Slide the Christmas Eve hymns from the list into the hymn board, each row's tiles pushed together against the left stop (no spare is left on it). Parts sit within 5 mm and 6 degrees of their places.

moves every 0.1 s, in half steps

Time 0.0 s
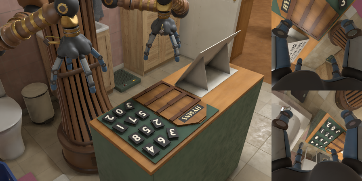C534 R442629466500600500582500557195t500390679i609500679m500609679r391500679e350602489 L532645552500600500418500442195t500610679i610500679m500390679r390500679e564618641

R498498502 L500498502
L508490517500516500500e509474523
L521478543500542500500e519436557
L532468565500562500500
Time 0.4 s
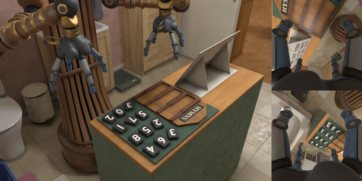C534 R442629465500600500582500558195t500390679i609500679m500609679r391500679e350602489 L535642557501600500408501461195t500610679i610500679m500390679r390500679e566611647

R499496506 L536462577500572500500e514382607
L538464580500576502500e507358620
L543460586500582500500e500408609
L542460582500580502500e500486581
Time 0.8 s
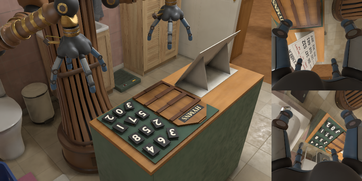C534 R442629466500600500582500557195t500390679i609500679m500609679r391500679e350602489 L544634574501600500402501518195t500610679i610500679m500390679r390500679e568591670

L540464578502578502500e500514564
L540466578502578500500e498518562
L538464580502578500500e496520560
L536462579502576500500e493506558
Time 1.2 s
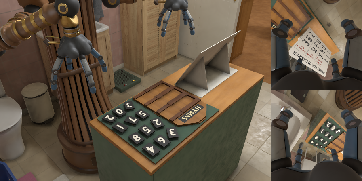C534 R442629466500600500582500557195t500390679i609500679m500609679r391500679e350602489 L553627591500600499430500571195t500610679i610500679m500390679r390500679e567594686

L533464573502570500500e485470569
L527470560502558498500e478438562
L514482532502532498500e485454534
L503494508e497486506
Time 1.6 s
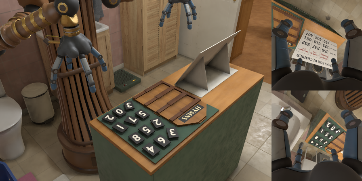C534 R442629466500600500582500557195t500390679i609500679m500609679r391500679e350602489 L558622601500600500458500591195t500610679i610500679m500390679r390500679e563586699

L498500498500500500500e501496494
L498500500e501500494
hold
hold
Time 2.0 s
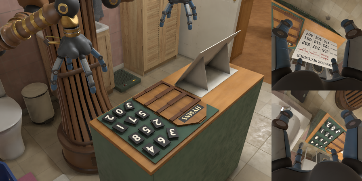C534 R442629466500600500582500557195t500390679i609500679m500609679r391500679e350602489 L558622601500600500458500591195t500610679i610500679m500390679r390500679e563586699

hold
hold
hold
hold
hold
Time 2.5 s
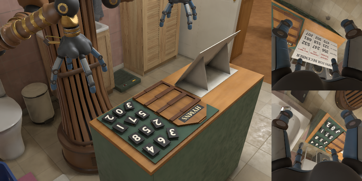C534 R442629466500600500582500557195t500390679i609500679m500609679r391500679e350602489 L558622601500600500458500591195t500610679i610500679m500390679r390500679e563586699

hold
R496498503
hold
R496498501
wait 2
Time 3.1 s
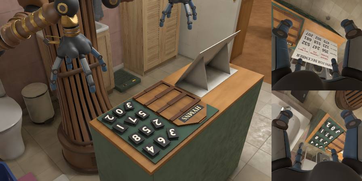C534 R442629466500600500582500557195t500390679i609500679m500609679r391500679e350602489 L558622601500600500458500591195t500610679i610500679m500390679r390500679e563586699

B503500500
B511502500
B521504500
B529505500
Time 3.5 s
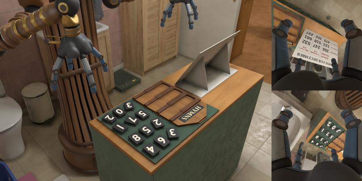C534 R444628463500600500582500557195t500390679i609500679m500609679r391500679e353602486 L560621598501600500458501591195t500610679i610500679m500390679r390500679e567586696

B535505500
B539506500
B538506500
B533505500
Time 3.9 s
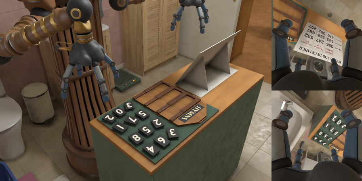C534 R457629450500600500582500557195t500390679i609500679m500609679r391500679e365602474 L573623585500600500458500591195t500610679i610500679m500390679r390500679e578586684

B526504500
B517503500
hold
hold
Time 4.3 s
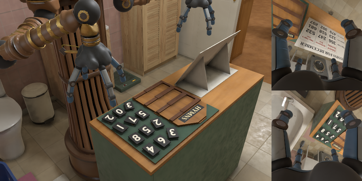C534 R462629445500600500582500557195t500390679i609500679m500609679r391500679e370602468 L579622580500600500458500591195t500610679i610500679m500390679r390500679e583586679

hold
hold
hold
hold
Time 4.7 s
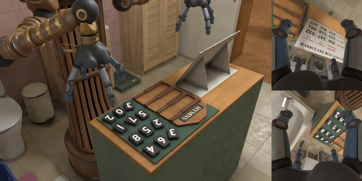C534 R461629446500600500582500557195t500390679i609500679m500609679r391500679e370602469 L578622580500600500458500591195t500610679i610500679m500390679r390500679e583586679

hold
hold
L496496503
hold
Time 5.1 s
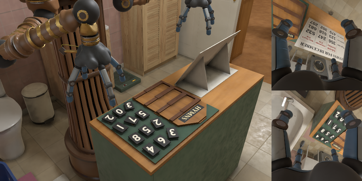C534 R462629445500600500582500557195t500390679i609500679m500609679r391500679e370602469 L578622580500600500458500591195t500610679i610500679m500390679r390500679e583586679

hold
Ri506500498r494500498
Ri516500493r484500493
Ri524500488r476500488
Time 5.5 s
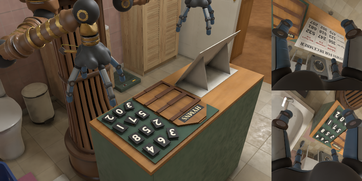C534 R462629445500600500582500557195t500390679i616500677m500609679r384500677e370602469 L578622580500600500458500591195t500610679i610500679m500390679r390500679e583586679

Ri528500482r472500482
Ri519500487r481500487
Ri513500490r487500490
hold
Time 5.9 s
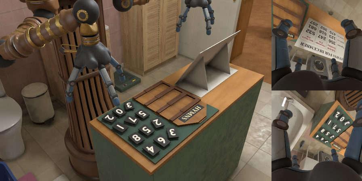C534 R462629445500600500582500557195t500390679i643500660m500609679r357500660e370602469 L578622580500600500458500591195t500610679i610500679m500390679r390500679e583586679

hold
R520524515500502500500t500503500m500498500e512488500
R545548528502504500500t500508500m500492500e516474500
R560564536502504500500t500512500m500488500e524460501
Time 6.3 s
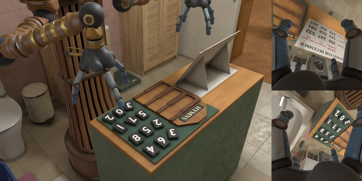C534 R467635448499600501583500556192t500394679i646500657m500606679r354500657e371600469 L578622580500600500458500591195t500610679i610500679m500390679r390500679e583586679

R566568539500504500500t500510500m500489500e532454502
R565574543500506500500t500508500m500489500e544472502
R565572543502506498500t500505500m500489500e555506499
R565574541502506498500t500505500m500489500e563534498
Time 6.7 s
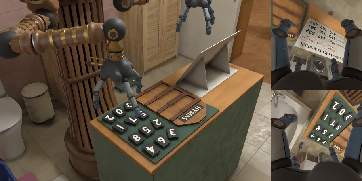C534 R482650457498600502585501553165t500406679i646500657m500591679r354500657e380594469 L578622580500600500458500591195t500610679i610500679m500390679r390500679e583586679

R564576538502506498500t500506500m500489500e563542500
R564572538502506498500t500507500m500489500e566542503
R566568537502508498500t500508500m500489500e568540507
R568570539500508498500t500508500m500489500
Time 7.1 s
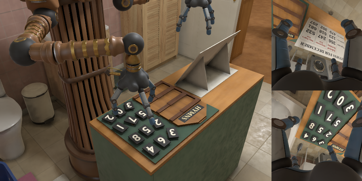C534 R497666465498600504588500548143t500415679i646500657m500577679r354500657e394602469 L578622580500600500458500591195t500610679i610500679m500390679r390500679e583586679

R566572539500506500500t500508500m500489500
R568568539500504500500t500508500m500488500
R566574539500506498500t500508500m500488500e574538520
R564574538500506498500t500508500m500488500e570548523
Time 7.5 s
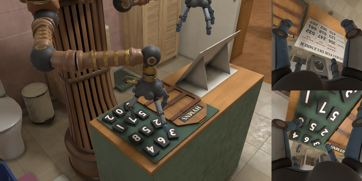C534 R512683473497600505590501544119t500425679i646500657m500563679r354500657e409611473 L578622580500600500458500591195t500610679i610500679m500390679r390500679e583586679

R558572538500506498500t500509500m500487500e565558527
R539566527500504498500t500511500m500487500e546552522
R518550514500504498500t500512500m500487500e526530514
R503530506t500512500m500487500e511520507
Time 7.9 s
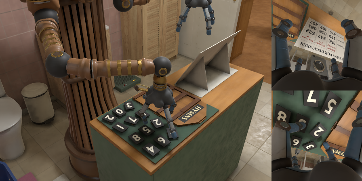C534 R522697479497600506591501541090t500438679i646500657m500548679r354500657e419620477 L578622580500600500458500591195t500610679i610500679m500390679r390500679e583586679

Rt500513500m500487500
Rt500513499m500494499
Rt500513499m500495499
Rt500513500
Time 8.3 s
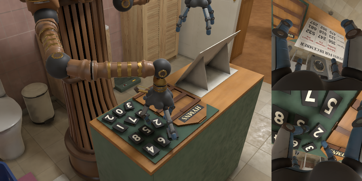C534 R522698479498600506591500540063t500455679i646500657m500537679r354500657e419621477 L578622580500600500458500591195t500610679i610500679m500390679r390500679e583586679

Rt500502500m500495499
Rt500510496i497500503m500481493r503500503
R496496499t500504500i499500500m500500501r501500500
Rt500510497i499500501m500491496r501500501
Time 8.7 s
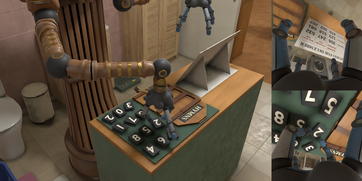C534 R522698479498600506591500540041t500465677i644500659m500526675r356500659e419621477 L578622580500600500458500591195t500610679i610500679m500390679r390500679e583586679

R498498500t500497502i502500498m500510503r498500498
Rt500498501m500507502
Rt500497502
Ri503500498r497500498
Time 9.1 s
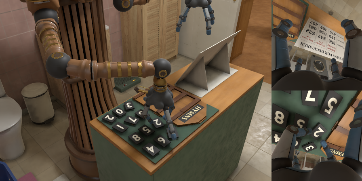C534 R522698479498600506591500540050t500464678i643500660m500534678r357500660e419621477 L578622580500600500458500591195t500610679i610500679m500390679r390500679e583586679

hold
Ri502500498r498500498
hold
hold
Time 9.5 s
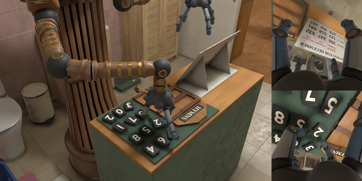C534 R522698479498600506591500540051t500465679i646500657m500535679r354500657e419621477 L578622580500600500458500591195t500610679i610500679m500390679r390500679e583586679

R496516501
R494532501
R496530501
R498518502
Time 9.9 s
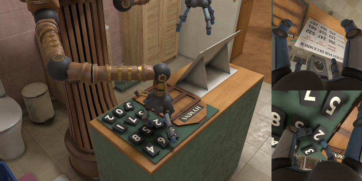C534 R522704479498600506592500540051t500465679i646500657m500535679r354500657e419624478 L578622580500600500458500591195t500610679i610500679m500390679r390500679e583586679

R498508502
hold
hold
Rt500502500m500498500
Rt500508500m500492500
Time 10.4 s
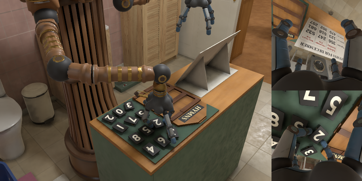C534 R522705479498600506591500540048t500466679i646500657m500534679r354500657e419625478 L578622580500600500458500591195t500610679i610500679m500390679r390500679e583586679

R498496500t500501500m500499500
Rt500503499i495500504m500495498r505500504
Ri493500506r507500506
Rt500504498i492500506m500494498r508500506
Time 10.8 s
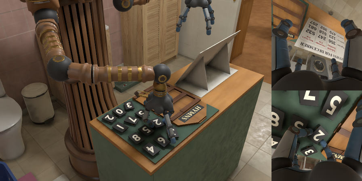C534 R522704479498600506591500540043t500468678i641500662m500531678r359500662e419625478 L578622580500600500458500591195t500610679i610500679m500390679r390500679e583586679

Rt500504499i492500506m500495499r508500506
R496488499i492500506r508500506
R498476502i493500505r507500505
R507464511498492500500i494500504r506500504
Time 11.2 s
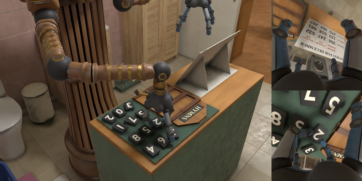C534 R522701479498600505591500541038t500471678i632500668m500529678r368500668e419624478 L578622580500600500458500591195t500610679i610500679m500390679r390500679e583586679

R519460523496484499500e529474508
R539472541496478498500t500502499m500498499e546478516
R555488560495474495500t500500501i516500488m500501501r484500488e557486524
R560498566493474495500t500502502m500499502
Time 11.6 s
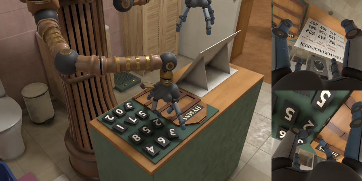C534 R532696489499600501582500557035t500472678i638500664m500527678r362500664e427619480 L578622580500600500458500591195t500610679i610500679m500390679r390500679e583586679

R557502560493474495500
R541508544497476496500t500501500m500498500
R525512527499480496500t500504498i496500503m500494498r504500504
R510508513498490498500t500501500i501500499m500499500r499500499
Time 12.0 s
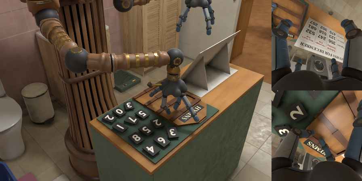C534 R541699498501600498572500569028t500476678i643500660m500523678r356500660e436620485 L578622580500600500458500591195t500610679i610500679m500390679r390500679e583586678

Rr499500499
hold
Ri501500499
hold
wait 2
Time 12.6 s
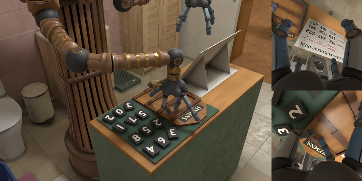C534 R541699498502600498572500569030t500475679i646500657m500524679r354500658e436620486 L578622580500600500458500591195t500610679i610500679m500390679r390500679e583586679

hold
R479490487500508500500t500495500m500506500
R461484471502516500500t500490500m500511500e470492482
R445484457502522500500e453490474
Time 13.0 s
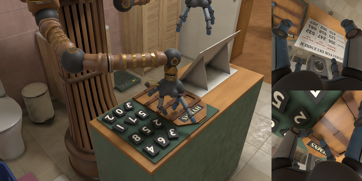C534 R536697493501600498578500563044t500468679i646500657m500531679r354500658e432619483 L578622580500600500458500591195t500610679i610500679m500390679r390500679e583586679

R436492447502524500500
R436498447502526502500
R444500452502526502500
R458506466502522500500
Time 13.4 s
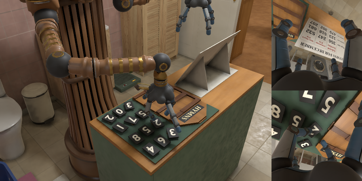C534 R523697482501600499588500547051t500465679i646500657m500535679r354500658e420620477 L578622580500600500458500591195t500610679i610500679m500390679r390500679e583586679

R473510478502518500500e483506494
R485506490500512502500
R494500497
R498500502500500500500
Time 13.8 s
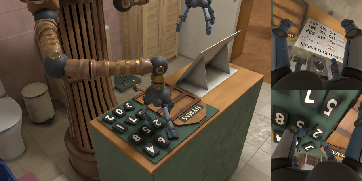C534 R521698481500600500591500540051t500465679i646500657m500535679r354500658e416620476 L578622580500600500458500591195t500610679i610500679m500390679r390500679e583586679

hold
R496498499
hold
hold
R496498501
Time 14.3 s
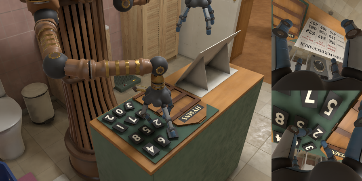C534 R521698480500600500591500541051t500465679i646500657m500535679r354500658e416621476 L578622580500600500458500591195t500610679i610500679m500390679r390500679e583586679

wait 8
R498498502
hold
hold
hold
R499504496508498503500
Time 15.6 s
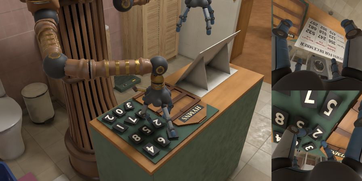C534 R521698481500600500591500541051t500465679i646500657m500535679r354500658e416621476 L578622580500600500458500591195t500610679i610500679m500390679r390500679e583586679

R501510494511496506500
R501518496508498503500
R498522500
R496520501
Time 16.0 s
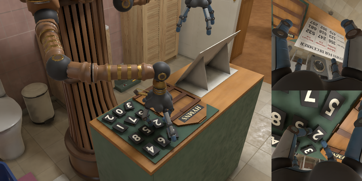C534 R521703480498600506591500542051t500465679i646500657m500535679r354500658e418624477 L578622580500600500458500591195t500610679i610500679m500390679r390500679e583586679

R494514501
R496506499
hold
hold
hold
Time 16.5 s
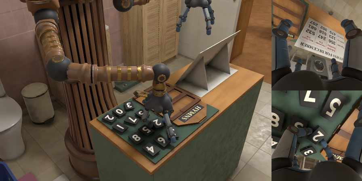C534 R521704480498600505591500542051t500465679i646500657m500535679r354500658e418625478 L578622580500600500458500591195t500610679i610500679m500390679r390500679e583586679

Rt500506500m500494500
R496500499m500489500
Rt500506500m500495500
Rt500502499m500498499
Rt500505497i496500504m500495496r504500504
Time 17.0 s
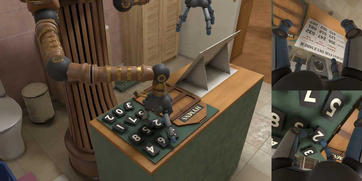C534 R521704480498600505591500542043t500469680i646500657m500532680r354500658e418625477 L578622580500600500458500591195t500610679i610500679m500390679r390500679e583586679

Ri493500506r507500506
R498498502t500506498i492500506m500493497r508500506
Rt500505499i494500505r506500505
R498492502i492500505r506500505
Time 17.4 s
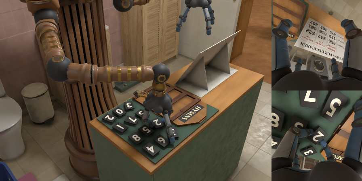C534 R521704480498600505591500542042t500470679i638500664m500532679r362500664e418625478 L578622580500600500458500591195t500610679i610500679m500390679r390500679e583586679

R498480502i492500505r507500505
R503468506500496500500i495500504r502500501
R512462516500488498500i497500502e522478505
R528468534496482498500t500505498r501500500e535476511
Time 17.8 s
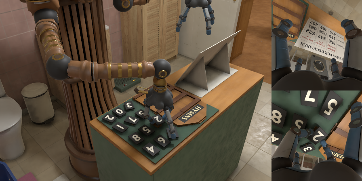C534 R523699481498600505589499546042t500470680i632500669m500532679r366500667e419622477 L578622580500600500458500591195t500610679i610500679m500390679r390500679e583586679

R545482554494478497500i499500501r504500503e552488521
R556494568492474497500i499500500m500493498r505500503e561496528
R556498566493474495500e561498530
R546504552495478495500e549500527
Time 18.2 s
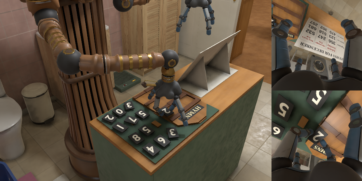C534 R534697494500600500579500561042t500470680i628500670m500532679r371500670e430619482 L578622580500600500458500591195t500610679i610500679m500390679r390500679e583586679

R532512536497480496500
R516512520499486496500
R503506506500494498500
R498500502
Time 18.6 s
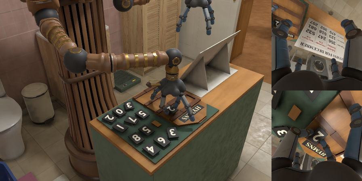C534 R539699499502600498572500569042t500470680i628500670m500532679r371500670e435620485 L578622580500600500458500591195t500610679i610500679m500390679r390500679e583586679

hold
hold
hold
hold
hold
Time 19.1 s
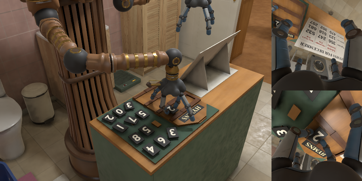C534 R540699499502600499572500569042t500470680i628500670m500532679r371500670e435620485 L578622580500600500458500591195t500610679i610500679m500390679r390500679e583586679

R496508498498500498500
R497516496496498498500
R496514498
R496504501
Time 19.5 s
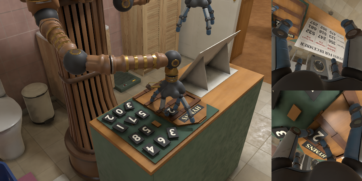C534 R539702498502600497572500570042t500470680i628500670m500532679r371500670e434622485 L578622580500600500458500591195t500610679i610500679m500390679r390500679e583586679

R491500507
R489498511
R491498507
hold
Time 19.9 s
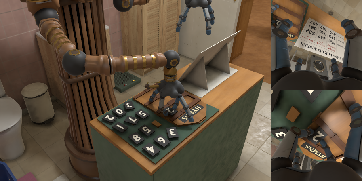C534 R538702500503600497572500570042t500470679i628500670m499532679r371500670e433622484 L578622580500600500458500591195t500610679i610500679m500390679r390500679e583586679

hold
Rt500502499m501496499
Rt500501500m500500501
Rt500499500m500501500
Rt500498500m500502500
Rt500498499m500503499
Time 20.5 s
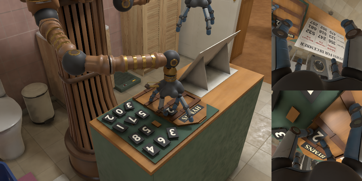C534 R538702500503600497572500570045t500469680i628500670m499533680r371500670e433622484 L578622580500600500458500591195t500610679i610500679m500390679r390500679e583586679

Rt500497500m501503500
Rt500496500m501505500
hold
hold
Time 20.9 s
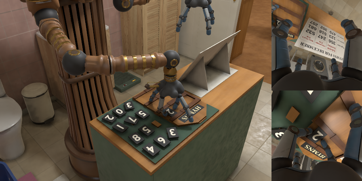C534 R538702500503600497572500570053t500465680i628500670m500537679r371500670e433622484 L578622580500600500458500591195t500610679i610500679m500390679r390500679e583586679

Rm500501500
hold
hold
R500494502513500494500
R503492504524500485500
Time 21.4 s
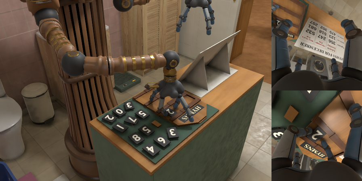C534 R539701500506600503571494570054t500464680i628500670m500538679r371500670e432623484 L578622580500600500458500591195t500610679i610500679m500390679r390500679e583586679

R511492511524500483500i508500495m500498500r492500495e479528493
R521494523518500486500i511500493r489500492e496516501
R537498541509500491500
R548500551
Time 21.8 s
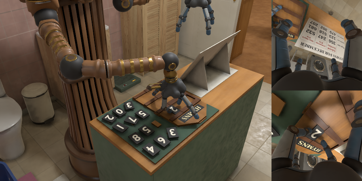C534 R546700507514598514570480568052t500464679i639500664m500536679r361500663e430627484 L578622580500600500458500591195t500610679i610500679m500390679r390500679e583586679

R546500548r498500499
R535498539i501500499
R521498525
R509498511
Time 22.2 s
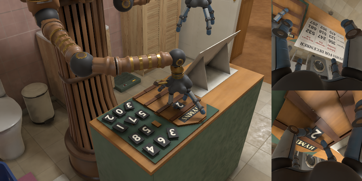C534 R553700514514598514570481568052t500464679i640500663m500536679r360500663e439627489 L578622580500600500458500591195t500610679i610500679m500390679r390500679e583586679

R501498504t500500499
hold
hold
Ri501500499r499500499
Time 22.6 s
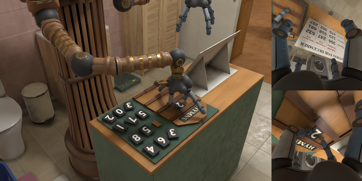C534 R553700514514598514570480568052t500464678i640500663m500536679r360500663e439627489 L578622580500600500458500591195t500610679i610500679m500390679r390500679e583586679

Rt500500501
hold
R494488499
R491480493i501500500
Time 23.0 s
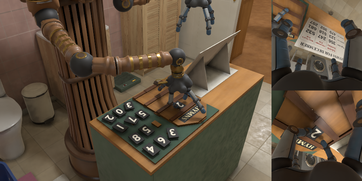C534 R553699514514598514570480568052t500464679i641500662m500536679r359500662e439627489 L578622580500600500458500591195t500610679i610500679m500390679r390500679e583586679

R478484465500500502500i502500499r498500498e489486491
R464494435498500504500i503500498r497500497e478486483
R454498415497500506500i502500498r496500497e470490480
R450498407497500508500i503500497r497500497
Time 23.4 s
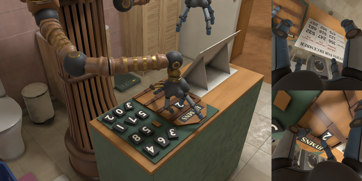C534 R545698499511599512571484569052t500464679i643500660m500536679r355500658e434624485 L578622580500600500458500591195t500610679i610500679m500390679r390500679e583586679

R448494405497500508500i503500497
R448492406497500508500i504500496
R448494406495500507500e477486487
R448496406495500507500i505500496r497500498e481486489
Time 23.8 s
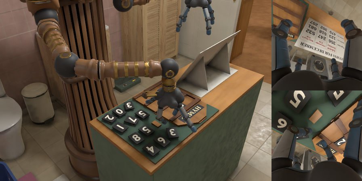C534 R534697478506599510571489569052t500464679i643500661m500536679r360500663e426622481 L578622580500600500458500591195t500610679i610500679m500390679r390500679e583586679

R450498407495500507500e485488492
R450498405495500507500i503500497r495500496e491486493
R448494405495500507500r496500496e491490495
R448492405495500505500e495492495
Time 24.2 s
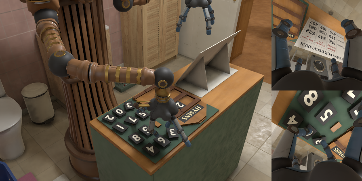C534 R523696457501600507572495570052t500464679i646500657m500536679r356500660e421620478 L578622580500600500458500591195t500610679i610500679m500390679r390500679e583586679

R448496406495500505500e498492498
R451500411495500507500r496500496e508490503
R463508431
R474514454496500503500
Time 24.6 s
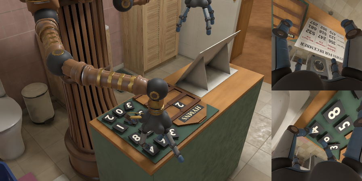C534 R514698439497600506572498570052t500464679i646500657m500536679r357500661e420618477 L578622580500600500458500591195t500610679i610500679m500390679r390500679e583586679

R485512478
hold
R498498502
hold
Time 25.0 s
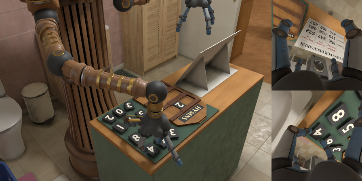C534 R513699437496600504572500570052t500464679i646500657m500536679r357500661e420619477 L578622580500600500458500591195t500610679i610500679m500390679r390500679e583586679

R498498502500500500500
hold
hold
hold
R493502505
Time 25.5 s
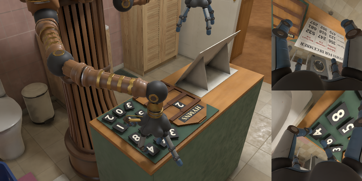C534 R513699437496600504572500570052t500464679i646500657m500536679r357500661e421619478 L578622580500600500458500591195t500610679i610500679m500390679r390500679e583586679

R491506507500502500500
R494516503
R496522501
R496522501
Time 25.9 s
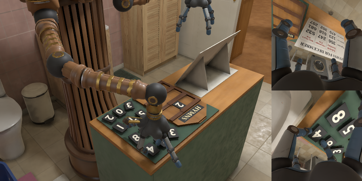C534 R512702438496600504572500569052t500464679i646500657m500536679r357500661e420621478 L578622580500600500458500591195t500610679i610500679m500390679r390500679e583586679

R496514499
R496506499
hold
hold
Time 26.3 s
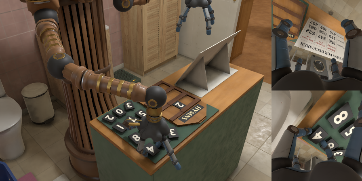C534 R512704438496600504572500569052t500464679i646500657m500536679r357500661e420622478 L578622580500600500458500591195t500610679i610500679m500390679r390500679e583586679

Rt500504500m500496500r497500497
Rt500506500m500491500
Rt500506500m500494500
Rt500506499m500497499
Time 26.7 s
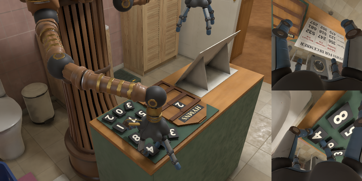C534 R512704438496600504572500569043t500469680i646500657m500531680r358500661e420622478 L578622580500600500458500591195t500610679i610500679m500390679r390500679e583586679

Rt500504498i498500502m500495497r497500497
Rt500504497i493500506m500493496r500500499
Rt500503498i493500506r502500501
Ri492500506r502500501
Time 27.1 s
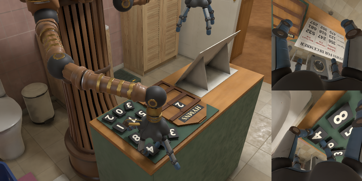C534 R512704438496600504572500569042t500469679i641500662m500531679r363500665e420622478 L578622580500600500458500591195t500610679i610500679m500390679r390500679e583586679

R496496501i492500506m500494498
R496488501i492500505r498500498
R497476506i493500505
R503462521
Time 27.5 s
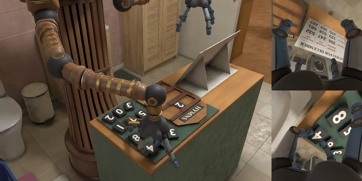C534 R512702438496600504572500569042t500469679i632500668m500531679r368500669e419621477 L578622580500600500458500591195t500610679i610500679m500390679r390500679e583586679

R513456540498500498500e504478497
R526470566e508484501
R535490585498500498500e517498506
R540498594498498498500e521508511
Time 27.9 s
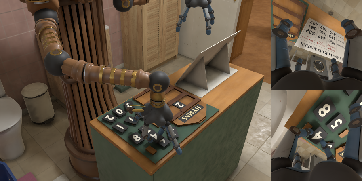C534 R518696451497600502572500569042t500469679i630500670m500531679r369500670e419618477 L578622580500600500458500591195t500610679i610500679m500390679r390500679e583586679

R540496594498498498500e529504512
R540496594498500498500e532502514
R540498594499500496500e532508516
R540498594e538508519
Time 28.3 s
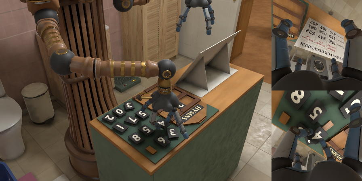C534 R528696472499600500572501569042t500469679i630500670m500531679r369500670e424618479 L578622580500600500458500591195t500610679i610500679m500390679r390500679e583586679

R540500594498500498500e544504522
R538502594498500498500e543508524
R537500589499498496500e541508524
R527508572e534508520
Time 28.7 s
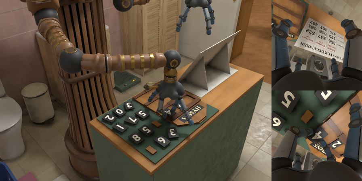C534 R537696492501600498572500570042t500469679i630500670m500531679r369500670e432619483 L578622580500600500458500591195t500610679i610500679m500390679r390500679e583586679

R516514546500500498500
R507510521
hold
hold
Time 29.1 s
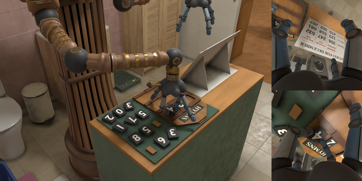C534 R540699498502600498572500570042t500469679i630500670m500531679r369500670e435620485 L578622580500600500458500591195t500610679i610500679m500390679r390500679e583586679

hold
hold
hold
hold
hold
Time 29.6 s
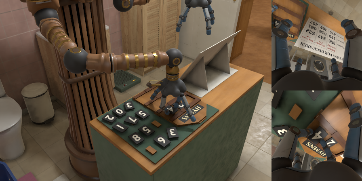C534 R540699498502600498572500570042t500469679i630500670m500531679r369500670e435620485 L578622580500600500458500591195t500610679i610500679m500390679r390500679e583586679

R498508502498500498500
R498516504
R495514505498500498500
R496506503
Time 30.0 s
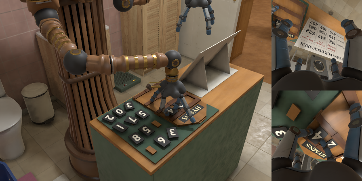C534 R540702499503600497572500570042t500469679i630500670m500531679r369500670e434622485 L578622580500600500458500591195t500610679i610500679m500390679r390500679e583586679

R491502505
R489500509
R491498507
hold
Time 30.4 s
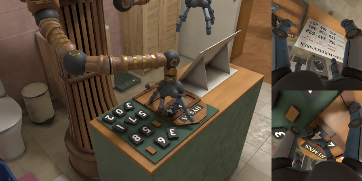C534 R539702500503600497572500570042t500469679i630500670m498531679r369500670e433622484 L578622580500600500458500591195t500610679i610500679m500390679r390500679e583586679

Rt500505498i499500500m502495498r495500496
hold
Rt500503499m502496499r495500497
Rt500501500i501500500m501499500r498500499
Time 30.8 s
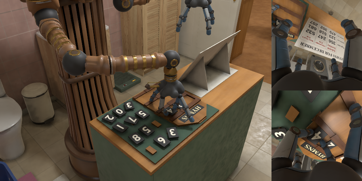C534 R539702500503600497572500570041t500470679i629500670m499531679r367500668e433622484 L578622580500600500458500591195t500610679i610500679m500390679r390500679e583586679

Rt500498500m500501500r501500500
Rt500498500m500501500r502500501
Rt500497500m500502500r502500502
Rt500497500m500503500r499500500
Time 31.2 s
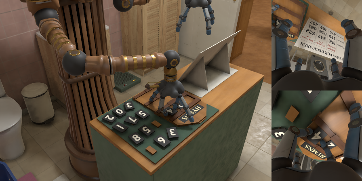C534 R539702500503600497572500570046t500467679i630500670m498532679r369500670e433622484 L578622580500600500458500591195t500610679i610500679m500390679r390500679e583586679

Rt500497500m500504500
Rm500502500
hold
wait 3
R498496502513500494500
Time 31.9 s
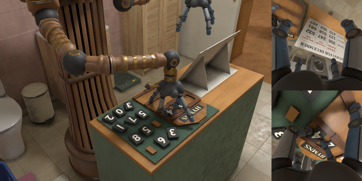C534 R539702500503600497572500570050t500465679i630500670m498535679r368500669e433622484 L578622580500600500458500591195t500610679i610500679m500390679r390500679e583586679

R499492506524500487500
R508492515522500485500i502500499r499500499
R523494527516500486500
R539496543509500491500i501500499e526512517
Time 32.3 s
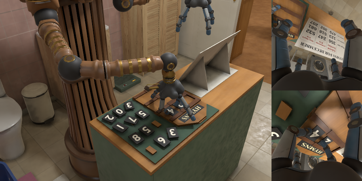C534 R542701504513598512571483568051t500465679i632500669m498535679r368500669e429628483 L578622580500600500458500591195t500610679i610500679m500390679r390500679e583586679

R548498553r501500501e545498526
R544500548t500499500e549496529
R536498537r501500501
R521498523r499500499
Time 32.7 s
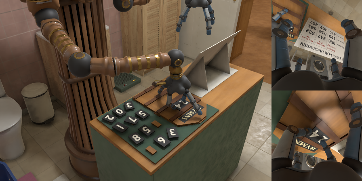C534 R552700513513598513571481568051t500464679i631500669m498535679r368500669e438627488 L578622580500600500458500591195t500610679i610500679m500390679r390500679e583586679

R508500513
R501498504
hold
hold
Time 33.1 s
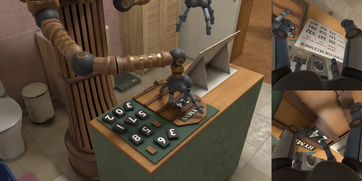C534 R553700515514598513571481568051t500464679i631500669m498535679r371500671e440627490 L578622580500600500458500591195t500610679i610500679m500390679r390500679e583586678

hold
R494488497
R489480493
R466482481500496502500i505500496r492500494
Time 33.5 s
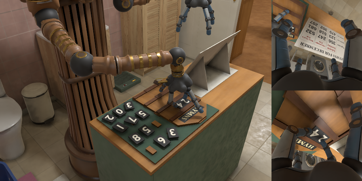C534 R553698514514598513570481568051t500464679i631500669m498535679r371500671e439626489 L578622580500600500458500591195t500610679i610500679m500390679r390500679e583586679

R439490472499492504500t500501500i510500493m501500500r494500496e463494475
R420496465497488506500i511500492r488500491e446492467
R410498460495486507500i508500493r491500493
R406498460495486509500i504500496
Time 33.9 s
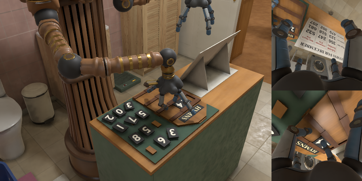C534 R537698507510599511565485574050t500465679i642500661m499535679r362500665e427625481 L578622580500600500458500591195t500610679i610500679m500390679r390500679e583586679

R408496462497486510500i504500496m501500500r495500496e439490472
R406498462497484510500i503500497
R404498459495484509500i503500497r495500496
R404500461495484509500r495500495e434490477
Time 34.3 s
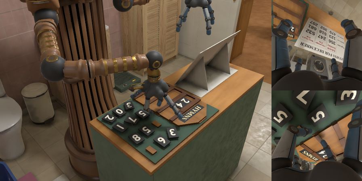C534 R517697498503600508557491582050t500465679i640500663m500535679r358500661e411623475 L578622580500600500458500591195t500610679i610500679m500390679r390500679e583586679

R404498461495484509500i503500497e434484479
R404498461495486509500i503500497r496500496e438490484
R410498462495486507500r497500497e437488486
R431506471495488505500r497500497
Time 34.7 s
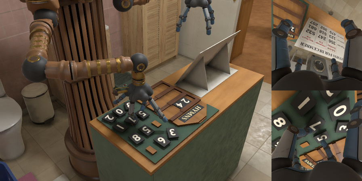C534 R497697490497600504548498588050t500465679i637500665m500535679r358500661e395620471 L578622580500600500458500591195t500610679i610500679m500390679r390500679e583586679

R456512480497490506500i506500495
R479510491i506500495r497500497
Rr494500495
Ri505500496
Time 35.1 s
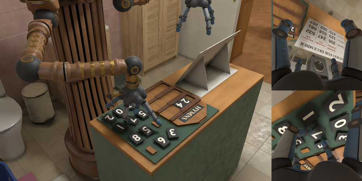C534 R491699487495600503544500590050t500465679i639500663m500535679r360500663e391621470 L578622580500600500458500591195t500610679i610500679m500390679r390500679e583586679

Ri505500496r495500496
Ri505500496r497500497
Ri504500496
hold
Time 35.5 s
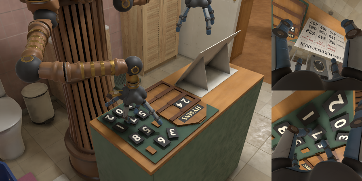C534 R491699487495600503544500590050t500465679i644500660m500535679r355500658e391620470 L578622580500600500458500591195t500610679i610500679m500390679r390500679e583586679

Ri503500497
Ri505500496
hold
Ri503500497
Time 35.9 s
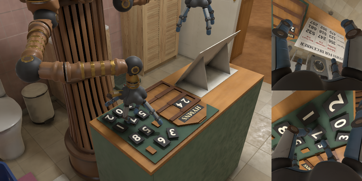C534 R491699487495600503544500590050t500465679i646500658m500535679r354500657e391620470 L578622580500600500458500591195t500610679i610500679m500390679r390500679e583586679

R496502499
R496514499500498500500
R496526499
R496524499500498500500
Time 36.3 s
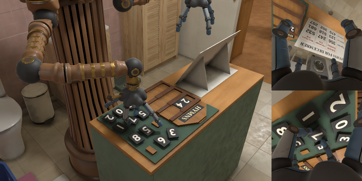C534 R491702487494600503543500590050t500465679i646500657m500535679r354500657e391622470 L578622580500600500458500591195t500610679i610500679m500390679r390500679e583586679

R496516499
R498508502
hold
hold
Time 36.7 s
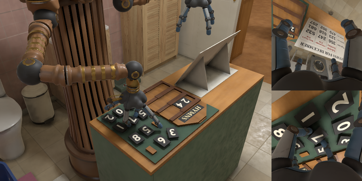C534 R491705487494600503543500590050t500465679i646500657m500535679r354500657e391624471 L578622580500600500458500591195t500610679i610500679m500390679r390500679e583586679

hold
hold
Rt500506500m500494500
R496496499t500510500
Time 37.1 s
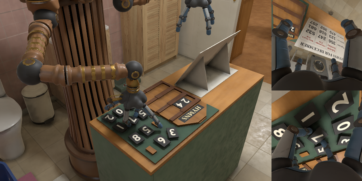C534 R491705487494600503543500590048t500466679i646500657m500534679r354500657e391624471 L578622580500600500458500591195t500610679i610500679m500390679r390500679e583586679

Rt500505500m500494500
Rt500501499i499500501m500496498
R498498502t500502498i494500505m500491496r505500505
Ri493500506m500493496r507500506
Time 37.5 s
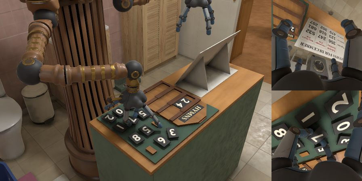C534 R490704487494600503543500590042t500469679i645500658m500531679r355500658e391624471 L578622580500600500458500591195t500610679i610500679m500390679r390500679e583586679

Rt500506498i492500506m500493498r508500506
Ri492500506r506500505
R498492500i492500506r507500505
R496482499i493500505m500492497r507500505
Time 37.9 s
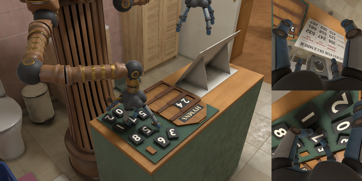C534 R491704487494600503543500590042t500470679i635500666m500531680r363500665e391623470 L578622580500600500458500591195t500610679i610500679m500390679r390500679e583586679

R504470502498502498500i495500504r504500503
R521460507498508498500r504500502e524480501
R547464514500512498500e548478504
R572482519498514498500
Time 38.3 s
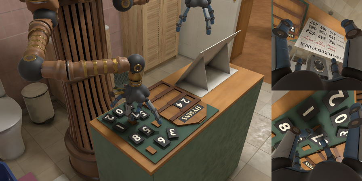C534 R496697488496600502548500588042t500470679i630500670m500531680r370500670e396619471 L578622580500600500458500591195t500610679i610500679m500390679r390500679e583586679

R588498521498516498500i501500499r501500501
R592498522497518496500
R590498524497518494500e585504527
R587500525497518494500i499500500e581498529
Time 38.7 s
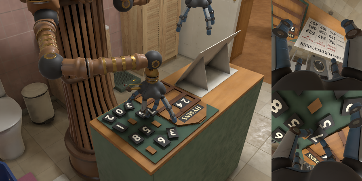C534 R516696493498600501559500581042t500470679i631500669m500531680r371500670e414620475 L578622580500600500458500591195t500610679i610500679m500390679r390500679e583586679

R587502525497518494500
R587500525495516495500
R576502522495514495500
R550510517497514496500
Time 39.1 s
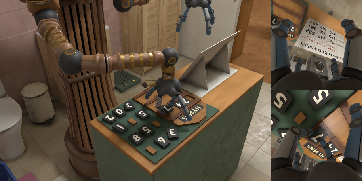C534 R536697498500600499568501573042t500470679i629500670m500531680r371500670e432620483 L578622580500600500458500591195t500610679i610500679m500390679r390500679e583586679

R525512507499510496500
hold
hold
hold
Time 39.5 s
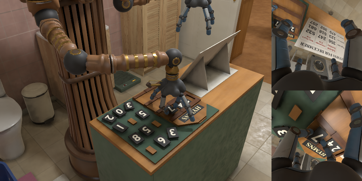C534 R539699498501600498572500570042t500470679i629500670m500531680r371500670e434622485 L578622580500600500458500591195t500610679i610500679m500390679r390500679e583586678

hold
hold
hold
hold
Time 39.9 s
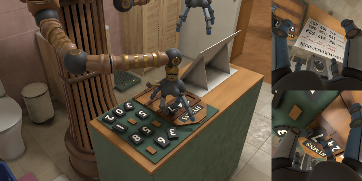C534 R539699499502600498572500570042t500470679i629500670m500531680r371500670e434622485 L578622580500600500458500591195t500610679i610500679m500390679r390500679e583586679

hold
R498510502498500498500e507502505
R498518502496502498500e505506505
R498516502e503508504
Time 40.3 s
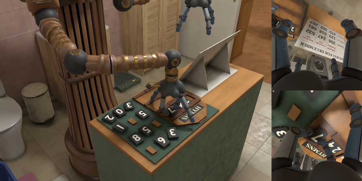C534 R539702499502600497572500569042t500470679i629500670m500531680r371500670e434622485 L578622580500600500458500591195t500610679i610500679m500390679r390500679e583586679

R496508503e502506502
R491502507
R487502508
R489502507
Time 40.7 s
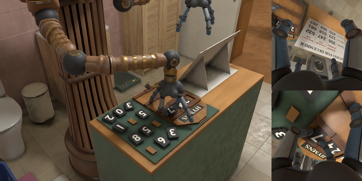C534 R538702500503600497572500569041t500470679i629500670m499531679r371500670e433622484 L578622580500600500458500591195t500610679i610500679m500390679r390500679e583586679

hold
hold
hold
Rt500502499m501497499
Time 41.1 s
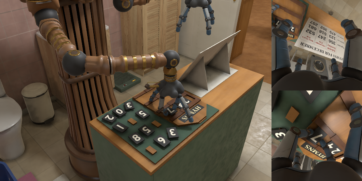C534 R538702500503600497572500569039t500471679i629500670m499530679r371500670e433622484 L578622580500600500458500591195t500610679i610500679m500390679r390500679e583586679

Rt500499500m500501500
Rt500498500m500502500
Rt500498500m500503500
Rt500497500m500503500
R498500502t500496501m500504501
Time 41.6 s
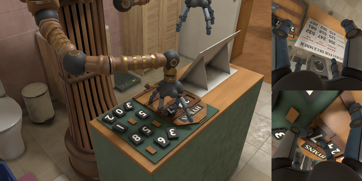C534 R538702500503600497572500569043t500469679i630500670m498531678r371500670e433622484 L578622580500600500458500591195t500610679i610500679m500390679r390500679e583586679

Rt500494501i506500496m501506501r493500495
Ri512500492m502506501r488500492
Rt500495500i512500492r487500490
Ri509500493r491500492
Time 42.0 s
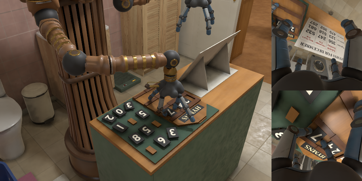C534 R538702500503600497572500569052t500464679i640500662m499535679r359500662e433622484 L578622580500600500458500591195t500610679i610500679m500390679r390500679e583586679

Rt500498500i505500496m502503501r495500496
Ri503500497m501501500r494500494
Rt500504498i501500499m501495498r496500496
Ri498500502m500495498r501500500
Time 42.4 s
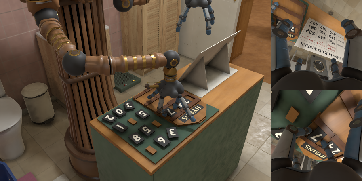C534 R538702500503600497572500569052t500463679i643500661m500535678r359500662e433622484 L578622580500600500458500591195t500610679i610500679m500390679r390500679e583586679

Rt500504499i496500503r502500501
R498496502507500495500i496500503r501500500
R498492502520498488500t500498502i506500495m500504502r490500491
R503490506524498485500r486500488
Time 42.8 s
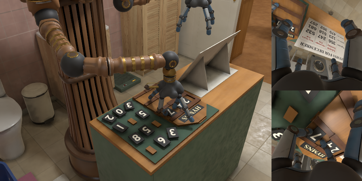C534 R538702501506600503572493569046t500466678i640500663m500532677r366500667e430625483 L578622580500600500458500591195t500610679i610500679m500390679r390500679e583586679

R514490516520500484500t500498501
R527494528514500488500
R536496535r495500496e530504518
R535498539r496500496e542494522
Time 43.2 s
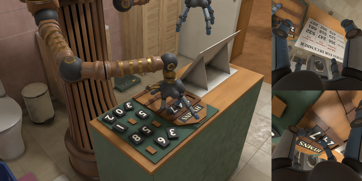C534 R544700506514598514570480568051t500465679i645500659m500535679r356500659e430628484 L578622580500600500458500591195t500610679i610500679m500390679r390500679e583586679

R530500534r498500498
R521498525
R512498516
R505498509
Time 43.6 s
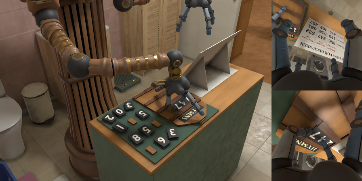C534 R550700512514598514571481568051t500465679i645500659m500535679r353500657e436628487 L578622580500600500458500591195t500610679i610500679m500390679r390500679e583586679

R501498504
hold
hold
R498498502
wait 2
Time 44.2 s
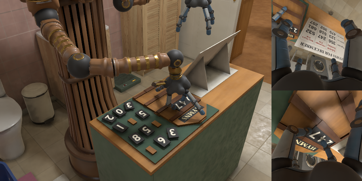C534 R551700512514598514570480568051t500464679i645500659m500535679r354500657e437628488 L578622580500600500458500591195t500610679i610500679m500390679r390500679e583586679

R496488498t500501500
R489480494
R461482487498500504500
R432492479497500508500e465494477
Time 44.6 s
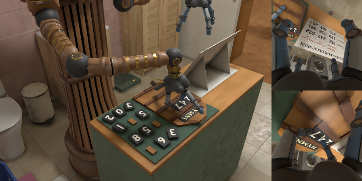C534 R547698511513598513571482568050t500465679i645500659m500535679r354500657e434627486 L578622580500600500458500591195t500610679i610500679m500390679r390500679e583586679

R411496474497498510500e448490469
R399498471494498511500e440490468
R395498470494500513500e435490469
R395494470494500513500
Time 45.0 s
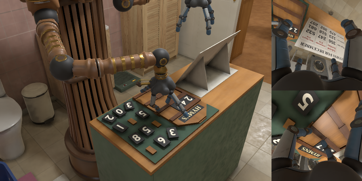C534 R527697504506599509571489569050t500465679i645500659m500535679r354500657e419624478 L578622580500600500458500591195t500610679i610500679m500390679r390500679e583586679

R397496471494500513500
R403502473494500513500e446492481
R422508480496498512500e459492487
R445512485499498510500
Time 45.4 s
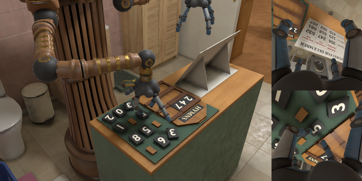C534 R507698499499600504572498570050t500465679i645500659m500535679r354500657e405623473 L578622580500600500458500591195t500610679i610500679m500390679r390500679e583586679

R473510492499500506500
hold
hold
hold
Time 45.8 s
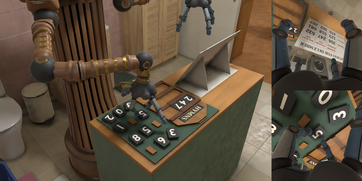C534 R503699498496600504572500570050t500465679i645500659m500535679r354500657e404623473 L578622580500600500458500591195t500610679i610500679m500390679r390500679e583586679

R496498501
hold
hold
hold
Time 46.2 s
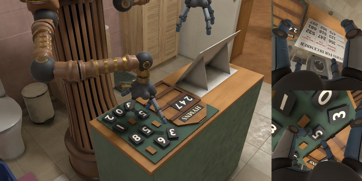C534 R503699498496600504572500570050t500465679i645500659m500535679r354500657e404623473 L578622580500600500458500591195t500610679i610500679m500390679r390500679e583586679

R498512500500506500500
R500526500500510500500
R500526500
R498518502
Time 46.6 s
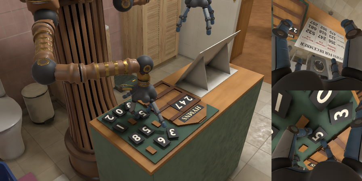C534 R504704497496600504575500567050t500465679i645500659m500535679r354500657e404626473 L578622580500600500458500591195t500610679i610500679m500390679r390500679e583586679

R496508501
hold
hold
hold
Rt500505500m500494500
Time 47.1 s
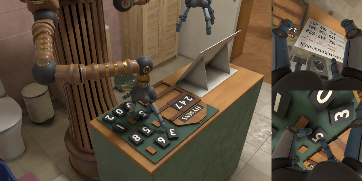C534 R503705498496600504575500567050t500465679i645500659m500535679r354500657e404626473 L578622580500600500458500591195t500610679i610500679m500390679r390500679e583586679

Rt500510500m500490500
Rt500503499i500500499m500495498r503500502
Rt500503498i497500503m500495497r507500506
R498500500i495500504r508500506
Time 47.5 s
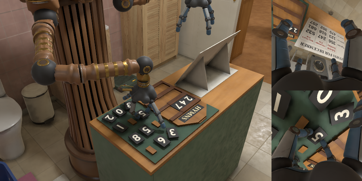C534 R503705498496600504575500567042t500469679i641500662m500531678r358500661e404626473 L578622580500600500458500591195t500610679i610500679m500390679r390500679e583586679

Rt500506498i496500503m500493498r507500506
R498492500r508500506
R496482501i495500504r507500505
R501470506i494500504r507500504
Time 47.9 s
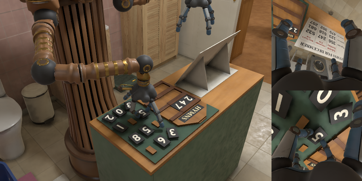C534 R504702498496600504575500567042t500470679i636500666m500531679r367500668e404626473 L578622580500600500458500591195t500610679i610500679m500390679r390500679e583586679

R512460516498500498500e520474501
R530466530496498498500
R551482545497496496500i497500502r501500501
R564494555495496495500
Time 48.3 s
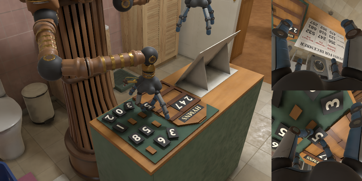C534 R513697505498600502573500568042t500470679i631500669m500531679r370500669e411622475 L578622580500600500458500591195t500610679i610500679m500390679r390500679e583586679

R565498557495498495500e569498525
R554504547495498493500e559500524
R536512533e542508520
R518512518499498496500
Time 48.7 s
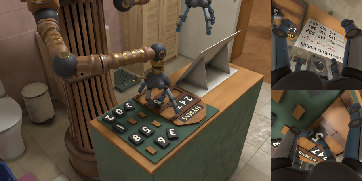C534 R524699514501600499572500569042t500470679i630500670m500531679r371500670e424622479 L578622580500600500458500591195t500610679i610500679m500390679r390500679e583586679

hold
hold
hold
hold
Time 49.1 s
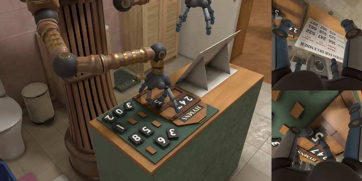C534 R524699514502600498572500569042t500470679i630500670m500531679r371500670e424623480 L578622580500600500458500591195t500610679i610500679m500390679r390500679e583586679

hold
hold
hold
R496508501498498500500
R496516501496498498500
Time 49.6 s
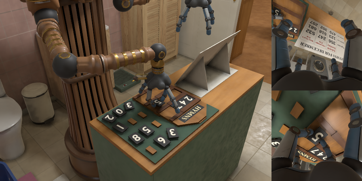C534 R524700514502600498572500570042t500470679i630500670m500531679r371500670e424623480 L578622580500600500458500591195t500610679i610500679m500390679r390500679e583586679

R496514503498498498500
R496508503
R491502507
R489500509
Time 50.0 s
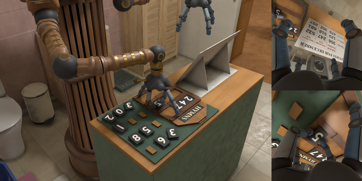C534 R523702515503600497571500570042t500470679i630500670m500531679r371500670e424624480 L578622580500600500458500591195t500610679i610500679m500390679r390500679e583586679

hold
R496500503
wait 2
Rt500502499m501496499
Rt500501500m500500501
Rt500499500m500501500
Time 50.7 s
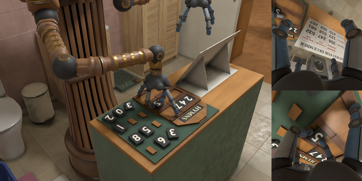C534 R523702515503600497571500570042t500469679i630500670m498531679r371500670e423625480 L578622580500600500458500591195t500610679i610500679m500390679r390500679e583586679

Rt500498500m500502500
Rt500498500m501503500
Rt500497500m501504500
Rt500497500m501505500
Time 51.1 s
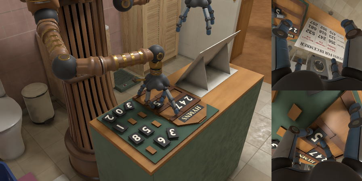C534 R523702516503600497571500570046t500467679i630500670m498533679r371500670e423625480 L578622580500600500458500591195t500610679i610500679m500390679r390500679e583586679

Rt500497500
Rt500497500m500504500
hold
Rm500502501
Rt500502499i515500489m501497499r484500489
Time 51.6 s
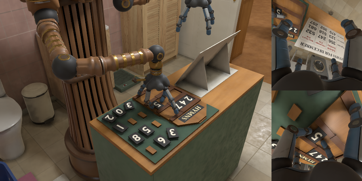C534 R523702516503600497571500570053t500464679i630500670m499537679r371500670e423625480 L578622580500600500458500591195t500610679i610500679m500390679r390500679e583586679

Rt500504499i510500493m501495499r490500493
Ri502500498m501495498r498500498
Ri498500502r502500502
R498496502506500497500t500497501i508500494m500502501r488500490
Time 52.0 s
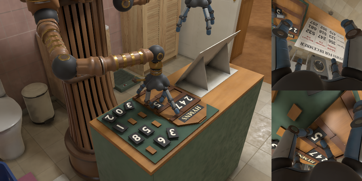C534 R523702516503600497571500570045t500468678i637500665m500532677r367500668e423625480 L578622580500600500458500591195t500610679i610500679m500390679r390500679e583586679

R500492502519502490500
R505490507524502485500r491500492
R516490518520500482500e478526497
R532494534512500487500
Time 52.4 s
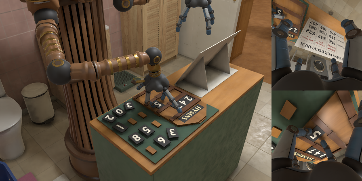C534 R525701518512599511571483569051t500465679i646500658m500535678r354500658e417630478 L578622580500600500458500591195t500610679i610500679m500390679r390500679e583586679

R544498546505500495500
R548500549
R543498542
R530498530e536496517
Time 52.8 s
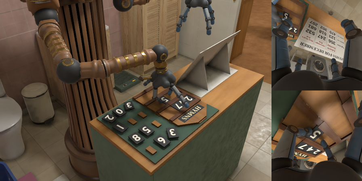C534 R535700528513598514570481569051t500465679i646500657m500535678r354500657e427631483 L578622580500600500458500591195t500610679i610500679m500390679r390500679e583586679

R514498516
R503498506t500500501
hold
R498500502
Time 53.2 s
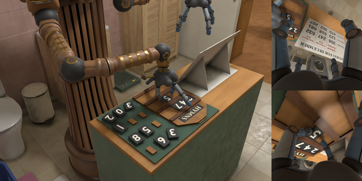C534 R538700530514598513570481568051t500465679i646500657m500535678r354500657e430630484 L578622580500600500458500591195t500610679i610500679m500390679r390500679e583586678

hold
hold
R496490499
R489480494
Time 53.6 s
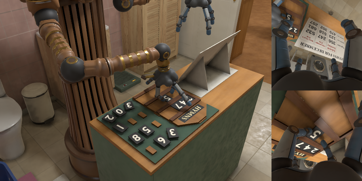C534 R538700530514598513570481568051t500465679i646500657m500535678r354500657e430630484 L578622580500600500458500591195t500610679i610500679m500390679r390500679e583586679

R467482476498500500500t500500499
R445490457496498501500
R431496443496496503500e443492472
R424498434496496503500e437488472
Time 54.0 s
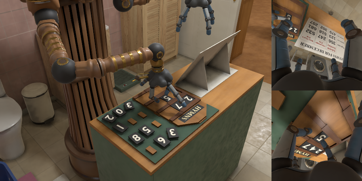C534 R528697522513599511569483570050t500465678i646500657m500535678r354500657e420628479 L578622580500600500458500591195t500610679i610500679m500390679r390500679e583586679

R422498429494496503500e433490473
R420496429493496505500e431488475
R420496431493496505500e432488479
R420500433493496505500e428486481
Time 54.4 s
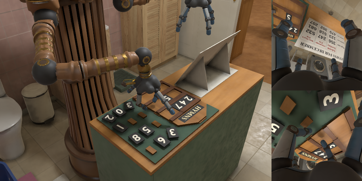C534 R511697506510599506568488573051t500465678i646500657m500535678r354500657e403626473 L578622580500600500458500591195t500610679i610500679m500390679r390500679e583586679

R418500433493494505500
R418498433493494505500
R420496431493496505500e429488491
R420496429492496503500e430482493
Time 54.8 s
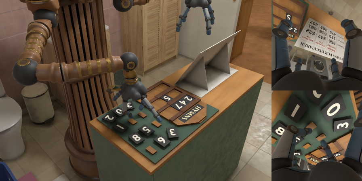C534 R493697491507600502565494576051t500465678i646500657m500535678r354500657e385623470 L578622580500600500458500591195t500610679i610500679m500390679r390500679e583586679

R420496431492496503500e432480495
R424498436493496505500e438484498
R440506450496498503500
R461514471498498502500
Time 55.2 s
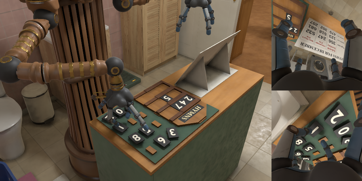C534 R478697477506600497563499578051t500465678i646500657m500535678r354500657e370620470 L578622580500600500458500591195t500610679i610500679m500390679r390500679e583586679

R479512487498498502500
hold
hold
hold
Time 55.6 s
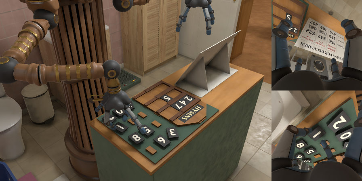C534 R475699475505600496562500578051t500465678i646500657m500535678r354500657e368621470 L578622580500600500458500591195t500610679i610500679m500390679r390500679e583586679

hold
hold
hold
R498514502
R498526504
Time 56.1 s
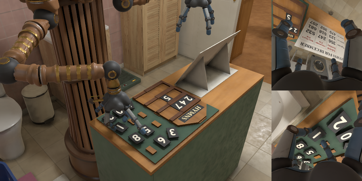C534 R475701475505600496562500578051t500465678i646500657m500535678r354500657e368622470 L578622580500600500458500591195t500610679i610500679m500390679r390500679e583586679

R496526503
R496516499
R496508499
hold
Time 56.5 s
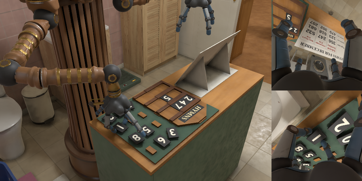C534 R475705475505600496562500578051t500465678i646500657m500535678r354500657e368624470 L578622580500600500458500591195t500610679i610500679m500390679r390500679e583586679

hold
hold
Rt500505500m500495500
Rt500510500m500490500
Rt500501500i499500501m500497499r501500501
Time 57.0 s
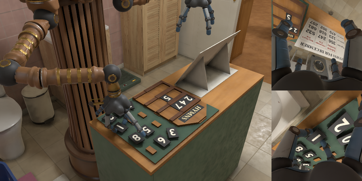C534 R475704475505600496562500578042t500469679i646500657m500531680r354500657e368624470 L578622580500600500458500591195t500610679i610500679m500390679r390500679e583586679

Rt500501499i494500505m500496498r507500506
R498500502t500505498i492500506m500492497
Ri492500506m500493498r508500506
R498492502i493500505r508500506
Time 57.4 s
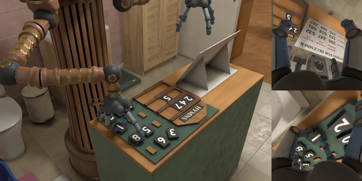C534 R475704475505600496562500578042t500469679i638500664m500531679r362500664e368624470 L578622580500600500458500591195t500610679i610500679m500390679r390500679e583586679

R498480502i495500504r508500506
R503468508500502500500i495500504r507500505e513478496
R516460520i495500504
R538464537502504502500
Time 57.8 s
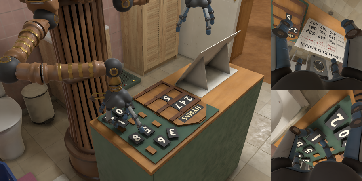C534 R478697478505600496563500578042t500469679i632500669m500531679r370500670e370620470 L578622580500600500458500591195t500610679i610500679m500390679r390500679e583586679

R560484554
R570498564502504502500
R572502566504506502500e594506506
R570500564504506502500e595502510
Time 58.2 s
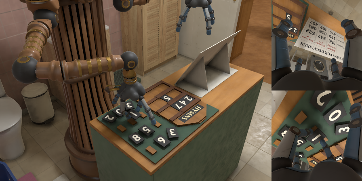C534 R494697492502600498566500575042t500469679i630500670m500531679r370500670e388621470 L578622580500600500458500591195t500610679i610500679m500390679r390500679e583586679

R569496561502504502500e591504514
R566498563502504502500e588506518
R568500567502506502500e588506521
R570502568504506501500e591508528
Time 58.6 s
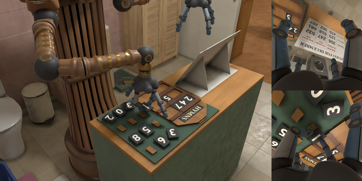C534 R509697506499600500569501572042t500469679i630500670m500531679r370500670e408621474 L578622580500600500458500591195t500610679i610500679m500390679r390500679e583586679

R568500563504504501500e585504529
R558502552502504500500
R542508538500504500500
R521510521
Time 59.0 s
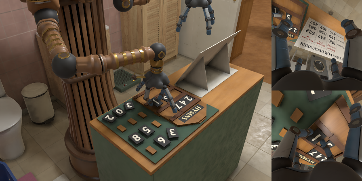C534 R521699516498600501571501570042t500469679i630500670m500531679r370500670e424623479 L578622580500600500458500591195t500610679i610500679m500390679r390500679e583586679

R507504509
hold
R496498499
hold
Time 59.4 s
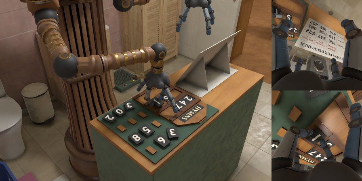C534 R522699517498600501571500570042t500469679i630500670m500531679r370500670e425623480 L578622580500600500458500591195t500610679i610500679m500390679r390500679e583586679

hold
hold
hold
hold
R498508502502502500500
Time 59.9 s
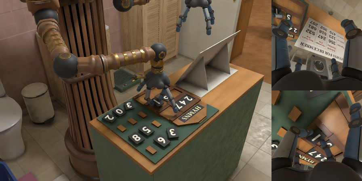C534 R522699517498600501571500570042t500469679i630500670m500531679r370500670e425623480 L578622580500600500458500591195t500610679i610500679m500390679r390500679e583586679

R498516504504502502500
R498514502
R498506500
R501500496
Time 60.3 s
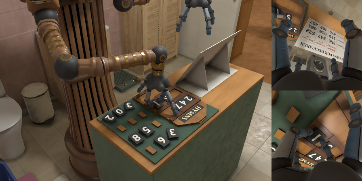C534 R522702517497600503572500569042t500469679i630500670m500531679r370500670e425625481 L578622580500600500458500591195t500610679i610500679m500390679r390500679e583586679

R505498493
hold
hold
R498498500
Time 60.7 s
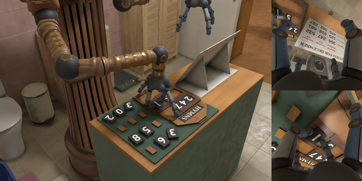C534 R523702516497600503572500569042t500469679i630500670m500531679r370500670e426625481 L578622580500600500458500591195t500610679i610500679m500390679r390500679e583586679

hold
Rt500504498i499500500m499496498
Rt500501500m500498500
Rt500499500i501500500m500501500
Rt500499500i501500500m500501500
Rt500498500m500502500
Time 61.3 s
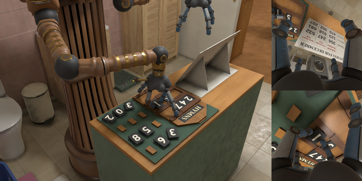C534 R523702516497600503572500569044t500468679i631500669m501532679r370500670e426625481 L578622580500600500458500591195t500610679i610500679m500390679r390500679e583586679

Rt500497500m500502500
Rt500496500m500504500
Rm500503500
Rt500499500
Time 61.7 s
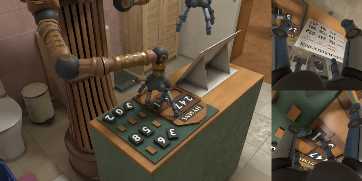C534 R523702516497600503572500569052t500464679i630500670m501535679r370500670e426625481 L578622580500600500458500591195t500610679i610500679m500390679r390500679e583586679

hold
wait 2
R498496502506500487500
R501492504514502474500
R510490513515502476500e459526489
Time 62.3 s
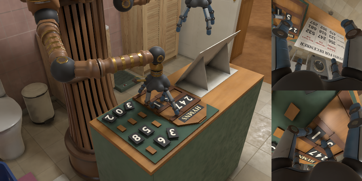C534 R524701516506600507572490569052t500464679i630500670m501536679r370500670e419628479 L578622580500600500458500591195t500610679i610500679m500390679r390500679e583586679

R523490527512500483500
R541494542507500491500i502500498r498500499
R550500549504500497500i503500498r497500498
R546502546i504500497r497500498
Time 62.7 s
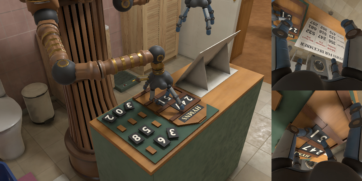C534 R532700525514598514571481568052t500465679i631500669m501536679r368500669e424631481 L578622580500600500458500591195t500610679i610500679m500390679r390500679e583586679

R534500537e540498519
R517500524t500499500
R507498511
R501498506
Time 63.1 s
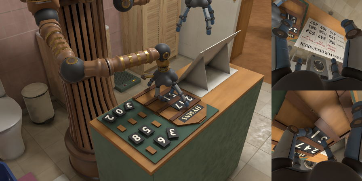C534 R538700530514598514571481568052t500464679i634500667m501536679r367500668e430631484 L578622580500600500458500591195t500610679i610500679m500390679r390500679e583586678

R500500502500500498500
hold
hold
R494488499
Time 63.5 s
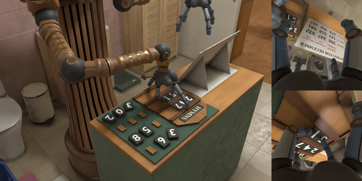C534 R538700530514598514571480568052t500464679i634500667m501536679r367500668e430631484 L578622580500600500458500591195t500610679i610500679m500390679r390500679e583586679

R491480491
R478482465500500502500i504500497r495500496
R461490441498502504500i508500494m499500500r491500493e470488482
R450496419497502506500t500501500i509500493r490500492e455488476
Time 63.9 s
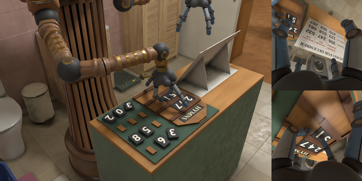C534 R534697523513598513572482568052t500464679i637500664m500536679r363500665e425629481 L578622580500600500458500591195t500610679i610500679m500390679r390500679e583586679

R445498408497502506500i507500494r492500494e451488475
R446498406497504508500i505500496
R447496408497504508500r498500498
R447498410497502508500
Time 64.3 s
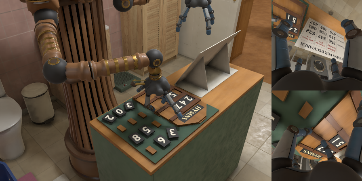C534 R522697503508599511574487566051t500465679i646500658m500536679r355500658e413627476 L578622580500600500458500591195t500610679i610500679m500390679r390500679e583586679

R445498410495502507500r499500499e462486485
R445498408495504507500e464478485
R446496406495504507500
R444496406497504508500
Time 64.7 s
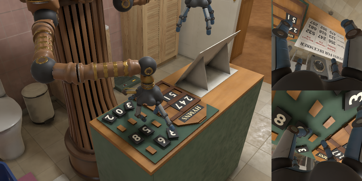C534 R510697482503600508576492565051t500465679i646500658m500536679r354500657e403623473 L578622580500600500458500591195t500610679i610500679m500390679r390500679e583586679

R444496404497504508500
R446496404495502507500e479484493
R451498411495502507500e487480494
R461508430497502506500
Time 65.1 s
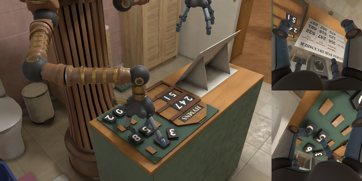C534 R499697461498600506577498564051t500465679i646500658m500536679r354500657e396621471 L578622580500600500458500591195t500610679i610500679m500390679r390500679e583586679

R474514454498502504500
R487510478
hold
hold
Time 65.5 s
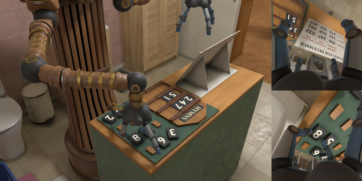C534 R496699455496600505578500563051t500465679i646500658m500536679r354500657e395621471 L578622580500600500458500591195t500610679i610500679m500390679r390500679e583586679

hold
hold
hold
hold
R496496501498480500500t500495500m500505500
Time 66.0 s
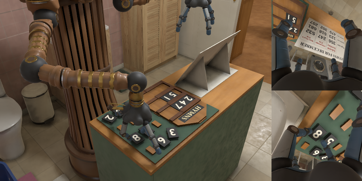C534 R496699455496600504577500564051t500465679i646500658m500536679r354500657e395621471 L578622580500600500458500591195t500610679i610500679m500390679r390500679e583586679

R495494505496458499500t500490500m500509500
R497492506494444499500e506484499
R497492506494436499500e504482499
R497490506494430499500t500498500e502484498
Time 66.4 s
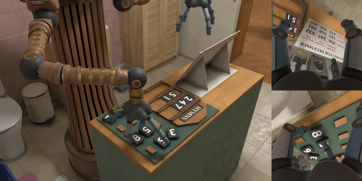C534 R496698456496600499541503591069t500455679i646500658m500544679r354500657e395618470 L578622580500600500458500591195t500610679i610500679m500390679r390500679e583586679

R496492503494426499500
R496496503496426498500
R496504503498426498500e490498499
R496506503498428498500
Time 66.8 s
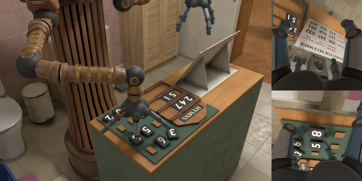C534 R495698456499600494485505599070t500455679i646500658m500545679r354500657e392616470 L578622580500600500458500591195t500610679i610500679m500390679r390500679e583586679

R496504503498434498500
R496504503499442496500
R496504503499452496500e490500499
R498502504498472498500
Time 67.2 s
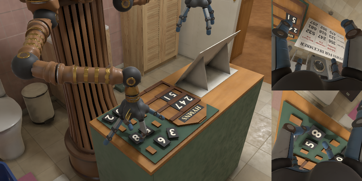C534 R495699457504600494447507584070t500455679i646500658m500545679r354500657e389616469 L578622580500600500458500591195t500610679i610500679m500390679r390500679e583586679

R498500502
hold
hold
R498510498
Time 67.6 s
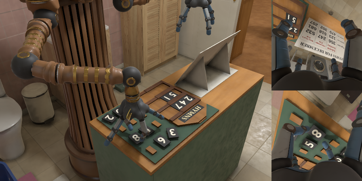C534 R495699457504600493446508584070t500455679i646500658m500545679r354500657e389616469 L578622580500600500458500591195t500610679i610500679m500390679r390500679e583586679

R498520498
R498522498
R500518500
R500510502
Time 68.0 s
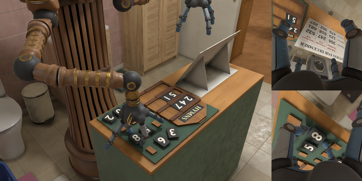C534 R496704456504600494446507584070t500455679i646500658m500545679r354500657e389619470 L578622580500600500458500591195t500610679i610500679m500390679r390500679e583586679

R498504502
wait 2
Rm500501500
hold
Rt500503500m500497500
Rt500509500m500491500
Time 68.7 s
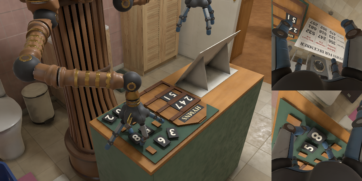C534 R496704456504600493446508584069t500455679i646500658m500544679r354500657e389619470 L578622580500600500458500591195t500610679i610500679m500390679r390500679e583586679

Rt500512500m500487500
Rt500506500m500494500
Rt500503498i499500501m500495497r502500502
Rt500504496i495500504m500491495r507500506
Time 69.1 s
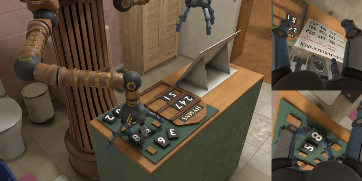C534 R496704456504600493446508584062t500460680i646500658m500541680r354500658e390619470 L578622580500600500458500591195t500610679i610500679m500390679r390500679e583586679

Ri492500507
Ri492500506m500492497r508500506
Ri492500506r508500506
Ri493500505m500494498r508500506
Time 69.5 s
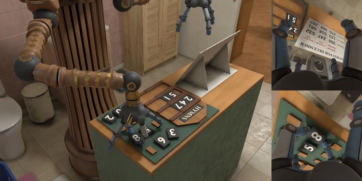C534 R496704456504600493446508584060t500460678i636500666m500539679r363500665e389619470 L578622580500600500458500591195t500610679i610500679m500390679r390500679e583586679

Ri492500505r508500505
Ri492500505r508500505
hold
Rt500504499i494500503r506500504
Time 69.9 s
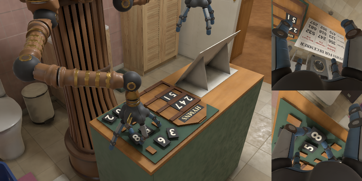C534 R496704456504600493446508584059t500460678i627500671m500539678r373500671e389619470 L578622580500600500458500591195t500610679i610500679m500390679r390500679e583586679

hold
R498496500i495500502
R496490499
R496486499m500494498r500500499
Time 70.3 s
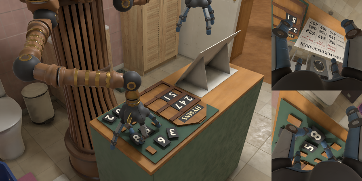C534 R496703456504600493446508584053t500463677i621500674m500536677r377500674e389619470 L578622580500600500458500591195t500610679i610500679m500390679r390500679e583586679

R498482502t500503500
R498480504r501500500
R496480503502498500500r502500501
R494486501504492501500t500504499m501496499
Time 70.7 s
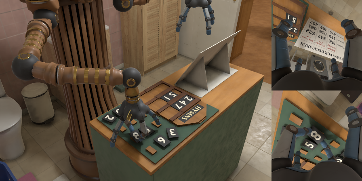C534 R496699457504600494445507583053t500463678i621500674m499535677r378500674e389617469 L578622580500600500458500591195t500610679i610500679m500390679r390500679e583586679

R494492499506488503500
R492496499505484505500
R494496499505482505500m500495499e512494502
R494496499505482505500
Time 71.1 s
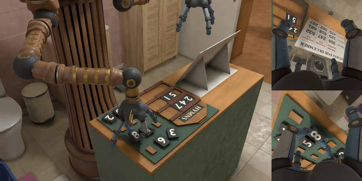C534 R494698457502600498436502577052t500464678i621500674m500536678r379500675e390616469 L578622580500600500458500591195t500610679i610500679m500390679r390500679e583586679

R496496499504484502500
Rt500505498
R496496499500498500500
hold
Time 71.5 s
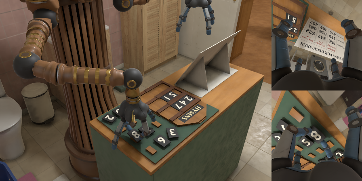C534 R494698457500600500430500572052t500464678i621500674m500536678r379500675e391616469 L578622580500600500458500591195t500610679i610500679m500390679r390500679e583586679

hold
hold
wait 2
R494508501
R492518503
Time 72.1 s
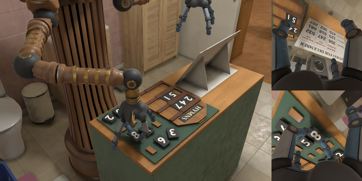C534 R494699457500600500430500572052t500464678i621500674m500536678r379500675e390616469 L578622580500600500458500591195t500610679i610500679m500390679r390500679e583586679

R494520503
R496514501
R498506500
R498502500
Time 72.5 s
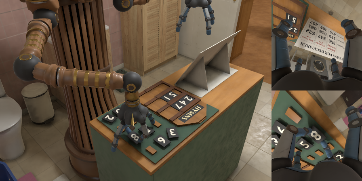C534 R494702457500600500430500572052t500464678i621500674m500536678r379500675e390618470 L578622580500600500458500591195t500610679i610500679m500390679r390500679e583586679

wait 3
Rt500502499m500497499
Rt500499500m500499500
Rm500501500
Rt500498500m500502500
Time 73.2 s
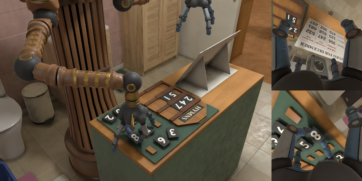C534 R494702457500600500430500572054t500462678i621500674m500536678r379500675e390618470 L578622580500600500458500591195t500610679i610500679m500390679r390500679e583586679

Rt500498500m500503500
Rt500495500i505500498m500506500r495500498
Rt500494500i513500493m500507500r486500491
Ri518500488r484500490
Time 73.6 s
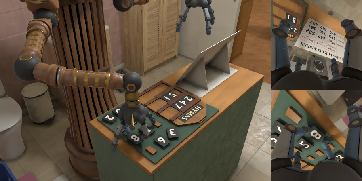C534 R494702457500600500430500572064t500458678i627500672m500541678r374500672e390618470 L578622580500600500458500591195t500610679i610500679m500390679r390500679e583586679

Ri516500489m500504501r484500489
Ri512500491r488500491
Ri507500494r493500494
Rr496500496
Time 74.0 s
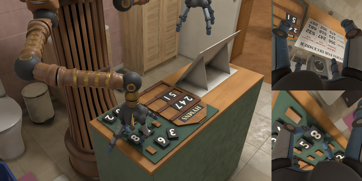C534 R494702457500600500430500572070t500455678i643500660m500545679r357500660e390618470 L578622580500600500458500591195t500610679i610500679m500390679r390500679e583586679

Ri502500498
hold
Rr499500499
R498494500t500504501m500495500
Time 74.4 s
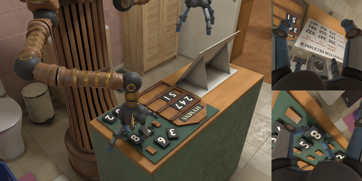C534 R494702457500600500430500572070t500456678i646500658m500545679r355500658e390618470 L578622580500600500458500591195t500610679i610500679m500390679r390500679e583586679

R498484500t500509501
R498480500500510500500t500505500m500495500
R498484500500528502500t500505500m500495500e514488500
R498490500498544502500t500502499m500499499e516490500
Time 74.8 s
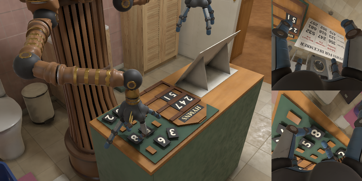C534 R494699456499600500441500581056t500463679i646500658m500539679r354500657e391616470 L578622580500600500458500591195t500610679i610500679m500390679r390500679e583586679

R500492500498554502500t500505499i498500502m500495498r502500502e514500502
R500492500500560502500t500501500i501500500m500498500r499500500e516502502
R500492498499564504500t500501500i500500501m500497500r500500501e522502503
R500492498499566504500t500504498i494500505m500494498r506500505e520500503
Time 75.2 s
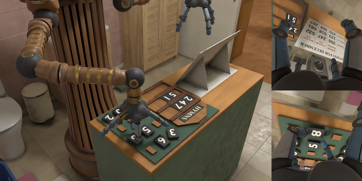C534 R494697456497600499485500599050t500466679i646500658m500536678r354500657e393616470 L578622580500600500458500591195t500610679i610500679m500390679r390500679e583586679

R500494500500568502500t500499500i499500500m500499500r501500500e518502502
R498498500500568502500i503500497r497500497
R498500500500566502500i503500497r491500492
R498504500502564500500i503500497
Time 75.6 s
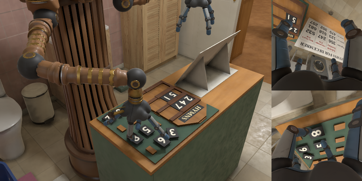C534 R495697456496600502536500593050t500465678i640500663m500535678r356500660e394617470 L578622580500600500458500591195t500610679i610500679m500390679r390500679e583586679

R498506500502562500500i503500497r495500496e512510502
R498506500500556502500i507500494r498500498
R500502500500548502500r501500500
R498502502502534500500
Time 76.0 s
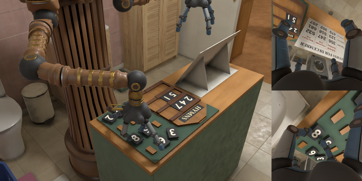C534 R495699456496600504570500572050t500465679i643500660m500535678r355500658e395619470 L578622580500600500458500591195t500610679i610500679m500390679r390500679e583586679

Ri504500496
R496498499500502500500r499500500
R498498500
Ri504500496
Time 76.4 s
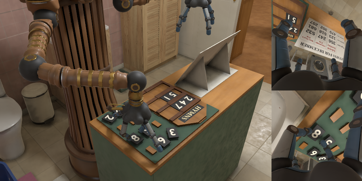C534 R495699456496600505572500569050t500465679i643500661m500535678r353500657e395619470 L578622580500600500458500591195t500610679i610500679m500390679r390500679e583586679

Ri503500497
hold
hold
Ri503500497
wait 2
R496496499501522496500t500494500i503500497m500507500
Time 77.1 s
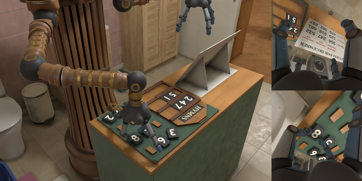C534 R495699456496600505573500568051t500464679i641500662m500535678r355500658e395619470 L578622580500600500458500591195t500610679i610500679m500390679r390500679e583586679

R492494497499544494500t500490500m500511500e486502498
R490492497499556496500i503500497e480502499
R492492499499564496500i506500495e482508500
R492494497499570494500e480512499
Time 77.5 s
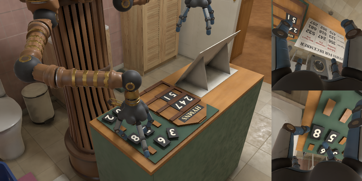C534 R494697455502600504596497528071t500455679i641500662m500545678r355500658e390620470 L578622580500600500458500591195t500610679i610500679m500390679r390500679e583586679

R492494497499572496500i505500496e482508500
R492496499499574496500i503500497e486510500
R492502499498574498500e490510501
R494504499498570498500e496510501
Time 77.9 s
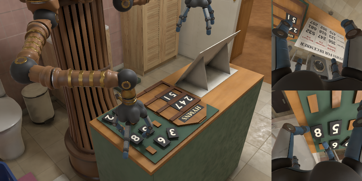C534 R493698454505600500596495473071t500455679i645500658m500546678r355500658e386622470 L578622580500600500458500591195t500610679i610500679m500390679r390500679e583586679

R496506501498564498500
R494506499498558498500
R494506497498548500500
R496502499498528500500e504500501
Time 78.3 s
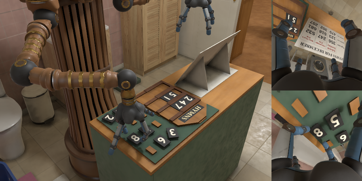C534 R493699454505600496577493437071t500455679i646500657m500546678r355500658e385625470 L578622580500600500458500591195t500610679i610500679m500390679r390500679e583586679

hold
hold
hold
R498510500
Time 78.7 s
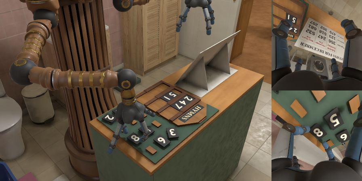C534 R493699454506600496577493436071t500455679i646500657m500546678r355500658e385624470 L578622580500600500458500591195t500610679i610500679m500390679r390500679e583586679

R498520500
R498522500
R498518500
R498512500
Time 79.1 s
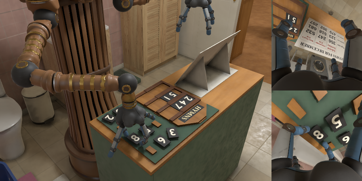C534 R493704454505600496577493436071t500455679i646500657m500546678r355500658e385626470 L578622580500600500458500591195t500610679i610500679m500390679r390500679e583586679

hold
R498500502
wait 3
Rt500505500m500496500
Rt500510500m500490500
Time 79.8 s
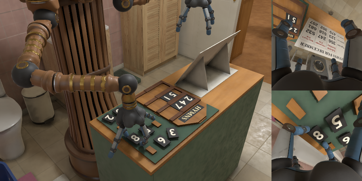C534 R493704454505600496577493436069t500456679i646500657m500545678r355500658e385627471 L578622580500600500458500591195t500610679i610500679m500390679r390500679e583586679

Rt500511500m500489500
Rt500505500m500496500
Rt500502498i498500502m501496498r501500500
Rt500504497i493500506m501493496r505500504
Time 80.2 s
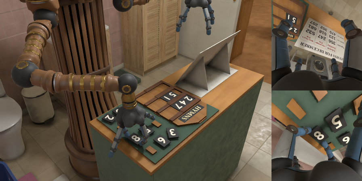C534 R493704454506600496577493436061t500461680i646500658m500542680r356500659e385627471 L578622580500600500458500591195t500610679i610500679m500390679r390500679e583586679

Ri493500506r507500506
Rt500507498i492500506m500491497r506500504
Ri492500506r504500503
Ri492500506r503500502
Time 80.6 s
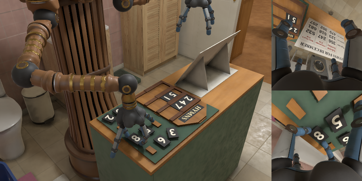C534 R493704454505600496577493436060t500461679i636500665m500541678r365500667e385627471 L578622580500600500458500591195t500610679i610500679m500390679r390500679e583586679

Ri492500505r506500504
Ri492500505r505500503
Ri493500504r505500503
Ri493500504r504500502
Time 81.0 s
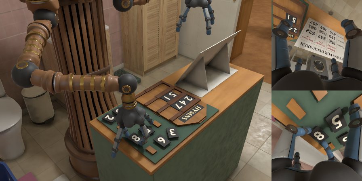C534 R493704454506600496577493436060t500461679i627500671m500541678r371500671e385627471 L578622580500600500458500591195t500610679i610500679m500390679r390500679e583586679

R496498499r505500502
R496494499
R498488500i498500501m499492498r505500502
R498484502m500494499r503500502
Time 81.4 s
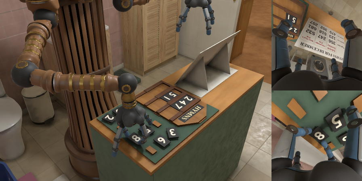C534 R493703454505600496577493436055t500463678i622500674m500539678r377500673e385626470 L578622580500600500458500591195t500610679i610500679m500390679r390500679e583586679

R496480501m500493498
R496480501
R496482503502504502500
R496486503505510505500
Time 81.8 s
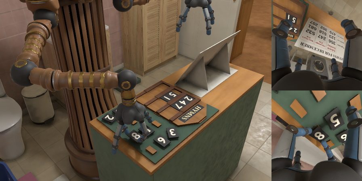C534 R492699454505600496576494435055t500464678i621500674m500539679r379500674e385625470 L578622580500600500458500591195t500610679i610500679m500390679r390500679e583586679

R498490504507512507500
R498492502505512507500e522492501
R496494501503510504500e516492500
hold
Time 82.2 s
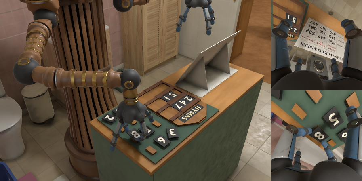C534 R492698454500600500570500429055t500464678i621500674m500539679r379500675e388623470 L578622580500600500458500591195t500610679i610500679m500390679r390500679e583586679

hold
R498500502
hold
hold
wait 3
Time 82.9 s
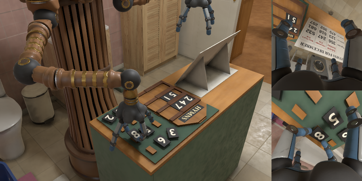C534 R492698454500600500570500429055t500464678i621500674m500539679r379500675e388623470 L578622580500600500458500591195t500610679i610500679m500390679r390500679e583586679

R495506507
R492514515
R493516511
R496512503m500492497
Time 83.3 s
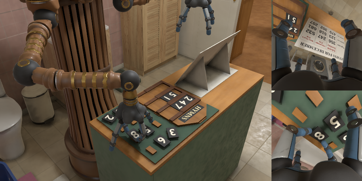C534 R491700456500600500570500429055t500464678i621500674m500539679r379500675e387625470 L578622580500600500458500591195t500610679i610500679m500390679r390500679e583586679

hold
R498502502
hold
hold
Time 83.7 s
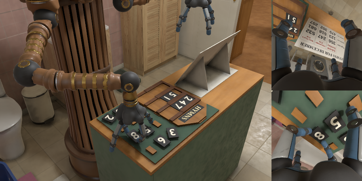C534 R491702457500600500570500429055t500464678i621500674m500538679r379500675e388625470 L578622580500600500458500591195t500610679i610500679m500390679r390500679e583586679

R496498499
hold
Rt500502500m500494498
Rt500501500m500498499
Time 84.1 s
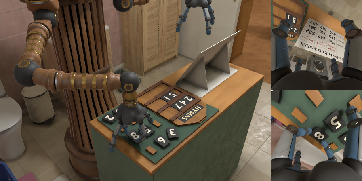C534 R491702456500600500570500429056t500463679i621500674m500538679r379500675e387625470 L578622580500600500458500591195t500610679i610500679m500390679r390500679e583586679

Rt500499500m500501500
Rm500502500
Rt500498500m500502500
Rt500497500i502500499m500503500r498500499
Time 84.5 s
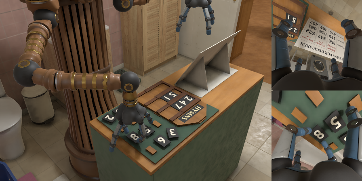C534 R491702456500600500570500429059t500462679i621500674m500540679r379500675e387625470 L578622580500600500458500591195t500610679i610500679m500390679r390500679e583586679

Rt500494500i513500492m500505500r487500492
Rt500494500i516500490r484500490
Ri516500489r484500489
Ri513500491r487500490
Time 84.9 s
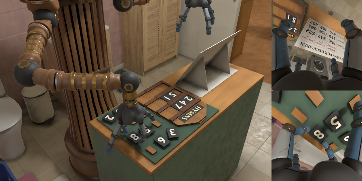C534 R491702456500600500570500429070t500455679i638500664m500545679r362500664e387625470 L578622580500600500458500591195t500610679i610500679m500390679r390500679e583586679

Ri509500493r491500493
hold
Rr497500498
Ri501500499
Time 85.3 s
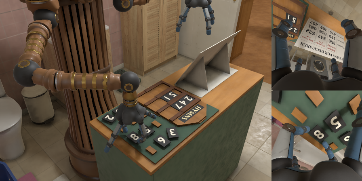C534 R491702456500600500570500429070t500455679i645500658m500545679r354500658e387625470 L578622580500600500458500591195t500610679i610500679m500390679r390500679e583586679

hold
R498496502t500502500m500498500
R498488502t500508500m500492500
R498480500500498500500t500501500m500498500
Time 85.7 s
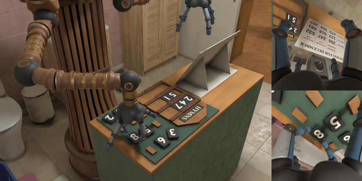C534 R491700457500600500570500429061t500460679i646500658m500541679r356500659e387625470 L578622580500600500458500591195t500610679i610500679m500390679r390500679e583586679

R500482500500482498500t500505499i495500504m500493498r502500501
R502488500502464498500t500503500i500500499m500497500r498500498e508490499
R502492498502452498500i501500499m500496500e510490499
R504494499502444498500t500503501e514492500
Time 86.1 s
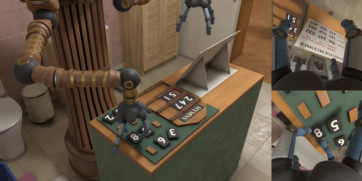C534 R492698456501600502588500452054t500463679i645500658m500537678r357500660e388623470 L578622580500600500458500591195t500610679i610500679m500390679r390500679e583586679

R504494499502438498500t500502499i501500500m500497499r497500497
R504492499502436498500t500502500i501500500m500499501r497500497
R504494499504434501500t500502499i499500501m500498499r498500498e518492502
R502496498502432500500t500505499i495500504m500494498r501500500
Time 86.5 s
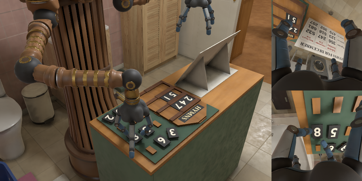C534 R494697456500600504600500500050t500466678i644500659m500535678r358500661e390621470 L578622580500600500458500591195t500610679i610500679m500390679r390500679e583586679

R502500498502432500500t500500501i501500499m500500501r495500496
R500504500502434500500t500498501i504500496r497500497e516496502
R500506500500438500500i503500497r497500497
R500504500500442500500i505500496m500501500r495500496
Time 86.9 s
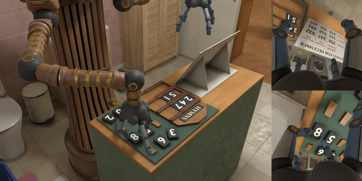C534 R494698455497600505588500548051t500465679i641500662m500535679r361500663e393620470 L578622580500600500458500591195t500610679i610500679m500390679r390500679e583586679

R500506502500448500500i503500497r495500496
R500506502500458500500i503500497r495500496e514496502
R500502502500476500500i505500496r496500496
R498498500500492500500i503500497r498500498
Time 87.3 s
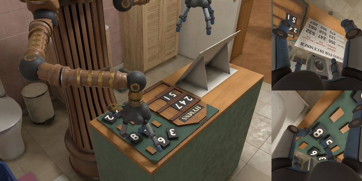C534 R495699456496600504572500569051t500465679i642500661m500535679r356500660e395619470 L578622580500600500458500591195t500610679i610500679m500390679r390500679e583586679

Ri505500496
Ri504500496r496500496
hold
hold
Ri503500497
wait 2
R496496503500522498500t500495500i503500497m500506500
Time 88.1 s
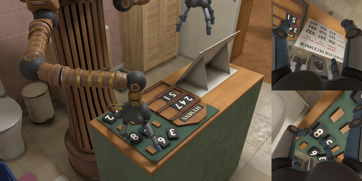C534 R495699456496600504572500569051t500465679i642500661m500535679r357500660e395619470 L578622580500600500458500591195t500610679i610500679m500390679r390500679e583586679

R495492505501546496500t500490500m500510500
R493490507499558494500e484506498
R493492507499566494500i503500497e482504498
R493492505499572496500
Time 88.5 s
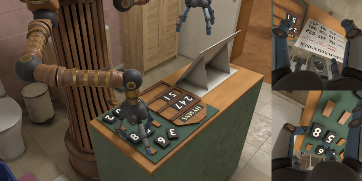C534 R494697457501600504594497533070t500455679i641500662m500544679r357500660e390620470 L578622580500600500458500591195t500610679i610500679m500390679r390500679e583586679

R493492505499576496500i503500497
R495496505499578496500i503500497e488512500
R496502503498578498500i506500494
R495506505498574498500
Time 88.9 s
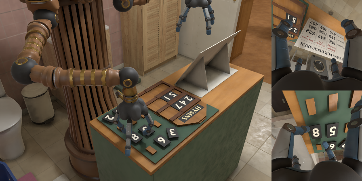C534 R494697457505600500597495475071t500455679i639500664m500545679r357500660e386623470 L578622580500600500458500591195t500610679i610500679m500390679r390500679e583586679

R497506506498568498500e502512502
R496506503496560499500
R496504503496550499500
R498504504498530500500
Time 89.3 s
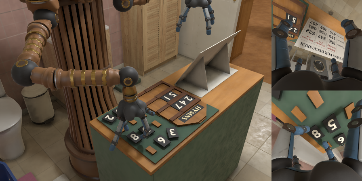C534 R494699458505600495575493434071t500455679i640500663m500545679r357500660e386625470 L578622580500600500458500591195t500610679i610500679m500390679r390500679e583586679

hold
hold
hold
R496510499
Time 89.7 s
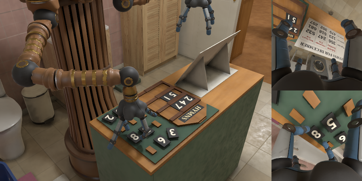C534 R494699458505600495572493431071t500455679i640500663m500545679r357500660e386626470 L578622580500600500458500591195t500610679i610500679m500390679r390500679e583586679

R496520499
R498524500e506510503
R500520500e506508503
R498510502e504508502
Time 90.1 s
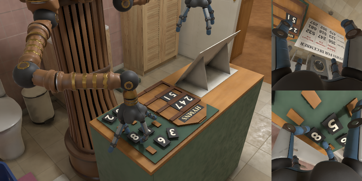C534 R494704458505600495572493431071t500455679i640500663m500545679r357500660e386628471 L578622580500600500458500591195t500610679i610500679m500390679r390500679e583586679

R498504502e506502501
hold
hold
hold
Rt500506500m500494500r497500498
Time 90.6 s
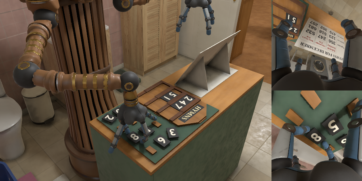C534 R494704458505600495572493431071t500455679i640500663m500545679r357500660e386628471 L578622580500600500458500591195t500610679i610500679m500390679r390500679e583586679

Rt500511500m500489500
Rt500512500m500488500
Rt500501499m500498499
Rt500503497i504500497m500493496r503500503
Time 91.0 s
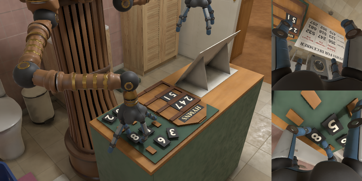C534 R494704458505600495572493431061t500460680i640500663m500541681r354500658e386627471 L578622580500600500458500591195t500610679i610500679m500390679r390500679e583586679

Rt500505496i499500500m500491495r508500506
Rt500507498i496500503m500490497
Rt500507498i493500506m500491497r508500506
R496498501i492500506r508500506
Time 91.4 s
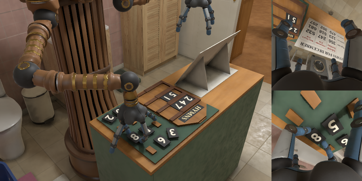C534 R494704458505600495572493431061t500460679i637500665m500540679r363500664e386628471 L578622580500600500458500591195t500610679i610500679m500390679r390500679e583586679

Ri492500506r508500505
Rr508500505
Ri496500502r508500505
Ri499500500r507500504
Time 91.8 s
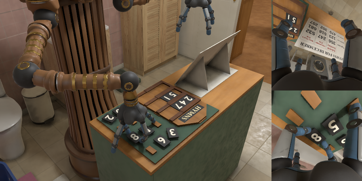C534 R494704458505600495572493431061t500460679i629500671m500540679r372500671e386628471 L578622580500600500458500591195t500610679i610500679m500390679r390500679e583586679

Ri499500500r506500504
R498496502i496500502r504500502
R498492502
R496488501i495500503
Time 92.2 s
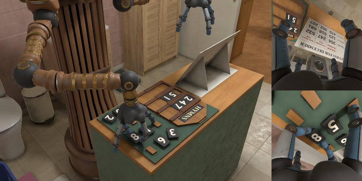C534 R494703458505600495572493431056t500462678i626500672m500537678r379500674e386627471 L578622580500600500458500591195t500610679i610500679m500390679r390500679e583586679

R496484501i495500502
R496480499
R496480501
R498484500502500500500
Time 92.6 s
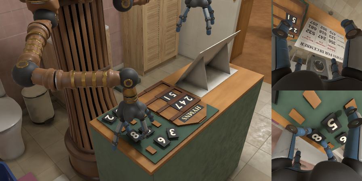C534 R493700458505600495572493431055t500462678i620500674m500538678r379500674e386626470 L578622580500600500458500591195t500610679i610500679m500390679r390500679e583586679

R501486494505502505500
R503490490507506507500
R503492492505506505500
R501494494504504502500
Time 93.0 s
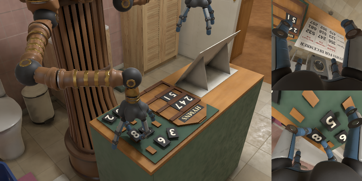C534 R494698457501600499570499429056t500462678i620500674m500538678r379500674e390625471 L578622580500600500458500591195t500610679i610500679m500390679r390500679e583586679

hold
hold
hold
hold
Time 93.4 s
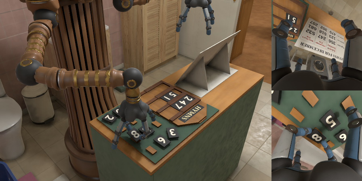C534 R494698457500600500570500428056t500462678i620500674m500538678r379500674e390624471 L578622580500600500458500591195t500610679i610500679m500390679r390500679e583586679

hold
hold
R497508508
R494516515
R494518511
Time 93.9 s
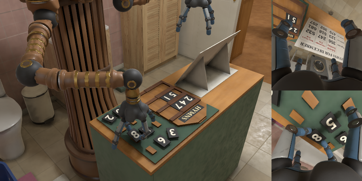C534 R494700458500600500570500428056t500462678i620500674m500538678r379500674e390626471 L578622580500600500458500591195t500610679i610500679m500390679r390500679e583586679

R496514503
R496508501
R496504501
hold
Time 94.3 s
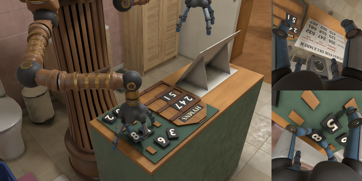C534 R494702458500600500570500428056t500462678i620500674m500538678r379500674e390627471 L578622580500600500458500591195t500610679i610500679m500390679r390500679e583586679

R498498502
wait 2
Rt500503499m500495498
Rt500501500m500498500
Rt500499500m500501500
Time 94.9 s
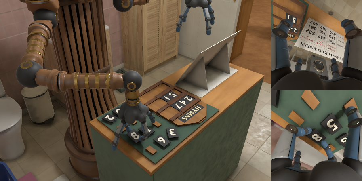C534 R494702458500600500570500428056t500462678i620500674m500538678r379500674e390627471 L578622580500600500458500591195t500610679i610500679m500390679r390500679e583586679

Rt500499500m500501500
Rt500498500m500502500
Rt500497500m500503500
Rt500495500i511500494m500505500r489500494
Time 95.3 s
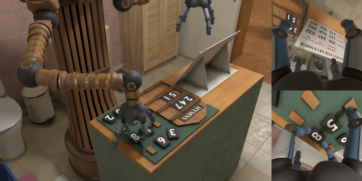C534 R494702458500600500570500428061t500459678i621500674m500540678r379500674e390627471 L578622580500600500458500591195t500610679i610500679m500390679r390500679e583586679

Rt500495500i518500489m500505500r484500490
Ri519500488r484500489
Ri514500490r486500490
Ri508500493r491500493
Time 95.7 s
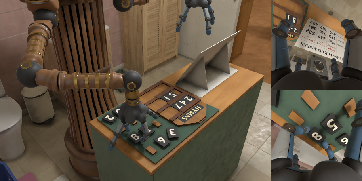C534 R494702458500600500570500428070t500455678i642500661m500545678r358500661e390627471 L578622580500600500458500591195t500610679i610500679m500390679r390500679e583586679

Ri505500496r494500495
Rr497500497
hold
hold
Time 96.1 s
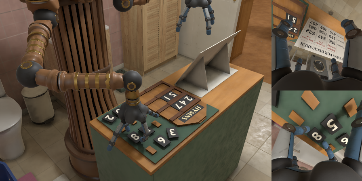C534 R494702458500600500570500428070t500455678i646500658m500545678r355500658e390627471 L578622580500600500458500591195t500610679i610500679m500390679r390500679e583586679

R498488500t500505500m500495500e508490499
R498480500500496500500t500510500m500491500e510482497
R498482500500482500500t500502499m500496499r501500501
R498490498502464498500t500500501i500500499m500500501r499500500
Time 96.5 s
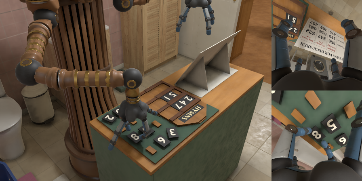C534 R494699458500600500576500435058t500461678i646500658m500539678r355500658e390624471 L578622580500600500458500591195t500610679i610500679m500390679r390500679e583586679

R499492494502452498500t500503501m500497501
R499492494502444498500t500503500i500500499m500497500r501500501
R499492496504438499500t500502500i503500497m500498500r501500500e510490499
R499492496504436499500t500502499m500497499r501500500e512488500
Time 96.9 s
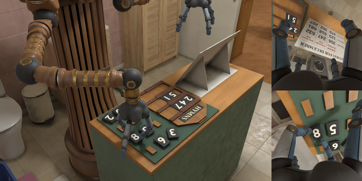C534 R494698457501600503597500475054t500463679i641500662m500537679r355500658e390623470 L578622580500600500458500591195t500610679i610500679m500390679r390500679e583586679

R499494496502434498500t500505499i503500498m500493498r503500503e514490500
R499496496502432500500t500501500i505500496m500499500r499500500
R499500496500432500500t500503499i502500498m500495498r503500503
R498502498500434500500t500498501i503500497m500502501r499500499
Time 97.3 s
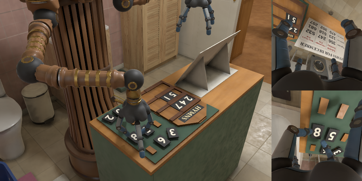C534 R495697456499600504596500526046t500467678i643500661m500532677r357500660e392621470 L578622580500600500458500591195t500610679i610500679m500390679r390500679e583586679

R498504498502438500500i503500497m500502501e514494502
R498504498502442500500
R498504500500448500500
R498506500500456500500
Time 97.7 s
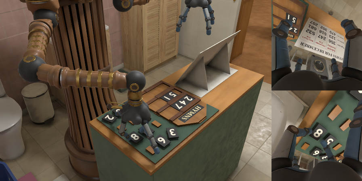C534 R495699456497600505577500564050t500465679i643500660m500535679r355500658e394621470 L578622580500600500458500591195t500610679i610500679m500390679r390500679e583586679

R498502500500476500500i504500496
hold
R496498501500500500500
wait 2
R498500500
hold
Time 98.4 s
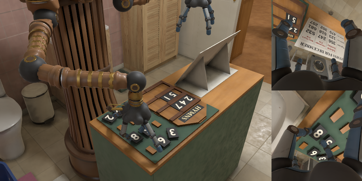C534 R495699456496600505572500569050t500465679i643500660m500535679r355500658e395621471 L578622580500600500458500591195t500610679i610500679m500390679r390500679e583586679

hold
hold
R496494503498480500500t500495500m500506500e510490499
R495490505494456499500t500490500m500511500
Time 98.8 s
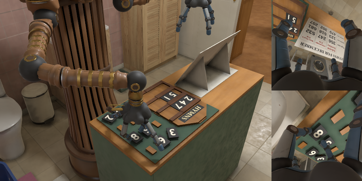C534 R495699456495600503564501577056t500462679i643500660m500538679r355500658e395620470 L578622580500600500458500591195t500610679i610500679m500390679r390500679e583586679

R497490508494442499500m500509500
R497490508494436499500e504486499
R497490506494432497500e498484498
R495492505496428498500e490490499
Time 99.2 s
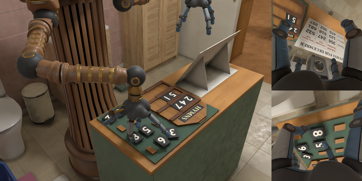C534 R495697457497600496519504598070t500455679i643500660m500545679r355500658e393616470 L578622580500600500458500591195t500610679i610500679m500390679r390500679e583586679

R495498505496426498500e490498499
R496504503498426498500
R496506503498430498500e490500499
R496504501498434498500
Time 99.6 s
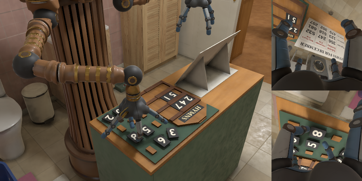C534 R494698457501600494465506593070t500455679i643500660m500545679r355500658e390615469 L578622580500600500458500591195t500610679i610500679m500390679r390500679e583586679

R496504503499442496500
R496506503499452496500
R496504501500472498500
hold
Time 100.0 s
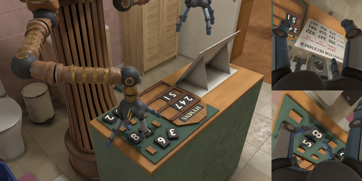C534 R494699458504600494439507579070t500455679i643500660m500545679r355500658e387616469 L578622580500600500458500591195t500610679i610500679m500390679r390500679e583586679

hold
R498510502
R496520501e508506501
R496522499e508506501
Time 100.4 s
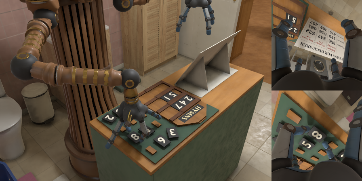C534 R494702458504600495439507579070t500455679i643500660m500545679r355500658e388617469 L578622580500600500458500591195t500610679i610500679m500390679r390500679e583586679

R498516500e504514502
R498512500e504514502
R496504499
R496500499
hold
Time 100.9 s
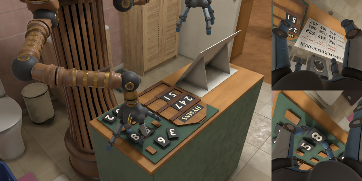C534 R494704458504600495439507579070t500455679i643500660m500545679r355500658e388619469 L578622580500600500458500591195t500610679i610500679m500390679r390500679e583586679

hold
Rt500506500i503500497m500495500
Rt500512500m500489500
Rt500512500m500488500
Rt500501499m500498499
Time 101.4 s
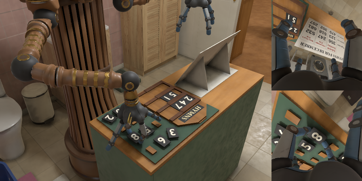C534 R494704458504600495439507579061t500461681i642500661m500542681r355500658e388619469 L578622580500600500458500591195t500610679i610500679m500390679r390500679e583586679

Rt500503497i502500498m500493496r503500503
Rt500505496i497500502m500491495r508500506
Rt500508498i495500504m500491497
Rt500507498i495500504r508500506
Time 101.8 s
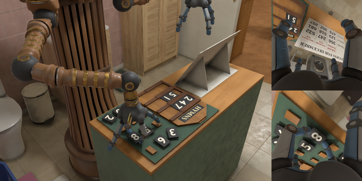C534 R494704458504600495439507579061t500460679i635500667m500541679r362500664e388619469 L578622580500600500458500591195t500610679i610500679m500390679r390500679e583586679

Ri498500502r508500506
Ri499500501r508500505
Rr508500505
Rr508500505
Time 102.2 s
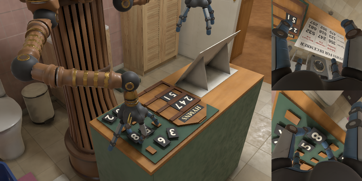C534 R494704458504600495439507579061t500460679i633500669m500541679r372500670e388619469 L578622580500600500458500591195t500610679i610500679m500390679r390500679e583586679

Ri499500500r507500504
Rr506500503
R498496502
R498492502
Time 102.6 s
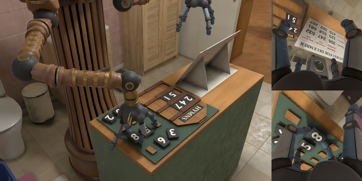C534 R494704458504600495439507579059t500461679i627500673m500540679r379500674e388619469 L578622580500600500458500591195t500610679i610500679m500390679r390500679e583586679

R496486501
R496484499
R496480499t500504499i506500496m500495499
R498480502
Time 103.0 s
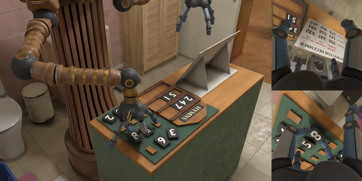C534 R494700458504600494439507579052t500464678i627500672m500536678r379500674e387617469 L578622580500600500458500591195t500610679i610500679m500390679r390500679e583586679

R498482502502496500500
R499486496505490505500t500505498m500495498
R497492492507486507500m500494498
R499494494507486505500
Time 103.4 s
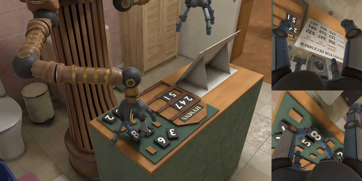C534 R494698457501600499433502574052t500464678i629500671m500536678r379500674e389616469 L578622580500600500458500591195t500610679i610500679m500390679r390500679e583586679

R499496496504488502500
hold
hold
hold
hold
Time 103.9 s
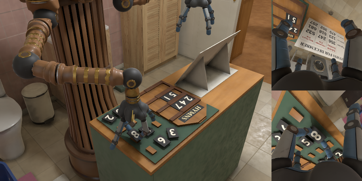C534 R494698456500600500430500572052t500464678i629500671m500536678r379500674e390616469 L578622580500600500458500591195t500610679i610500679m500390679r390500679e583586679

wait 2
R498506502
R496516501e508504501
R496518501
R496512499
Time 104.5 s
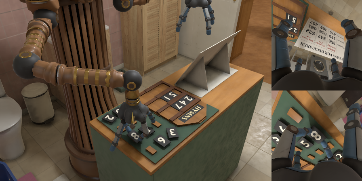C534 R494701456500600500430500572052t500464678i629500671m500536678r379500674e390616469 L578622580500600500458500591195t500610679i610500679m500390679r390500679e583586679

R498506500500500500500
R498504502
hold
hold
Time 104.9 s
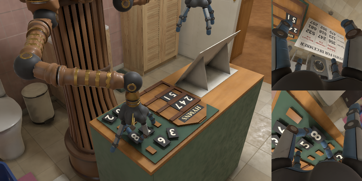C534 R494702457500600500430500572052t500464678i629500671m500536678r379500674e391617470 L578622580500600500458500591195t500610679i610500679m500390679r390500679e583586679

Rm502495498
hold
Rt500504499i502500499m501496499
Rt500501500i501500499m499499500
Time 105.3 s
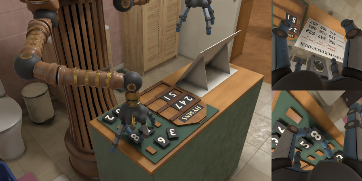C534 R494702457500600500430500572052t500464678i630500670m501536678r379500674e391617470 L578622580500600500458500591195t500610679i610500679m500390679r390500679e583586679

Rt500499500i499500500m499500500
Rt500498500i499500500m499501500
Rt500498500i498500502m500502500
Rt500497500m500503500r498500499
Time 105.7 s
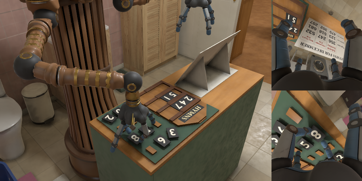C534 R494702457500600500430500572056t500462679i629500671m500538678r379500674e391617470 L578622580500600500458500591195t500610679i610500679m500390679r390500679e583586679

Rt500493500i508500494m500507500r487500493
Ri512500491r485500491
Rm500505500r484500489
Ri511500491r487500490
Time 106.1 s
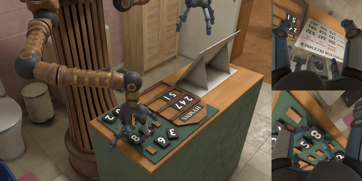C534 R494702457500600500430500572069t500456679i639500663m500544678r362500664e391617470 L578622580500600500458500591195t500610679i610500679m500390679r390500679e583586679

Rt500499500
Rr494500495
Ri503500498
hold
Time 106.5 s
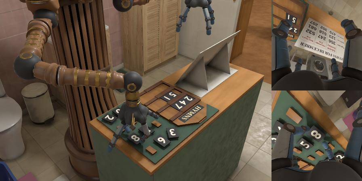C534 R494702457500600500430500572070t500455679i646500657m500545678r355500658e391617470 L578622580500600500458500591195t500610679i610500679m500390679r390500679e583586679

hold
R496488499t500505500m500496500
R496478499500504500500t500510500m500491500
R498480500500520500500t500502499i501500499m500496499r501500501
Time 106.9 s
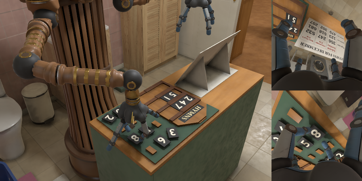C534 R494699456500600500433500574058t500462679i644500659m500540678r354500658e390616469 L578622580500600500458500591195t500610679i610500679m500390679r390500679e583586679

R500488500498536502500t500501500i502500498m500500501r499500500
R500494498498548504500t500503501m500497501e518496502
R500494500499556504500t500502500i502500498m500498500r501500501
R500492500500562502500t500505498i498500501m500491497r505500504
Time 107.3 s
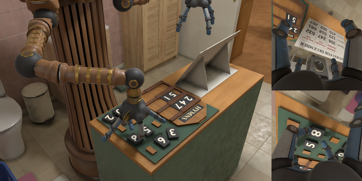C534 R494698456498600499466500594055t500463679i643500660m500537679r355500659e392615470 L578622580500600500458500591195t500610679i610500679m500390679r390500679e583586679

R500492500500566502500t500501500i502500498m500499500r500500499e516500502
R498494500500568502500t500504499i502500498m500496499r499500499e514498502
R498496498500568502500t500504499i500500499m500495499r500501500
R498500500500568502500t500499500i505500495m500501500r494500495
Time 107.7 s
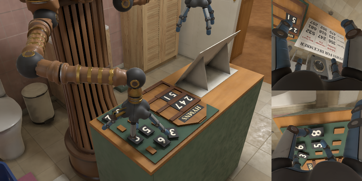C534 R495697456496600501518500598045t500467677i638500664m500532677r360500663e394615470 L578622580500600500458500591195t500610679i610500679m500390679r390500679e583586679

R500504500500566502500t500501500i505500496m500497499r496500496e512512504
R498506500500562502500t500498502i506500495m500503502r495500496
R496506499502558502500t500499501i505500496r496500496e508510503
R496504498502552500500i505500496
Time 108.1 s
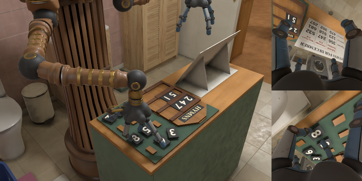C534 R495698456496600503560500580049t500465679i643500661m500534679r358500661e395617470 L578622580500600500458500591195t500610679i610500679m500390679r390500679e583586679

R498502498500544500500
R498502500500526500500m500501500r497500497
hold
hold
Rr497500497
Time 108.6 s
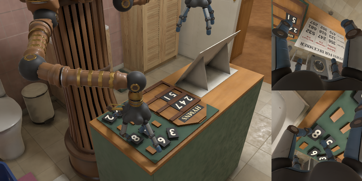C534 R495699455496600504573500569051t500465679i644500659m500535679r359500662e395619470 L578622580500600500458500591195t500610679i610500679m500390679r390500679e583586679

hold
Rr497500497
Rr497500497
Rr497500497
Rr497500497
Rr497500497
Rr496500496
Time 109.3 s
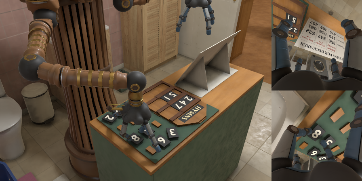C534 R495699455496600504572500569051t500465679i644500659m500535679r363500665e395619470 L578622580500600500458500591195t500610679i610500679m500390679r390500679e583586679

R498498502500504500500t500497500m500503500
R496496501500522498500t500491500m500508500r494500495e498498500
R496492501501540496500t500490500m500509500
R496490501499556494500m500507500
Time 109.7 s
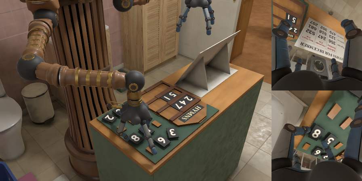C534 R495698456499600505586499552067t500456679i644500659m500543679r361500664e393619470 L578622580500600500458500591195t500610679i610500679m500390679r390500679e583586679

R498492504499564494500r495500496e482510500
R496492503499570494500r495500496e486504498
R496494503499574496500r495500496e484508500
R496498501499574496500r496500496
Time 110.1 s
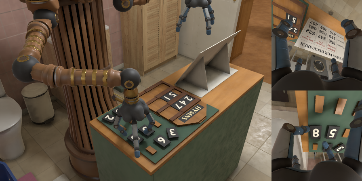C534 R495697456505600502600495500071t500454679i644500659m500545679r357500660e388620470 L578622580500600500458500591195t500610679i610500679m500390679r390500679e583586679

R498504502499574496500r497500497e494512501
R498506502498572498500
R498506504498566498500
R496506503496558498500e506510501
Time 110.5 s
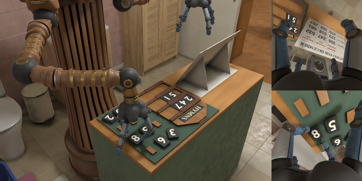C534 R495698456506600497586493449071t500454679i644500659m500545679r354500658e387623470 L578622580500600500458500591195t500610679i610500679m500390679r390500679e583586679

R496504501496550499500
R498502502498528500500
R498500500500508500500
hold
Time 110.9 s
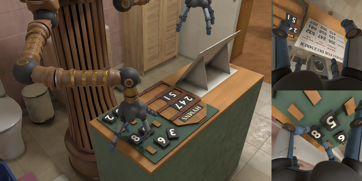C534 R495699456505600495575493434071t500454679i644500659m500545679r354500658e387623470 L578622580500600500458500591195t500610679i610500679m500390679r390500679e583586679

hold
R498510502
R498520500
R498522500
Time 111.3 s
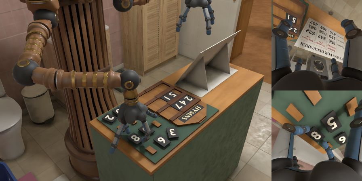C534 R495702456505600495575493435071t500454679i644500659m500545679r354500658e387625470 L578622580500600500458500591195t500610679i610500679m500390679r390500679e583586679

R498518500
R498510500
R496504499
R496500499
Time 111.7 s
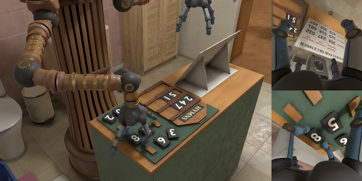C534 R495704456505600495575493435071t500455679i644500659m500545679r354500658e387626471 L578622580500600500458500591195t500610679i610500679m500390679r390500679e583586679

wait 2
Rt500505500m500494500
Rt500511500m500488500
Rt500511500m500488500
Rt500500499m500498499
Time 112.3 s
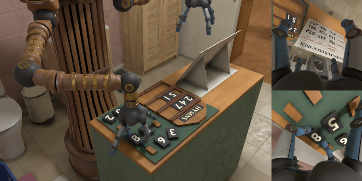C534 R495704456505600495575493435061t500460680i644500659m500541681r354500658e387626471 L578622580500600500458500591195t500610679i610500679m500390679r390500679e583586679

Rt500503497i500500499m500493496r503500503
Rt500504497i496500504m500491495r508500506
Rt500506498i493500505
Ri494500505r508500506
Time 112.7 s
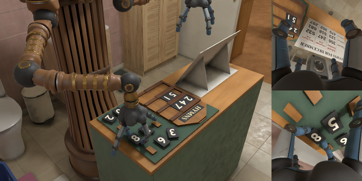C534 R495704456505600495575493435061t500459679i639500664m500539679r361500663e387626471 L578622580500600500458500591195t500610679i610500679m500390679r390500679e583586679

Ri493500505r508500506
Ri492500506m500492498r508500505
Ri496500503r508500505
Rr508500505
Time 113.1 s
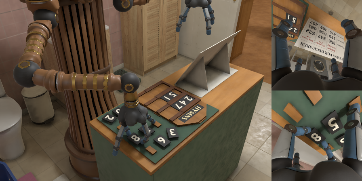C534 R495704456505600495575493435061t500459679i629500671m500540679r370500669e387626471 L578622580500600500458500591195t500610679i610500679m500390679r390500679e583586679

hold
Rr507500504
R498496502
R498492502
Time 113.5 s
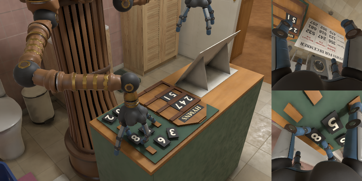C534 R495704456505600495575493435060t500459678i632500669m500539679r378500674e387626471 L578622580500600500458500591195t500610679i610500679m500390679r390500679e583586679

R496488499e506490499
R494484499t500504499e502488498
R496480501m500494498e504490499
R498480504t500504499
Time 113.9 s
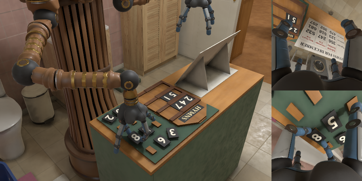C534 R495701456505600495575493435056t500462678i632500669m500537678r379500674e387624470 L578622580500600500458500591195t500610679i610500679m500390679r390500679e583586679

R498482504502502502500m500493497
R496488501505508505500
R496492501507510507500
R496494501507510507500
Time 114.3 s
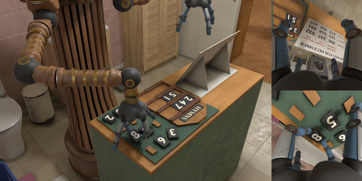C534 R494698456502600498573497431055t500462678i632500669m500537678r379500674e389623470 L578622580500600500458500591195t500610679i610500679m500390679r390500679e583586679

R498494502503508504500
R498496502502504502500
hold
hold
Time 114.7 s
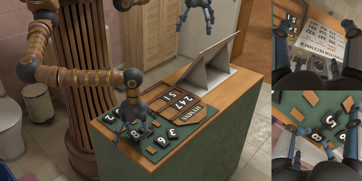C534 R494698456500600500570500428055t500462678i632500669m500537678r379500674e391622470 L578622580500600500458500591195t500610679i610500679m500390679r390500679e583586679

hold
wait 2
R497508508
R498516514
R497516510
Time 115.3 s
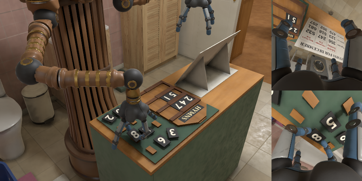C534 R494700458500600500570500428055t500462678i632500669m500537678r379500674e391624470 L578622580500600500458500591195t500610679i610500679m500390679r390500679e583586679

R496512503
R496508499
hold
R498500500
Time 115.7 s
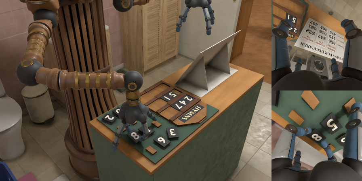C534 R494702458500600500570500429055t500462678i632500669m500537678r379500674e390625471 L578622580500600500458500591195t500610679i610500679m500390679r390500679e583586679

hold
Rm498493498
hold
Rt500503499m499495498
Rt500501500m501498499
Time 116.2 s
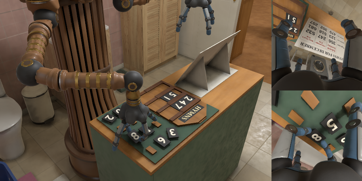C534 R494702458500600500570500429056t500462678i632500669m499537679r379500674e391625471 L578622580500600500458500591195t500610679i610500679m500390679r390500679e583586679

Rt500499500m501500500
Rt500499500m501501500
Rt500498500m500502500
Rt500497500m500503500
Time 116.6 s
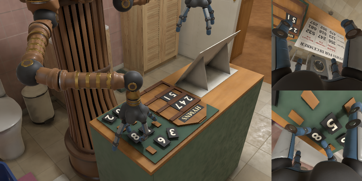C534 R494702458500600500570500428058t500460678i632500669m500538679r379500674e391625471 L578622580500600500458500591195t500610679i610500679m500390679r390500679e583586679

Rt500495500i505500496m500507500r491500495
Ri507500495r485500491
Rr482500488
Rm500502500r486500490
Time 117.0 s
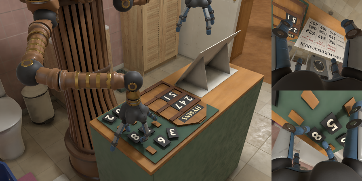C534 R494702458500600500570500429069t500455678i636500666m500544679r366500667e391625471 L578622580500600500458500591195t500610679i610500679m500390679r390500679e583586679

Ri505500496r490500492
Ri505500496r494500495
Ri505500496r496500497
Ri505500496
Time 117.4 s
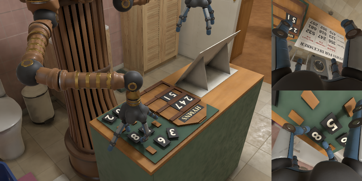C534 R494702458500600500570500428070t500455678i641500662m500545679r355500658e391625471 L578622580500600500458500591195t500610679i610500679m500390679r390500679e583586679

Ri505500495
Rt500502500m500497500
R496488501t500507500m500495500
R496478499500498498500t500509500e500486498
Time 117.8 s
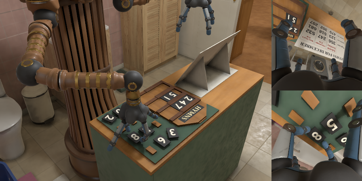C534 R494701458500600500570500429065t500458678i641500662m500543679r354500658e390625471 L578622580500600500458500591195t500610679i610500679m500390679r390500679e583586679

R498480498500482498500t500504500m500495500e502484498
R498488498502464498500t500503500m500495500e508492499
R498492498504450499500t500499500m500499500e504498501
R499492496502444498500t500504499i504500497m500496498r501500501e504498501
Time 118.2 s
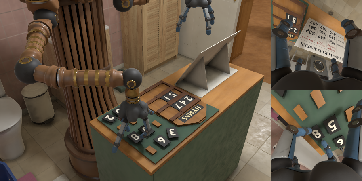C534 R494698457501600502585500448054t500463679i641500662m500537679r354500658e390622470 L578622580500600500458500591195t500610679i610500679m500390679r390500679e583586679

R499492496502440498500t500501500i505500495m500498500r500500499e512492500
R498492498502436498500t500502499i504500496m500496499r501500500e512492500
R498494498502432498500t500503499i498500502m500494498r503500503e516494500
R500498498502432500500t500500501i502500499m500500501r496500497
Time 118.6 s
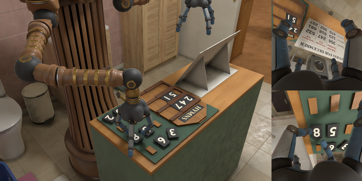C534 R495697457500600504600500494048t500466678i645500659m500533677r359500662e391620470 L578622580500600500458500591195t500610679i610500679m500390679r390500679e583586679

R500502498502432500500t500501500i499500500m500499500r496500496
R498504498502434500500t500498501i502500498m500503502r496500496e518498502
R498506498500438500500i504500497r496500496
R498504498500442500500i503500497r495500496
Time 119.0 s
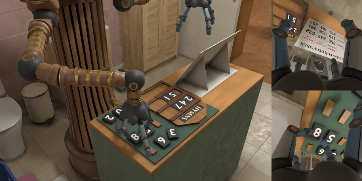C534 R495698456498600505590500543050t500465678i643500660m500534679r358500661e393619470 L578622580500600500458500591195t500610679i610500679m500390679r390500679e583586679

R498506500502448500500i503500497
R498504500500458500500e514498502
R498502502500476500500i501500499r499500499
hold
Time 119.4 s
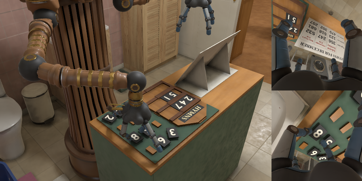C534 R495699456496600505572500569050t500465679i646500658m500535679r354500658e395619470 L578622580500600500458500591195t500610679i610500679m500390679r390500679e583586679

hold
R496498499
hold
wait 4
R496496501500518498500t500494500m500506500
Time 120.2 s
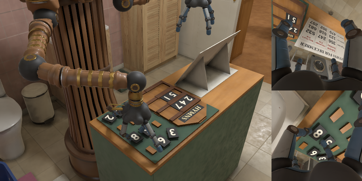C534 R495699456496600505572500569050t500465679i646500657m500535679r354500658e395619470 L578622580500600500458500591195t500610679i610500679m500390679r390500679e583586679

R496494503499538496500t500490500m500510500
R496494503499548496500e488502498
R495494505501554496500
R495492505499560494500
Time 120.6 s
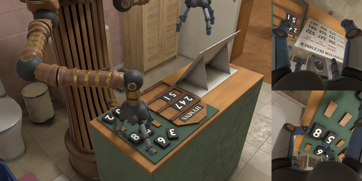C534 R495698456500600505592498540069t500455679i646500657m500544679r354500658e391620470 L578622580500600500458500591195t500610679i610500679m500390679r390500679e583586679

R495492505499564494500m500501500
R495496505499566496500e488508500
R496498503498568498500
R496500503498568498500
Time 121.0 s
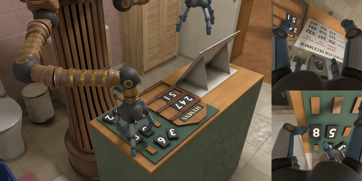C534 R494697457505600501599495490070t500455679i646500657m500545679r354500658e387622470 L578622580500600500458500591195t500610679i610500679m500390679r390500679e583586679

R495504505498566498500e496510501
R497504506498562498500
R498502504498556498500
R498504504498550498500e508508501
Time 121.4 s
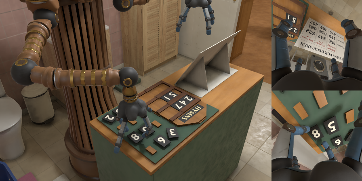C534 R494698458506600497584493445070t500455679i646500657m500545679r354500658e386624470 L578622580500600500458500591195t500610679i610500679m500390679r390500679e583586679

R498504502496542499500
R498502502498524500500
hold
R496498499
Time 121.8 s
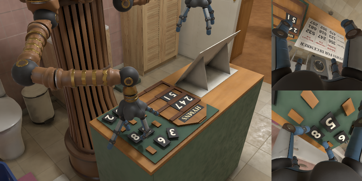C534 R494699458506600494571492430070t500455679i646500657m500545679r354500658e386625470 L578622580500600500458500591195t500610679i610500679m500390679r390500679e583586679

hold
hold
R498508500
R498520500
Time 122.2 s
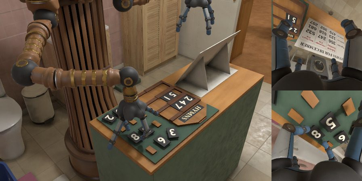C534 R494700458506600495571492430070t500455679i646500657m500545679r354500658e386625470 L578622580500600500458500591195t500610679i610500679m500390679r390500679e583586679

R498524500
R500520500
R498512500
R498504502
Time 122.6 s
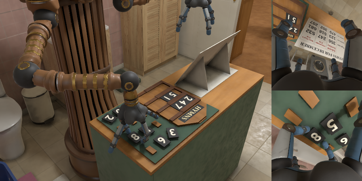C534 R495704458505600495571492430070t500455679i646500657m500545679r354500658e386628471 L578622580500600500458500591195t500610679i610500679m500390679r390500679e583586679

hold
hold
R496500499
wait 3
Rt500505501m500494500
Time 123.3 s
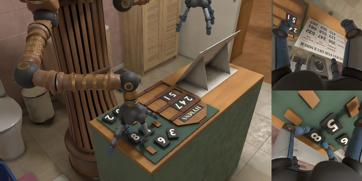C534 R495704458506600495571492430070t500455678i646500657m500545679r354500658e386628471 L578622580500600500458500591195t500610679i610500679m500390679r390500679e583586679

Rt500510501m500488500
Rt500512500m500487500
Rt500502499m500498499
Rt500504497i497500503m500493496r503500502
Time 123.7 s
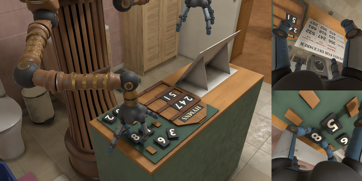C534 R494704458505600495571492430061t500460681i646500657m500541681r354500658e386628471 L578622580500600500458500591195t500610679i610500679m500390679r390500679e583586679

Rt500506496i492500506m500491495r507500506
Rt500507497m500490496r508500506
Ri492500506r508500506
Ri492500506m500491497r508500506
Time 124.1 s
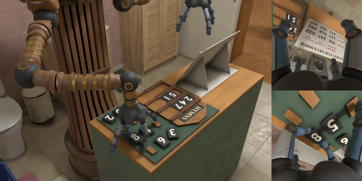C534 R495704458506600495571492430061t500460679i638500664m500540679r363500664e386628471 L578622580500600500458500591195t500610679i610500679m500390679r390500679e583586679

Ri492500505r508500505
Ri492500505r508500505
Ri492500505r508500505
Rr507500504
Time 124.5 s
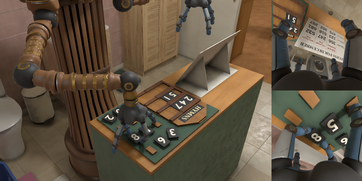C534 R495704458506600495571492430061t500460679i628500670m500540679r372500670e386628471 L578622580500600500458500591195t500610679i610500679m500390679r390500679e583586679

Ri494500504r507500504
R498496500
R496490499
R496486501
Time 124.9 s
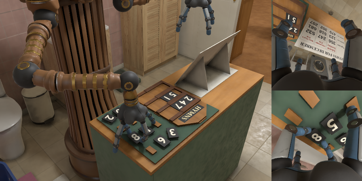C534 R494703457506600494571492430056t500462678i622500674m500537678r378500674e386627471 L578622580500600500458500591195t500610679i610500679m500390679r390500679e583586679

R496484501i499500500e502488498
R496480501
R496478501
R496482499502502502500t500504499
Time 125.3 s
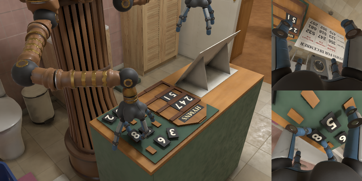C534 R494700458506600495571492430055t500462678i621500674m500537678r379500674e386625470 L578622580500600500458500591195t500610679i610500679m500390679r390500679e583586679

R499488494505502507500
R499492492507502507500
R499494494507502507500
R496494498505502505500
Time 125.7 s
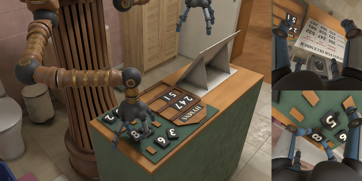C534 R494698456501600499570499429055t500462678i621500674m500538678r379500674e390623470 L578622580500600500458500591195t500610679i610500679m500390679r390500679e583586679

R498496500
hold
hold
hold
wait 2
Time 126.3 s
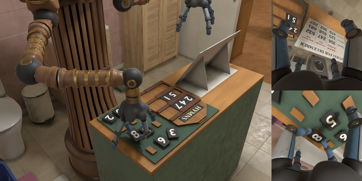C534 R494698456500600500570500428055t500462678i621500674m500538678r379500674e390623470 L578622580500600500458500591195t500610679i610500679m500390679r390500679e583586679

hold
R497508508
R494516513
R495518509
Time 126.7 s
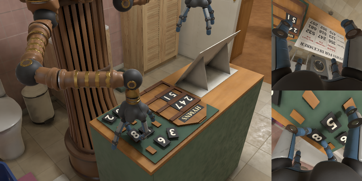C534 R494700458500600500570500428055t500462678i621500674m500538678r379500674e390625471 L578622580500600500458500591195t500610679i610500679m500390679r390500679e583586679

R498512504
R498506502
R498502502
hold
hold
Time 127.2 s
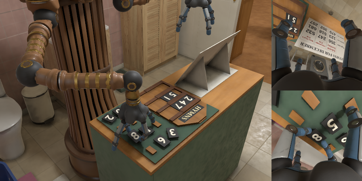C534 R494702458500600500570500428055t500462678i621500674m500538678r379500674e390626471 L578622580500600500458500591195t500610679i610500679m500390679r390500679e583586679

hold
Rt500502500m500496499
Rt500501500m500499500
Rt500499500m500501500
Rt500498500m500502500
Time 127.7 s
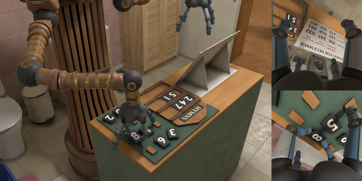C534 R494702458500600500570500428057t500462679i621500674m500538679r379500674e390626471 L578622580500600500458500591195t500610679i610500679m500390679r390500679e583586679

Rt500497500m500503500
Rt500495500i506500497m500505500r494500497
Rt500495500i514500492m500505500r486500491
Ri516500490r482500488
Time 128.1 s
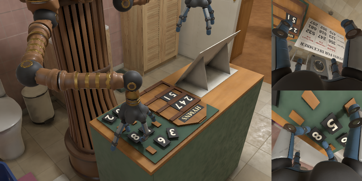C534 R494702458500600500570500428068t500456679i630500669m500543679r370500669e390626471 L578622580500600500458500591195t500610679i610500679m500390679r390500679e583586679

Rt500498500i515500489r485500489
Ri512500491m500501500r490500493
Rr493500495
Ri504500497r496500497
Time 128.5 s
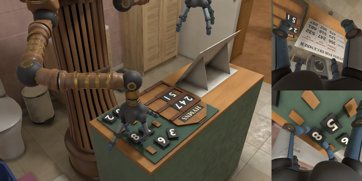C534 R494702458500600500570500428070t500455679i645500658m500545679r355500659e390626471 L578622580500600500458500591195t500610679i610500679m500390679r390500679e583586679

Ri501500499r498500498
hold
Rr498500498
R498494500t500505500m500495500
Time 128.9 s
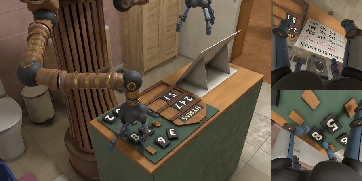C534 R494702458500600500570500428070t500455679i644500660m500545679r357500660e390626471 L578622580500600500458500591195t500610679i610500679m500390679r390500679e583586679

R498482500t500510500r497500497e504486499
R498478500500490500500t500505500
R499484496500472498500t500505500m500495500
R499492496502456498500m500495500
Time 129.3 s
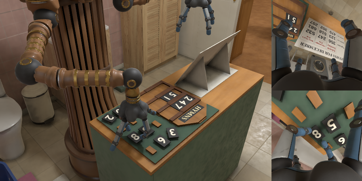C534 R494698458501600500579500439055t500463679i643500660m500538679r358500661e390623470 L578622580500600500458500591195t500610679i610500679m500390679r390500679e583586679

R499494496502448498500t500501500m500499500
R501492496502442498500t500504499i500500499m500494498r498500498e510490499
R499492496504438499500t500501500i502500498m500498500r496500496e510488499
R499492496504434501500t500504498i501500499m500494498r498500498e516490500
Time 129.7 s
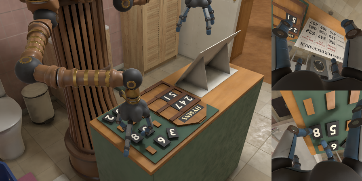C534 R495697457501600504598500481048t500466678i641500662m500534678r359500662e390622470 L578622580500600500458500591195t500610679i610500679m500390679r390500679e583586679

R499496496502432500500t500498501i505500496m500501501r495500496e514496502
R498500498502432500500t500498501
R498502500502432500500e516496502
R500504500500436500500i502500498r496500496
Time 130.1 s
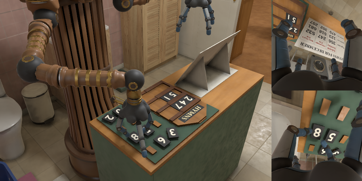C534 R495697456498600505595500533050t500465679i645500658m500535679r356500660e393620470 L578622580500600500458500591195t500610679i610500679m500390679r390500679e583586679

R500504498500440500500
R498506500502446500500e516498502
R496506499502452500500r496500496
R496502498500466500500r497500497
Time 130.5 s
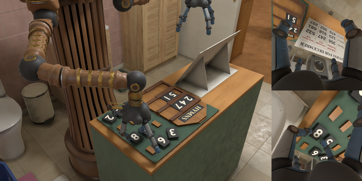C534 R495699456496600505575500567050t500465679i646500658m500535679r357500661e395620470 L578622580500600500458500591195t500610679i610500679m500390679r390500679e583586679

R498500500500484500500
hold
Rr497500497
hold
Rr497500497
Rr497500497
Rr497500497
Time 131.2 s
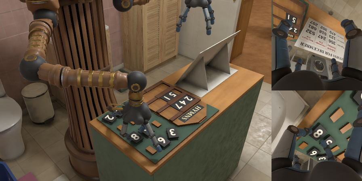C534 R495699456496600504572500569050t500465679i646500658m500535679r360500663e395620470 L578622580500600500458500591195t500610679i610500679m500390679r390500679e583586679

Rr497500497
Rr497500497
Rr497500497
hold
R496496501498490500500t500495500m500506500r495500496
R496494503496468499500t500490500m500510500
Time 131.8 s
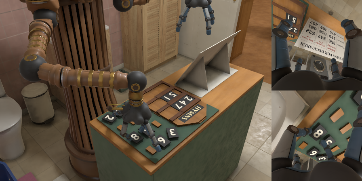C534 R495699456495600504570500571053t500464679i646500658m500536679r363500665e395619470 L578622580500600500458500591195t500610679i610500679m500390679r390500679e583586679

R495492505494450499500e506488499
R495492507494440499500r495500496e502484498
R495490507494434499500r495500496e500484498
R493492507494428497500e494490497
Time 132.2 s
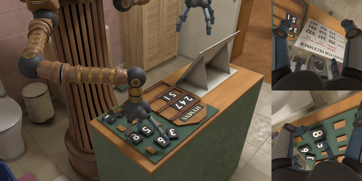C534 R495697457496600497533504594070t500455679i646500658m500545679r356500659e394616470 L578622580500600500458500591195t500610679i610500679m500390679r390500679e583586679

R495496505496426498500e488496498
R496500503498426498500
R496504503498428498500r498500498e490498499
R496506501496432498500
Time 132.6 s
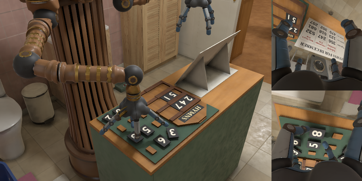C534 R494698457500600494477506597070t500455679i646500658m500545679r356500659e390615469 L578622580500600500458500591195t500610679i610500679m500390679r390500679e583586679

R496504501499438496500
R496504503499446496500r497500497
R496504503498462498500e494500499
R496502501500482498500
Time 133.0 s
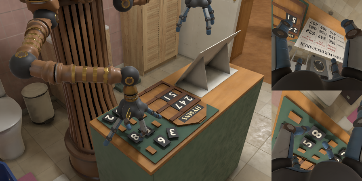C534 R494699458504600493440508580070t500455679i646500658m500545679r356500660e387615469 L578622580500600500458500591195t500610679i610500679m500390679r390500679e583586679

hold
hold
hold
R498510500
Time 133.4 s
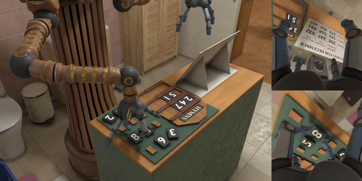C534 R494699458505600494439508579070t500455679i646500658m500545679r356500660e387615469 L578622580500600500458500591195t500610679i610500679m500390679r390500679e583586679

R498520500
R498522500
R498518500
R498510500
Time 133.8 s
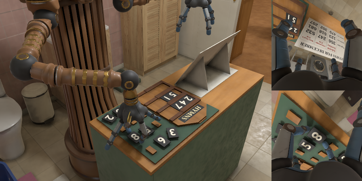C534 R494703457505600494439508579070t500455679i646500658m500545679r356500660e387618469 L578622580500600500458500591195t500610679i610500679m500390679r390500679e583586679

R498504500
hold
hold
hold
Rt500506500m500495500r498500498
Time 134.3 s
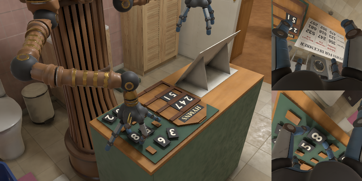C534 R494704457505600494439508579070t500455679i646500658m500545679r356500660e387618469 L578622580500600500458500591195t500610679i610500679m500390679r390500679e583586679

Rt500512500m500489500
Rt500512500m500488500
Rt500501499m500498499
Rt500503497i496500503m500493496r499500499
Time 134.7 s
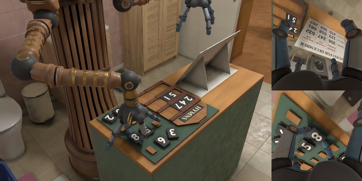C534 R494704457505600494439508579062t500460680i646500658m500541680r357500661e387618469 L578622580500600500458500591195t500610679i610500679m500390679r390500679e583586679

R496502501t500505496i493500506m500491495r503500503
Rt500507498i492500506m500491497r506500505
Rt500507498i492500506r506500505
Ri492500506r506500504
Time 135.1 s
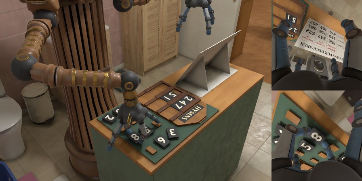C534 R494704457505600494439508579060t500460679i636500665m500541679r364500666e387618469 L578622580500600500458500591195t500610679i610500679m500390679r390500679e583586679

Ri492500505r504500503
Ri492500505r503500502
Ri492500505r505500503
Ri493500504r503500502
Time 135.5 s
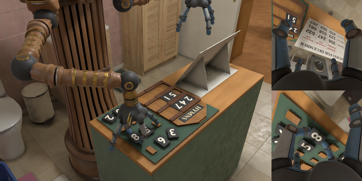C534 R494704457505600494439508579060t500460679i627500671m500541679r370500670e387618469 L578622580500600500458500591195t500610679i610500679m500390679r390500679e583586679

Ri493500504r504500502
R498496502r504500502
R496492501
R496488501r505500502
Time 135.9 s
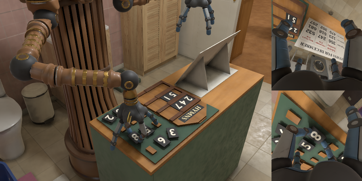C534 R494703458505600494439508579053t500464678i621500674m500537678r374500672e387618469 L578622580500600500458500591195t500610679i610500679m500390679r390500679e583586679

R496484501t500503499r505500502
R498480504t500504499r504500502
R498480504
R498482500502498502500
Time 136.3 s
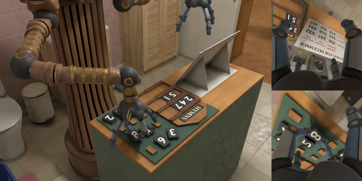C534 R494699458505600494439508579052t500464678i621500674m500536678r379500674e386616469 L578622580500600500458500591195t500610679i610500679m500390679r390500679e583586679

R499488494507492505500m500495498
R499492492509486507500
R499494492507484507500e524494503
R499496496503488504500e518494502
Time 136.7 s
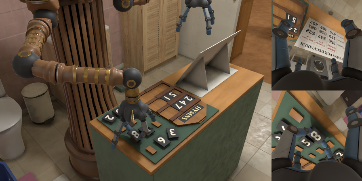C534 R494698456501600500431501572052t500464678i621500674m500536678r379500674e390615469 L578622580500600500458500591195t500610679i610500679m500390679r390500679e583586679

hold
R496498499500500500500
hold
hold
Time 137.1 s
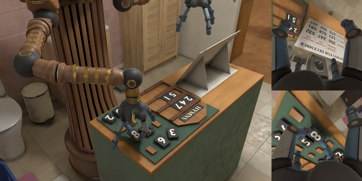C534 R494698456500600500430500572052t500464678i621500674m500536678r379500674e391614469 L578622580500600500458500591195t500610679i610500679m500390679r390500679e583586679

hold
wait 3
R494510501
R492522503
R494522503
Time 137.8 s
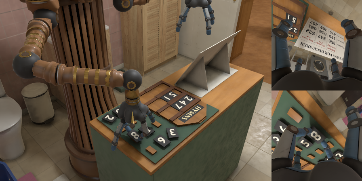C534 R493700457500600500430500572052t500464678i621500674m500536678r379500674e390616469 L578622580500600500458500591195t500610679i610500679m500390679r390500679e583586679

R498514502
R500508502
R498504502
hold
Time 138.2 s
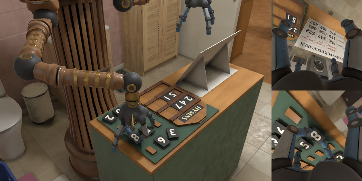C534 R494703457500600500430500572052t500464678i621500674m500536678r379500674e390618470 L578622580500600500458500591195t500610679i610500679m500390679r390500679e583586679

Rt500505498m501496499
hold
Rt500504499m500495499
hold
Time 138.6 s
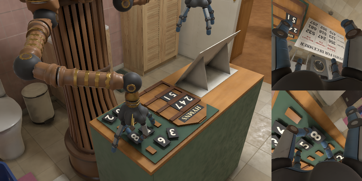C534 R494703457500600500430500572052t500464678i621500674m500536678r379500674e390618470 L578622580500600500458500591195t500610679i610500679m500390679r390500679e583586679

Rt500501499i506500497m500498499r494500497
Rt500495500i516500490m500504500r485500491
Rt500491500i516500490m500509501r484500490
Rt500491501i516500489m500509501r484500489
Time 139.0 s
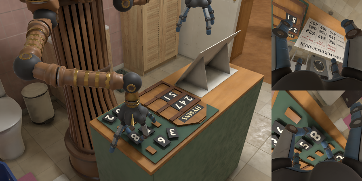C534 R493703457500600500430500572060t500460678i634500667m500540678r366500667e390618470 L578622580500600500458500591195t500610679i610500679m500390679r390500679e583586679

Ri512500491m500506501r488500490
hold
Ri503500497
Rr497500497
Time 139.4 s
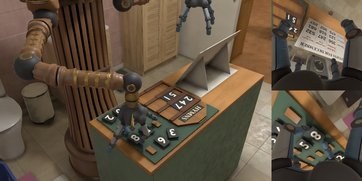C534 R493703457500600500430500572071t500455679i645500658m500545679r359500662e390618470 L578622580500600500458500591195t500610679i610500679m500390679r390500679e583586679

Ri501500499r497500497
Ri504500497r497500497
Rr497500497
Ri502500498r493500494
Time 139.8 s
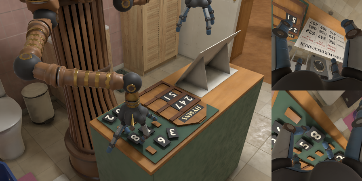C534 R493703457500600500430500572071t500454679i646500658m500545679r361500664e390618470 L578622580500600500458500591195t500610679i610500679m500390679r390500679e583586679

R498496500t500503500m500497500
R498488500t500506500m500495500
R498480502500502500500m500495500
R498480502500518500500t500506500m500495500r499500499e510486499
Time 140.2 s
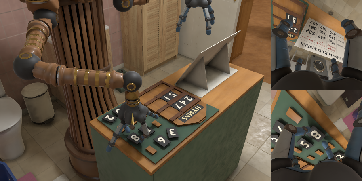C534 R494701457500600500431500572062t500459679i646500657m500541679r354500658e390617469 L578622580500600500458500591195t500610679i610500679m500390679r390500679e583586679

R498486500498538502500t500505500m500495500
R500488498498550502500t500502499m500498499
R500488498500556502500t500505498i496500504m500493497r502500501
R498490498500562502500t500501500i499500500m500499500r499500499e516500502
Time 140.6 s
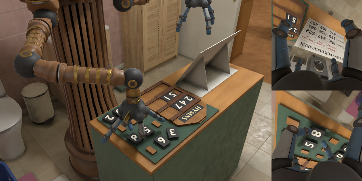C534 R494698456499600499460500592052t500464678i646500658m500536678r356500660e392615470 L578622580500600500458500591195t500610679i610500679m500390679r390500679e583586679

R500492498499566504500t500504499i497500502m500495499r500500499e520496503
R500494500499568504500t500503499i494500505m500495499r502500501e520498503
R500496500500568502500t500499501i502500498m500501501r496500496
R498498500500568502500r497500497
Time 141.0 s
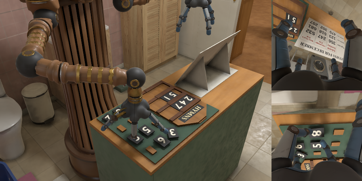C534 R494697456496600500511500599045t500468678i641500661m500532677r363500665e394615470 L578622580500600500458500591195t500610679i610500679m500390679r390500679e583586679

R498504500500566502500e510512503
R500506500500562500500r496500497
R500506500502558500500e508510503
R498504500502552502500i501500500
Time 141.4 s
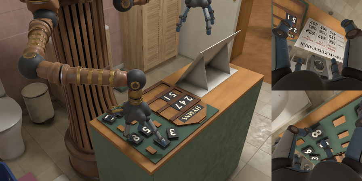C534 R495698456496600503556500583051t500465679i645500657m500535679r360500663e394617470 L578622580500600500458500591195t500610679i610500679m500390679r390500679e583586679

R498504500502542502500r495500496
R498502500500524500500r495500496
R496500499500508500500
hold
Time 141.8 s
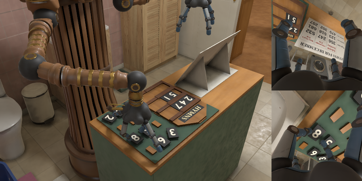C534 R495699456496600504572500569051t500465679i646500657m500535679r356500659e395618470 L578622580500600500458500591195t500610679i610500679m500390679r390500679e583586679

Rr498500498
hold
hold
Rr497500497
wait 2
R498468500498500498500t500494500m500505500e500482498
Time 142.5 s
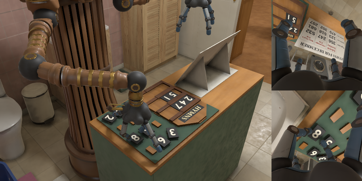C534 R495699456496600504572500569051t500465679i646500657m500536679r356500660e395618470 L578622580500600500458500591195t500610679i610500679m500390679r390500679e583586679

R498436500497500496500t500489500m500511500e495464495
R496418501495500495500t500485500m500516500e493456495
R494418501497500496500t500486500m500515500
R496430501497500496500
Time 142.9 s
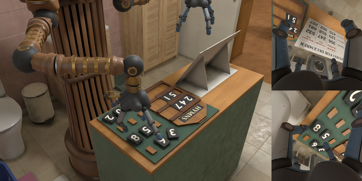C534 R495681456499600501572500569084t500448679i646500657m500552679r356500660e392609469 L578622580500600500458500591195t500610679i610500679m500390679r390500679e583586679

R496448501
R496472501
hold
hold
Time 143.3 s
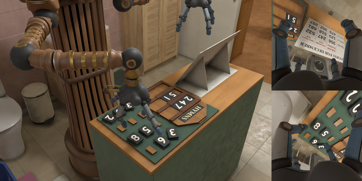C534 R494677456500600500572500569089t500445679i646500657m500555679r356500660e391606469 L578622580500600500458500591195t500610679i610500679m500390679r390500679e583586679

hold
hold
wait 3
R498528502500496498500t500506500m500495500r498500498
R498558502500494498500t500512500m500489500e508532501
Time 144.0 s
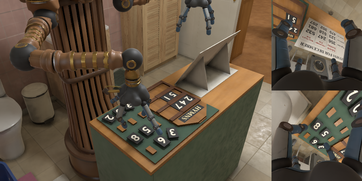C534 R495679456500600500571500570087t500447679i646500657m500554679r356500660e390608469 L578622580500600500458500591195t500610679i610500679m500390679r390500679e583586679

R498576502500492500500t500513500m500488500e506534503
R498576502498492500500t500513500m500488500
R496564501498492500500t500506500m500489500
R496546501500494500500t500505500m500495500
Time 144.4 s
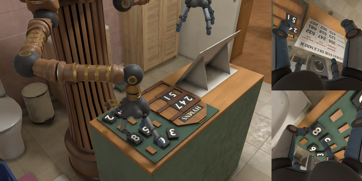C534 R495695456500600500567500574057t500463679i646500657m500539679r357500661e391615469 L578622580500600500458500591195t500610679i610500679m500390679r390500679e583586679

R496524501m500499500
R496508501500498498500t500506498i498500502m500495498r498500498
Rt500501500i499500500m500498500r495500496
Rt500499500
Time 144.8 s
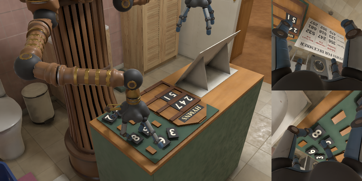C534 R494698456500600500566500575048t500467678i645500659m500535678r357500661e391618470 L578622580500600500458500591195t500610679i610500679m500390679r390500679e583586679

R498498502i502500498r497500497
Ri503500497
Ri503500497
Ri505500496
Ri503500497
hold
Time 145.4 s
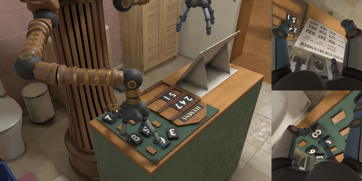C534 R495698456500600500566500575051t500465679i642500661m500536679r354500658e391618470 L578622580500600500458500591195t500610679i610500679m500390679r390500679e583586679

Ri505500496
R498498502500504500500t500497500i503500497m500503500
R498496502500520498500t500491500m500508500
R498494502502536498500t500491500i505500496m500509500e504502501
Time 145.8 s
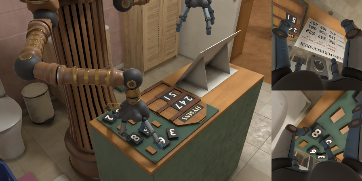C534 R495698456501600500573499568062t500459679i640500663m500540679r354500658e391618470 L578622580500600500458500591195t500610679i610500679m500390679r390500679e583586679

R496494501502548498500i503500497
R498496502502554496500
R498496504502560496500i505500496e492508501
R496494501501564496500i505500496
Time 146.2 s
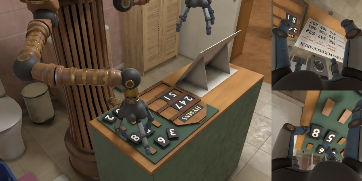C534 R495697457503600501595496531070t500455679i641500662m500545679r354500658e389619470 L578622580500600500458500591195t500610679i610500679m500390679r390500679e583586679

R496496501501566496500
R498500504501566496500i503500497e494510501
R498502502501566496500
R496502501500566498500
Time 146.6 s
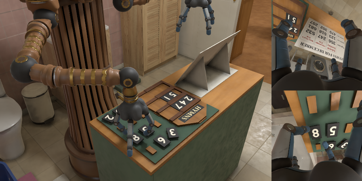C534 R495697457506600499598494480070t500455679i645500658m500545679r354500658e387620470 L578622580500600500458500591195t500610679i610500679m500390679r390500679e583586679

R496504501500562498500e502512502
R498504502498556498500
R498504502498550498500
R498504504500542498500e508508501
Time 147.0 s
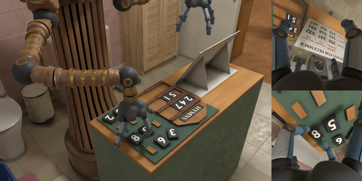C534 R495699457506600496581492442070t500455679i646500658m500545679r354500658e386623470 L578622580500600500458500591195t500610679i610500679m500390679r390500679e583586679

R498502502500524500500
R498500502500508500500
hold
hold
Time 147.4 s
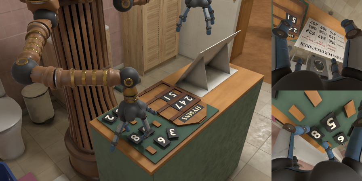C534 R495699457506600495577493436070t500455679i646500658m500545679r354500658e386623470 L578622580500600500458500591195t500610679i610500679m500390679r390500679e583586679

R498510500
R498520498
R498522498
R496518498
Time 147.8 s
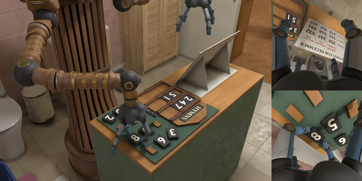C534 R495703457506600495577493436070t500455679i646500658m500545679r354500658e387625470 L578622580500600500458500591195t500610679i610500679m500390679r390500679e583586679

R496512499
hold
R498500502
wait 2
R498498500
Rt500502500m500497500
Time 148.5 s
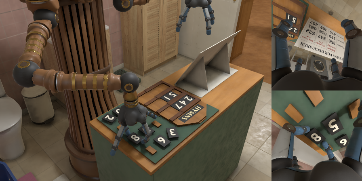C534 R495704456506600495577493436070t500455679i646500658m500545679r354500658e387626471 L578622580500600500458500591195t500610679i610500679m500390679r390500679e583586679

Rt500508500m500491500
Rt500512500m500488500
Rt500509500m500491500
Rt500502498i499500501m500495497r501500501
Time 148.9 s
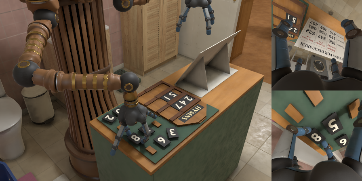C534 R495704456506600495577493436061t500461680i646500658m500541681r354500658e387626471 L578622580500600500458500591195t500610679i610500679m500390679r390500679e583586679

Rt500503496i492500506m500491495r508500506
hold
Rt500509498i492500506m500489497r508500506
Ri492500506m500491498r508500506
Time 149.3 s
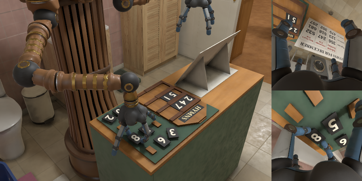C534 R495704456506600495577492436058t500460678i638500664m500538678r362500664e387626471 L578622580500600500458500591195t500610679i610500679m500390679r390500679e583586679

Ri492500505r508500505
Rt500506498i492500505m500493498r508500505
Ri492500505r508500505
hold
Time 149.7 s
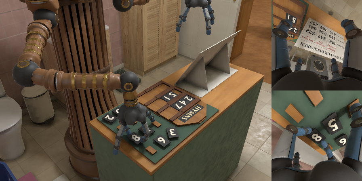C534 R495704457506600495577492436055t500462679i628500670m500537678r372500670e387626471 L578622580500600500458500591195t500610679i610500679m500390679r390500679e583586679

Ri495500503r505500503
Ri495500503r505500503
R498500502
R498494502
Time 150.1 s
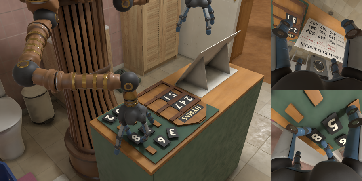C534 R495703457506600495577492436055t500462679i622500674m500537678r378500674e387626471 L578622580500600500458500591195t500610679i610500679m500390679r390500679e583586679

R498486502
R496480501
R496478501m500491497
R496480501e502486498
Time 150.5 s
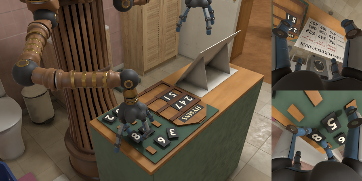C534 R495700457506600495577492436055t500462679i621500674m500537679r379500674e386625470 L578622580500600500458500591195t500610679i610500679m500390679r390500679e583586679

R496484499503506504500
R496488499507512507500
R498492500507514507500
R496494498505512505500
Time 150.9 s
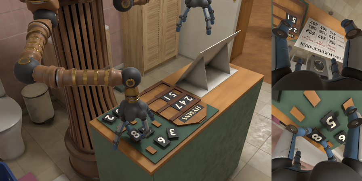C534 R494698457502600499572498431055t500462679i621500674m500537679r379500674e389622470 L578622580500600500458500591195t500610679i610500679m500390679r390500679e583586679

R496496499502508502500
hold
hold
hold
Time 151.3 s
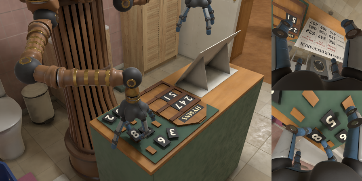C534 R494697457500600499570499428055t500462679i621500674m500537679r379500674e390622470 L578622580500600500458500591195t500610679i610500679m500390679r390500679e583586679

hold
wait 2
R497508508
R496516514
R496518512
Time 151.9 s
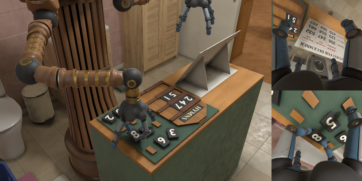C534 R494699458500600499570499428055t500462679i621500674m500537679r379500674e390623470 L578622580500600500458500591195t500610679i610500679m500390679r390500679e583586679

R498514504t500504499m499491497
R498508502
R496502501
hold
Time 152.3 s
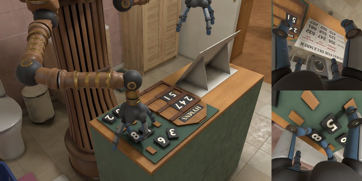C534 R494702459500600499570499428055t500462679i621500674m500537679r379500674e390625471 L578622580500600500458500591195t500610679i610500679m500390679r390500679e583586679

hold
hold
Rt500503499m499495498
Rt500501500m500500501
Rt500499500m500501500
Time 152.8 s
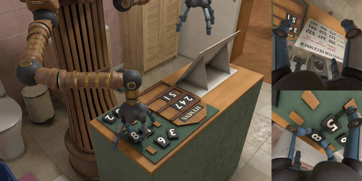C534 R494702459500600499570499428056t500462679i621500674m500537679r379500674e390625471 L578622580500600500458500591195t500610679i610500679m500390679r390500679e583586679

Rt500498500m500502500
Rt500497500m500502499
Rt500496500i503500498m500504500r497500498
Rt500495500i513500492m500507500r486500492
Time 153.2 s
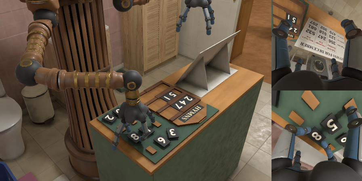C534 R494702459500600499570499428061t500458679i622500674m500539679r378500674e390625471 L578622580500600500458500591195t500610679i610500679m500390679r390500679e583586679

Ri516500490r482500488
Ri514500491r483500488
Ri511500492r489500491
Ri509500493r493500494
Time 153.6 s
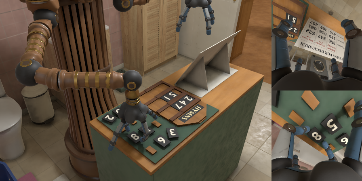C534 R494702459500600499570499428071t500455679i639500663m500545679r359500661e390625471 L578622580500600500458500591195t500610679i610500679m500390679r390500679e583586679

Rr496500497
Ri504500497r497500498
hold
hold
R498488500t500506500m500494500
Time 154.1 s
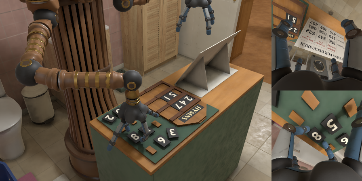C534 R494702459500600499570499428071t500455679i646500657m500545679r354500657e390625471 L578622580500600500458500591195t500610679i610500679m500390679r390500679e583586679

R498478500502498500500
R498482500502482500500t500506500m500494500e504484499
R499490496502464498500t500505500m500494500
R499492494502450498500t500503499m500495499r501500501
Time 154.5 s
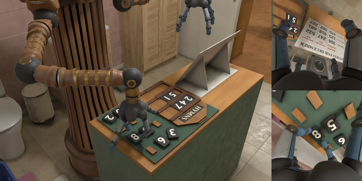C534 R494698458501600501579500439057t500462679i646500658m500539679r354500657e390622470 L578622580500600500458500591195t500610679i610500679m500390679r390500679e583586679

R499492494502444498500t500506498i496500504m500491497r506500505
R499494496502440498500t500501500i500500499m500499500r500499500e512492500
R499494496502436498500i501500499r499500499
R499494496502432500500
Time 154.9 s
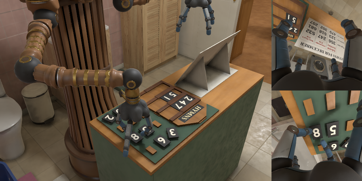C534 R495697457501600503598500481049t500465679i645500659m500534678r355500659e390621470 L578622580500600500458500591195t500610679i610500679m500390679r390500679e583586679

R499498496502432500500e520494501
R498502498502432500500
R498504498502434500500
R498504498502438500500e518496502
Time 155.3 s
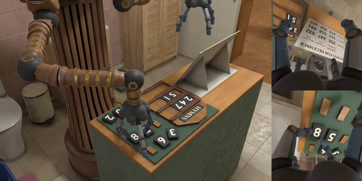C534 R495698456498600505595500533051t500465679i646500657m500535679r354500658e393620470 L578622580500600500458500591195t500610679i610500679m500390679r390500679e583586679

R498504498500442500500
R498504500500448500500
R500504500500458500500
R498500500500476500500
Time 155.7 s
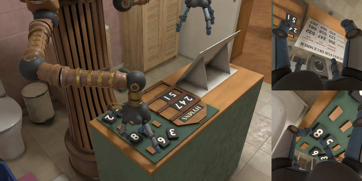C534 R495699456496600504575500567051t500465679i646500657m500535679r354500658e395619470 L578622580500600500458500591195t500610679i610500679m500390679r390500679e583586679

hold
R496498499500500500500
R498498500
hold
hold
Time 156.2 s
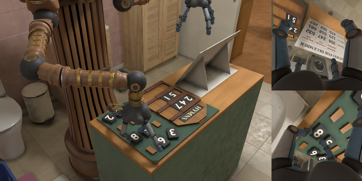C534 R495699456496600504572500569051t500465679i646500657m500535679r354500658e395619470 L578622580500600500458500591195t500610679i610500679m500390679r390500679e583586679

hold
hold
R496496503498480500500t500495500m500505500e504494501
R495494507496456499500t500490500m500510500
R495492507494444499500
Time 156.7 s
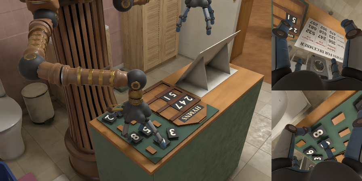C534 R495698456495600501556501583064t500458679i646500657m500541679r354500658e395618470 L578622580500600500458500591195t500610679i610500679m500390679r390500679e583586679

R495492507494438499500e502484498
R493490507494430499500e496482498
R493490507494426497500e492486497
R495496505496426498500
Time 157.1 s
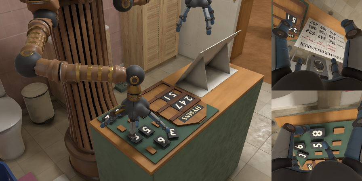C534 R494696457498600495505505600071t500455679i646500657m500545679r354500658e392614470 L578622580500600500458500591195t500610679i610500679m500390679r390500679e583586679

R496502503498428498500
R496506503498432498500e490502499
R496506503499434496500
R496504503499442496500
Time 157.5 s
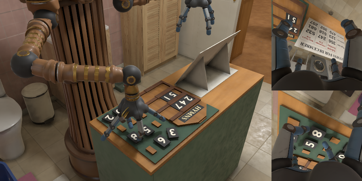C534 R494698458503600494454507589071t500455679i646500657m500545679r354500658e389614469 L578622580500600500458500591195t500610679i610500679m500390679r390500679e583586679

R496504503498452498500
R496502501500472498500e500498500
hold
hold
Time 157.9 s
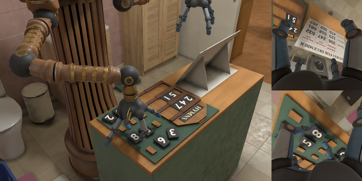C534 R494699458505600494440507579071t500455679i646500657m500545679r354500658e387614469 L578622580500600500458500591195t500610679i610500679m500390679r390500679e583586679

hold
R498512500
R498524500
R498524500
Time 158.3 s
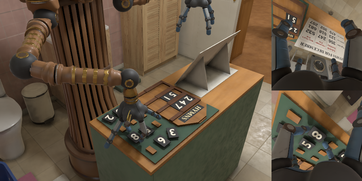C534 R494702458504600494440507580071t500455679i646500657m500545679r354500658e387616469 L578622580500600500458500591195t500610679i610500679m500390679r390500679e583586679

R498518500
R498510500
R498504502
hold
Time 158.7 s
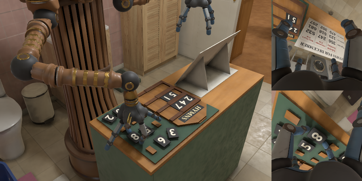C534 R494704458505600494440507580070t500455679i646500657m500545679r354500658e388618469 L578622580500600500458500591195t500610679i610500679m500390679r390500679e583586679

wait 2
Rt500506500m500495500
Rt500511500m500489500
Rt500512500m500488500
Rt500501499m500498499
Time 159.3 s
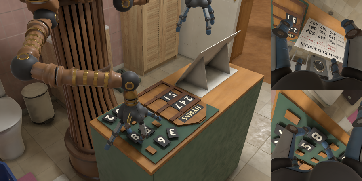C534 R494704458505600494440507580061t500460680i646500657m500542680r354500658e388618469 L578622580500600500458500591195t500610679i610500679m500390679r390500679e583586679

R496502499t500503497i497500503m500493496r503500503
Rt500505496i493500506m500491495r508500506
Rt500507498i493500506
Rt500507498i492500506r508500506
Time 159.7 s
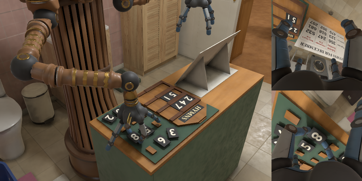C534 R494704458505600494440507580061t500460679i641500662m500541679r361500663e387618469 L578622580500600500458500591195t500610679i610500679m500390679r390500679e583586679

Ri492500506m500492498r508500506
Ri492500506r508500505
Ri492500505m500491498r508500505
Ri493500504m500491497r508500505
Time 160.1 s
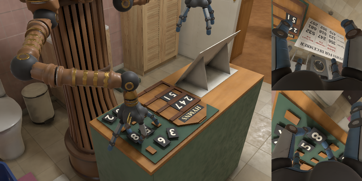C534 R494704458505600494440508580061t500460679i631500669m500541679r371500670e387618469 L578622580500600500458500591195t500610679i610500679m500390679r390500679e583586679

Ri495500503r507500504
Ri494500503r506500504
R498496502
R498492502
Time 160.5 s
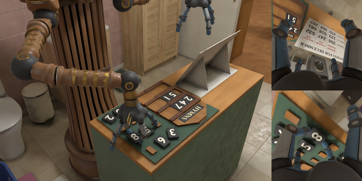C534 R494704458505600494440508580061t500460679i624500673m500541679r378500674e387618469 L578622580500600500458500591195t500610679i610500679m500390679r390500679e583586679

R498488502i497500501r501500500
R496486499
R496482499
R496480501t500503499
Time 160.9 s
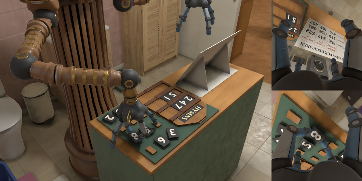C534 R494701458505600494440508580053t500464678i620500674m500536677r379500674e387616469 L578622580500600500458500591195t500610679i610500679m500390679r390500679e583586679

R496484501502498502500
R496488498504494502500
R499492494505490505500
R499496494505488505500
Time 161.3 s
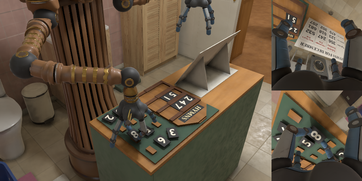C534 R494699457503600497436504577053t500464678i620500674m500536677r379500674e388615469 L578622580500600500458500591195t500610679i610500679m500390679r390500679e583586679

R499496494503488504500
R499496496504490502500
R498496498504492502500
R498498500
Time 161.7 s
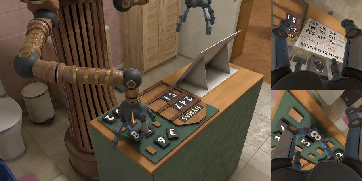C534 R494698456500600500430500572053t500464678i620500674m500536677r379500674e391615469 L578622580500600500458500591195t500610679i610500679m500390679r390500679e583586679

hold
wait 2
Rm501496499
hold
Rt500504499
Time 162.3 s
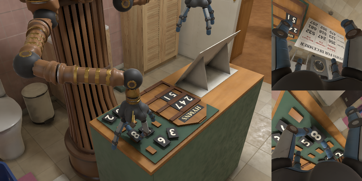C534 R494698456500600500430500572053t500464678i620500674m500536677r379500674e391615469 L578622580500600500458500591195t500610679i610500679m500390679r390500679e583586679

Rm500496499
hold
hold
R496506501
R496514503e506502501
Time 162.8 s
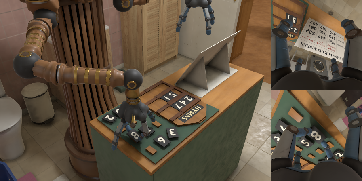C534 R494700457500600500430500572053t500464678i620500674m500536678r379500674e391615469 L578622580500600500458500591195t500610679i610500679m500390679r390500679e583586679

R496516503e508504501
R498512502
hold
R496502499
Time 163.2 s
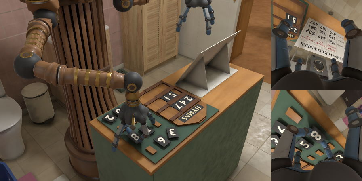C534 R494702457500600500430500572053t500464678i620500674m500536678r379500674e391616470 L578622580500600500458500591195t500610679i610500679m500390679r390500679e583586679

hold
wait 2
Rt500502499m500497499
Rt500499500m500499500
Rm500501500
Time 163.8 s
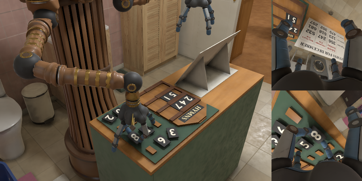C534 R494702457500600500430500572054t500463678i620500674m500537678r379500674e391616470 L578622580500600500458500591195t500610679i610500679m500390679r390500679e583586679

Rt500498500m500502500
Rt500498500m500503500
Rt500494500i507500496m500506500r493500496
Rt500493501i514500492m500506501r485500491
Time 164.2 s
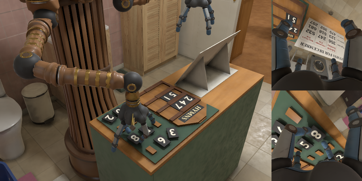C534 R494702457500600500430500572062t500459678i624500672m500541678r375500672e391616470 L578622580500600500458500591195t500610679i610500679m500390679r390500679e583586679

Rt500495500i515500491m500505501r482500488
Ri513500492r486500490
Rt500499500i511500492r490500492
Ri509500493m500501500r493500495
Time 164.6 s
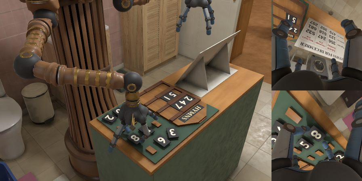C534 R494702457500600500430500572069t500455679i641500662m500544679r358500660e391616470 L578622580500600500458500591195t500610679i610500679m500390679r390500679e583586679

Ri506500495
Rr498500498
hold
Ri501500499
R498494502t500505500m500495500
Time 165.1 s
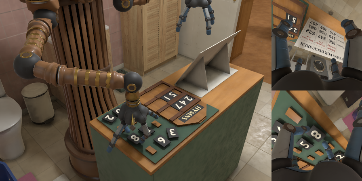C534 R494702457500600500430500572070t500455679i645500658m500545679r355500658e391616470 L578622580500600500458500591195t500610679i610500679m500390679r390500679e583586679

R498482502t500510500
R498478500498510500500t500505500
R498484498498528500500t500505500m500495500
R500490498498544502500m500495500
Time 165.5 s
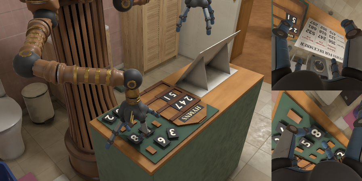C534 R494699457500600499438500578057t500463679i646500658m500540679r354500657e391615469 L578622580500600500458500591195t500610679i610500679m500390679r390500679e583586679

R500492498500554502500t500501500m500499500e514494502
R500492500500560502500t500504498i497500502m500495498r503500503
R498490500499564504500t500501500i501500500m500498500r499500500
R498494500499566504500t500502499i500500501m500497499r501500501
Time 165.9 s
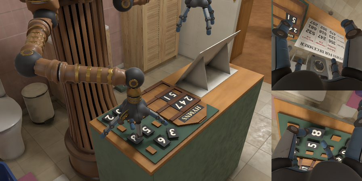C534 R494697456497600499478500598049t500466678i644500659m500535678r355500658e393614470 L578622580500600500458500591195t500610679i610500679m500390679r390500679e583586679

R500496498500568502500t500503499i496500504m500495498r507500506e518502502
R500500498500568502500t500499501i500501500m500501501r499500499
R498502500500568502500i501500499
R498506502500564500500m500503502r496500496e506514503
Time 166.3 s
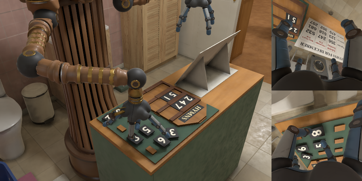C534 R495697456495600501530500595049t500466679i642500661m500534678r356500659e395615470 L578622580500600500458500591195t500610679i610500679m500390679r390500679e583586679

R498504500500560500500i504500496
R498504498502556500500i503500497e512506502
R498506500502550500500i503500497
R498504500500534500500i504500496
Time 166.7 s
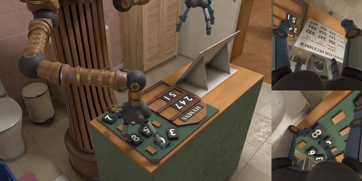C534 R495699456496600504568500574050t500465679i643500660m500535679r354500657e395617470 L578622580500600500458500591195t500610679i610500679m500390679r390500679e583586679

R496500499500514500500
hold
Ri503500497
hold
hold
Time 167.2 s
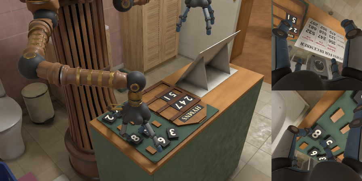C534 R495699455496600504572500569050t500465679i642500661m500535679r354500657e394617470 L578622580500600500458500591195t500610679i610500679m500390679r390500679e583586679

hold
Ri503500497
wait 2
R505490495494504501500i503500497
R512484487488506500500
R512496487488506500500i503500497
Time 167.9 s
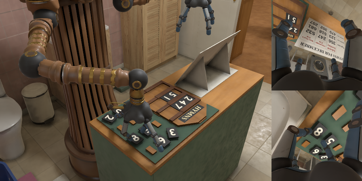C534 R497697453496600499574504567050t500465679i640500663m500535679r354500657e396615470 L578622580500600500458500591195t500610679i610500679m500390679r390500679e583586679

R507510491492506501500i503500497
R502510496496504499500i503500497
Ri506500494
hold
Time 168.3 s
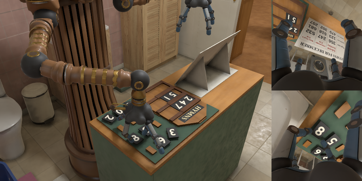C534 R498699452495600496576506565050t500465679i639500664m500535679r354500657e398616470 L578622580500600500458500591195t500610679i610500679m500390679r390500679e583586679

hold
R496512499
R496524498
R496524498
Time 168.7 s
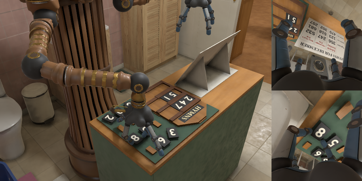C534 R497703452495600496576506565050t500465679i640500663m500535679r354500657e398617471 L578622580500600500458500591195t500610679i610500679m500390679r390500679e583586679

R496518499
R496510501
R496504501
Re508496501
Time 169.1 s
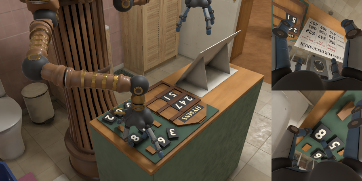C534 R497705452496600496576506565050t500465679i640500663m499535679r354500657e398619471 L578622580500600500458500591195t500610679i610500679m500390679r390500679e583586679

hold
hold
hold
Rt500503500m500498500
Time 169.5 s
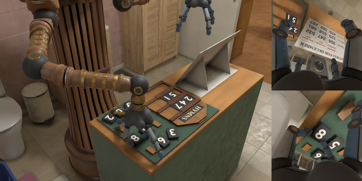C534 R497705452496600496576506565050t500465679i640500663m500535679r354500657e398618471 L578622580500600500458500591195t500610679i610500679m500390679r390500679e583586679

Rt500509500m500492500
Rt500513500m500488500
Rt500507500m500495500
Rt500503497i505500496m500496497r502500502
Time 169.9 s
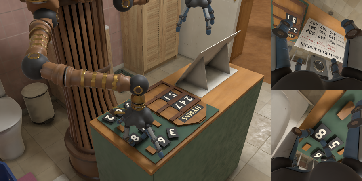C534 R497704452496600496576506565042t500471681i640500663m500532681r354500657e398618471 L578622580500600500458500591195t500610679i610500679m500390679r390500679e583586679

Rt500505495i501500499m500493495r505500504
R498502500i497500503r508500506
Rt500508497i494500505m500489496r508500506
Ri495500504m500490497r507500505
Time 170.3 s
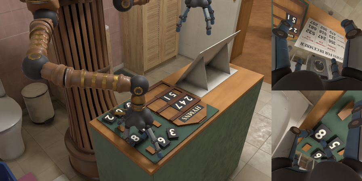C534 R497705452496600496576506565041t500471679i637500666m500532679r362500664e398618471 L578622580500600500458500591195t500610679i610500679m500390679r390500679e583586679

Ri496500503r506500505
Ri497500502r506500504
Ri498500502r507500505
Ri498500501r508500505
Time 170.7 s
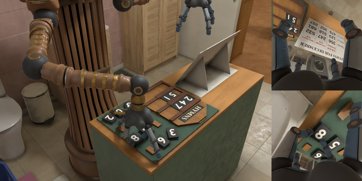C534 R497705452496600496576506565041t500471679i633500668m500532679r370500669e398618471 L578622580500600500458500591195t500610679i610500679m500390679r390500679e583586679

hold
Rr507500504
R498496502
R498490502
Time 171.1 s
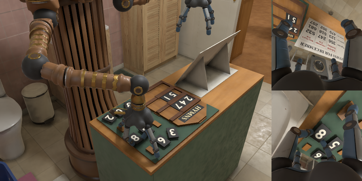C534 R497704452496600496576506565041t500471679i626500673m500532679r377500673e398618471 L578622580500600500458500591195t500610679i610500679m500390679r390500679e583586679

R498484500
R498480500
R500478502
R500480502
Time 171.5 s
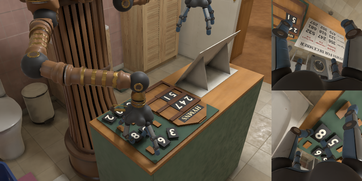C534 R498700452496600496576506565041t500471679i626500673m500532680r378500674e398616471 L578622580500600500458500591195t500610679i610500679m500390679r390500679e583586679

R498484504502498498500
R496490503505494495500
R494492503505492495500
R493492505505494495500
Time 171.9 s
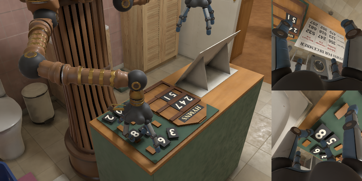C534 R497698453499600499573502568041t500471679i626500673m500532680r378500674e395616470 L578622580500600500458500591195t500610679i610500679m500390679r390500679e583586679

R495494505502496496500
hold
hold
R498500500
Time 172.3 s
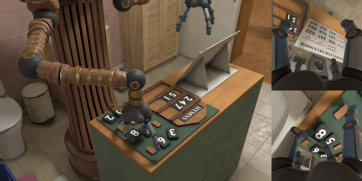C534 R497698453500600499572501569041t500471679i626500673m500532680r378500674e394617470 L578622580500600500458500591195t500610679i610500679m500390679r390500679e583586679

hold
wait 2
Rt500506498i506500496m500488496r501500501
hold
hold
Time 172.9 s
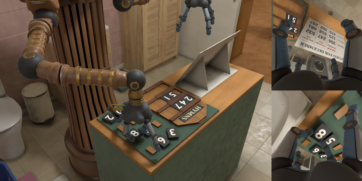C534 R497698453500600500572501569041t500471680i628500672m500532680r378500674e394617470 L578622580500600500458500591195t500610679i610500679m500390679r390500679e583586679

hold
R494512499
R492524497
R494522497
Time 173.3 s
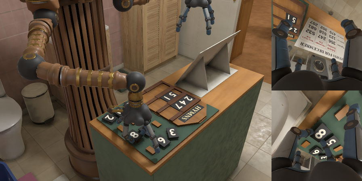C534 R497701453500600500572500569041t500470680i629500671m500531680r379500675e394618470 L578622580500600500458500591195t500610679i610500679m500390679r390500679e583586679

R496514498e508502501
R498508500e510500501
hold
hold
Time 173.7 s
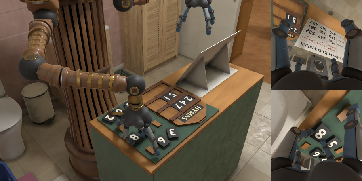C534 R497703452500600500572501569041t500470680i629500671m500531680r379500675e394619470 L578622580500600500458500591195t500610679i610500679m500390679r390500679e583586679

hold
hold
Rt500504499i502500499m500494498
Rt500501500i501500500m500499500
Rt500499500m500501500
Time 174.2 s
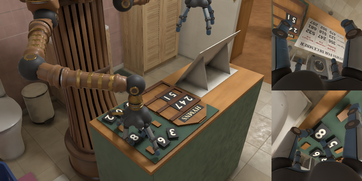C534 R497703452500600500572501569042t500470681i630500671m500532680r379500675e394619470 L578622580500600500458500591195t500610679i610500679m500390679r390500679e583586679

Rt500498500m500502500
Rt500498499m500502499
Rt500497499m500503499
Rt500495499i507500495m500503499r490500494
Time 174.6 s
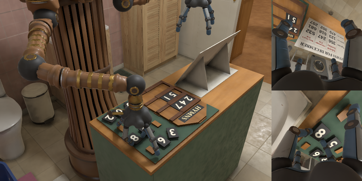C534 R497703452500600500572501569047t500467680i629500671m500534679r379500675e394619470 L578622580500600500458500591195t500610679i610500679m500390679r390500679e583586679

Rt500497500m500502500r484500490
Rt500499500i513500490r484500489
Rm500499500r486500490
Ri509500493r490500492
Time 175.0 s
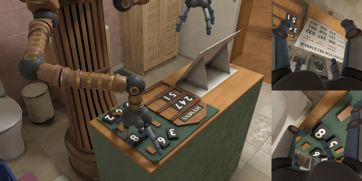C534 R497703452500600500572501569052t500464680i639500664m500536679r361500663e394619470 L578622580500600500458500591195t500610679i610500679m500390679r390500679e583586679

Rt500500499r493500495
Ri505500495
hold
Rr499500499
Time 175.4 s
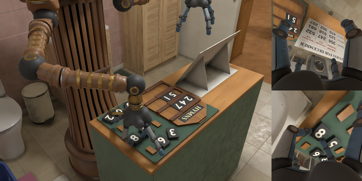C534 R497703452500600500572501569051t500464679i644500659m500535679r355500658e394619470 L578622580500600500458500591195t500610679i610500679m500390679r390500679e583586679

R496494501
R496484501
R496474503502500500500
R493466511506500503500
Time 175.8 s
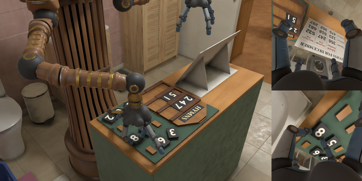C534 R496700453500600500572500569051t500464679i646500657m500535679r354500657e394617470 L578622580500600500458500591195t500610679i610500679m500390679r390500679e583586679

R490476515507500505500
R490500513505500505500
R493512509503500504500
hold
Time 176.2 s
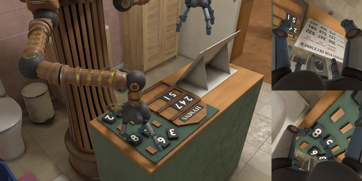C534 R495699455496600504572500569051t500464679i646500657m500535679r354500657e395617470 L578622580500600500458500591195t500610679i610500679m500390679r390500679e583586679

R498500502
hold
hold
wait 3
R496498503490490503500
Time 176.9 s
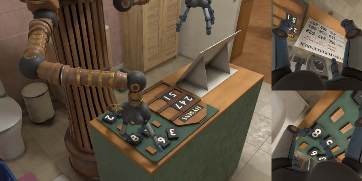C534 R495699455496600504572500569051t500464679i646500657m500535679r354500657e395617470 L578622580500600500458500591195t500610679i610500679m500390679r390500679e583586679

R493500507479482503500
R495510505484486502500e504490501
R496520499e510500501
R496520498e512510502
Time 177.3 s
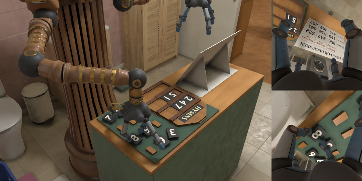C534 R494701456494600493566509575051t500464679i646500657m500535679r354500657e395615470 L578622580500600500458500591195t500610679i610500679m500390679r390500679e583586679

R496518499
R498510502
R496504501
hold
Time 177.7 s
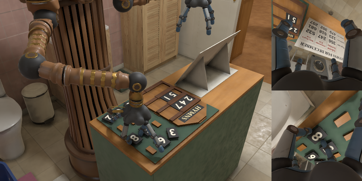C534 R494704456494600494566509575051t500464679i646500657m500535679r354500657e395617470 L578622580500600500458500591195t500610679i610500679m500390679r390500679e583586679

R498500500
R498500500
hold
Rt500502500m500497500
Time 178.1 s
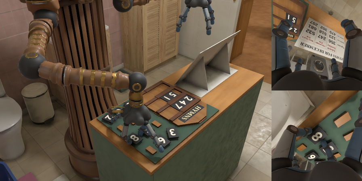C534 R494704456494600494566509575051t500464679i646500657m500535679r354500657e395617470 L578622580500600500458500591195t500610679i610500679m500390679r390500679e583586679

Rt500508500m500491500
Rt500511500m500488500
Rt500512500m500487500
Rt500502498i499500501m500496497r501500501
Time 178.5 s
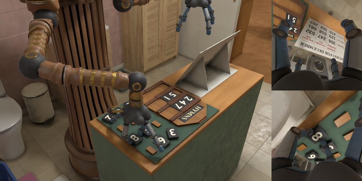C534 R494704456494600494566509575041t500469681i646500657m500530681r354500657e395617470 L578622580500600500458500591195t500610679i610500679m500390679r390500679e583586679

Rt500504496i495500505m500492494r507500506
Ri492500506
Ri492500506r508500506
Ri492500506m500493497r508500506
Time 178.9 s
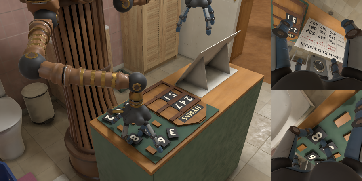C534 R494704456494600494566509575041t500469679i638500664m500529679r361500663e395617470 L578622580500600500458500591195t500610679i610500679m500390679r390500679e583586679

Ri492500505r508500506
Ri492500505r508500505
Ri492500505r508500505
Ri494500504r508500505
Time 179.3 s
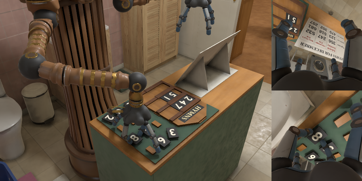C534 R494704456494600494566509575041t500469679i629500669m500529679r371500670e395617470 L578622580500600500458500591195t500610679i610500679m500390679r390500679e583586679

Ri494500504r508500504
Ri494500504r506500503
R498494502
R496490501
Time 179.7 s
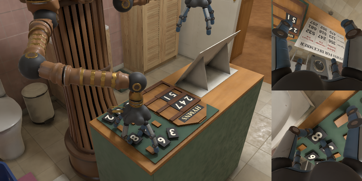C534 R494704456494600494566509575040t500469679i622500674m500529679r378500674e395617470 L578622580500600500458500591195t500610679i610500679m500390679r390500679e583586679

R496484501
R498482502t500502499i499500500m500496499
R500480502
R498480504t500501502i525500483m500501503r475500483
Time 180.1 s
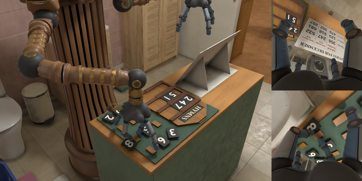C534 R494701456494600493566509575028t500474677i621500675m500522676r379500674e395615470 L578622580500600500458500591195t500610679i610500679m500390679r390500679e583586679

R496484503504504497500t500506502m500496503
R494488501509510491500t500509502m500493502
R494492499509512491500t500510500m500495500
R496494499507510493500t500505500m500495500
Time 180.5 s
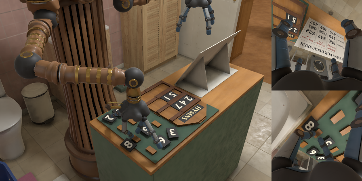C534 R494698456498600498570502571015t500482679i645500659m500517679r354500658e391616470 L578622580500600500458500591195t500610679i610500679m500390679r390500679e583586679

Rt500502498m500496498r501500500
Rt500504497i497500502m500491496r506500505
R500498502500502500500t500501500i501500499m500498499r499500500
Rt500503499i499500500m500496498r502500502
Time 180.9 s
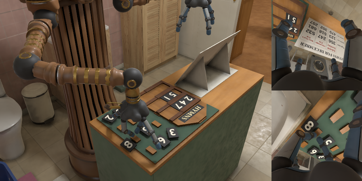C534 R494698456500600500572500569005t500486677i641500662m500511677r357500660e391617469 L578622580500600500458500591195t500610679i610500679m500390679r390500679e583586679

Rt500503499i498500502m500497498r507500506
Ri495500504r508500506
Ri495500504m500498499r508500506
Ri495500504r508500506
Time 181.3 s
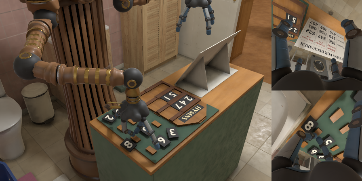C534 R494698456500600500572500569000t500489676i637500665m500509675r364500666e391617469 L578622580500600500458500591195t500610679i610500679m500390679r390500679e583586679

Ri496500503r508500505
Rr508500505
Rt500496503i507500494m500506504r486500489
Rr484500489
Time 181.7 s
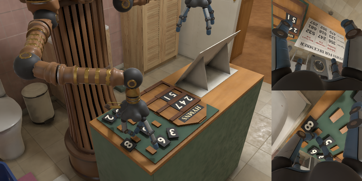C534 R494698456500600500572500569001t500488677i634500667m500509676r369500669e391617470 L578622580500600500458500591195t500610679i610500679m500390679r390500679e583586679

R492498497t500493502i508500493m500509503r485500489
R473498478t500490500i508500493m500512501r494500495e486494498
R453498462t500486500m500515500
R456510464t500483500m500518500
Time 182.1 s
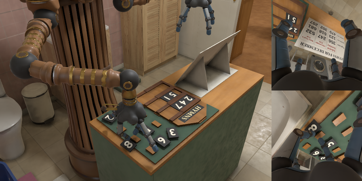C534 R489697452500600500572500569026t500477678i644500659m500522678r355500659e386616469 L578622580500600500458500591195t500610679i610500679m500390679r390500679e583586679

R469522478
R485516490m500508501
hold
R498500502
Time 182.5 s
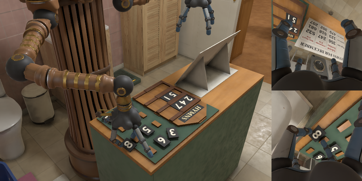C534 R485701449500600500572500569051t500465679i646500658m500535679r355500659e383618469 L578622580500600500458500591195t500610679i610500679m500390679r390500679e583586679

hold
hold
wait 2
R498498502
hold
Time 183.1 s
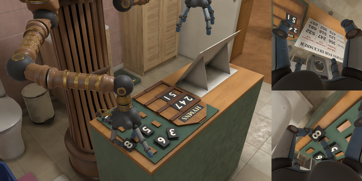C534 R485701449500600500572500569051t500465679i646500658m500535679r355500659e383618469 L578622580500600500458500591195t500610679i610500679m500390679r390500679e583586679

hold
hold
R498490502t500494500m500506500
R498482502500502500500t500490500m500510500
R498486500502518500500
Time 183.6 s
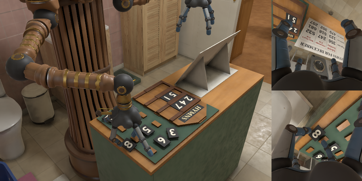C534 R485699449500600500573500568061t500459679i646500658m500540679r355500659e383617469 L578622580500600500458500591195t500610679i610500679m500390679r390500679e583586679

R498494500502536498500e504500501
R498498500502548498500
R496498498502556498500
R496498498504562499500e506512501
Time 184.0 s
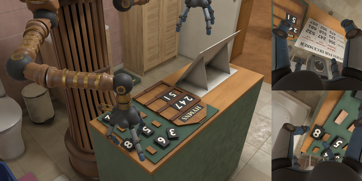C534 R486698449501600502592499540071t500455679i646500658m500545679r355500659e383618469 L578622580500600500458500591195t500610679i610500679m500390679r390500679e583586679

R496498498502564498500
R498500500502566498500e502504500
R498504500502568498500
R496504499500568500500
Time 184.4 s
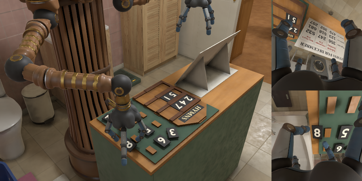C534 R486699448503600503599497489071t500455679i646500658m500545679r355500659e382619469 L578622580500600500458500591195t500610679i610500679m500390679r390500679e583586679

R496506501500566500500
R498506502500562500500e502512502
R496508499500556498500
R496506499500550498500
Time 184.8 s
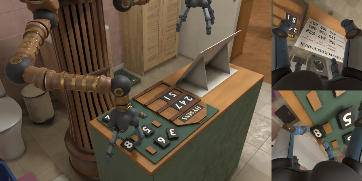C534 R486701448504600501583498445071t500455679i646500658m500545679r355500659e381622470 L578622580500600500458500591195t500610679i610500679m500390679r390500679e583586679

R496506499500542500500e506504501
R498504500500524500500
R498500500500508500500
hold
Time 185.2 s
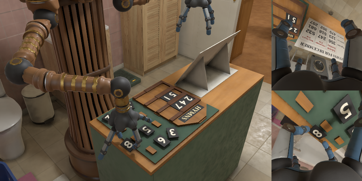C534 R485702448504600500570498429071t500455679i646500658m500545679r355500659e381622470 L578622580500600500458500591195t500610679i610500679m500390679r390500679e583586679

hold
hold
hold
hold
R496512499502498500500
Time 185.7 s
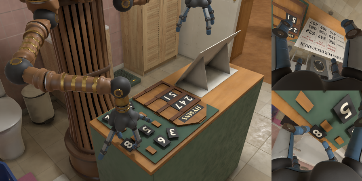C534 R485702448504600501570498429071t500455679i646500658m500545679r355500659e381622470 L578622580500600500458500591195t500610679i610500679m500390679r390500679e583586679

R496524498504498501500
R496526499
R498520502
R498510502
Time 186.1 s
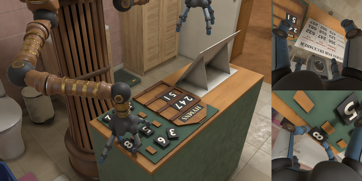C534 R485707448503600502571499429071t500455679i646500658m500545679r355500659e381626470 L578622580500600500458500591195t500610679i610500679m500390679r390500679e583586679

R498504502
hold
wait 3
Rt500502501m500497500
Rt500508500m500495500
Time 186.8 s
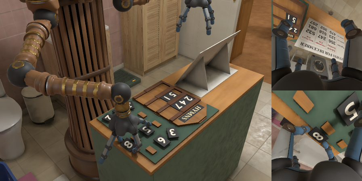C534 R485707448503600502571499429069t500455679i646500658m500544679r355500659e381626470 L578622580500600500458500591195t500610679i610500679m500390679r390500679e583586679

Rt500510500m500495500
Rt500506500m500495500
Rt500501499i499500501m500495498r499500499
Rt500502498i494500505m500492497r502500502
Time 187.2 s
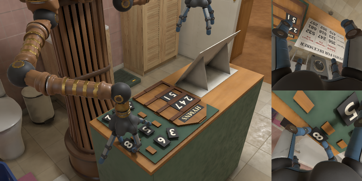C534 R485707448503600502571499429062t500460679i645500658m500542679r356500659e382626470 L578622580500600500458500591195t500610679i610500679m500390679r390500679e583586679

R498500500i493500506m500493497r504500504
R498492500i492500506m500495498r505500504
R496484499i492500506r505500504
R496478499t500504499i492500506r504500503
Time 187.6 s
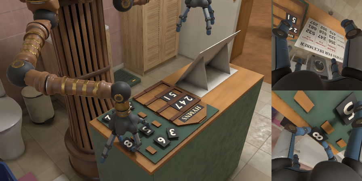C534 R485705448503600502571499429062t500459679i636500666m500541679r362500664e381625470 L578622580500600500458500591195t500610679i610500679m500390679r390500679e583586679

R498476500500496498500i494500504r505500503
R500480500500480500500i495500503r504500503
R500484502500462500500r504500503e512484498
R499486504500450500500r505500503e512484498
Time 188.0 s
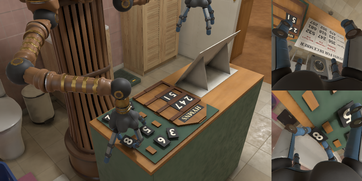C534 R486702448503600503583499445062t500460679i630500669m500541679r367500668e382623470 L578622580500600500458500591195t500610679i610500679m500390679r390500679e583586679

R499484506500444500500r503500502e516488498
R501484504500438500500e514490500
R501484504500434500500r501500501e520488499
R501484506500432500500e520488499
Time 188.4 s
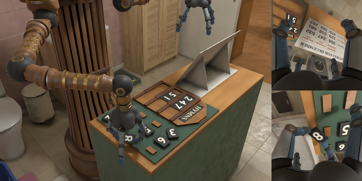C534 R486698449501600504600499491062t500460679i629500670m500541679r369500670e383619469 L578622580500600500458500591195t500610679i610500679m500390679r390500679e583586679

R503484506500428500500e516488500
R507490509498424500500r500500499e520492501
R510496513498424500500e524494501
R512500516498422500500r501500500e526498501
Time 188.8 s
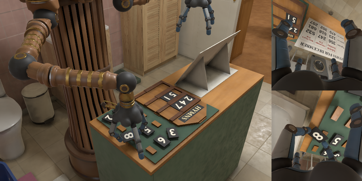C534 R488697451499600503588499547062t500460679i629500670m500541679r371500670e386617469 L578622580500600500458500591195t500610679i610500679m500390679r390500679e583586679

R512500516498420500500e524494501
R512500518498420500500e518496502
R512498518498420498500e516500502
R514498518498422498500e516498502
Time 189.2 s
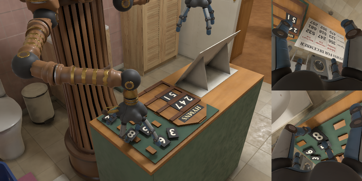C534 R492697454499600501545500589062t500460679i629500670m500541679r372500670e389616469 L578622580500600500458500591195t500610679i610500679m500390679r390500679e583586679

R512500516498422498500e514500502
R509500511498424498500e512502502
R505504507500426498500e510502501
R503504504500430498500
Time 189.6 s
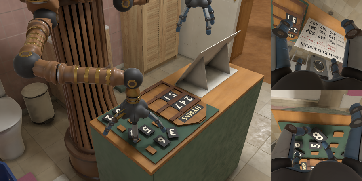C534 R494698456500600500488500599062t500460679i629500670m500541679r372500670e391615469 L578622580500600500458500591195t500610679i610500679m500390679r390500679e583586679

R501504504500434500500
R501504506500438500500e512500502
R501506506500442498500
R501504506500446498500
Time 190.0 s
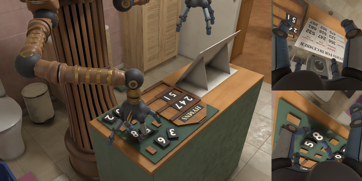C534 R495699458500600500444500583062t500460679i629500670m500541679r372500670e392615470 L578622580500600500458500591195t500610679i610500679m500390679r390500679e583586679

R501504504500454498500
R500502502500474500500e510498501
R498500502
hold
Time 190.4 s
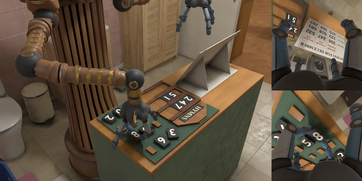C534 R496700458500600500431500572062t500460679i629500670m500541679r372500670e392615470 L578622580500600500458500591195t500610679i610500679m500390679r390500679e583586679

hold
hold
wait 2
R496508498
R496518498500498500500
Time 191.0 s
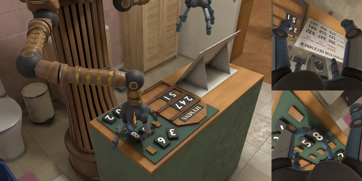C534 R495701458500600500431500573062t500460679i629500670m500541679r372500670e392615470 L578622580500600500458500591195t500610679i610500679m500390679r390500679e583586679

R496518498
R496514499
R496508501
hold
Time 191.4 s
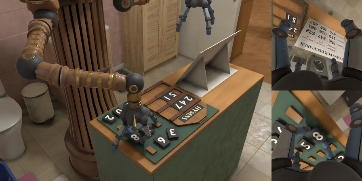C534 R495704457500600500431500572062t500460679i629500670m500541679r372500670e393618470 L578622580500600500458500591195t500610679i610500679m500390679r390500679e583586679

hold
Rt500502499m500498499
Rt500501500m500500501
Rt500499500m500501500
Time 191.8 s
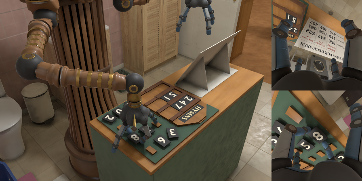C534 R495704457500600500431500572063t500459679i629500670m500542679r372500670e393618470 L578622580500600500458500591195t500610679i610500679m500390679r390500679e583586679

Rt500498500m500501500
Rt500497500m500502499
Rt500497500m500503500
Ri504500498m500502500r496500498
Ri510500493r489500493
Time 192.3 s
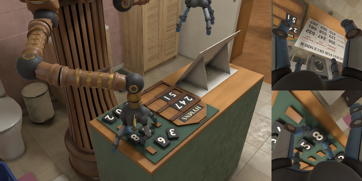C534 R495704457500600500431500572069t500456679i630500669m500545679r370500670e393618470 L578622580500600500458500591195t500610679i610500679m500390679r390500679e583586679

Rt500499500i512500491r487500491
Ri510500492r489500492
Ri507500494r493500494
hold
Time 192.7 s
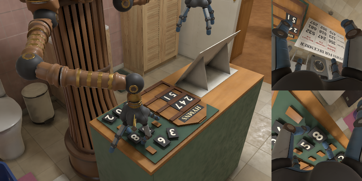C534 R495704457500600500431500572070t500455679i643500660m500545679r357500660e393618470 L578622580500600500458500591195t500610679i610500679m500390679r390500679e583586679

Ri503500498r497500497
R498494502t500505500m500495500
R498484502r496500496
R498478500498510500500t500505500m500495500
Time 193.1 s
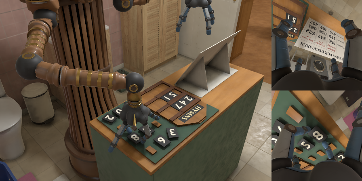C534 R495703458500600500431500572063t500458679i646500657m500542679r357500661e392617470 L578622580500600500458500591195t500610679i610500679m500390679r390500679e583586679

R496482498498528500500t500505500m500495500
R498486498500544500500t500505500m500495500e508496501
R498486498500554502500t500503499m500496499r497500497e510490501
R498486498498558502500t500504498i496500503m500494498r500500499e512496502
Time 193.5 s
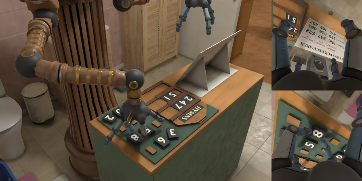C534 R495699457499600500456500590053t500464679i646500658m500536679r359500662e393615470 L578622580500600500458500591195t500610679i610500679m500390679r390500679e583586679

R498488498500562502500t500501500i500499500m500499500r496500496e514502502
R498488500500566502500t500503499i498500502m500496499r497500497e514500502
R496492498500568502500i494500505r498500498e512500502
R496496498500568502500t500499501i501500499m500502501r495500496e514504502
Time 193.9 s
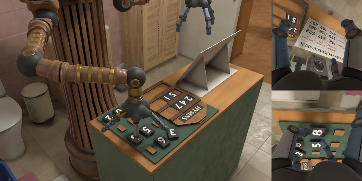C534 R495697456497600500504500600045t500467677i643500661m500532677r362500664e394614470 L578622580500600500458500591195t500610679i610500679m500390679r390500679e583586679

R496502498502568502500
R496504499502564502500m500503501r495500495
R496504499502560502500r495500495e508510503
R496504498502556502500
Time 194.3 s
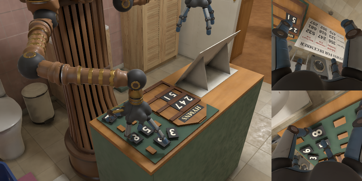C534 R495698456496600503552500586051t500465679i645500658m500535679r358500660e395616470 L578622580500600500458500591195t500610679i610500679m500390679r390500679e583586679

R496506498502548502500
R496504499500534500500e508506501
R496500499500516500500
hold
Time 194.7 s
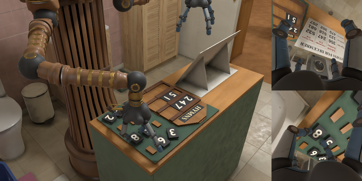C534 R495699456496600504573500569051t500465679i646500658m500535679r354500657e395617470 L578622580500600500458500591195t500610679i610500679m500390679r390500679e583586679

R498500502
hold
hold
hold
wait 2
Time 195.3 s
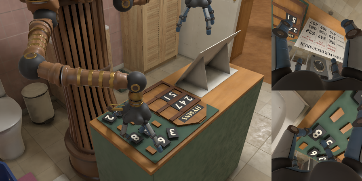C534 R495699456496600504572500569051t500465679i646500658m500535679r354500657e395617470 L578622580500600500458500591195t500610679i610500679m500390679r390500679e583586679

R498512502
R498524502
R498526502
R498518500
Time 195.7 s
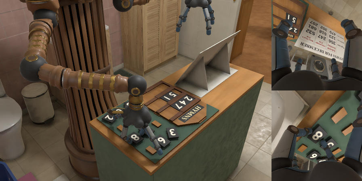C534 R495704456496600505572500569051t500465679i646500658m500535679r354500657e395620471 L578622580500600500458500591195t500610679i610500679m500390679r390500679e583586679

hold
R496502501
hold
hold
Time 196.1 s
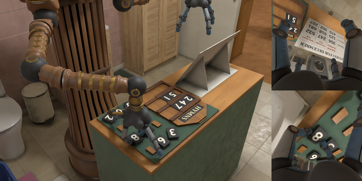C534 R495705456496600504572500569050t500465679i646500658m500535678r354500657e395621471 L578622580500600500458500591195t500610679i610500679m500390679r390500679e583586679

hold
Rt500503500m500498501
Rt500506500m500493501
R496496499m500490500
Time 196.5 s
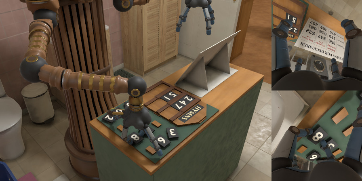C534 R495705456496600504572500569044t500469679i646500658m500532680r354500657e395621471 L578622580500600500458500591195t500610679i610500679m500390679r390500679e583586679

Rt500506500m500494500
Rt500503498i499500501m500496497r501500501
Rt500505497i495500504m500494496r505500504
Rt500504497i493500506r506500505
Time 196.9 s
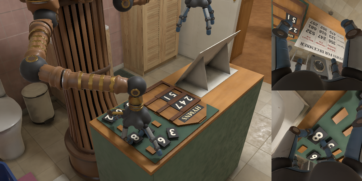C534 R495705456496600504572500569042t500469679i643500660m500531679r357500660e395621471 L578622580500600500458500591195t500610679i610500679m500390679r390500679e583586679

Ri492500506r507500506
R498496502i492500506r506500505
R498486502i493500505r507500505
R499476504i493500505r508500506
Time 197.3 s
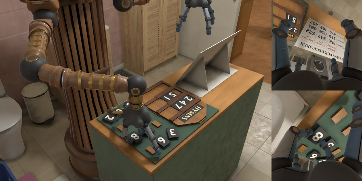C534 R495703456496600504572500569042t500469679i634500667m500531679r365500666e395620471 L578622580500600500458500591195t500610679i610500679m500390679r390500679e583586679

R504464517e508480499
R513460536498500498500e510478499
R526470564e520486503
R537488586498500498500e535500507
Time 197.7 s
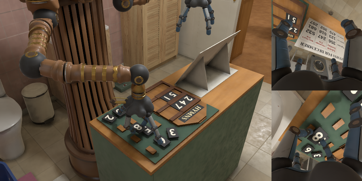C534 R500696466497600503572500569042t500469679i630500670m500531679r370500670e397616470 L578622580500600500458500591195t500610679i610500679m500390679r390500679e583586679

R544498594498500498500e543508510
R546500593498500498500e551504511
R545500591498500498500
R542498592498500498500
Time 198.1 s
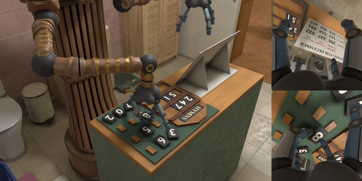C534 R510697486499600501573500569042t500469679i630500670m500531679r370500670e406617472 L578622580500600500458500591195t500610679i610500679m500390679r390500679e583587679

R540498594499498496500
R538500594499498496500e556504519
R538500594499500496500e560500522
R539502588498500498500e557504524
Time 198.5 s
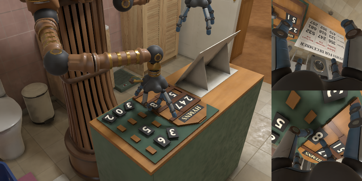C534 R520697507501600499572500569042t500469679i630500670m500531679r370500670e418617476 L578622580500600500458500591195t500610679i610500679m500390679r390500679e583586679

R529510568498500498500
R519514543
R507510521
hold
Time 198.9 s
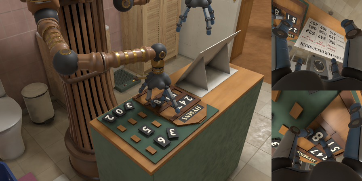C534 R524699515501600498572500569042t500469679i630500670m500531679r370500670e425619480 L578622580500600500458500591195t500610679i610500679m500390679r390500679e583586679

hold
hold
hold
hold
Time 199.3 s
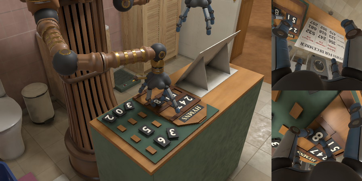C534 R524699515502600498572500569042t500469679i630500670m500531679r370500670e425619480 L578622580500600500458500591195t500610679i610500679m500390679r390500679e583586679

hold
hold
R498506500498498498500
R498514500
R498514500498500498500
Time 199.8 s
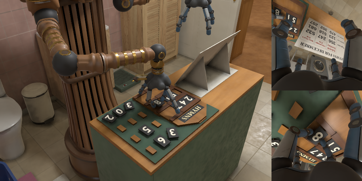C534 R524701515502600498572500570042t500469679i630500670m500531679r370500670e425620480 L578622580500600500458500591195t500610679i610500679m500390679r390500679e583586679

R498508500
R491502505
R487500508
hold
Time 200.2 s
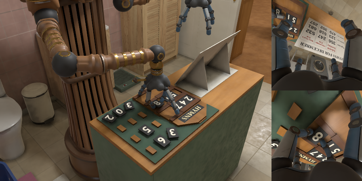C534 R523702515503600497572500569042t500469679i630500670m500531679r370500670e424621479 L578622580500600500458500591195t500610679i610500679m500390679r390500679e583586679

hold
hold
Rt500502499m501498499
Rt500499500m500501500
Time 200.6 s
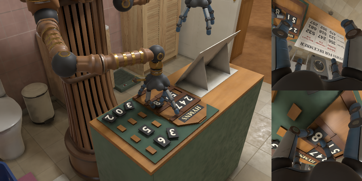C534 R523702515503600497572500570041t500470678i630500670m499530679r370500670e424621479 L578622580500600500458500591195t500610679i610500679m500390679r390500679e583586679

R496498501
Rt500498500m500502500
Rt500497500m500503500
Rt500497500m500504500
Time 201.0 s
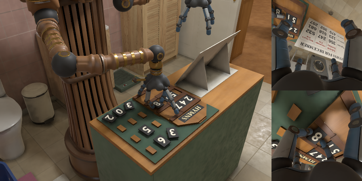C534 R523702516503600497572500570047t500467679i630500670m499533679r370500670e424621479 L578622580500600500458500591195t500610679i610500679m500390679r390500679e583586679

hold
hold
hold
hold
R500496502513500494500
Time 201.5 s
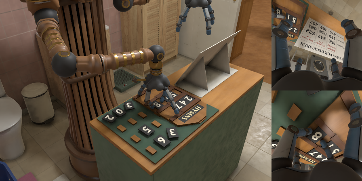C534 R523702516503600498572499570050t500465679i630500670m499535679r370500670e424621479 L578622580500600500458500591195t500610679i610500679m500390679r390500679e583586679

R503492504524500487500e463530489
R513492512522500483500i502500499r498500499e469528492
R523494523516500484500
R530496532509500491500
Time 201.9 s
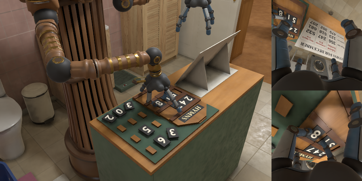C534 R527701520514598513571481568050t500465678i632500669m499535679r368500669e418626478 L578622580500600500458500591195t500610679i610500679m500390679r390500679e583586679

R536498537
R532498534
R525496527500500498500
R516496520e525498511
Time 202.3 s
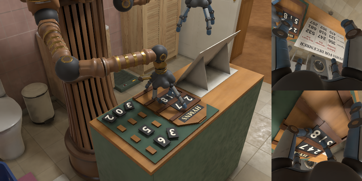C534 R534700527514598514571480568051t500465679i632500669m499535679r368500669e425628481 L578622580500600500458500591195t500610679i610500679m500390679r390500679e583586679

R510496513
hold
R500500502
hold
hold
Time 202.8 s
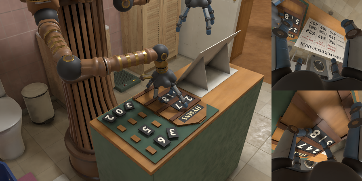C534 R536700528514598514570480568051t500465679i632500669m499535679r368500669e427627482 L578622580500600500458500591195t500610679i610500679m500390679r390500679e583586679

hold
R496488498
R489480494
R467482494498508502500i504500497m501500500r496500497
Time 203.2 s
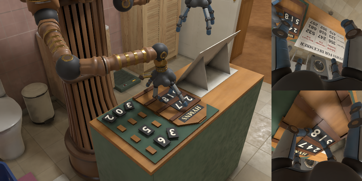C534 R534698527515598513571480567051t500465679i632500669m499535679r367500669e426626481 L578622580500600500458500591195t500610679i610500679m500390679r390500679e583586679

R440490492494514503500i509500493r492500493
R421496488491520505500i510500492r491500492e449486475
R409498484493522507500i509500493r491500493e443486474
R407498484493524507500i506500495r493500495e446488479
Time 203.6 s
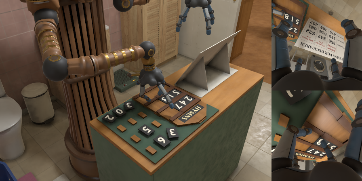C534 R517697523513599505581487557051t500465679i643500660m499535679r356500660e415624476 L578622580500600500458500591195t500610679i610500679m500390679r390500679e583586679

R407498484493526509500e446490481
R409496486493526509500r499500499e448490483
R411496486493526509500i501500499e451488486
R411498484493524511500r498500498
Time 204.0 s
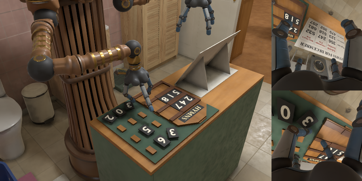C534 R497697520508600497592494540051t500465679i645500658m500535679r356500659e402621472 L578622580500600500458500591195t500610679i610500679m500390679r390500679e583586679

R415502483494522511500
R435508490497520508500
R460512495497518506500
R480510497
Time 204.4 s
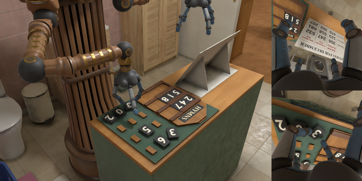C534 R485699518503600494596499526051t500465679i646500658m500535679r356500659e393621470 L578622580500600500458500591195t500610679i610500679m500390679r390500679e583586679

hold
hold
hold
hold
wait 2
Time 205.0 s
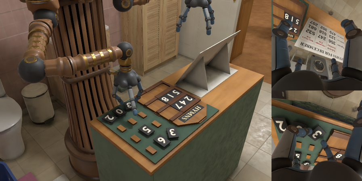C534 R485699518502600494596500526051t500465679i646500658m500535679r356500659e393622471 L578622580500600500458500591195t500610679i610500679m500390679r390500679e583586679

hold
R498514502500502500500
R496528503
R496526501
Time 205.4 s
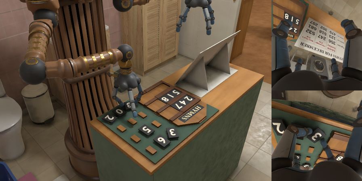C534 R485703518502600494597500526051t500465679i646500658m500535679r356500659e394624471 L578622580500600500458500591195t500610679i610500679m500390679r390500679e583586679

R498518500e504508502
Re502500500
hold
hold
hold
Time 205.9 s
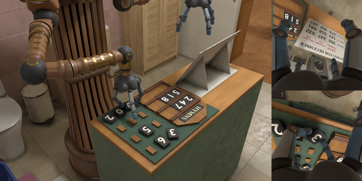C534 R485705518502600494597500526051t500465679i646500658m500535679r356500659e394624471 L578622580500600500458500591195t500610679i610500679m500390679r390500679e583586679

Rt500505500m500495500r498500498
Rt500510500m500489500
R496500501t500502499i499500501m500496498r499500499
Rt500502498i494500505m501495497r502500501
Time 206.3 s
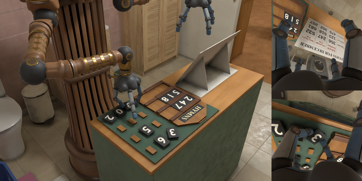C534 R485705518502600494597500526043t500469679i645500658m499531679r357500661e394624471 L578622580500600500458500591195t500610679i610500679m500390679r390500679e583586679

Ri493500506r504500503
R498498500t500506499i492500506m500494499r503500503
R498492500i493500506r501500500
R498482500i493500505r499500499
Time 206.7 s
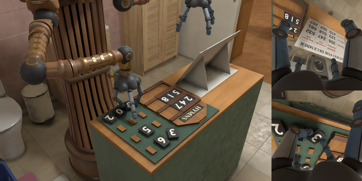C534 R485704518502600494597500526042t500470679i637500665m500532679r364500666e394624471 L578622580500600500458500591195t500610679i610500679m500390679r390500679e583586679

R503470504500494500500m500493497r501500501
R516462514502482500500i500500499r505500504
R535466527504472501500r504500502
R555482539506466503500r500500499e571490513
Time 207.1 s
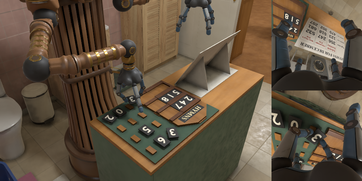C534 R491697522502600496592500540042t500470679i630500671m500531679r368500668e398621471 L578622580500600500458500591195t500610679i610500679m500390679r390500679e583586679

R567496547507462505500m500493498r500500499e584496519
R568500549508462503500r504500502e582498523
R555504541506466503500e570504523
R537510529504470501500e548508518
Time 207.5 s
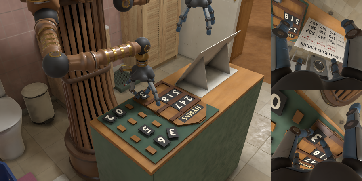C534 R505698532498600501577501564042t500470679i630500670m500531680r370500669e416620476 L578622580500600500458500591195t500610679i610500679m500390679r390500679e583586679

R518512514502478500500
R503504504500490498500
R498500502500498498500
hold
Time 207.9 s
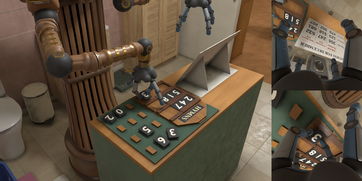C534 R506699533498600502572500569042t500470679i630500670m500531680r371500670e419620477 L578622580500600500458500591195t500610679i610500679m500390679r390500679e583586678

hold
R498498500
hold
hold
R498508500
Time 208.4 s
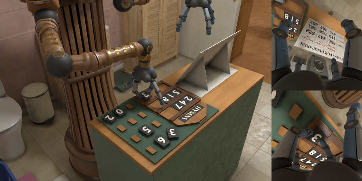C534 R507699533498600502572500569042t500470679i630500670m500531680r371500670e419621477 L578622580500600500458500591195t500610679i610500679m500390679r390500679e583586679

R500516498502500502500
R500512500
R498506500
R502502496
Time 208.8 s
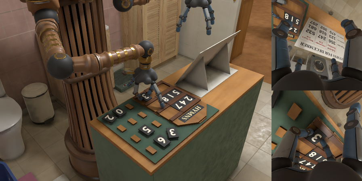C534 R507702533497600503572500569042t500470679i630500670m500531680r371500670e419622478 L578622580500600500458500591195t500610679i610500679m500390679r390500679e583586679

R505498493
R503498494
hold
Rm497493497
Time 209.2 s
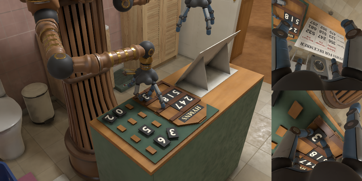C534 R508702532497600503572500569042t500470679i630500670m501531679r371500670e420622478 L578622580500600500458500591195t500610679i610500679m500390679r390500679e583586679

hold
Rt500503499i505500496m498495498
Rt500501499i502500499m500498499
Rt500499500i501500500m500501500
Rt500499500m500501500
Rt500498500m500502500
Rt500498500m500503500
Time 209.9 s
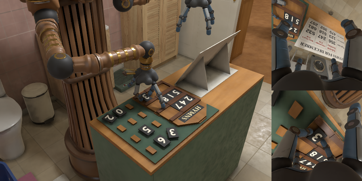C534 R508702532497600503572500569045t500468679i630500671m501533680r371500670e420622478 L578622580500600500458500591195t500610679i610500679m500390679r390500679e583586679

Rt500496500m500505500
Rm500504500
Rm500502500
hold
Ri505500496r495500497
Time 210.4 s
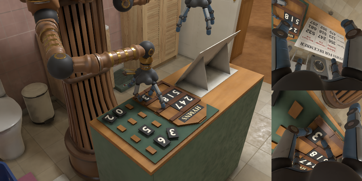C534 R508702532497600503572500569053t500464679i630500671m501537680r371500669e420622478 L578622580500600500458500591195t500610679i610500679m500390679r390500679e583586679

hold
hold
R498496502508500487500
R501492506513500476500
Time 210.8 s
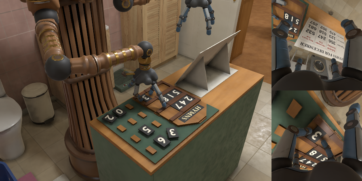C534 R509701532503600506572493569053t500464679i629500671m501537680r366500667e417624477 L578622580500600500458500591195t500610679i610500679m500390679r390500679e583586679

R510490513515500476500i507500495m499499500r496500497
R523492527512500481500i510500492r493500495e484526500
R539498541507500489500t500501500e525514511
R548502549i509500493r496500497e554508521
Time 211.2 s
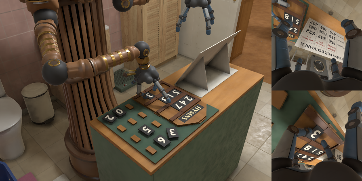C534 R516700539515598513570480568052t500465679i633500668m500536679r360500662e414628477 L578622580500600500458500591195t500610679i610500679m500390679r390500679e583586679

R544500546i505500496e557506524
R536498537i506500496e548500520
R519498525i505500496e530502514
R507500511t500499500i505500496
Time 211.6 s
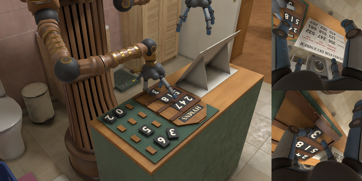C534 R523700546514598513571481568051t500465679i639500663m500536679r359500662e424628481 L578622580500600500458500591195t500610679i610500679m500390679r390500679e583586678

R501500504
hold
hold
Rt500499500
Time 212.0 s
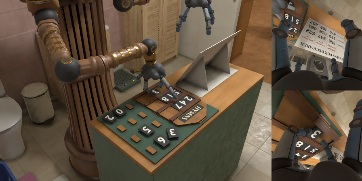C534 R523700546515598513571480568052t500465679i641500662m500536679r359500662e425629481 L578622580500600500458500591195t500610679i610500679m500390679r390500679e583586678

R496498499
R494490499
R489482494
R471484478498502502500t500501500i502500498r498500498
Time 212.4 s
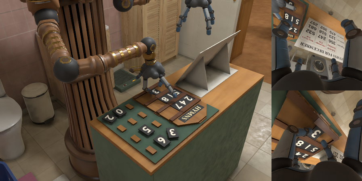C534 R522698545515598513571480568052t500464679i641500662m500536679r359500661e424628481 L578622580500600500458500591195t500610679i610500679m500390679r390500679e583586679

R451492461496502503500i503500497r496500497
R436496451496500503500i504500496m500499499r496500497e443486474
R425496444493500505500e435482473
R421496441491500505500r499500499e431482475
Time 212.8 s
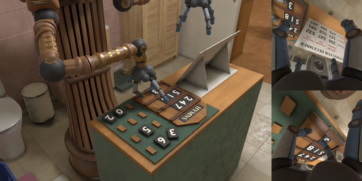C534 R507697534512599508572486568050t500465679i641500662m500535679r355500658e411625475 L578622580500600500458500591195t500610679i610500679m500390679r390500679e583586679

R423498442491500505500e432486479
R425498444493500507500e434484481
R425500444493500507500e435484486
R425498444491500505500e431480487
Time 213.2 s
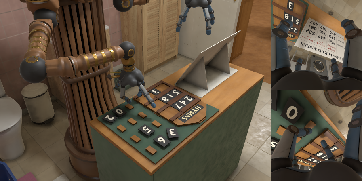C534 R491697521509600503572492569050t500465679i641500662m500535679r354500658e395622471 L578622580500600500458500591195t500610679i610500679m500390679r390500679e583586679

R425496442491500505500e429478489
R425496442493500507500e429480491
R428498446493500507500e436484496
R447506459493500505500e452490498
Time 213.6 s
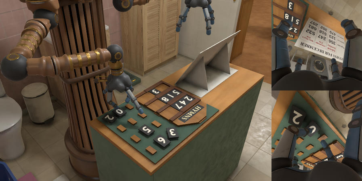C534 R475697508505600497572498569050t500465679i641500662m500535679r354500658e378617469 L578622580500600500458500591195t500610679i610500679m500390679r390500679e583586679

R467514476e474500501
R483512490e490504501
hold
R498498500
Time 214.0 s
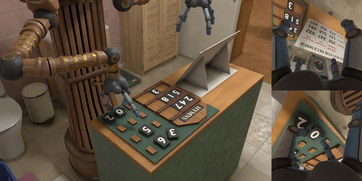C534 R473699506504600496572499569050t500465679i641500662m500535679r354500658e374617469 L578622580500600500458500591195t500610679i610500679m500390679r390500679e583586679

hold
hold
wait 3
R497502496
R495506491498498500500
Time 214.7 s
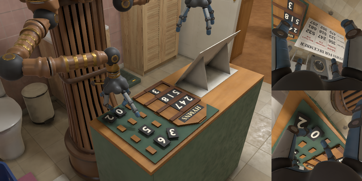C534 R473699506504600496572500569050t500465679i641500662m500535679r354500658e374617469 L578622580500600500458500591195t500610679i610500679m500390679r390500679e583586679

R495514493
R494522497
R496522499
R498516500
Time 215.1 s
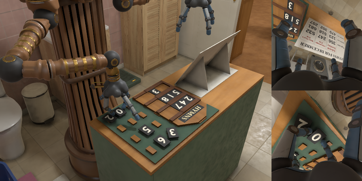C534 R472704505504600496571500570050t500465679i641500662m500535679r354500658e373620469 L578622580500600500458500591195t500610679i610500679m500390679r390500679e583586679

hold
R498502502
hold
hold
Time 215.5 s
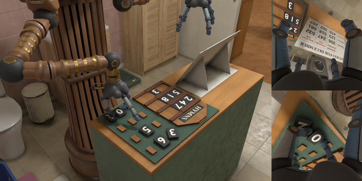C534 R472705505504600495571500570050t500465679i641500662m500535679r354500658e373620469 L578622580500600500458500591195t500610679i610500679m500390679r390500679e583586679

Rt500503500i505500495m500498500
R498498500t500509500m500492500
R498496500t500501500m500499500
Rt500503498i503500498m500495498r504500504
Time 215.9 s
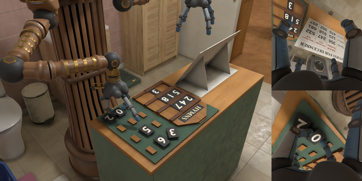C534 R472704504504600495571500570043t500469680i641500662m500532679r354500658e373620469 L578622580500600500458500591195t500610679i610500679m500390679r390500679e583586679

Ri500501500m500495497r508500506
Rt500505498i498500502m500494498r508500506
Rt500504499i496500503r507500505
R498488502r507500505
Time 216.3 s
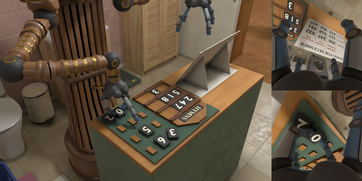C534 R472704504504600495571500570042t500470678i639500664m500531678r363500664e373620469 L578622580500600500458500591195t500610679i610500679m500390679r390500679e583586679

R500476502i498500502
R513464512502500500500r506500504
R529462526e545482498
R551474543504500502500e577486500
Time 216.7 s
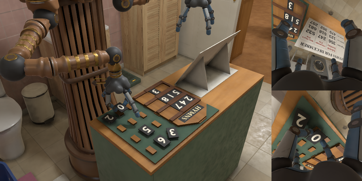C534 R476698507504600496571500570042t500470679i636500666m500531678r370500669e378617469 L578622580500600500458500591195t500610679i610500679m500390679r390500679e583586679

R569492559503500504500
R578498565503500504500
R580496567504500502500i499500501r501500501
R578498569504502502500e606508524
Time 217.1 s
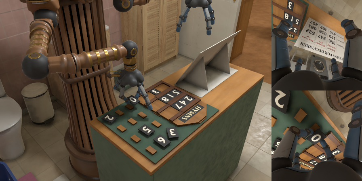C534 R493697521500600499572500570042t500470679i637500665m500531678r370500670e401618471 L578622580500600500458500591195t500610679i610500679m500390679r390500679e583586679

R574500566504502502500e603506529
R556506550504500502500e577510526
R534514533
R514510516
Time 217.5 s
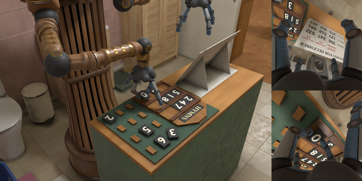C534 R506698532497600501572501569042t500470679i636500666m500531678r371500670e418620477 L578622580500600500458500591195t500610679i610500679m500390679r390500679e583586678

hold
hold
hold
hold
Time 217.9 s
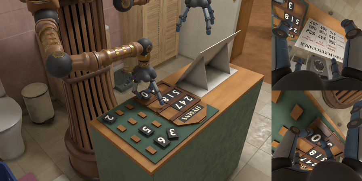C534 R506699533498600502572500569042t500470679i636500666m500531679r371500670e419620477 L578622580500600500458500591195t500610679i610500679m500390679r390500679e583586678

hold
hold
hold
R498510502502500500500
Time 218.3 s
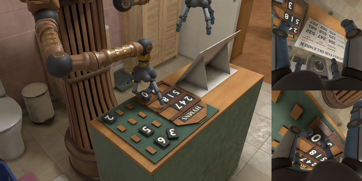C534 R506699533498600502572500569042t500470679i636500666m500531679r371500670e419620477 L578622580500600500458500591195t500610679i610500679m500390679r390500679e583586679

R498520504
R498516502
R500506500
R503500494
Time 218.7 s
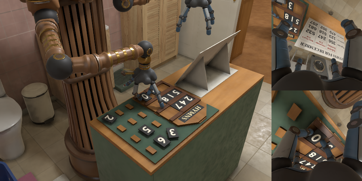C534 R507702533498600503572500569042t500470679i636500666m500531679r371500670e419623477 L578622580500600500458500591195t500610679i610500679m500390679r390500679e583586679

R505498493
R505498495
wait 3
R498498500500500500500t500502499m499497499
Rt500501500m500499500
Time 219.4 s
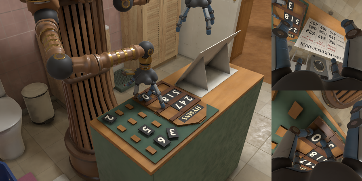C534 R507702532498600503572500569042t500469679i636500666m501531679r371500670e419623478 L578622580500600500458500591195t500610679i610500679m500390679r390500679e583586678

Rt500499500m500501500
Rt500498500m500502500
R498500500t500497500m500503500
hold
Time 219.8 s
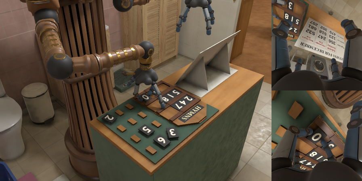C534 R508702532498600503572500569046t500467679i636500666m501533679r371500670e419623478 L578622580500600500458500591195t500610679i610500679m500390679r390500679e583586679

Rt500498500i502500499r497500498
Rt500498500
Rt500498500
hold
Rm499500500
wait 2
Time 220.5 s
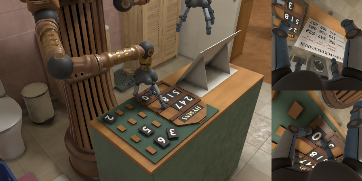C534 R508702532498600503572500569050t500465679i636500666m501534679r368500669e419623478 L578622580500600500458500591195t500610679i610500679m500390679r390500679e583586679

R500496502506502487500
R503492504513502476500e445524485
R510492515515500476500
R523494527514500482500
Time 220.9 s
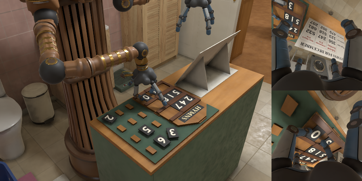C534 R510701534512599511571484568050t500464679i636500666m500534679r368500668e411626476 L578622580500600500458500591195t500610679i610500679m500390679r390500679e583586679

R539498541t500501500
R550500551
R546500548e559504524
R536500537e544498518
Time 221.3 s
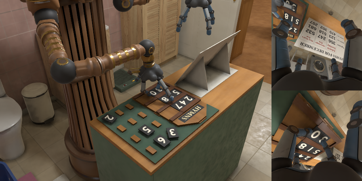C534 R521701544513598513571481568049t500466678i636500666m500534679r368500668e421629480 L579622580500600500458500591195t500610679i610500679m500390679r390500679e583586679

R519498523
R509498511
R501498504
R498498502502500498500
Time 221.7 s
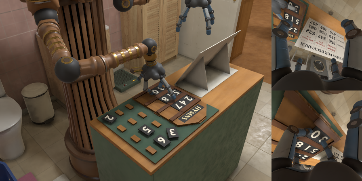C534 R523700546514598513571481568049t500465679i636500666m500534679r368500668e425629481 L578622580500600500458500591195t500610679i610500679m500390679r390500679e583586678

hold
hold
R494488499
R489478493t500499501
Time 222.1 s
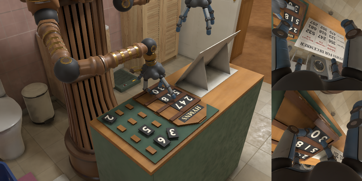C534 R523699546514598514571480568049t500465679i636500666m500534679r368500668e424629481 L578622580500600500458500591195t500610679i610500679m500390679r390500679e583586679

R469484474498498502500t500499500i505500496r495500496
R450494453498494504500i506500495m500501500r490500493e454488478
R433498441497494506500r489500492e441486474
R424496436497492508500i505500495r492500493e431486473
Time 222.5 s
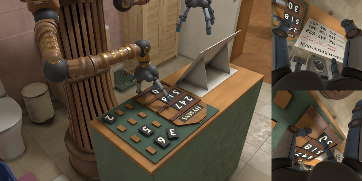C534 R511698535511599512569483571051t500465679i640500663m500535679r358500661e414626476 L578622580500600500458500591195t500610679i610500679m500390679r390500679e583586679

R422498433497492508500r496500496e430488477
R424498432495492507500i505500496r497500497e428486479
R422498431495490507500i503500497e426484480
R420500431497490508500e427484485
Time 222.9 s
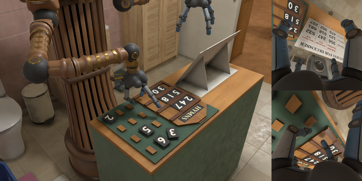C534 R494698520506599510564489576051t500465679i640500663m500535679r355500658e397623471 L578622580500600500458500591195t500610679i610500679m500390679r390500679e583586679

R422498431497490508500i505500496e431484489
R424494432495490507500i505500496e435478492
R424496434495492507500e434476493
R424498434495492507500i505500496
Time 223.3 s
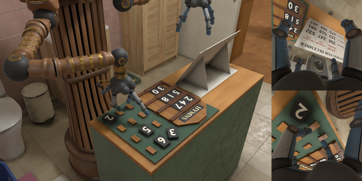C534 R478697505500600507559494580051t500465679i643500660m500535679r355500658e380618469 L578622580500600500458500591195t500610679i610500679m500390679r390500679e583586679

R426498432495492507500
R430502434495492507500
R444510448495492505500
R462516467496494503500i503500497
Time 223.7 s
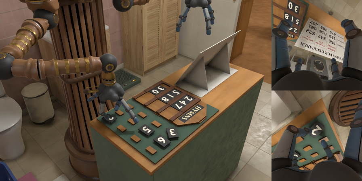C534 R464699492496600504554499584051t500465679i644500659m500535679r355500658e366616469 L578622580500600500458500591195t500610679i610500679m500390679r390500679e583586679

R482512486e494498501
R494504497e508492499
Re508496499
hold
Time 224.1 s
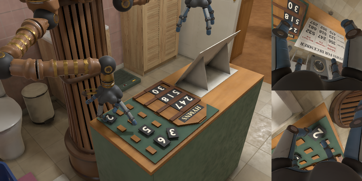C534 R463700491495600503554500584051t500465679i644500660m500535679r355500658e364616470 L578622580500600500458500591195t500610679i610500679m500390679r390500679e583586679

R498498500500500500500
hold
hold
R498498502
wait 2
R494512499500502500500
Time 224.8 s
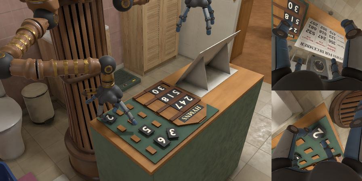C534 R463700491495600503554500584051t500465679i644500660m500535679r355500658e364616470 L578622580500600500458500591195t500610679i610500679m500390679r390500679e583586679

R494524501
R496522501500502500500
R496516503
hold
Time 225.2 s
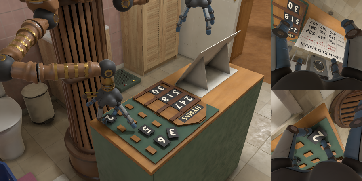C534 R462705491495600504555500584051t500465679i644500660m500535679r355500658e364618470 L578622580500600500458500591195t500610679i610500679m500390679r390500679e583586679

R498502502
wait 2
Rt500502500i502500498m500498500
Rt500508500m500492500
R496496501t500501500m500498500
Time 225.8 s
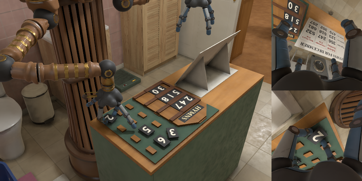C534 R462705491495600503555500584044t500469679i643500660m500532679r355500658e364619470 L578622580500600500458500591195t500610679i610500679m500390679r390500679e583586679

Rt500503499i500500499m500494498r504500504
R498498500t500503498i498500502r506500505
Ri497500503m500494498r508500506
R498496502i498500502r507500506
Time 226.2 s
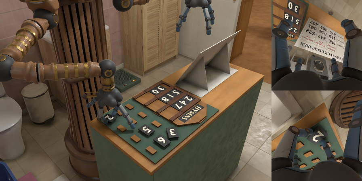C534 R462704491495600503555500584042t500468678i639500664m500531678r362500664e364619470 L578622580500600500458500591195t500610679i610500679m500390679r390500679e583586679

R496488501r508500506
R498476504i498500501r507500505
R508466513500504500500i499500501r502500501
R523460525500506498500r502500501
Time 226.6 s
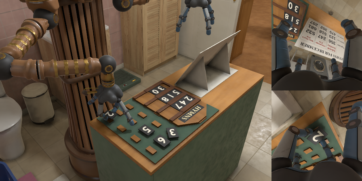C534 R464699493495600503556500583042t500468678i634500668m500530678r367500668e365617470 L578622580500600500458500591195t500610679i610500679m500390679r390500679e583586679

R545474542498506498500r503500502e557492495
R564492555498508498500e579502496
R575500562498508498500e589506497
R575500562497510496500
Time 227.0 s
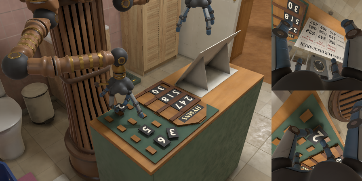C534 R478697505497600502561500579042t500468678i636500666m500530678r371500670e380616469 L578622580500600500458500591195t500610679i610500679m500390679r390500679e583586679

R571500562497510496500
R568500563499510496500
R568500563499510496500e589510516
R571498560497508496500e592504520
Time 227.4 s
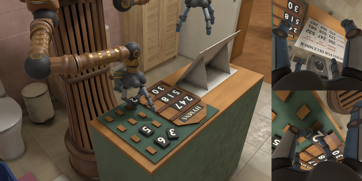C534 R494697518499600500567501574042t500468678i636500666m500530678r371500670e400618471 L578622580500600500458500591195t500610679i610500679m500390679r390500679e583586679

R573496560497508496500e586504521
R567500559499508496500e582506525
R548506547499508496500
R531510528499506496500
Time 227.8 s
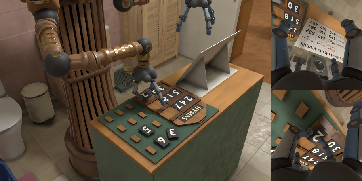C534 R508698529501600498572501570042t500468678i636500666m500530678r371500670e417619476 L578622580500600500458500591195t500610679i610500679m500390679r390500679e583586679

R513506512
hold
R496498501
hold
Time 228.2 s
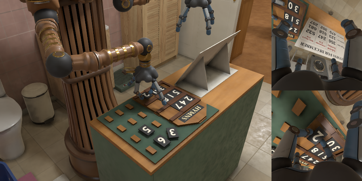C534 R509699530502600498572500569042t500468678i636500666m500530678r371500670e419620477 L578622580500600500458500591195t500610679i610500679m500390679r390500679e583586678

hold
hold
hold
hold
R494508501
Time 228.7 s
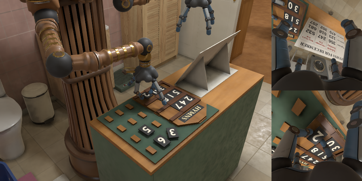C534 R509699530502600498572500569042t500468678i636500666m500530678r371500670e419620477 L578622580500600500458500591195t500610679i610500679m500390679r390500679e583586679

R494518501498500498500
R496516501
R496506503
R491500507
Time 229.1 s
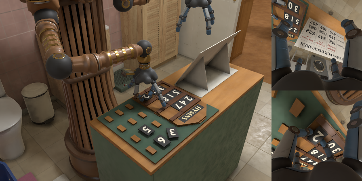C534 R509702531503600497572500569042t500468678i636500666m500530678r371500670e419622477 L578622580500600500458500591195t500610679i610500679m500390679r390500679e583586679

R489498511
R491498507
hold
hold
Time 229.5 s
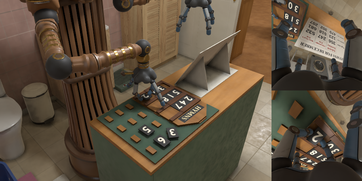C534 R508702532503600497572500569042t500468678i636500666m500530678r371500670e418622477 L578622580500600500458500591195t500610679i610500679m500390679r390500679e583586679

Rt500502499m500498499
Rt500501500i501500500m500499500
Rt500499500m500501500
Rt500498500m500502500
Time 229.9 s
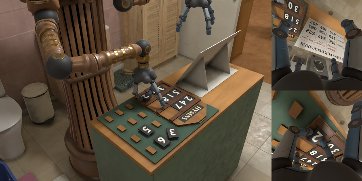C534 R508702532503600497572500569044t500468679i636500666m499531679r371500670e418622477 L578622580500600500458500591195t500610679i610500679m500390679r390500679e583586679

Rt500497500m500502500
Rt500498500i499500501
Ri503500498m500502500r494500496
Ri506500495r489500492
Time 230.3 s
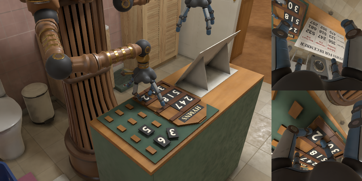C534 R507702532503600497572500569048t500465679i637500665m499533679r370500670e418622477 L578622580500600500458500591195t500610679i610500679m500390679r390500679e583586679

Ri507500494m501502500r487500490
Rr490500492
Ri505500496r493500494
Ri505500496
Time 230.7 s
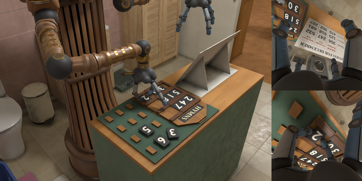C534 R507702532503600497572500569050t500465678i641500662m500535679r357500660e418622477 L578622580500600500458500591195t500610679i610500679m500390679r390500679e583586679

Ri505500496
R498498502506500497500r499500499
R498496502519498490500
R505492505524498485500e453530490
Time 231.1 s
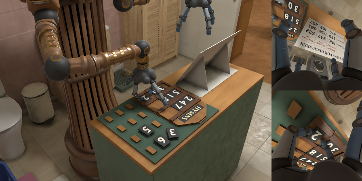C534 R508701532506600504572493569050t500465678i646500658m500535679r355500658e414625476 L578622580500600500458500591195t500610679i610500679m500390679r390500679e583586678

R516492514520500482500
R527494528512500487500
R536498537505500495500
R540498537
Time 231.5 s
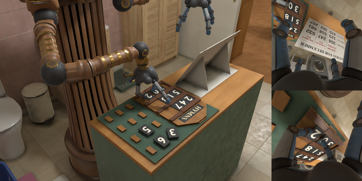C534 R514700538514598514570480568050t500465678i646500658m500535679r355500658e413629477 L578622580500600500458500591195t500610679i610500679m500390679r390500679e583586679

R532498532
R521498525e531500512
R510500515e517498506
R505500511t500499501
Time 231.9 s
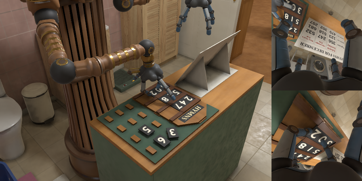C534 R520700543514598514570481568050t500465678i646500658m500535679r355500658e421629479 L578622580500600500458500591195t500610679i610500679m500390679r390500679e583586679

hold
hold
hold
R494488499t500494500m500506500
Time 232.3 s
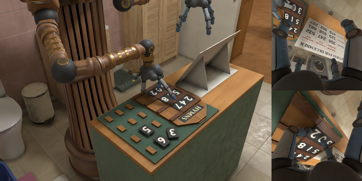C534 R520700544514598514570481568051t500464679i646500658m500535679r355500658e421629480 L578622580500600500458500591195t500610679i610500679m500390679r390500679e583586678

R493474495t500487500m500511500
R496450487500500500500t500483499m500516500
R499432478498500502500t500484500m500518500e503456492
R502426456495500505500t500485500m500518500
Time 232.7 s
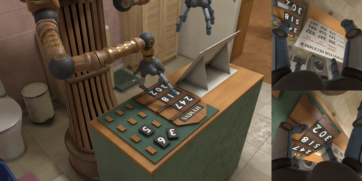C534 R520689540513598512571482568089t500445679i646500658m500553679r355500658e421623478 L578622580500600500458500591195t500610679i610500679m500390679r390500679e583586679

R507428434495500507500t500488500m500514500
R508430424493500507500
R508430424493500507500t500497500e504442497
R508428424491500509500
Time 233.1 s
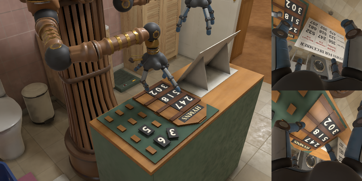C534 R522673523508599508571489569109t500435679i646500658m500564679r355500658e420612477 L578622580500600500458500591195t500610679i610500679m500390679r390500679e583586678

R510426425491500509500
R510428425491500507500
R508434424491500507500
R507444434493500507500e513460508
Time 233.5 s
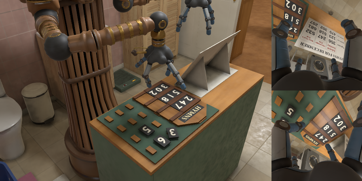C534 R524658506502600502571497570109t500435679i646500658m500564679r355500658e422601477 L578622580500600500458500591195t500610679i610500679m500390679r390500679e583586679

R504458452495502505500e511464507
R501478476e507482505
hold
hold
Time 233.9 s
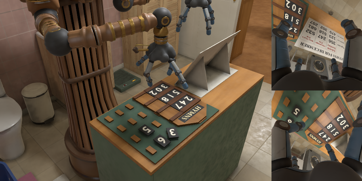C534 R525655501500600501572499569109t500435679i646500658m500564679r355500658e423596478 L578622580500600500458500591195t500610679i610500679m500390679r390500679e583586679

hold
hold
hold
hold
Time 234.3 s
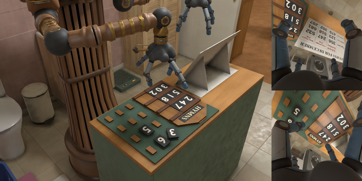C534 R525655501500600500572500569109t500435679i646500658m500564679r355500658e423596478 L578622580500600500458500591195t500610679i610500679m500390679r390500679e583586679

hold
hold
hold
hold
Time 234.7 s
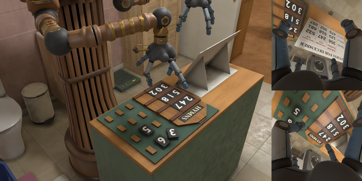C534 R525655501500600500572500569109t500435679i646500658m500564679r355500658e423596478 L578622580500600500458500591195t500610679i610500679m500390679r390500679e583586679

done
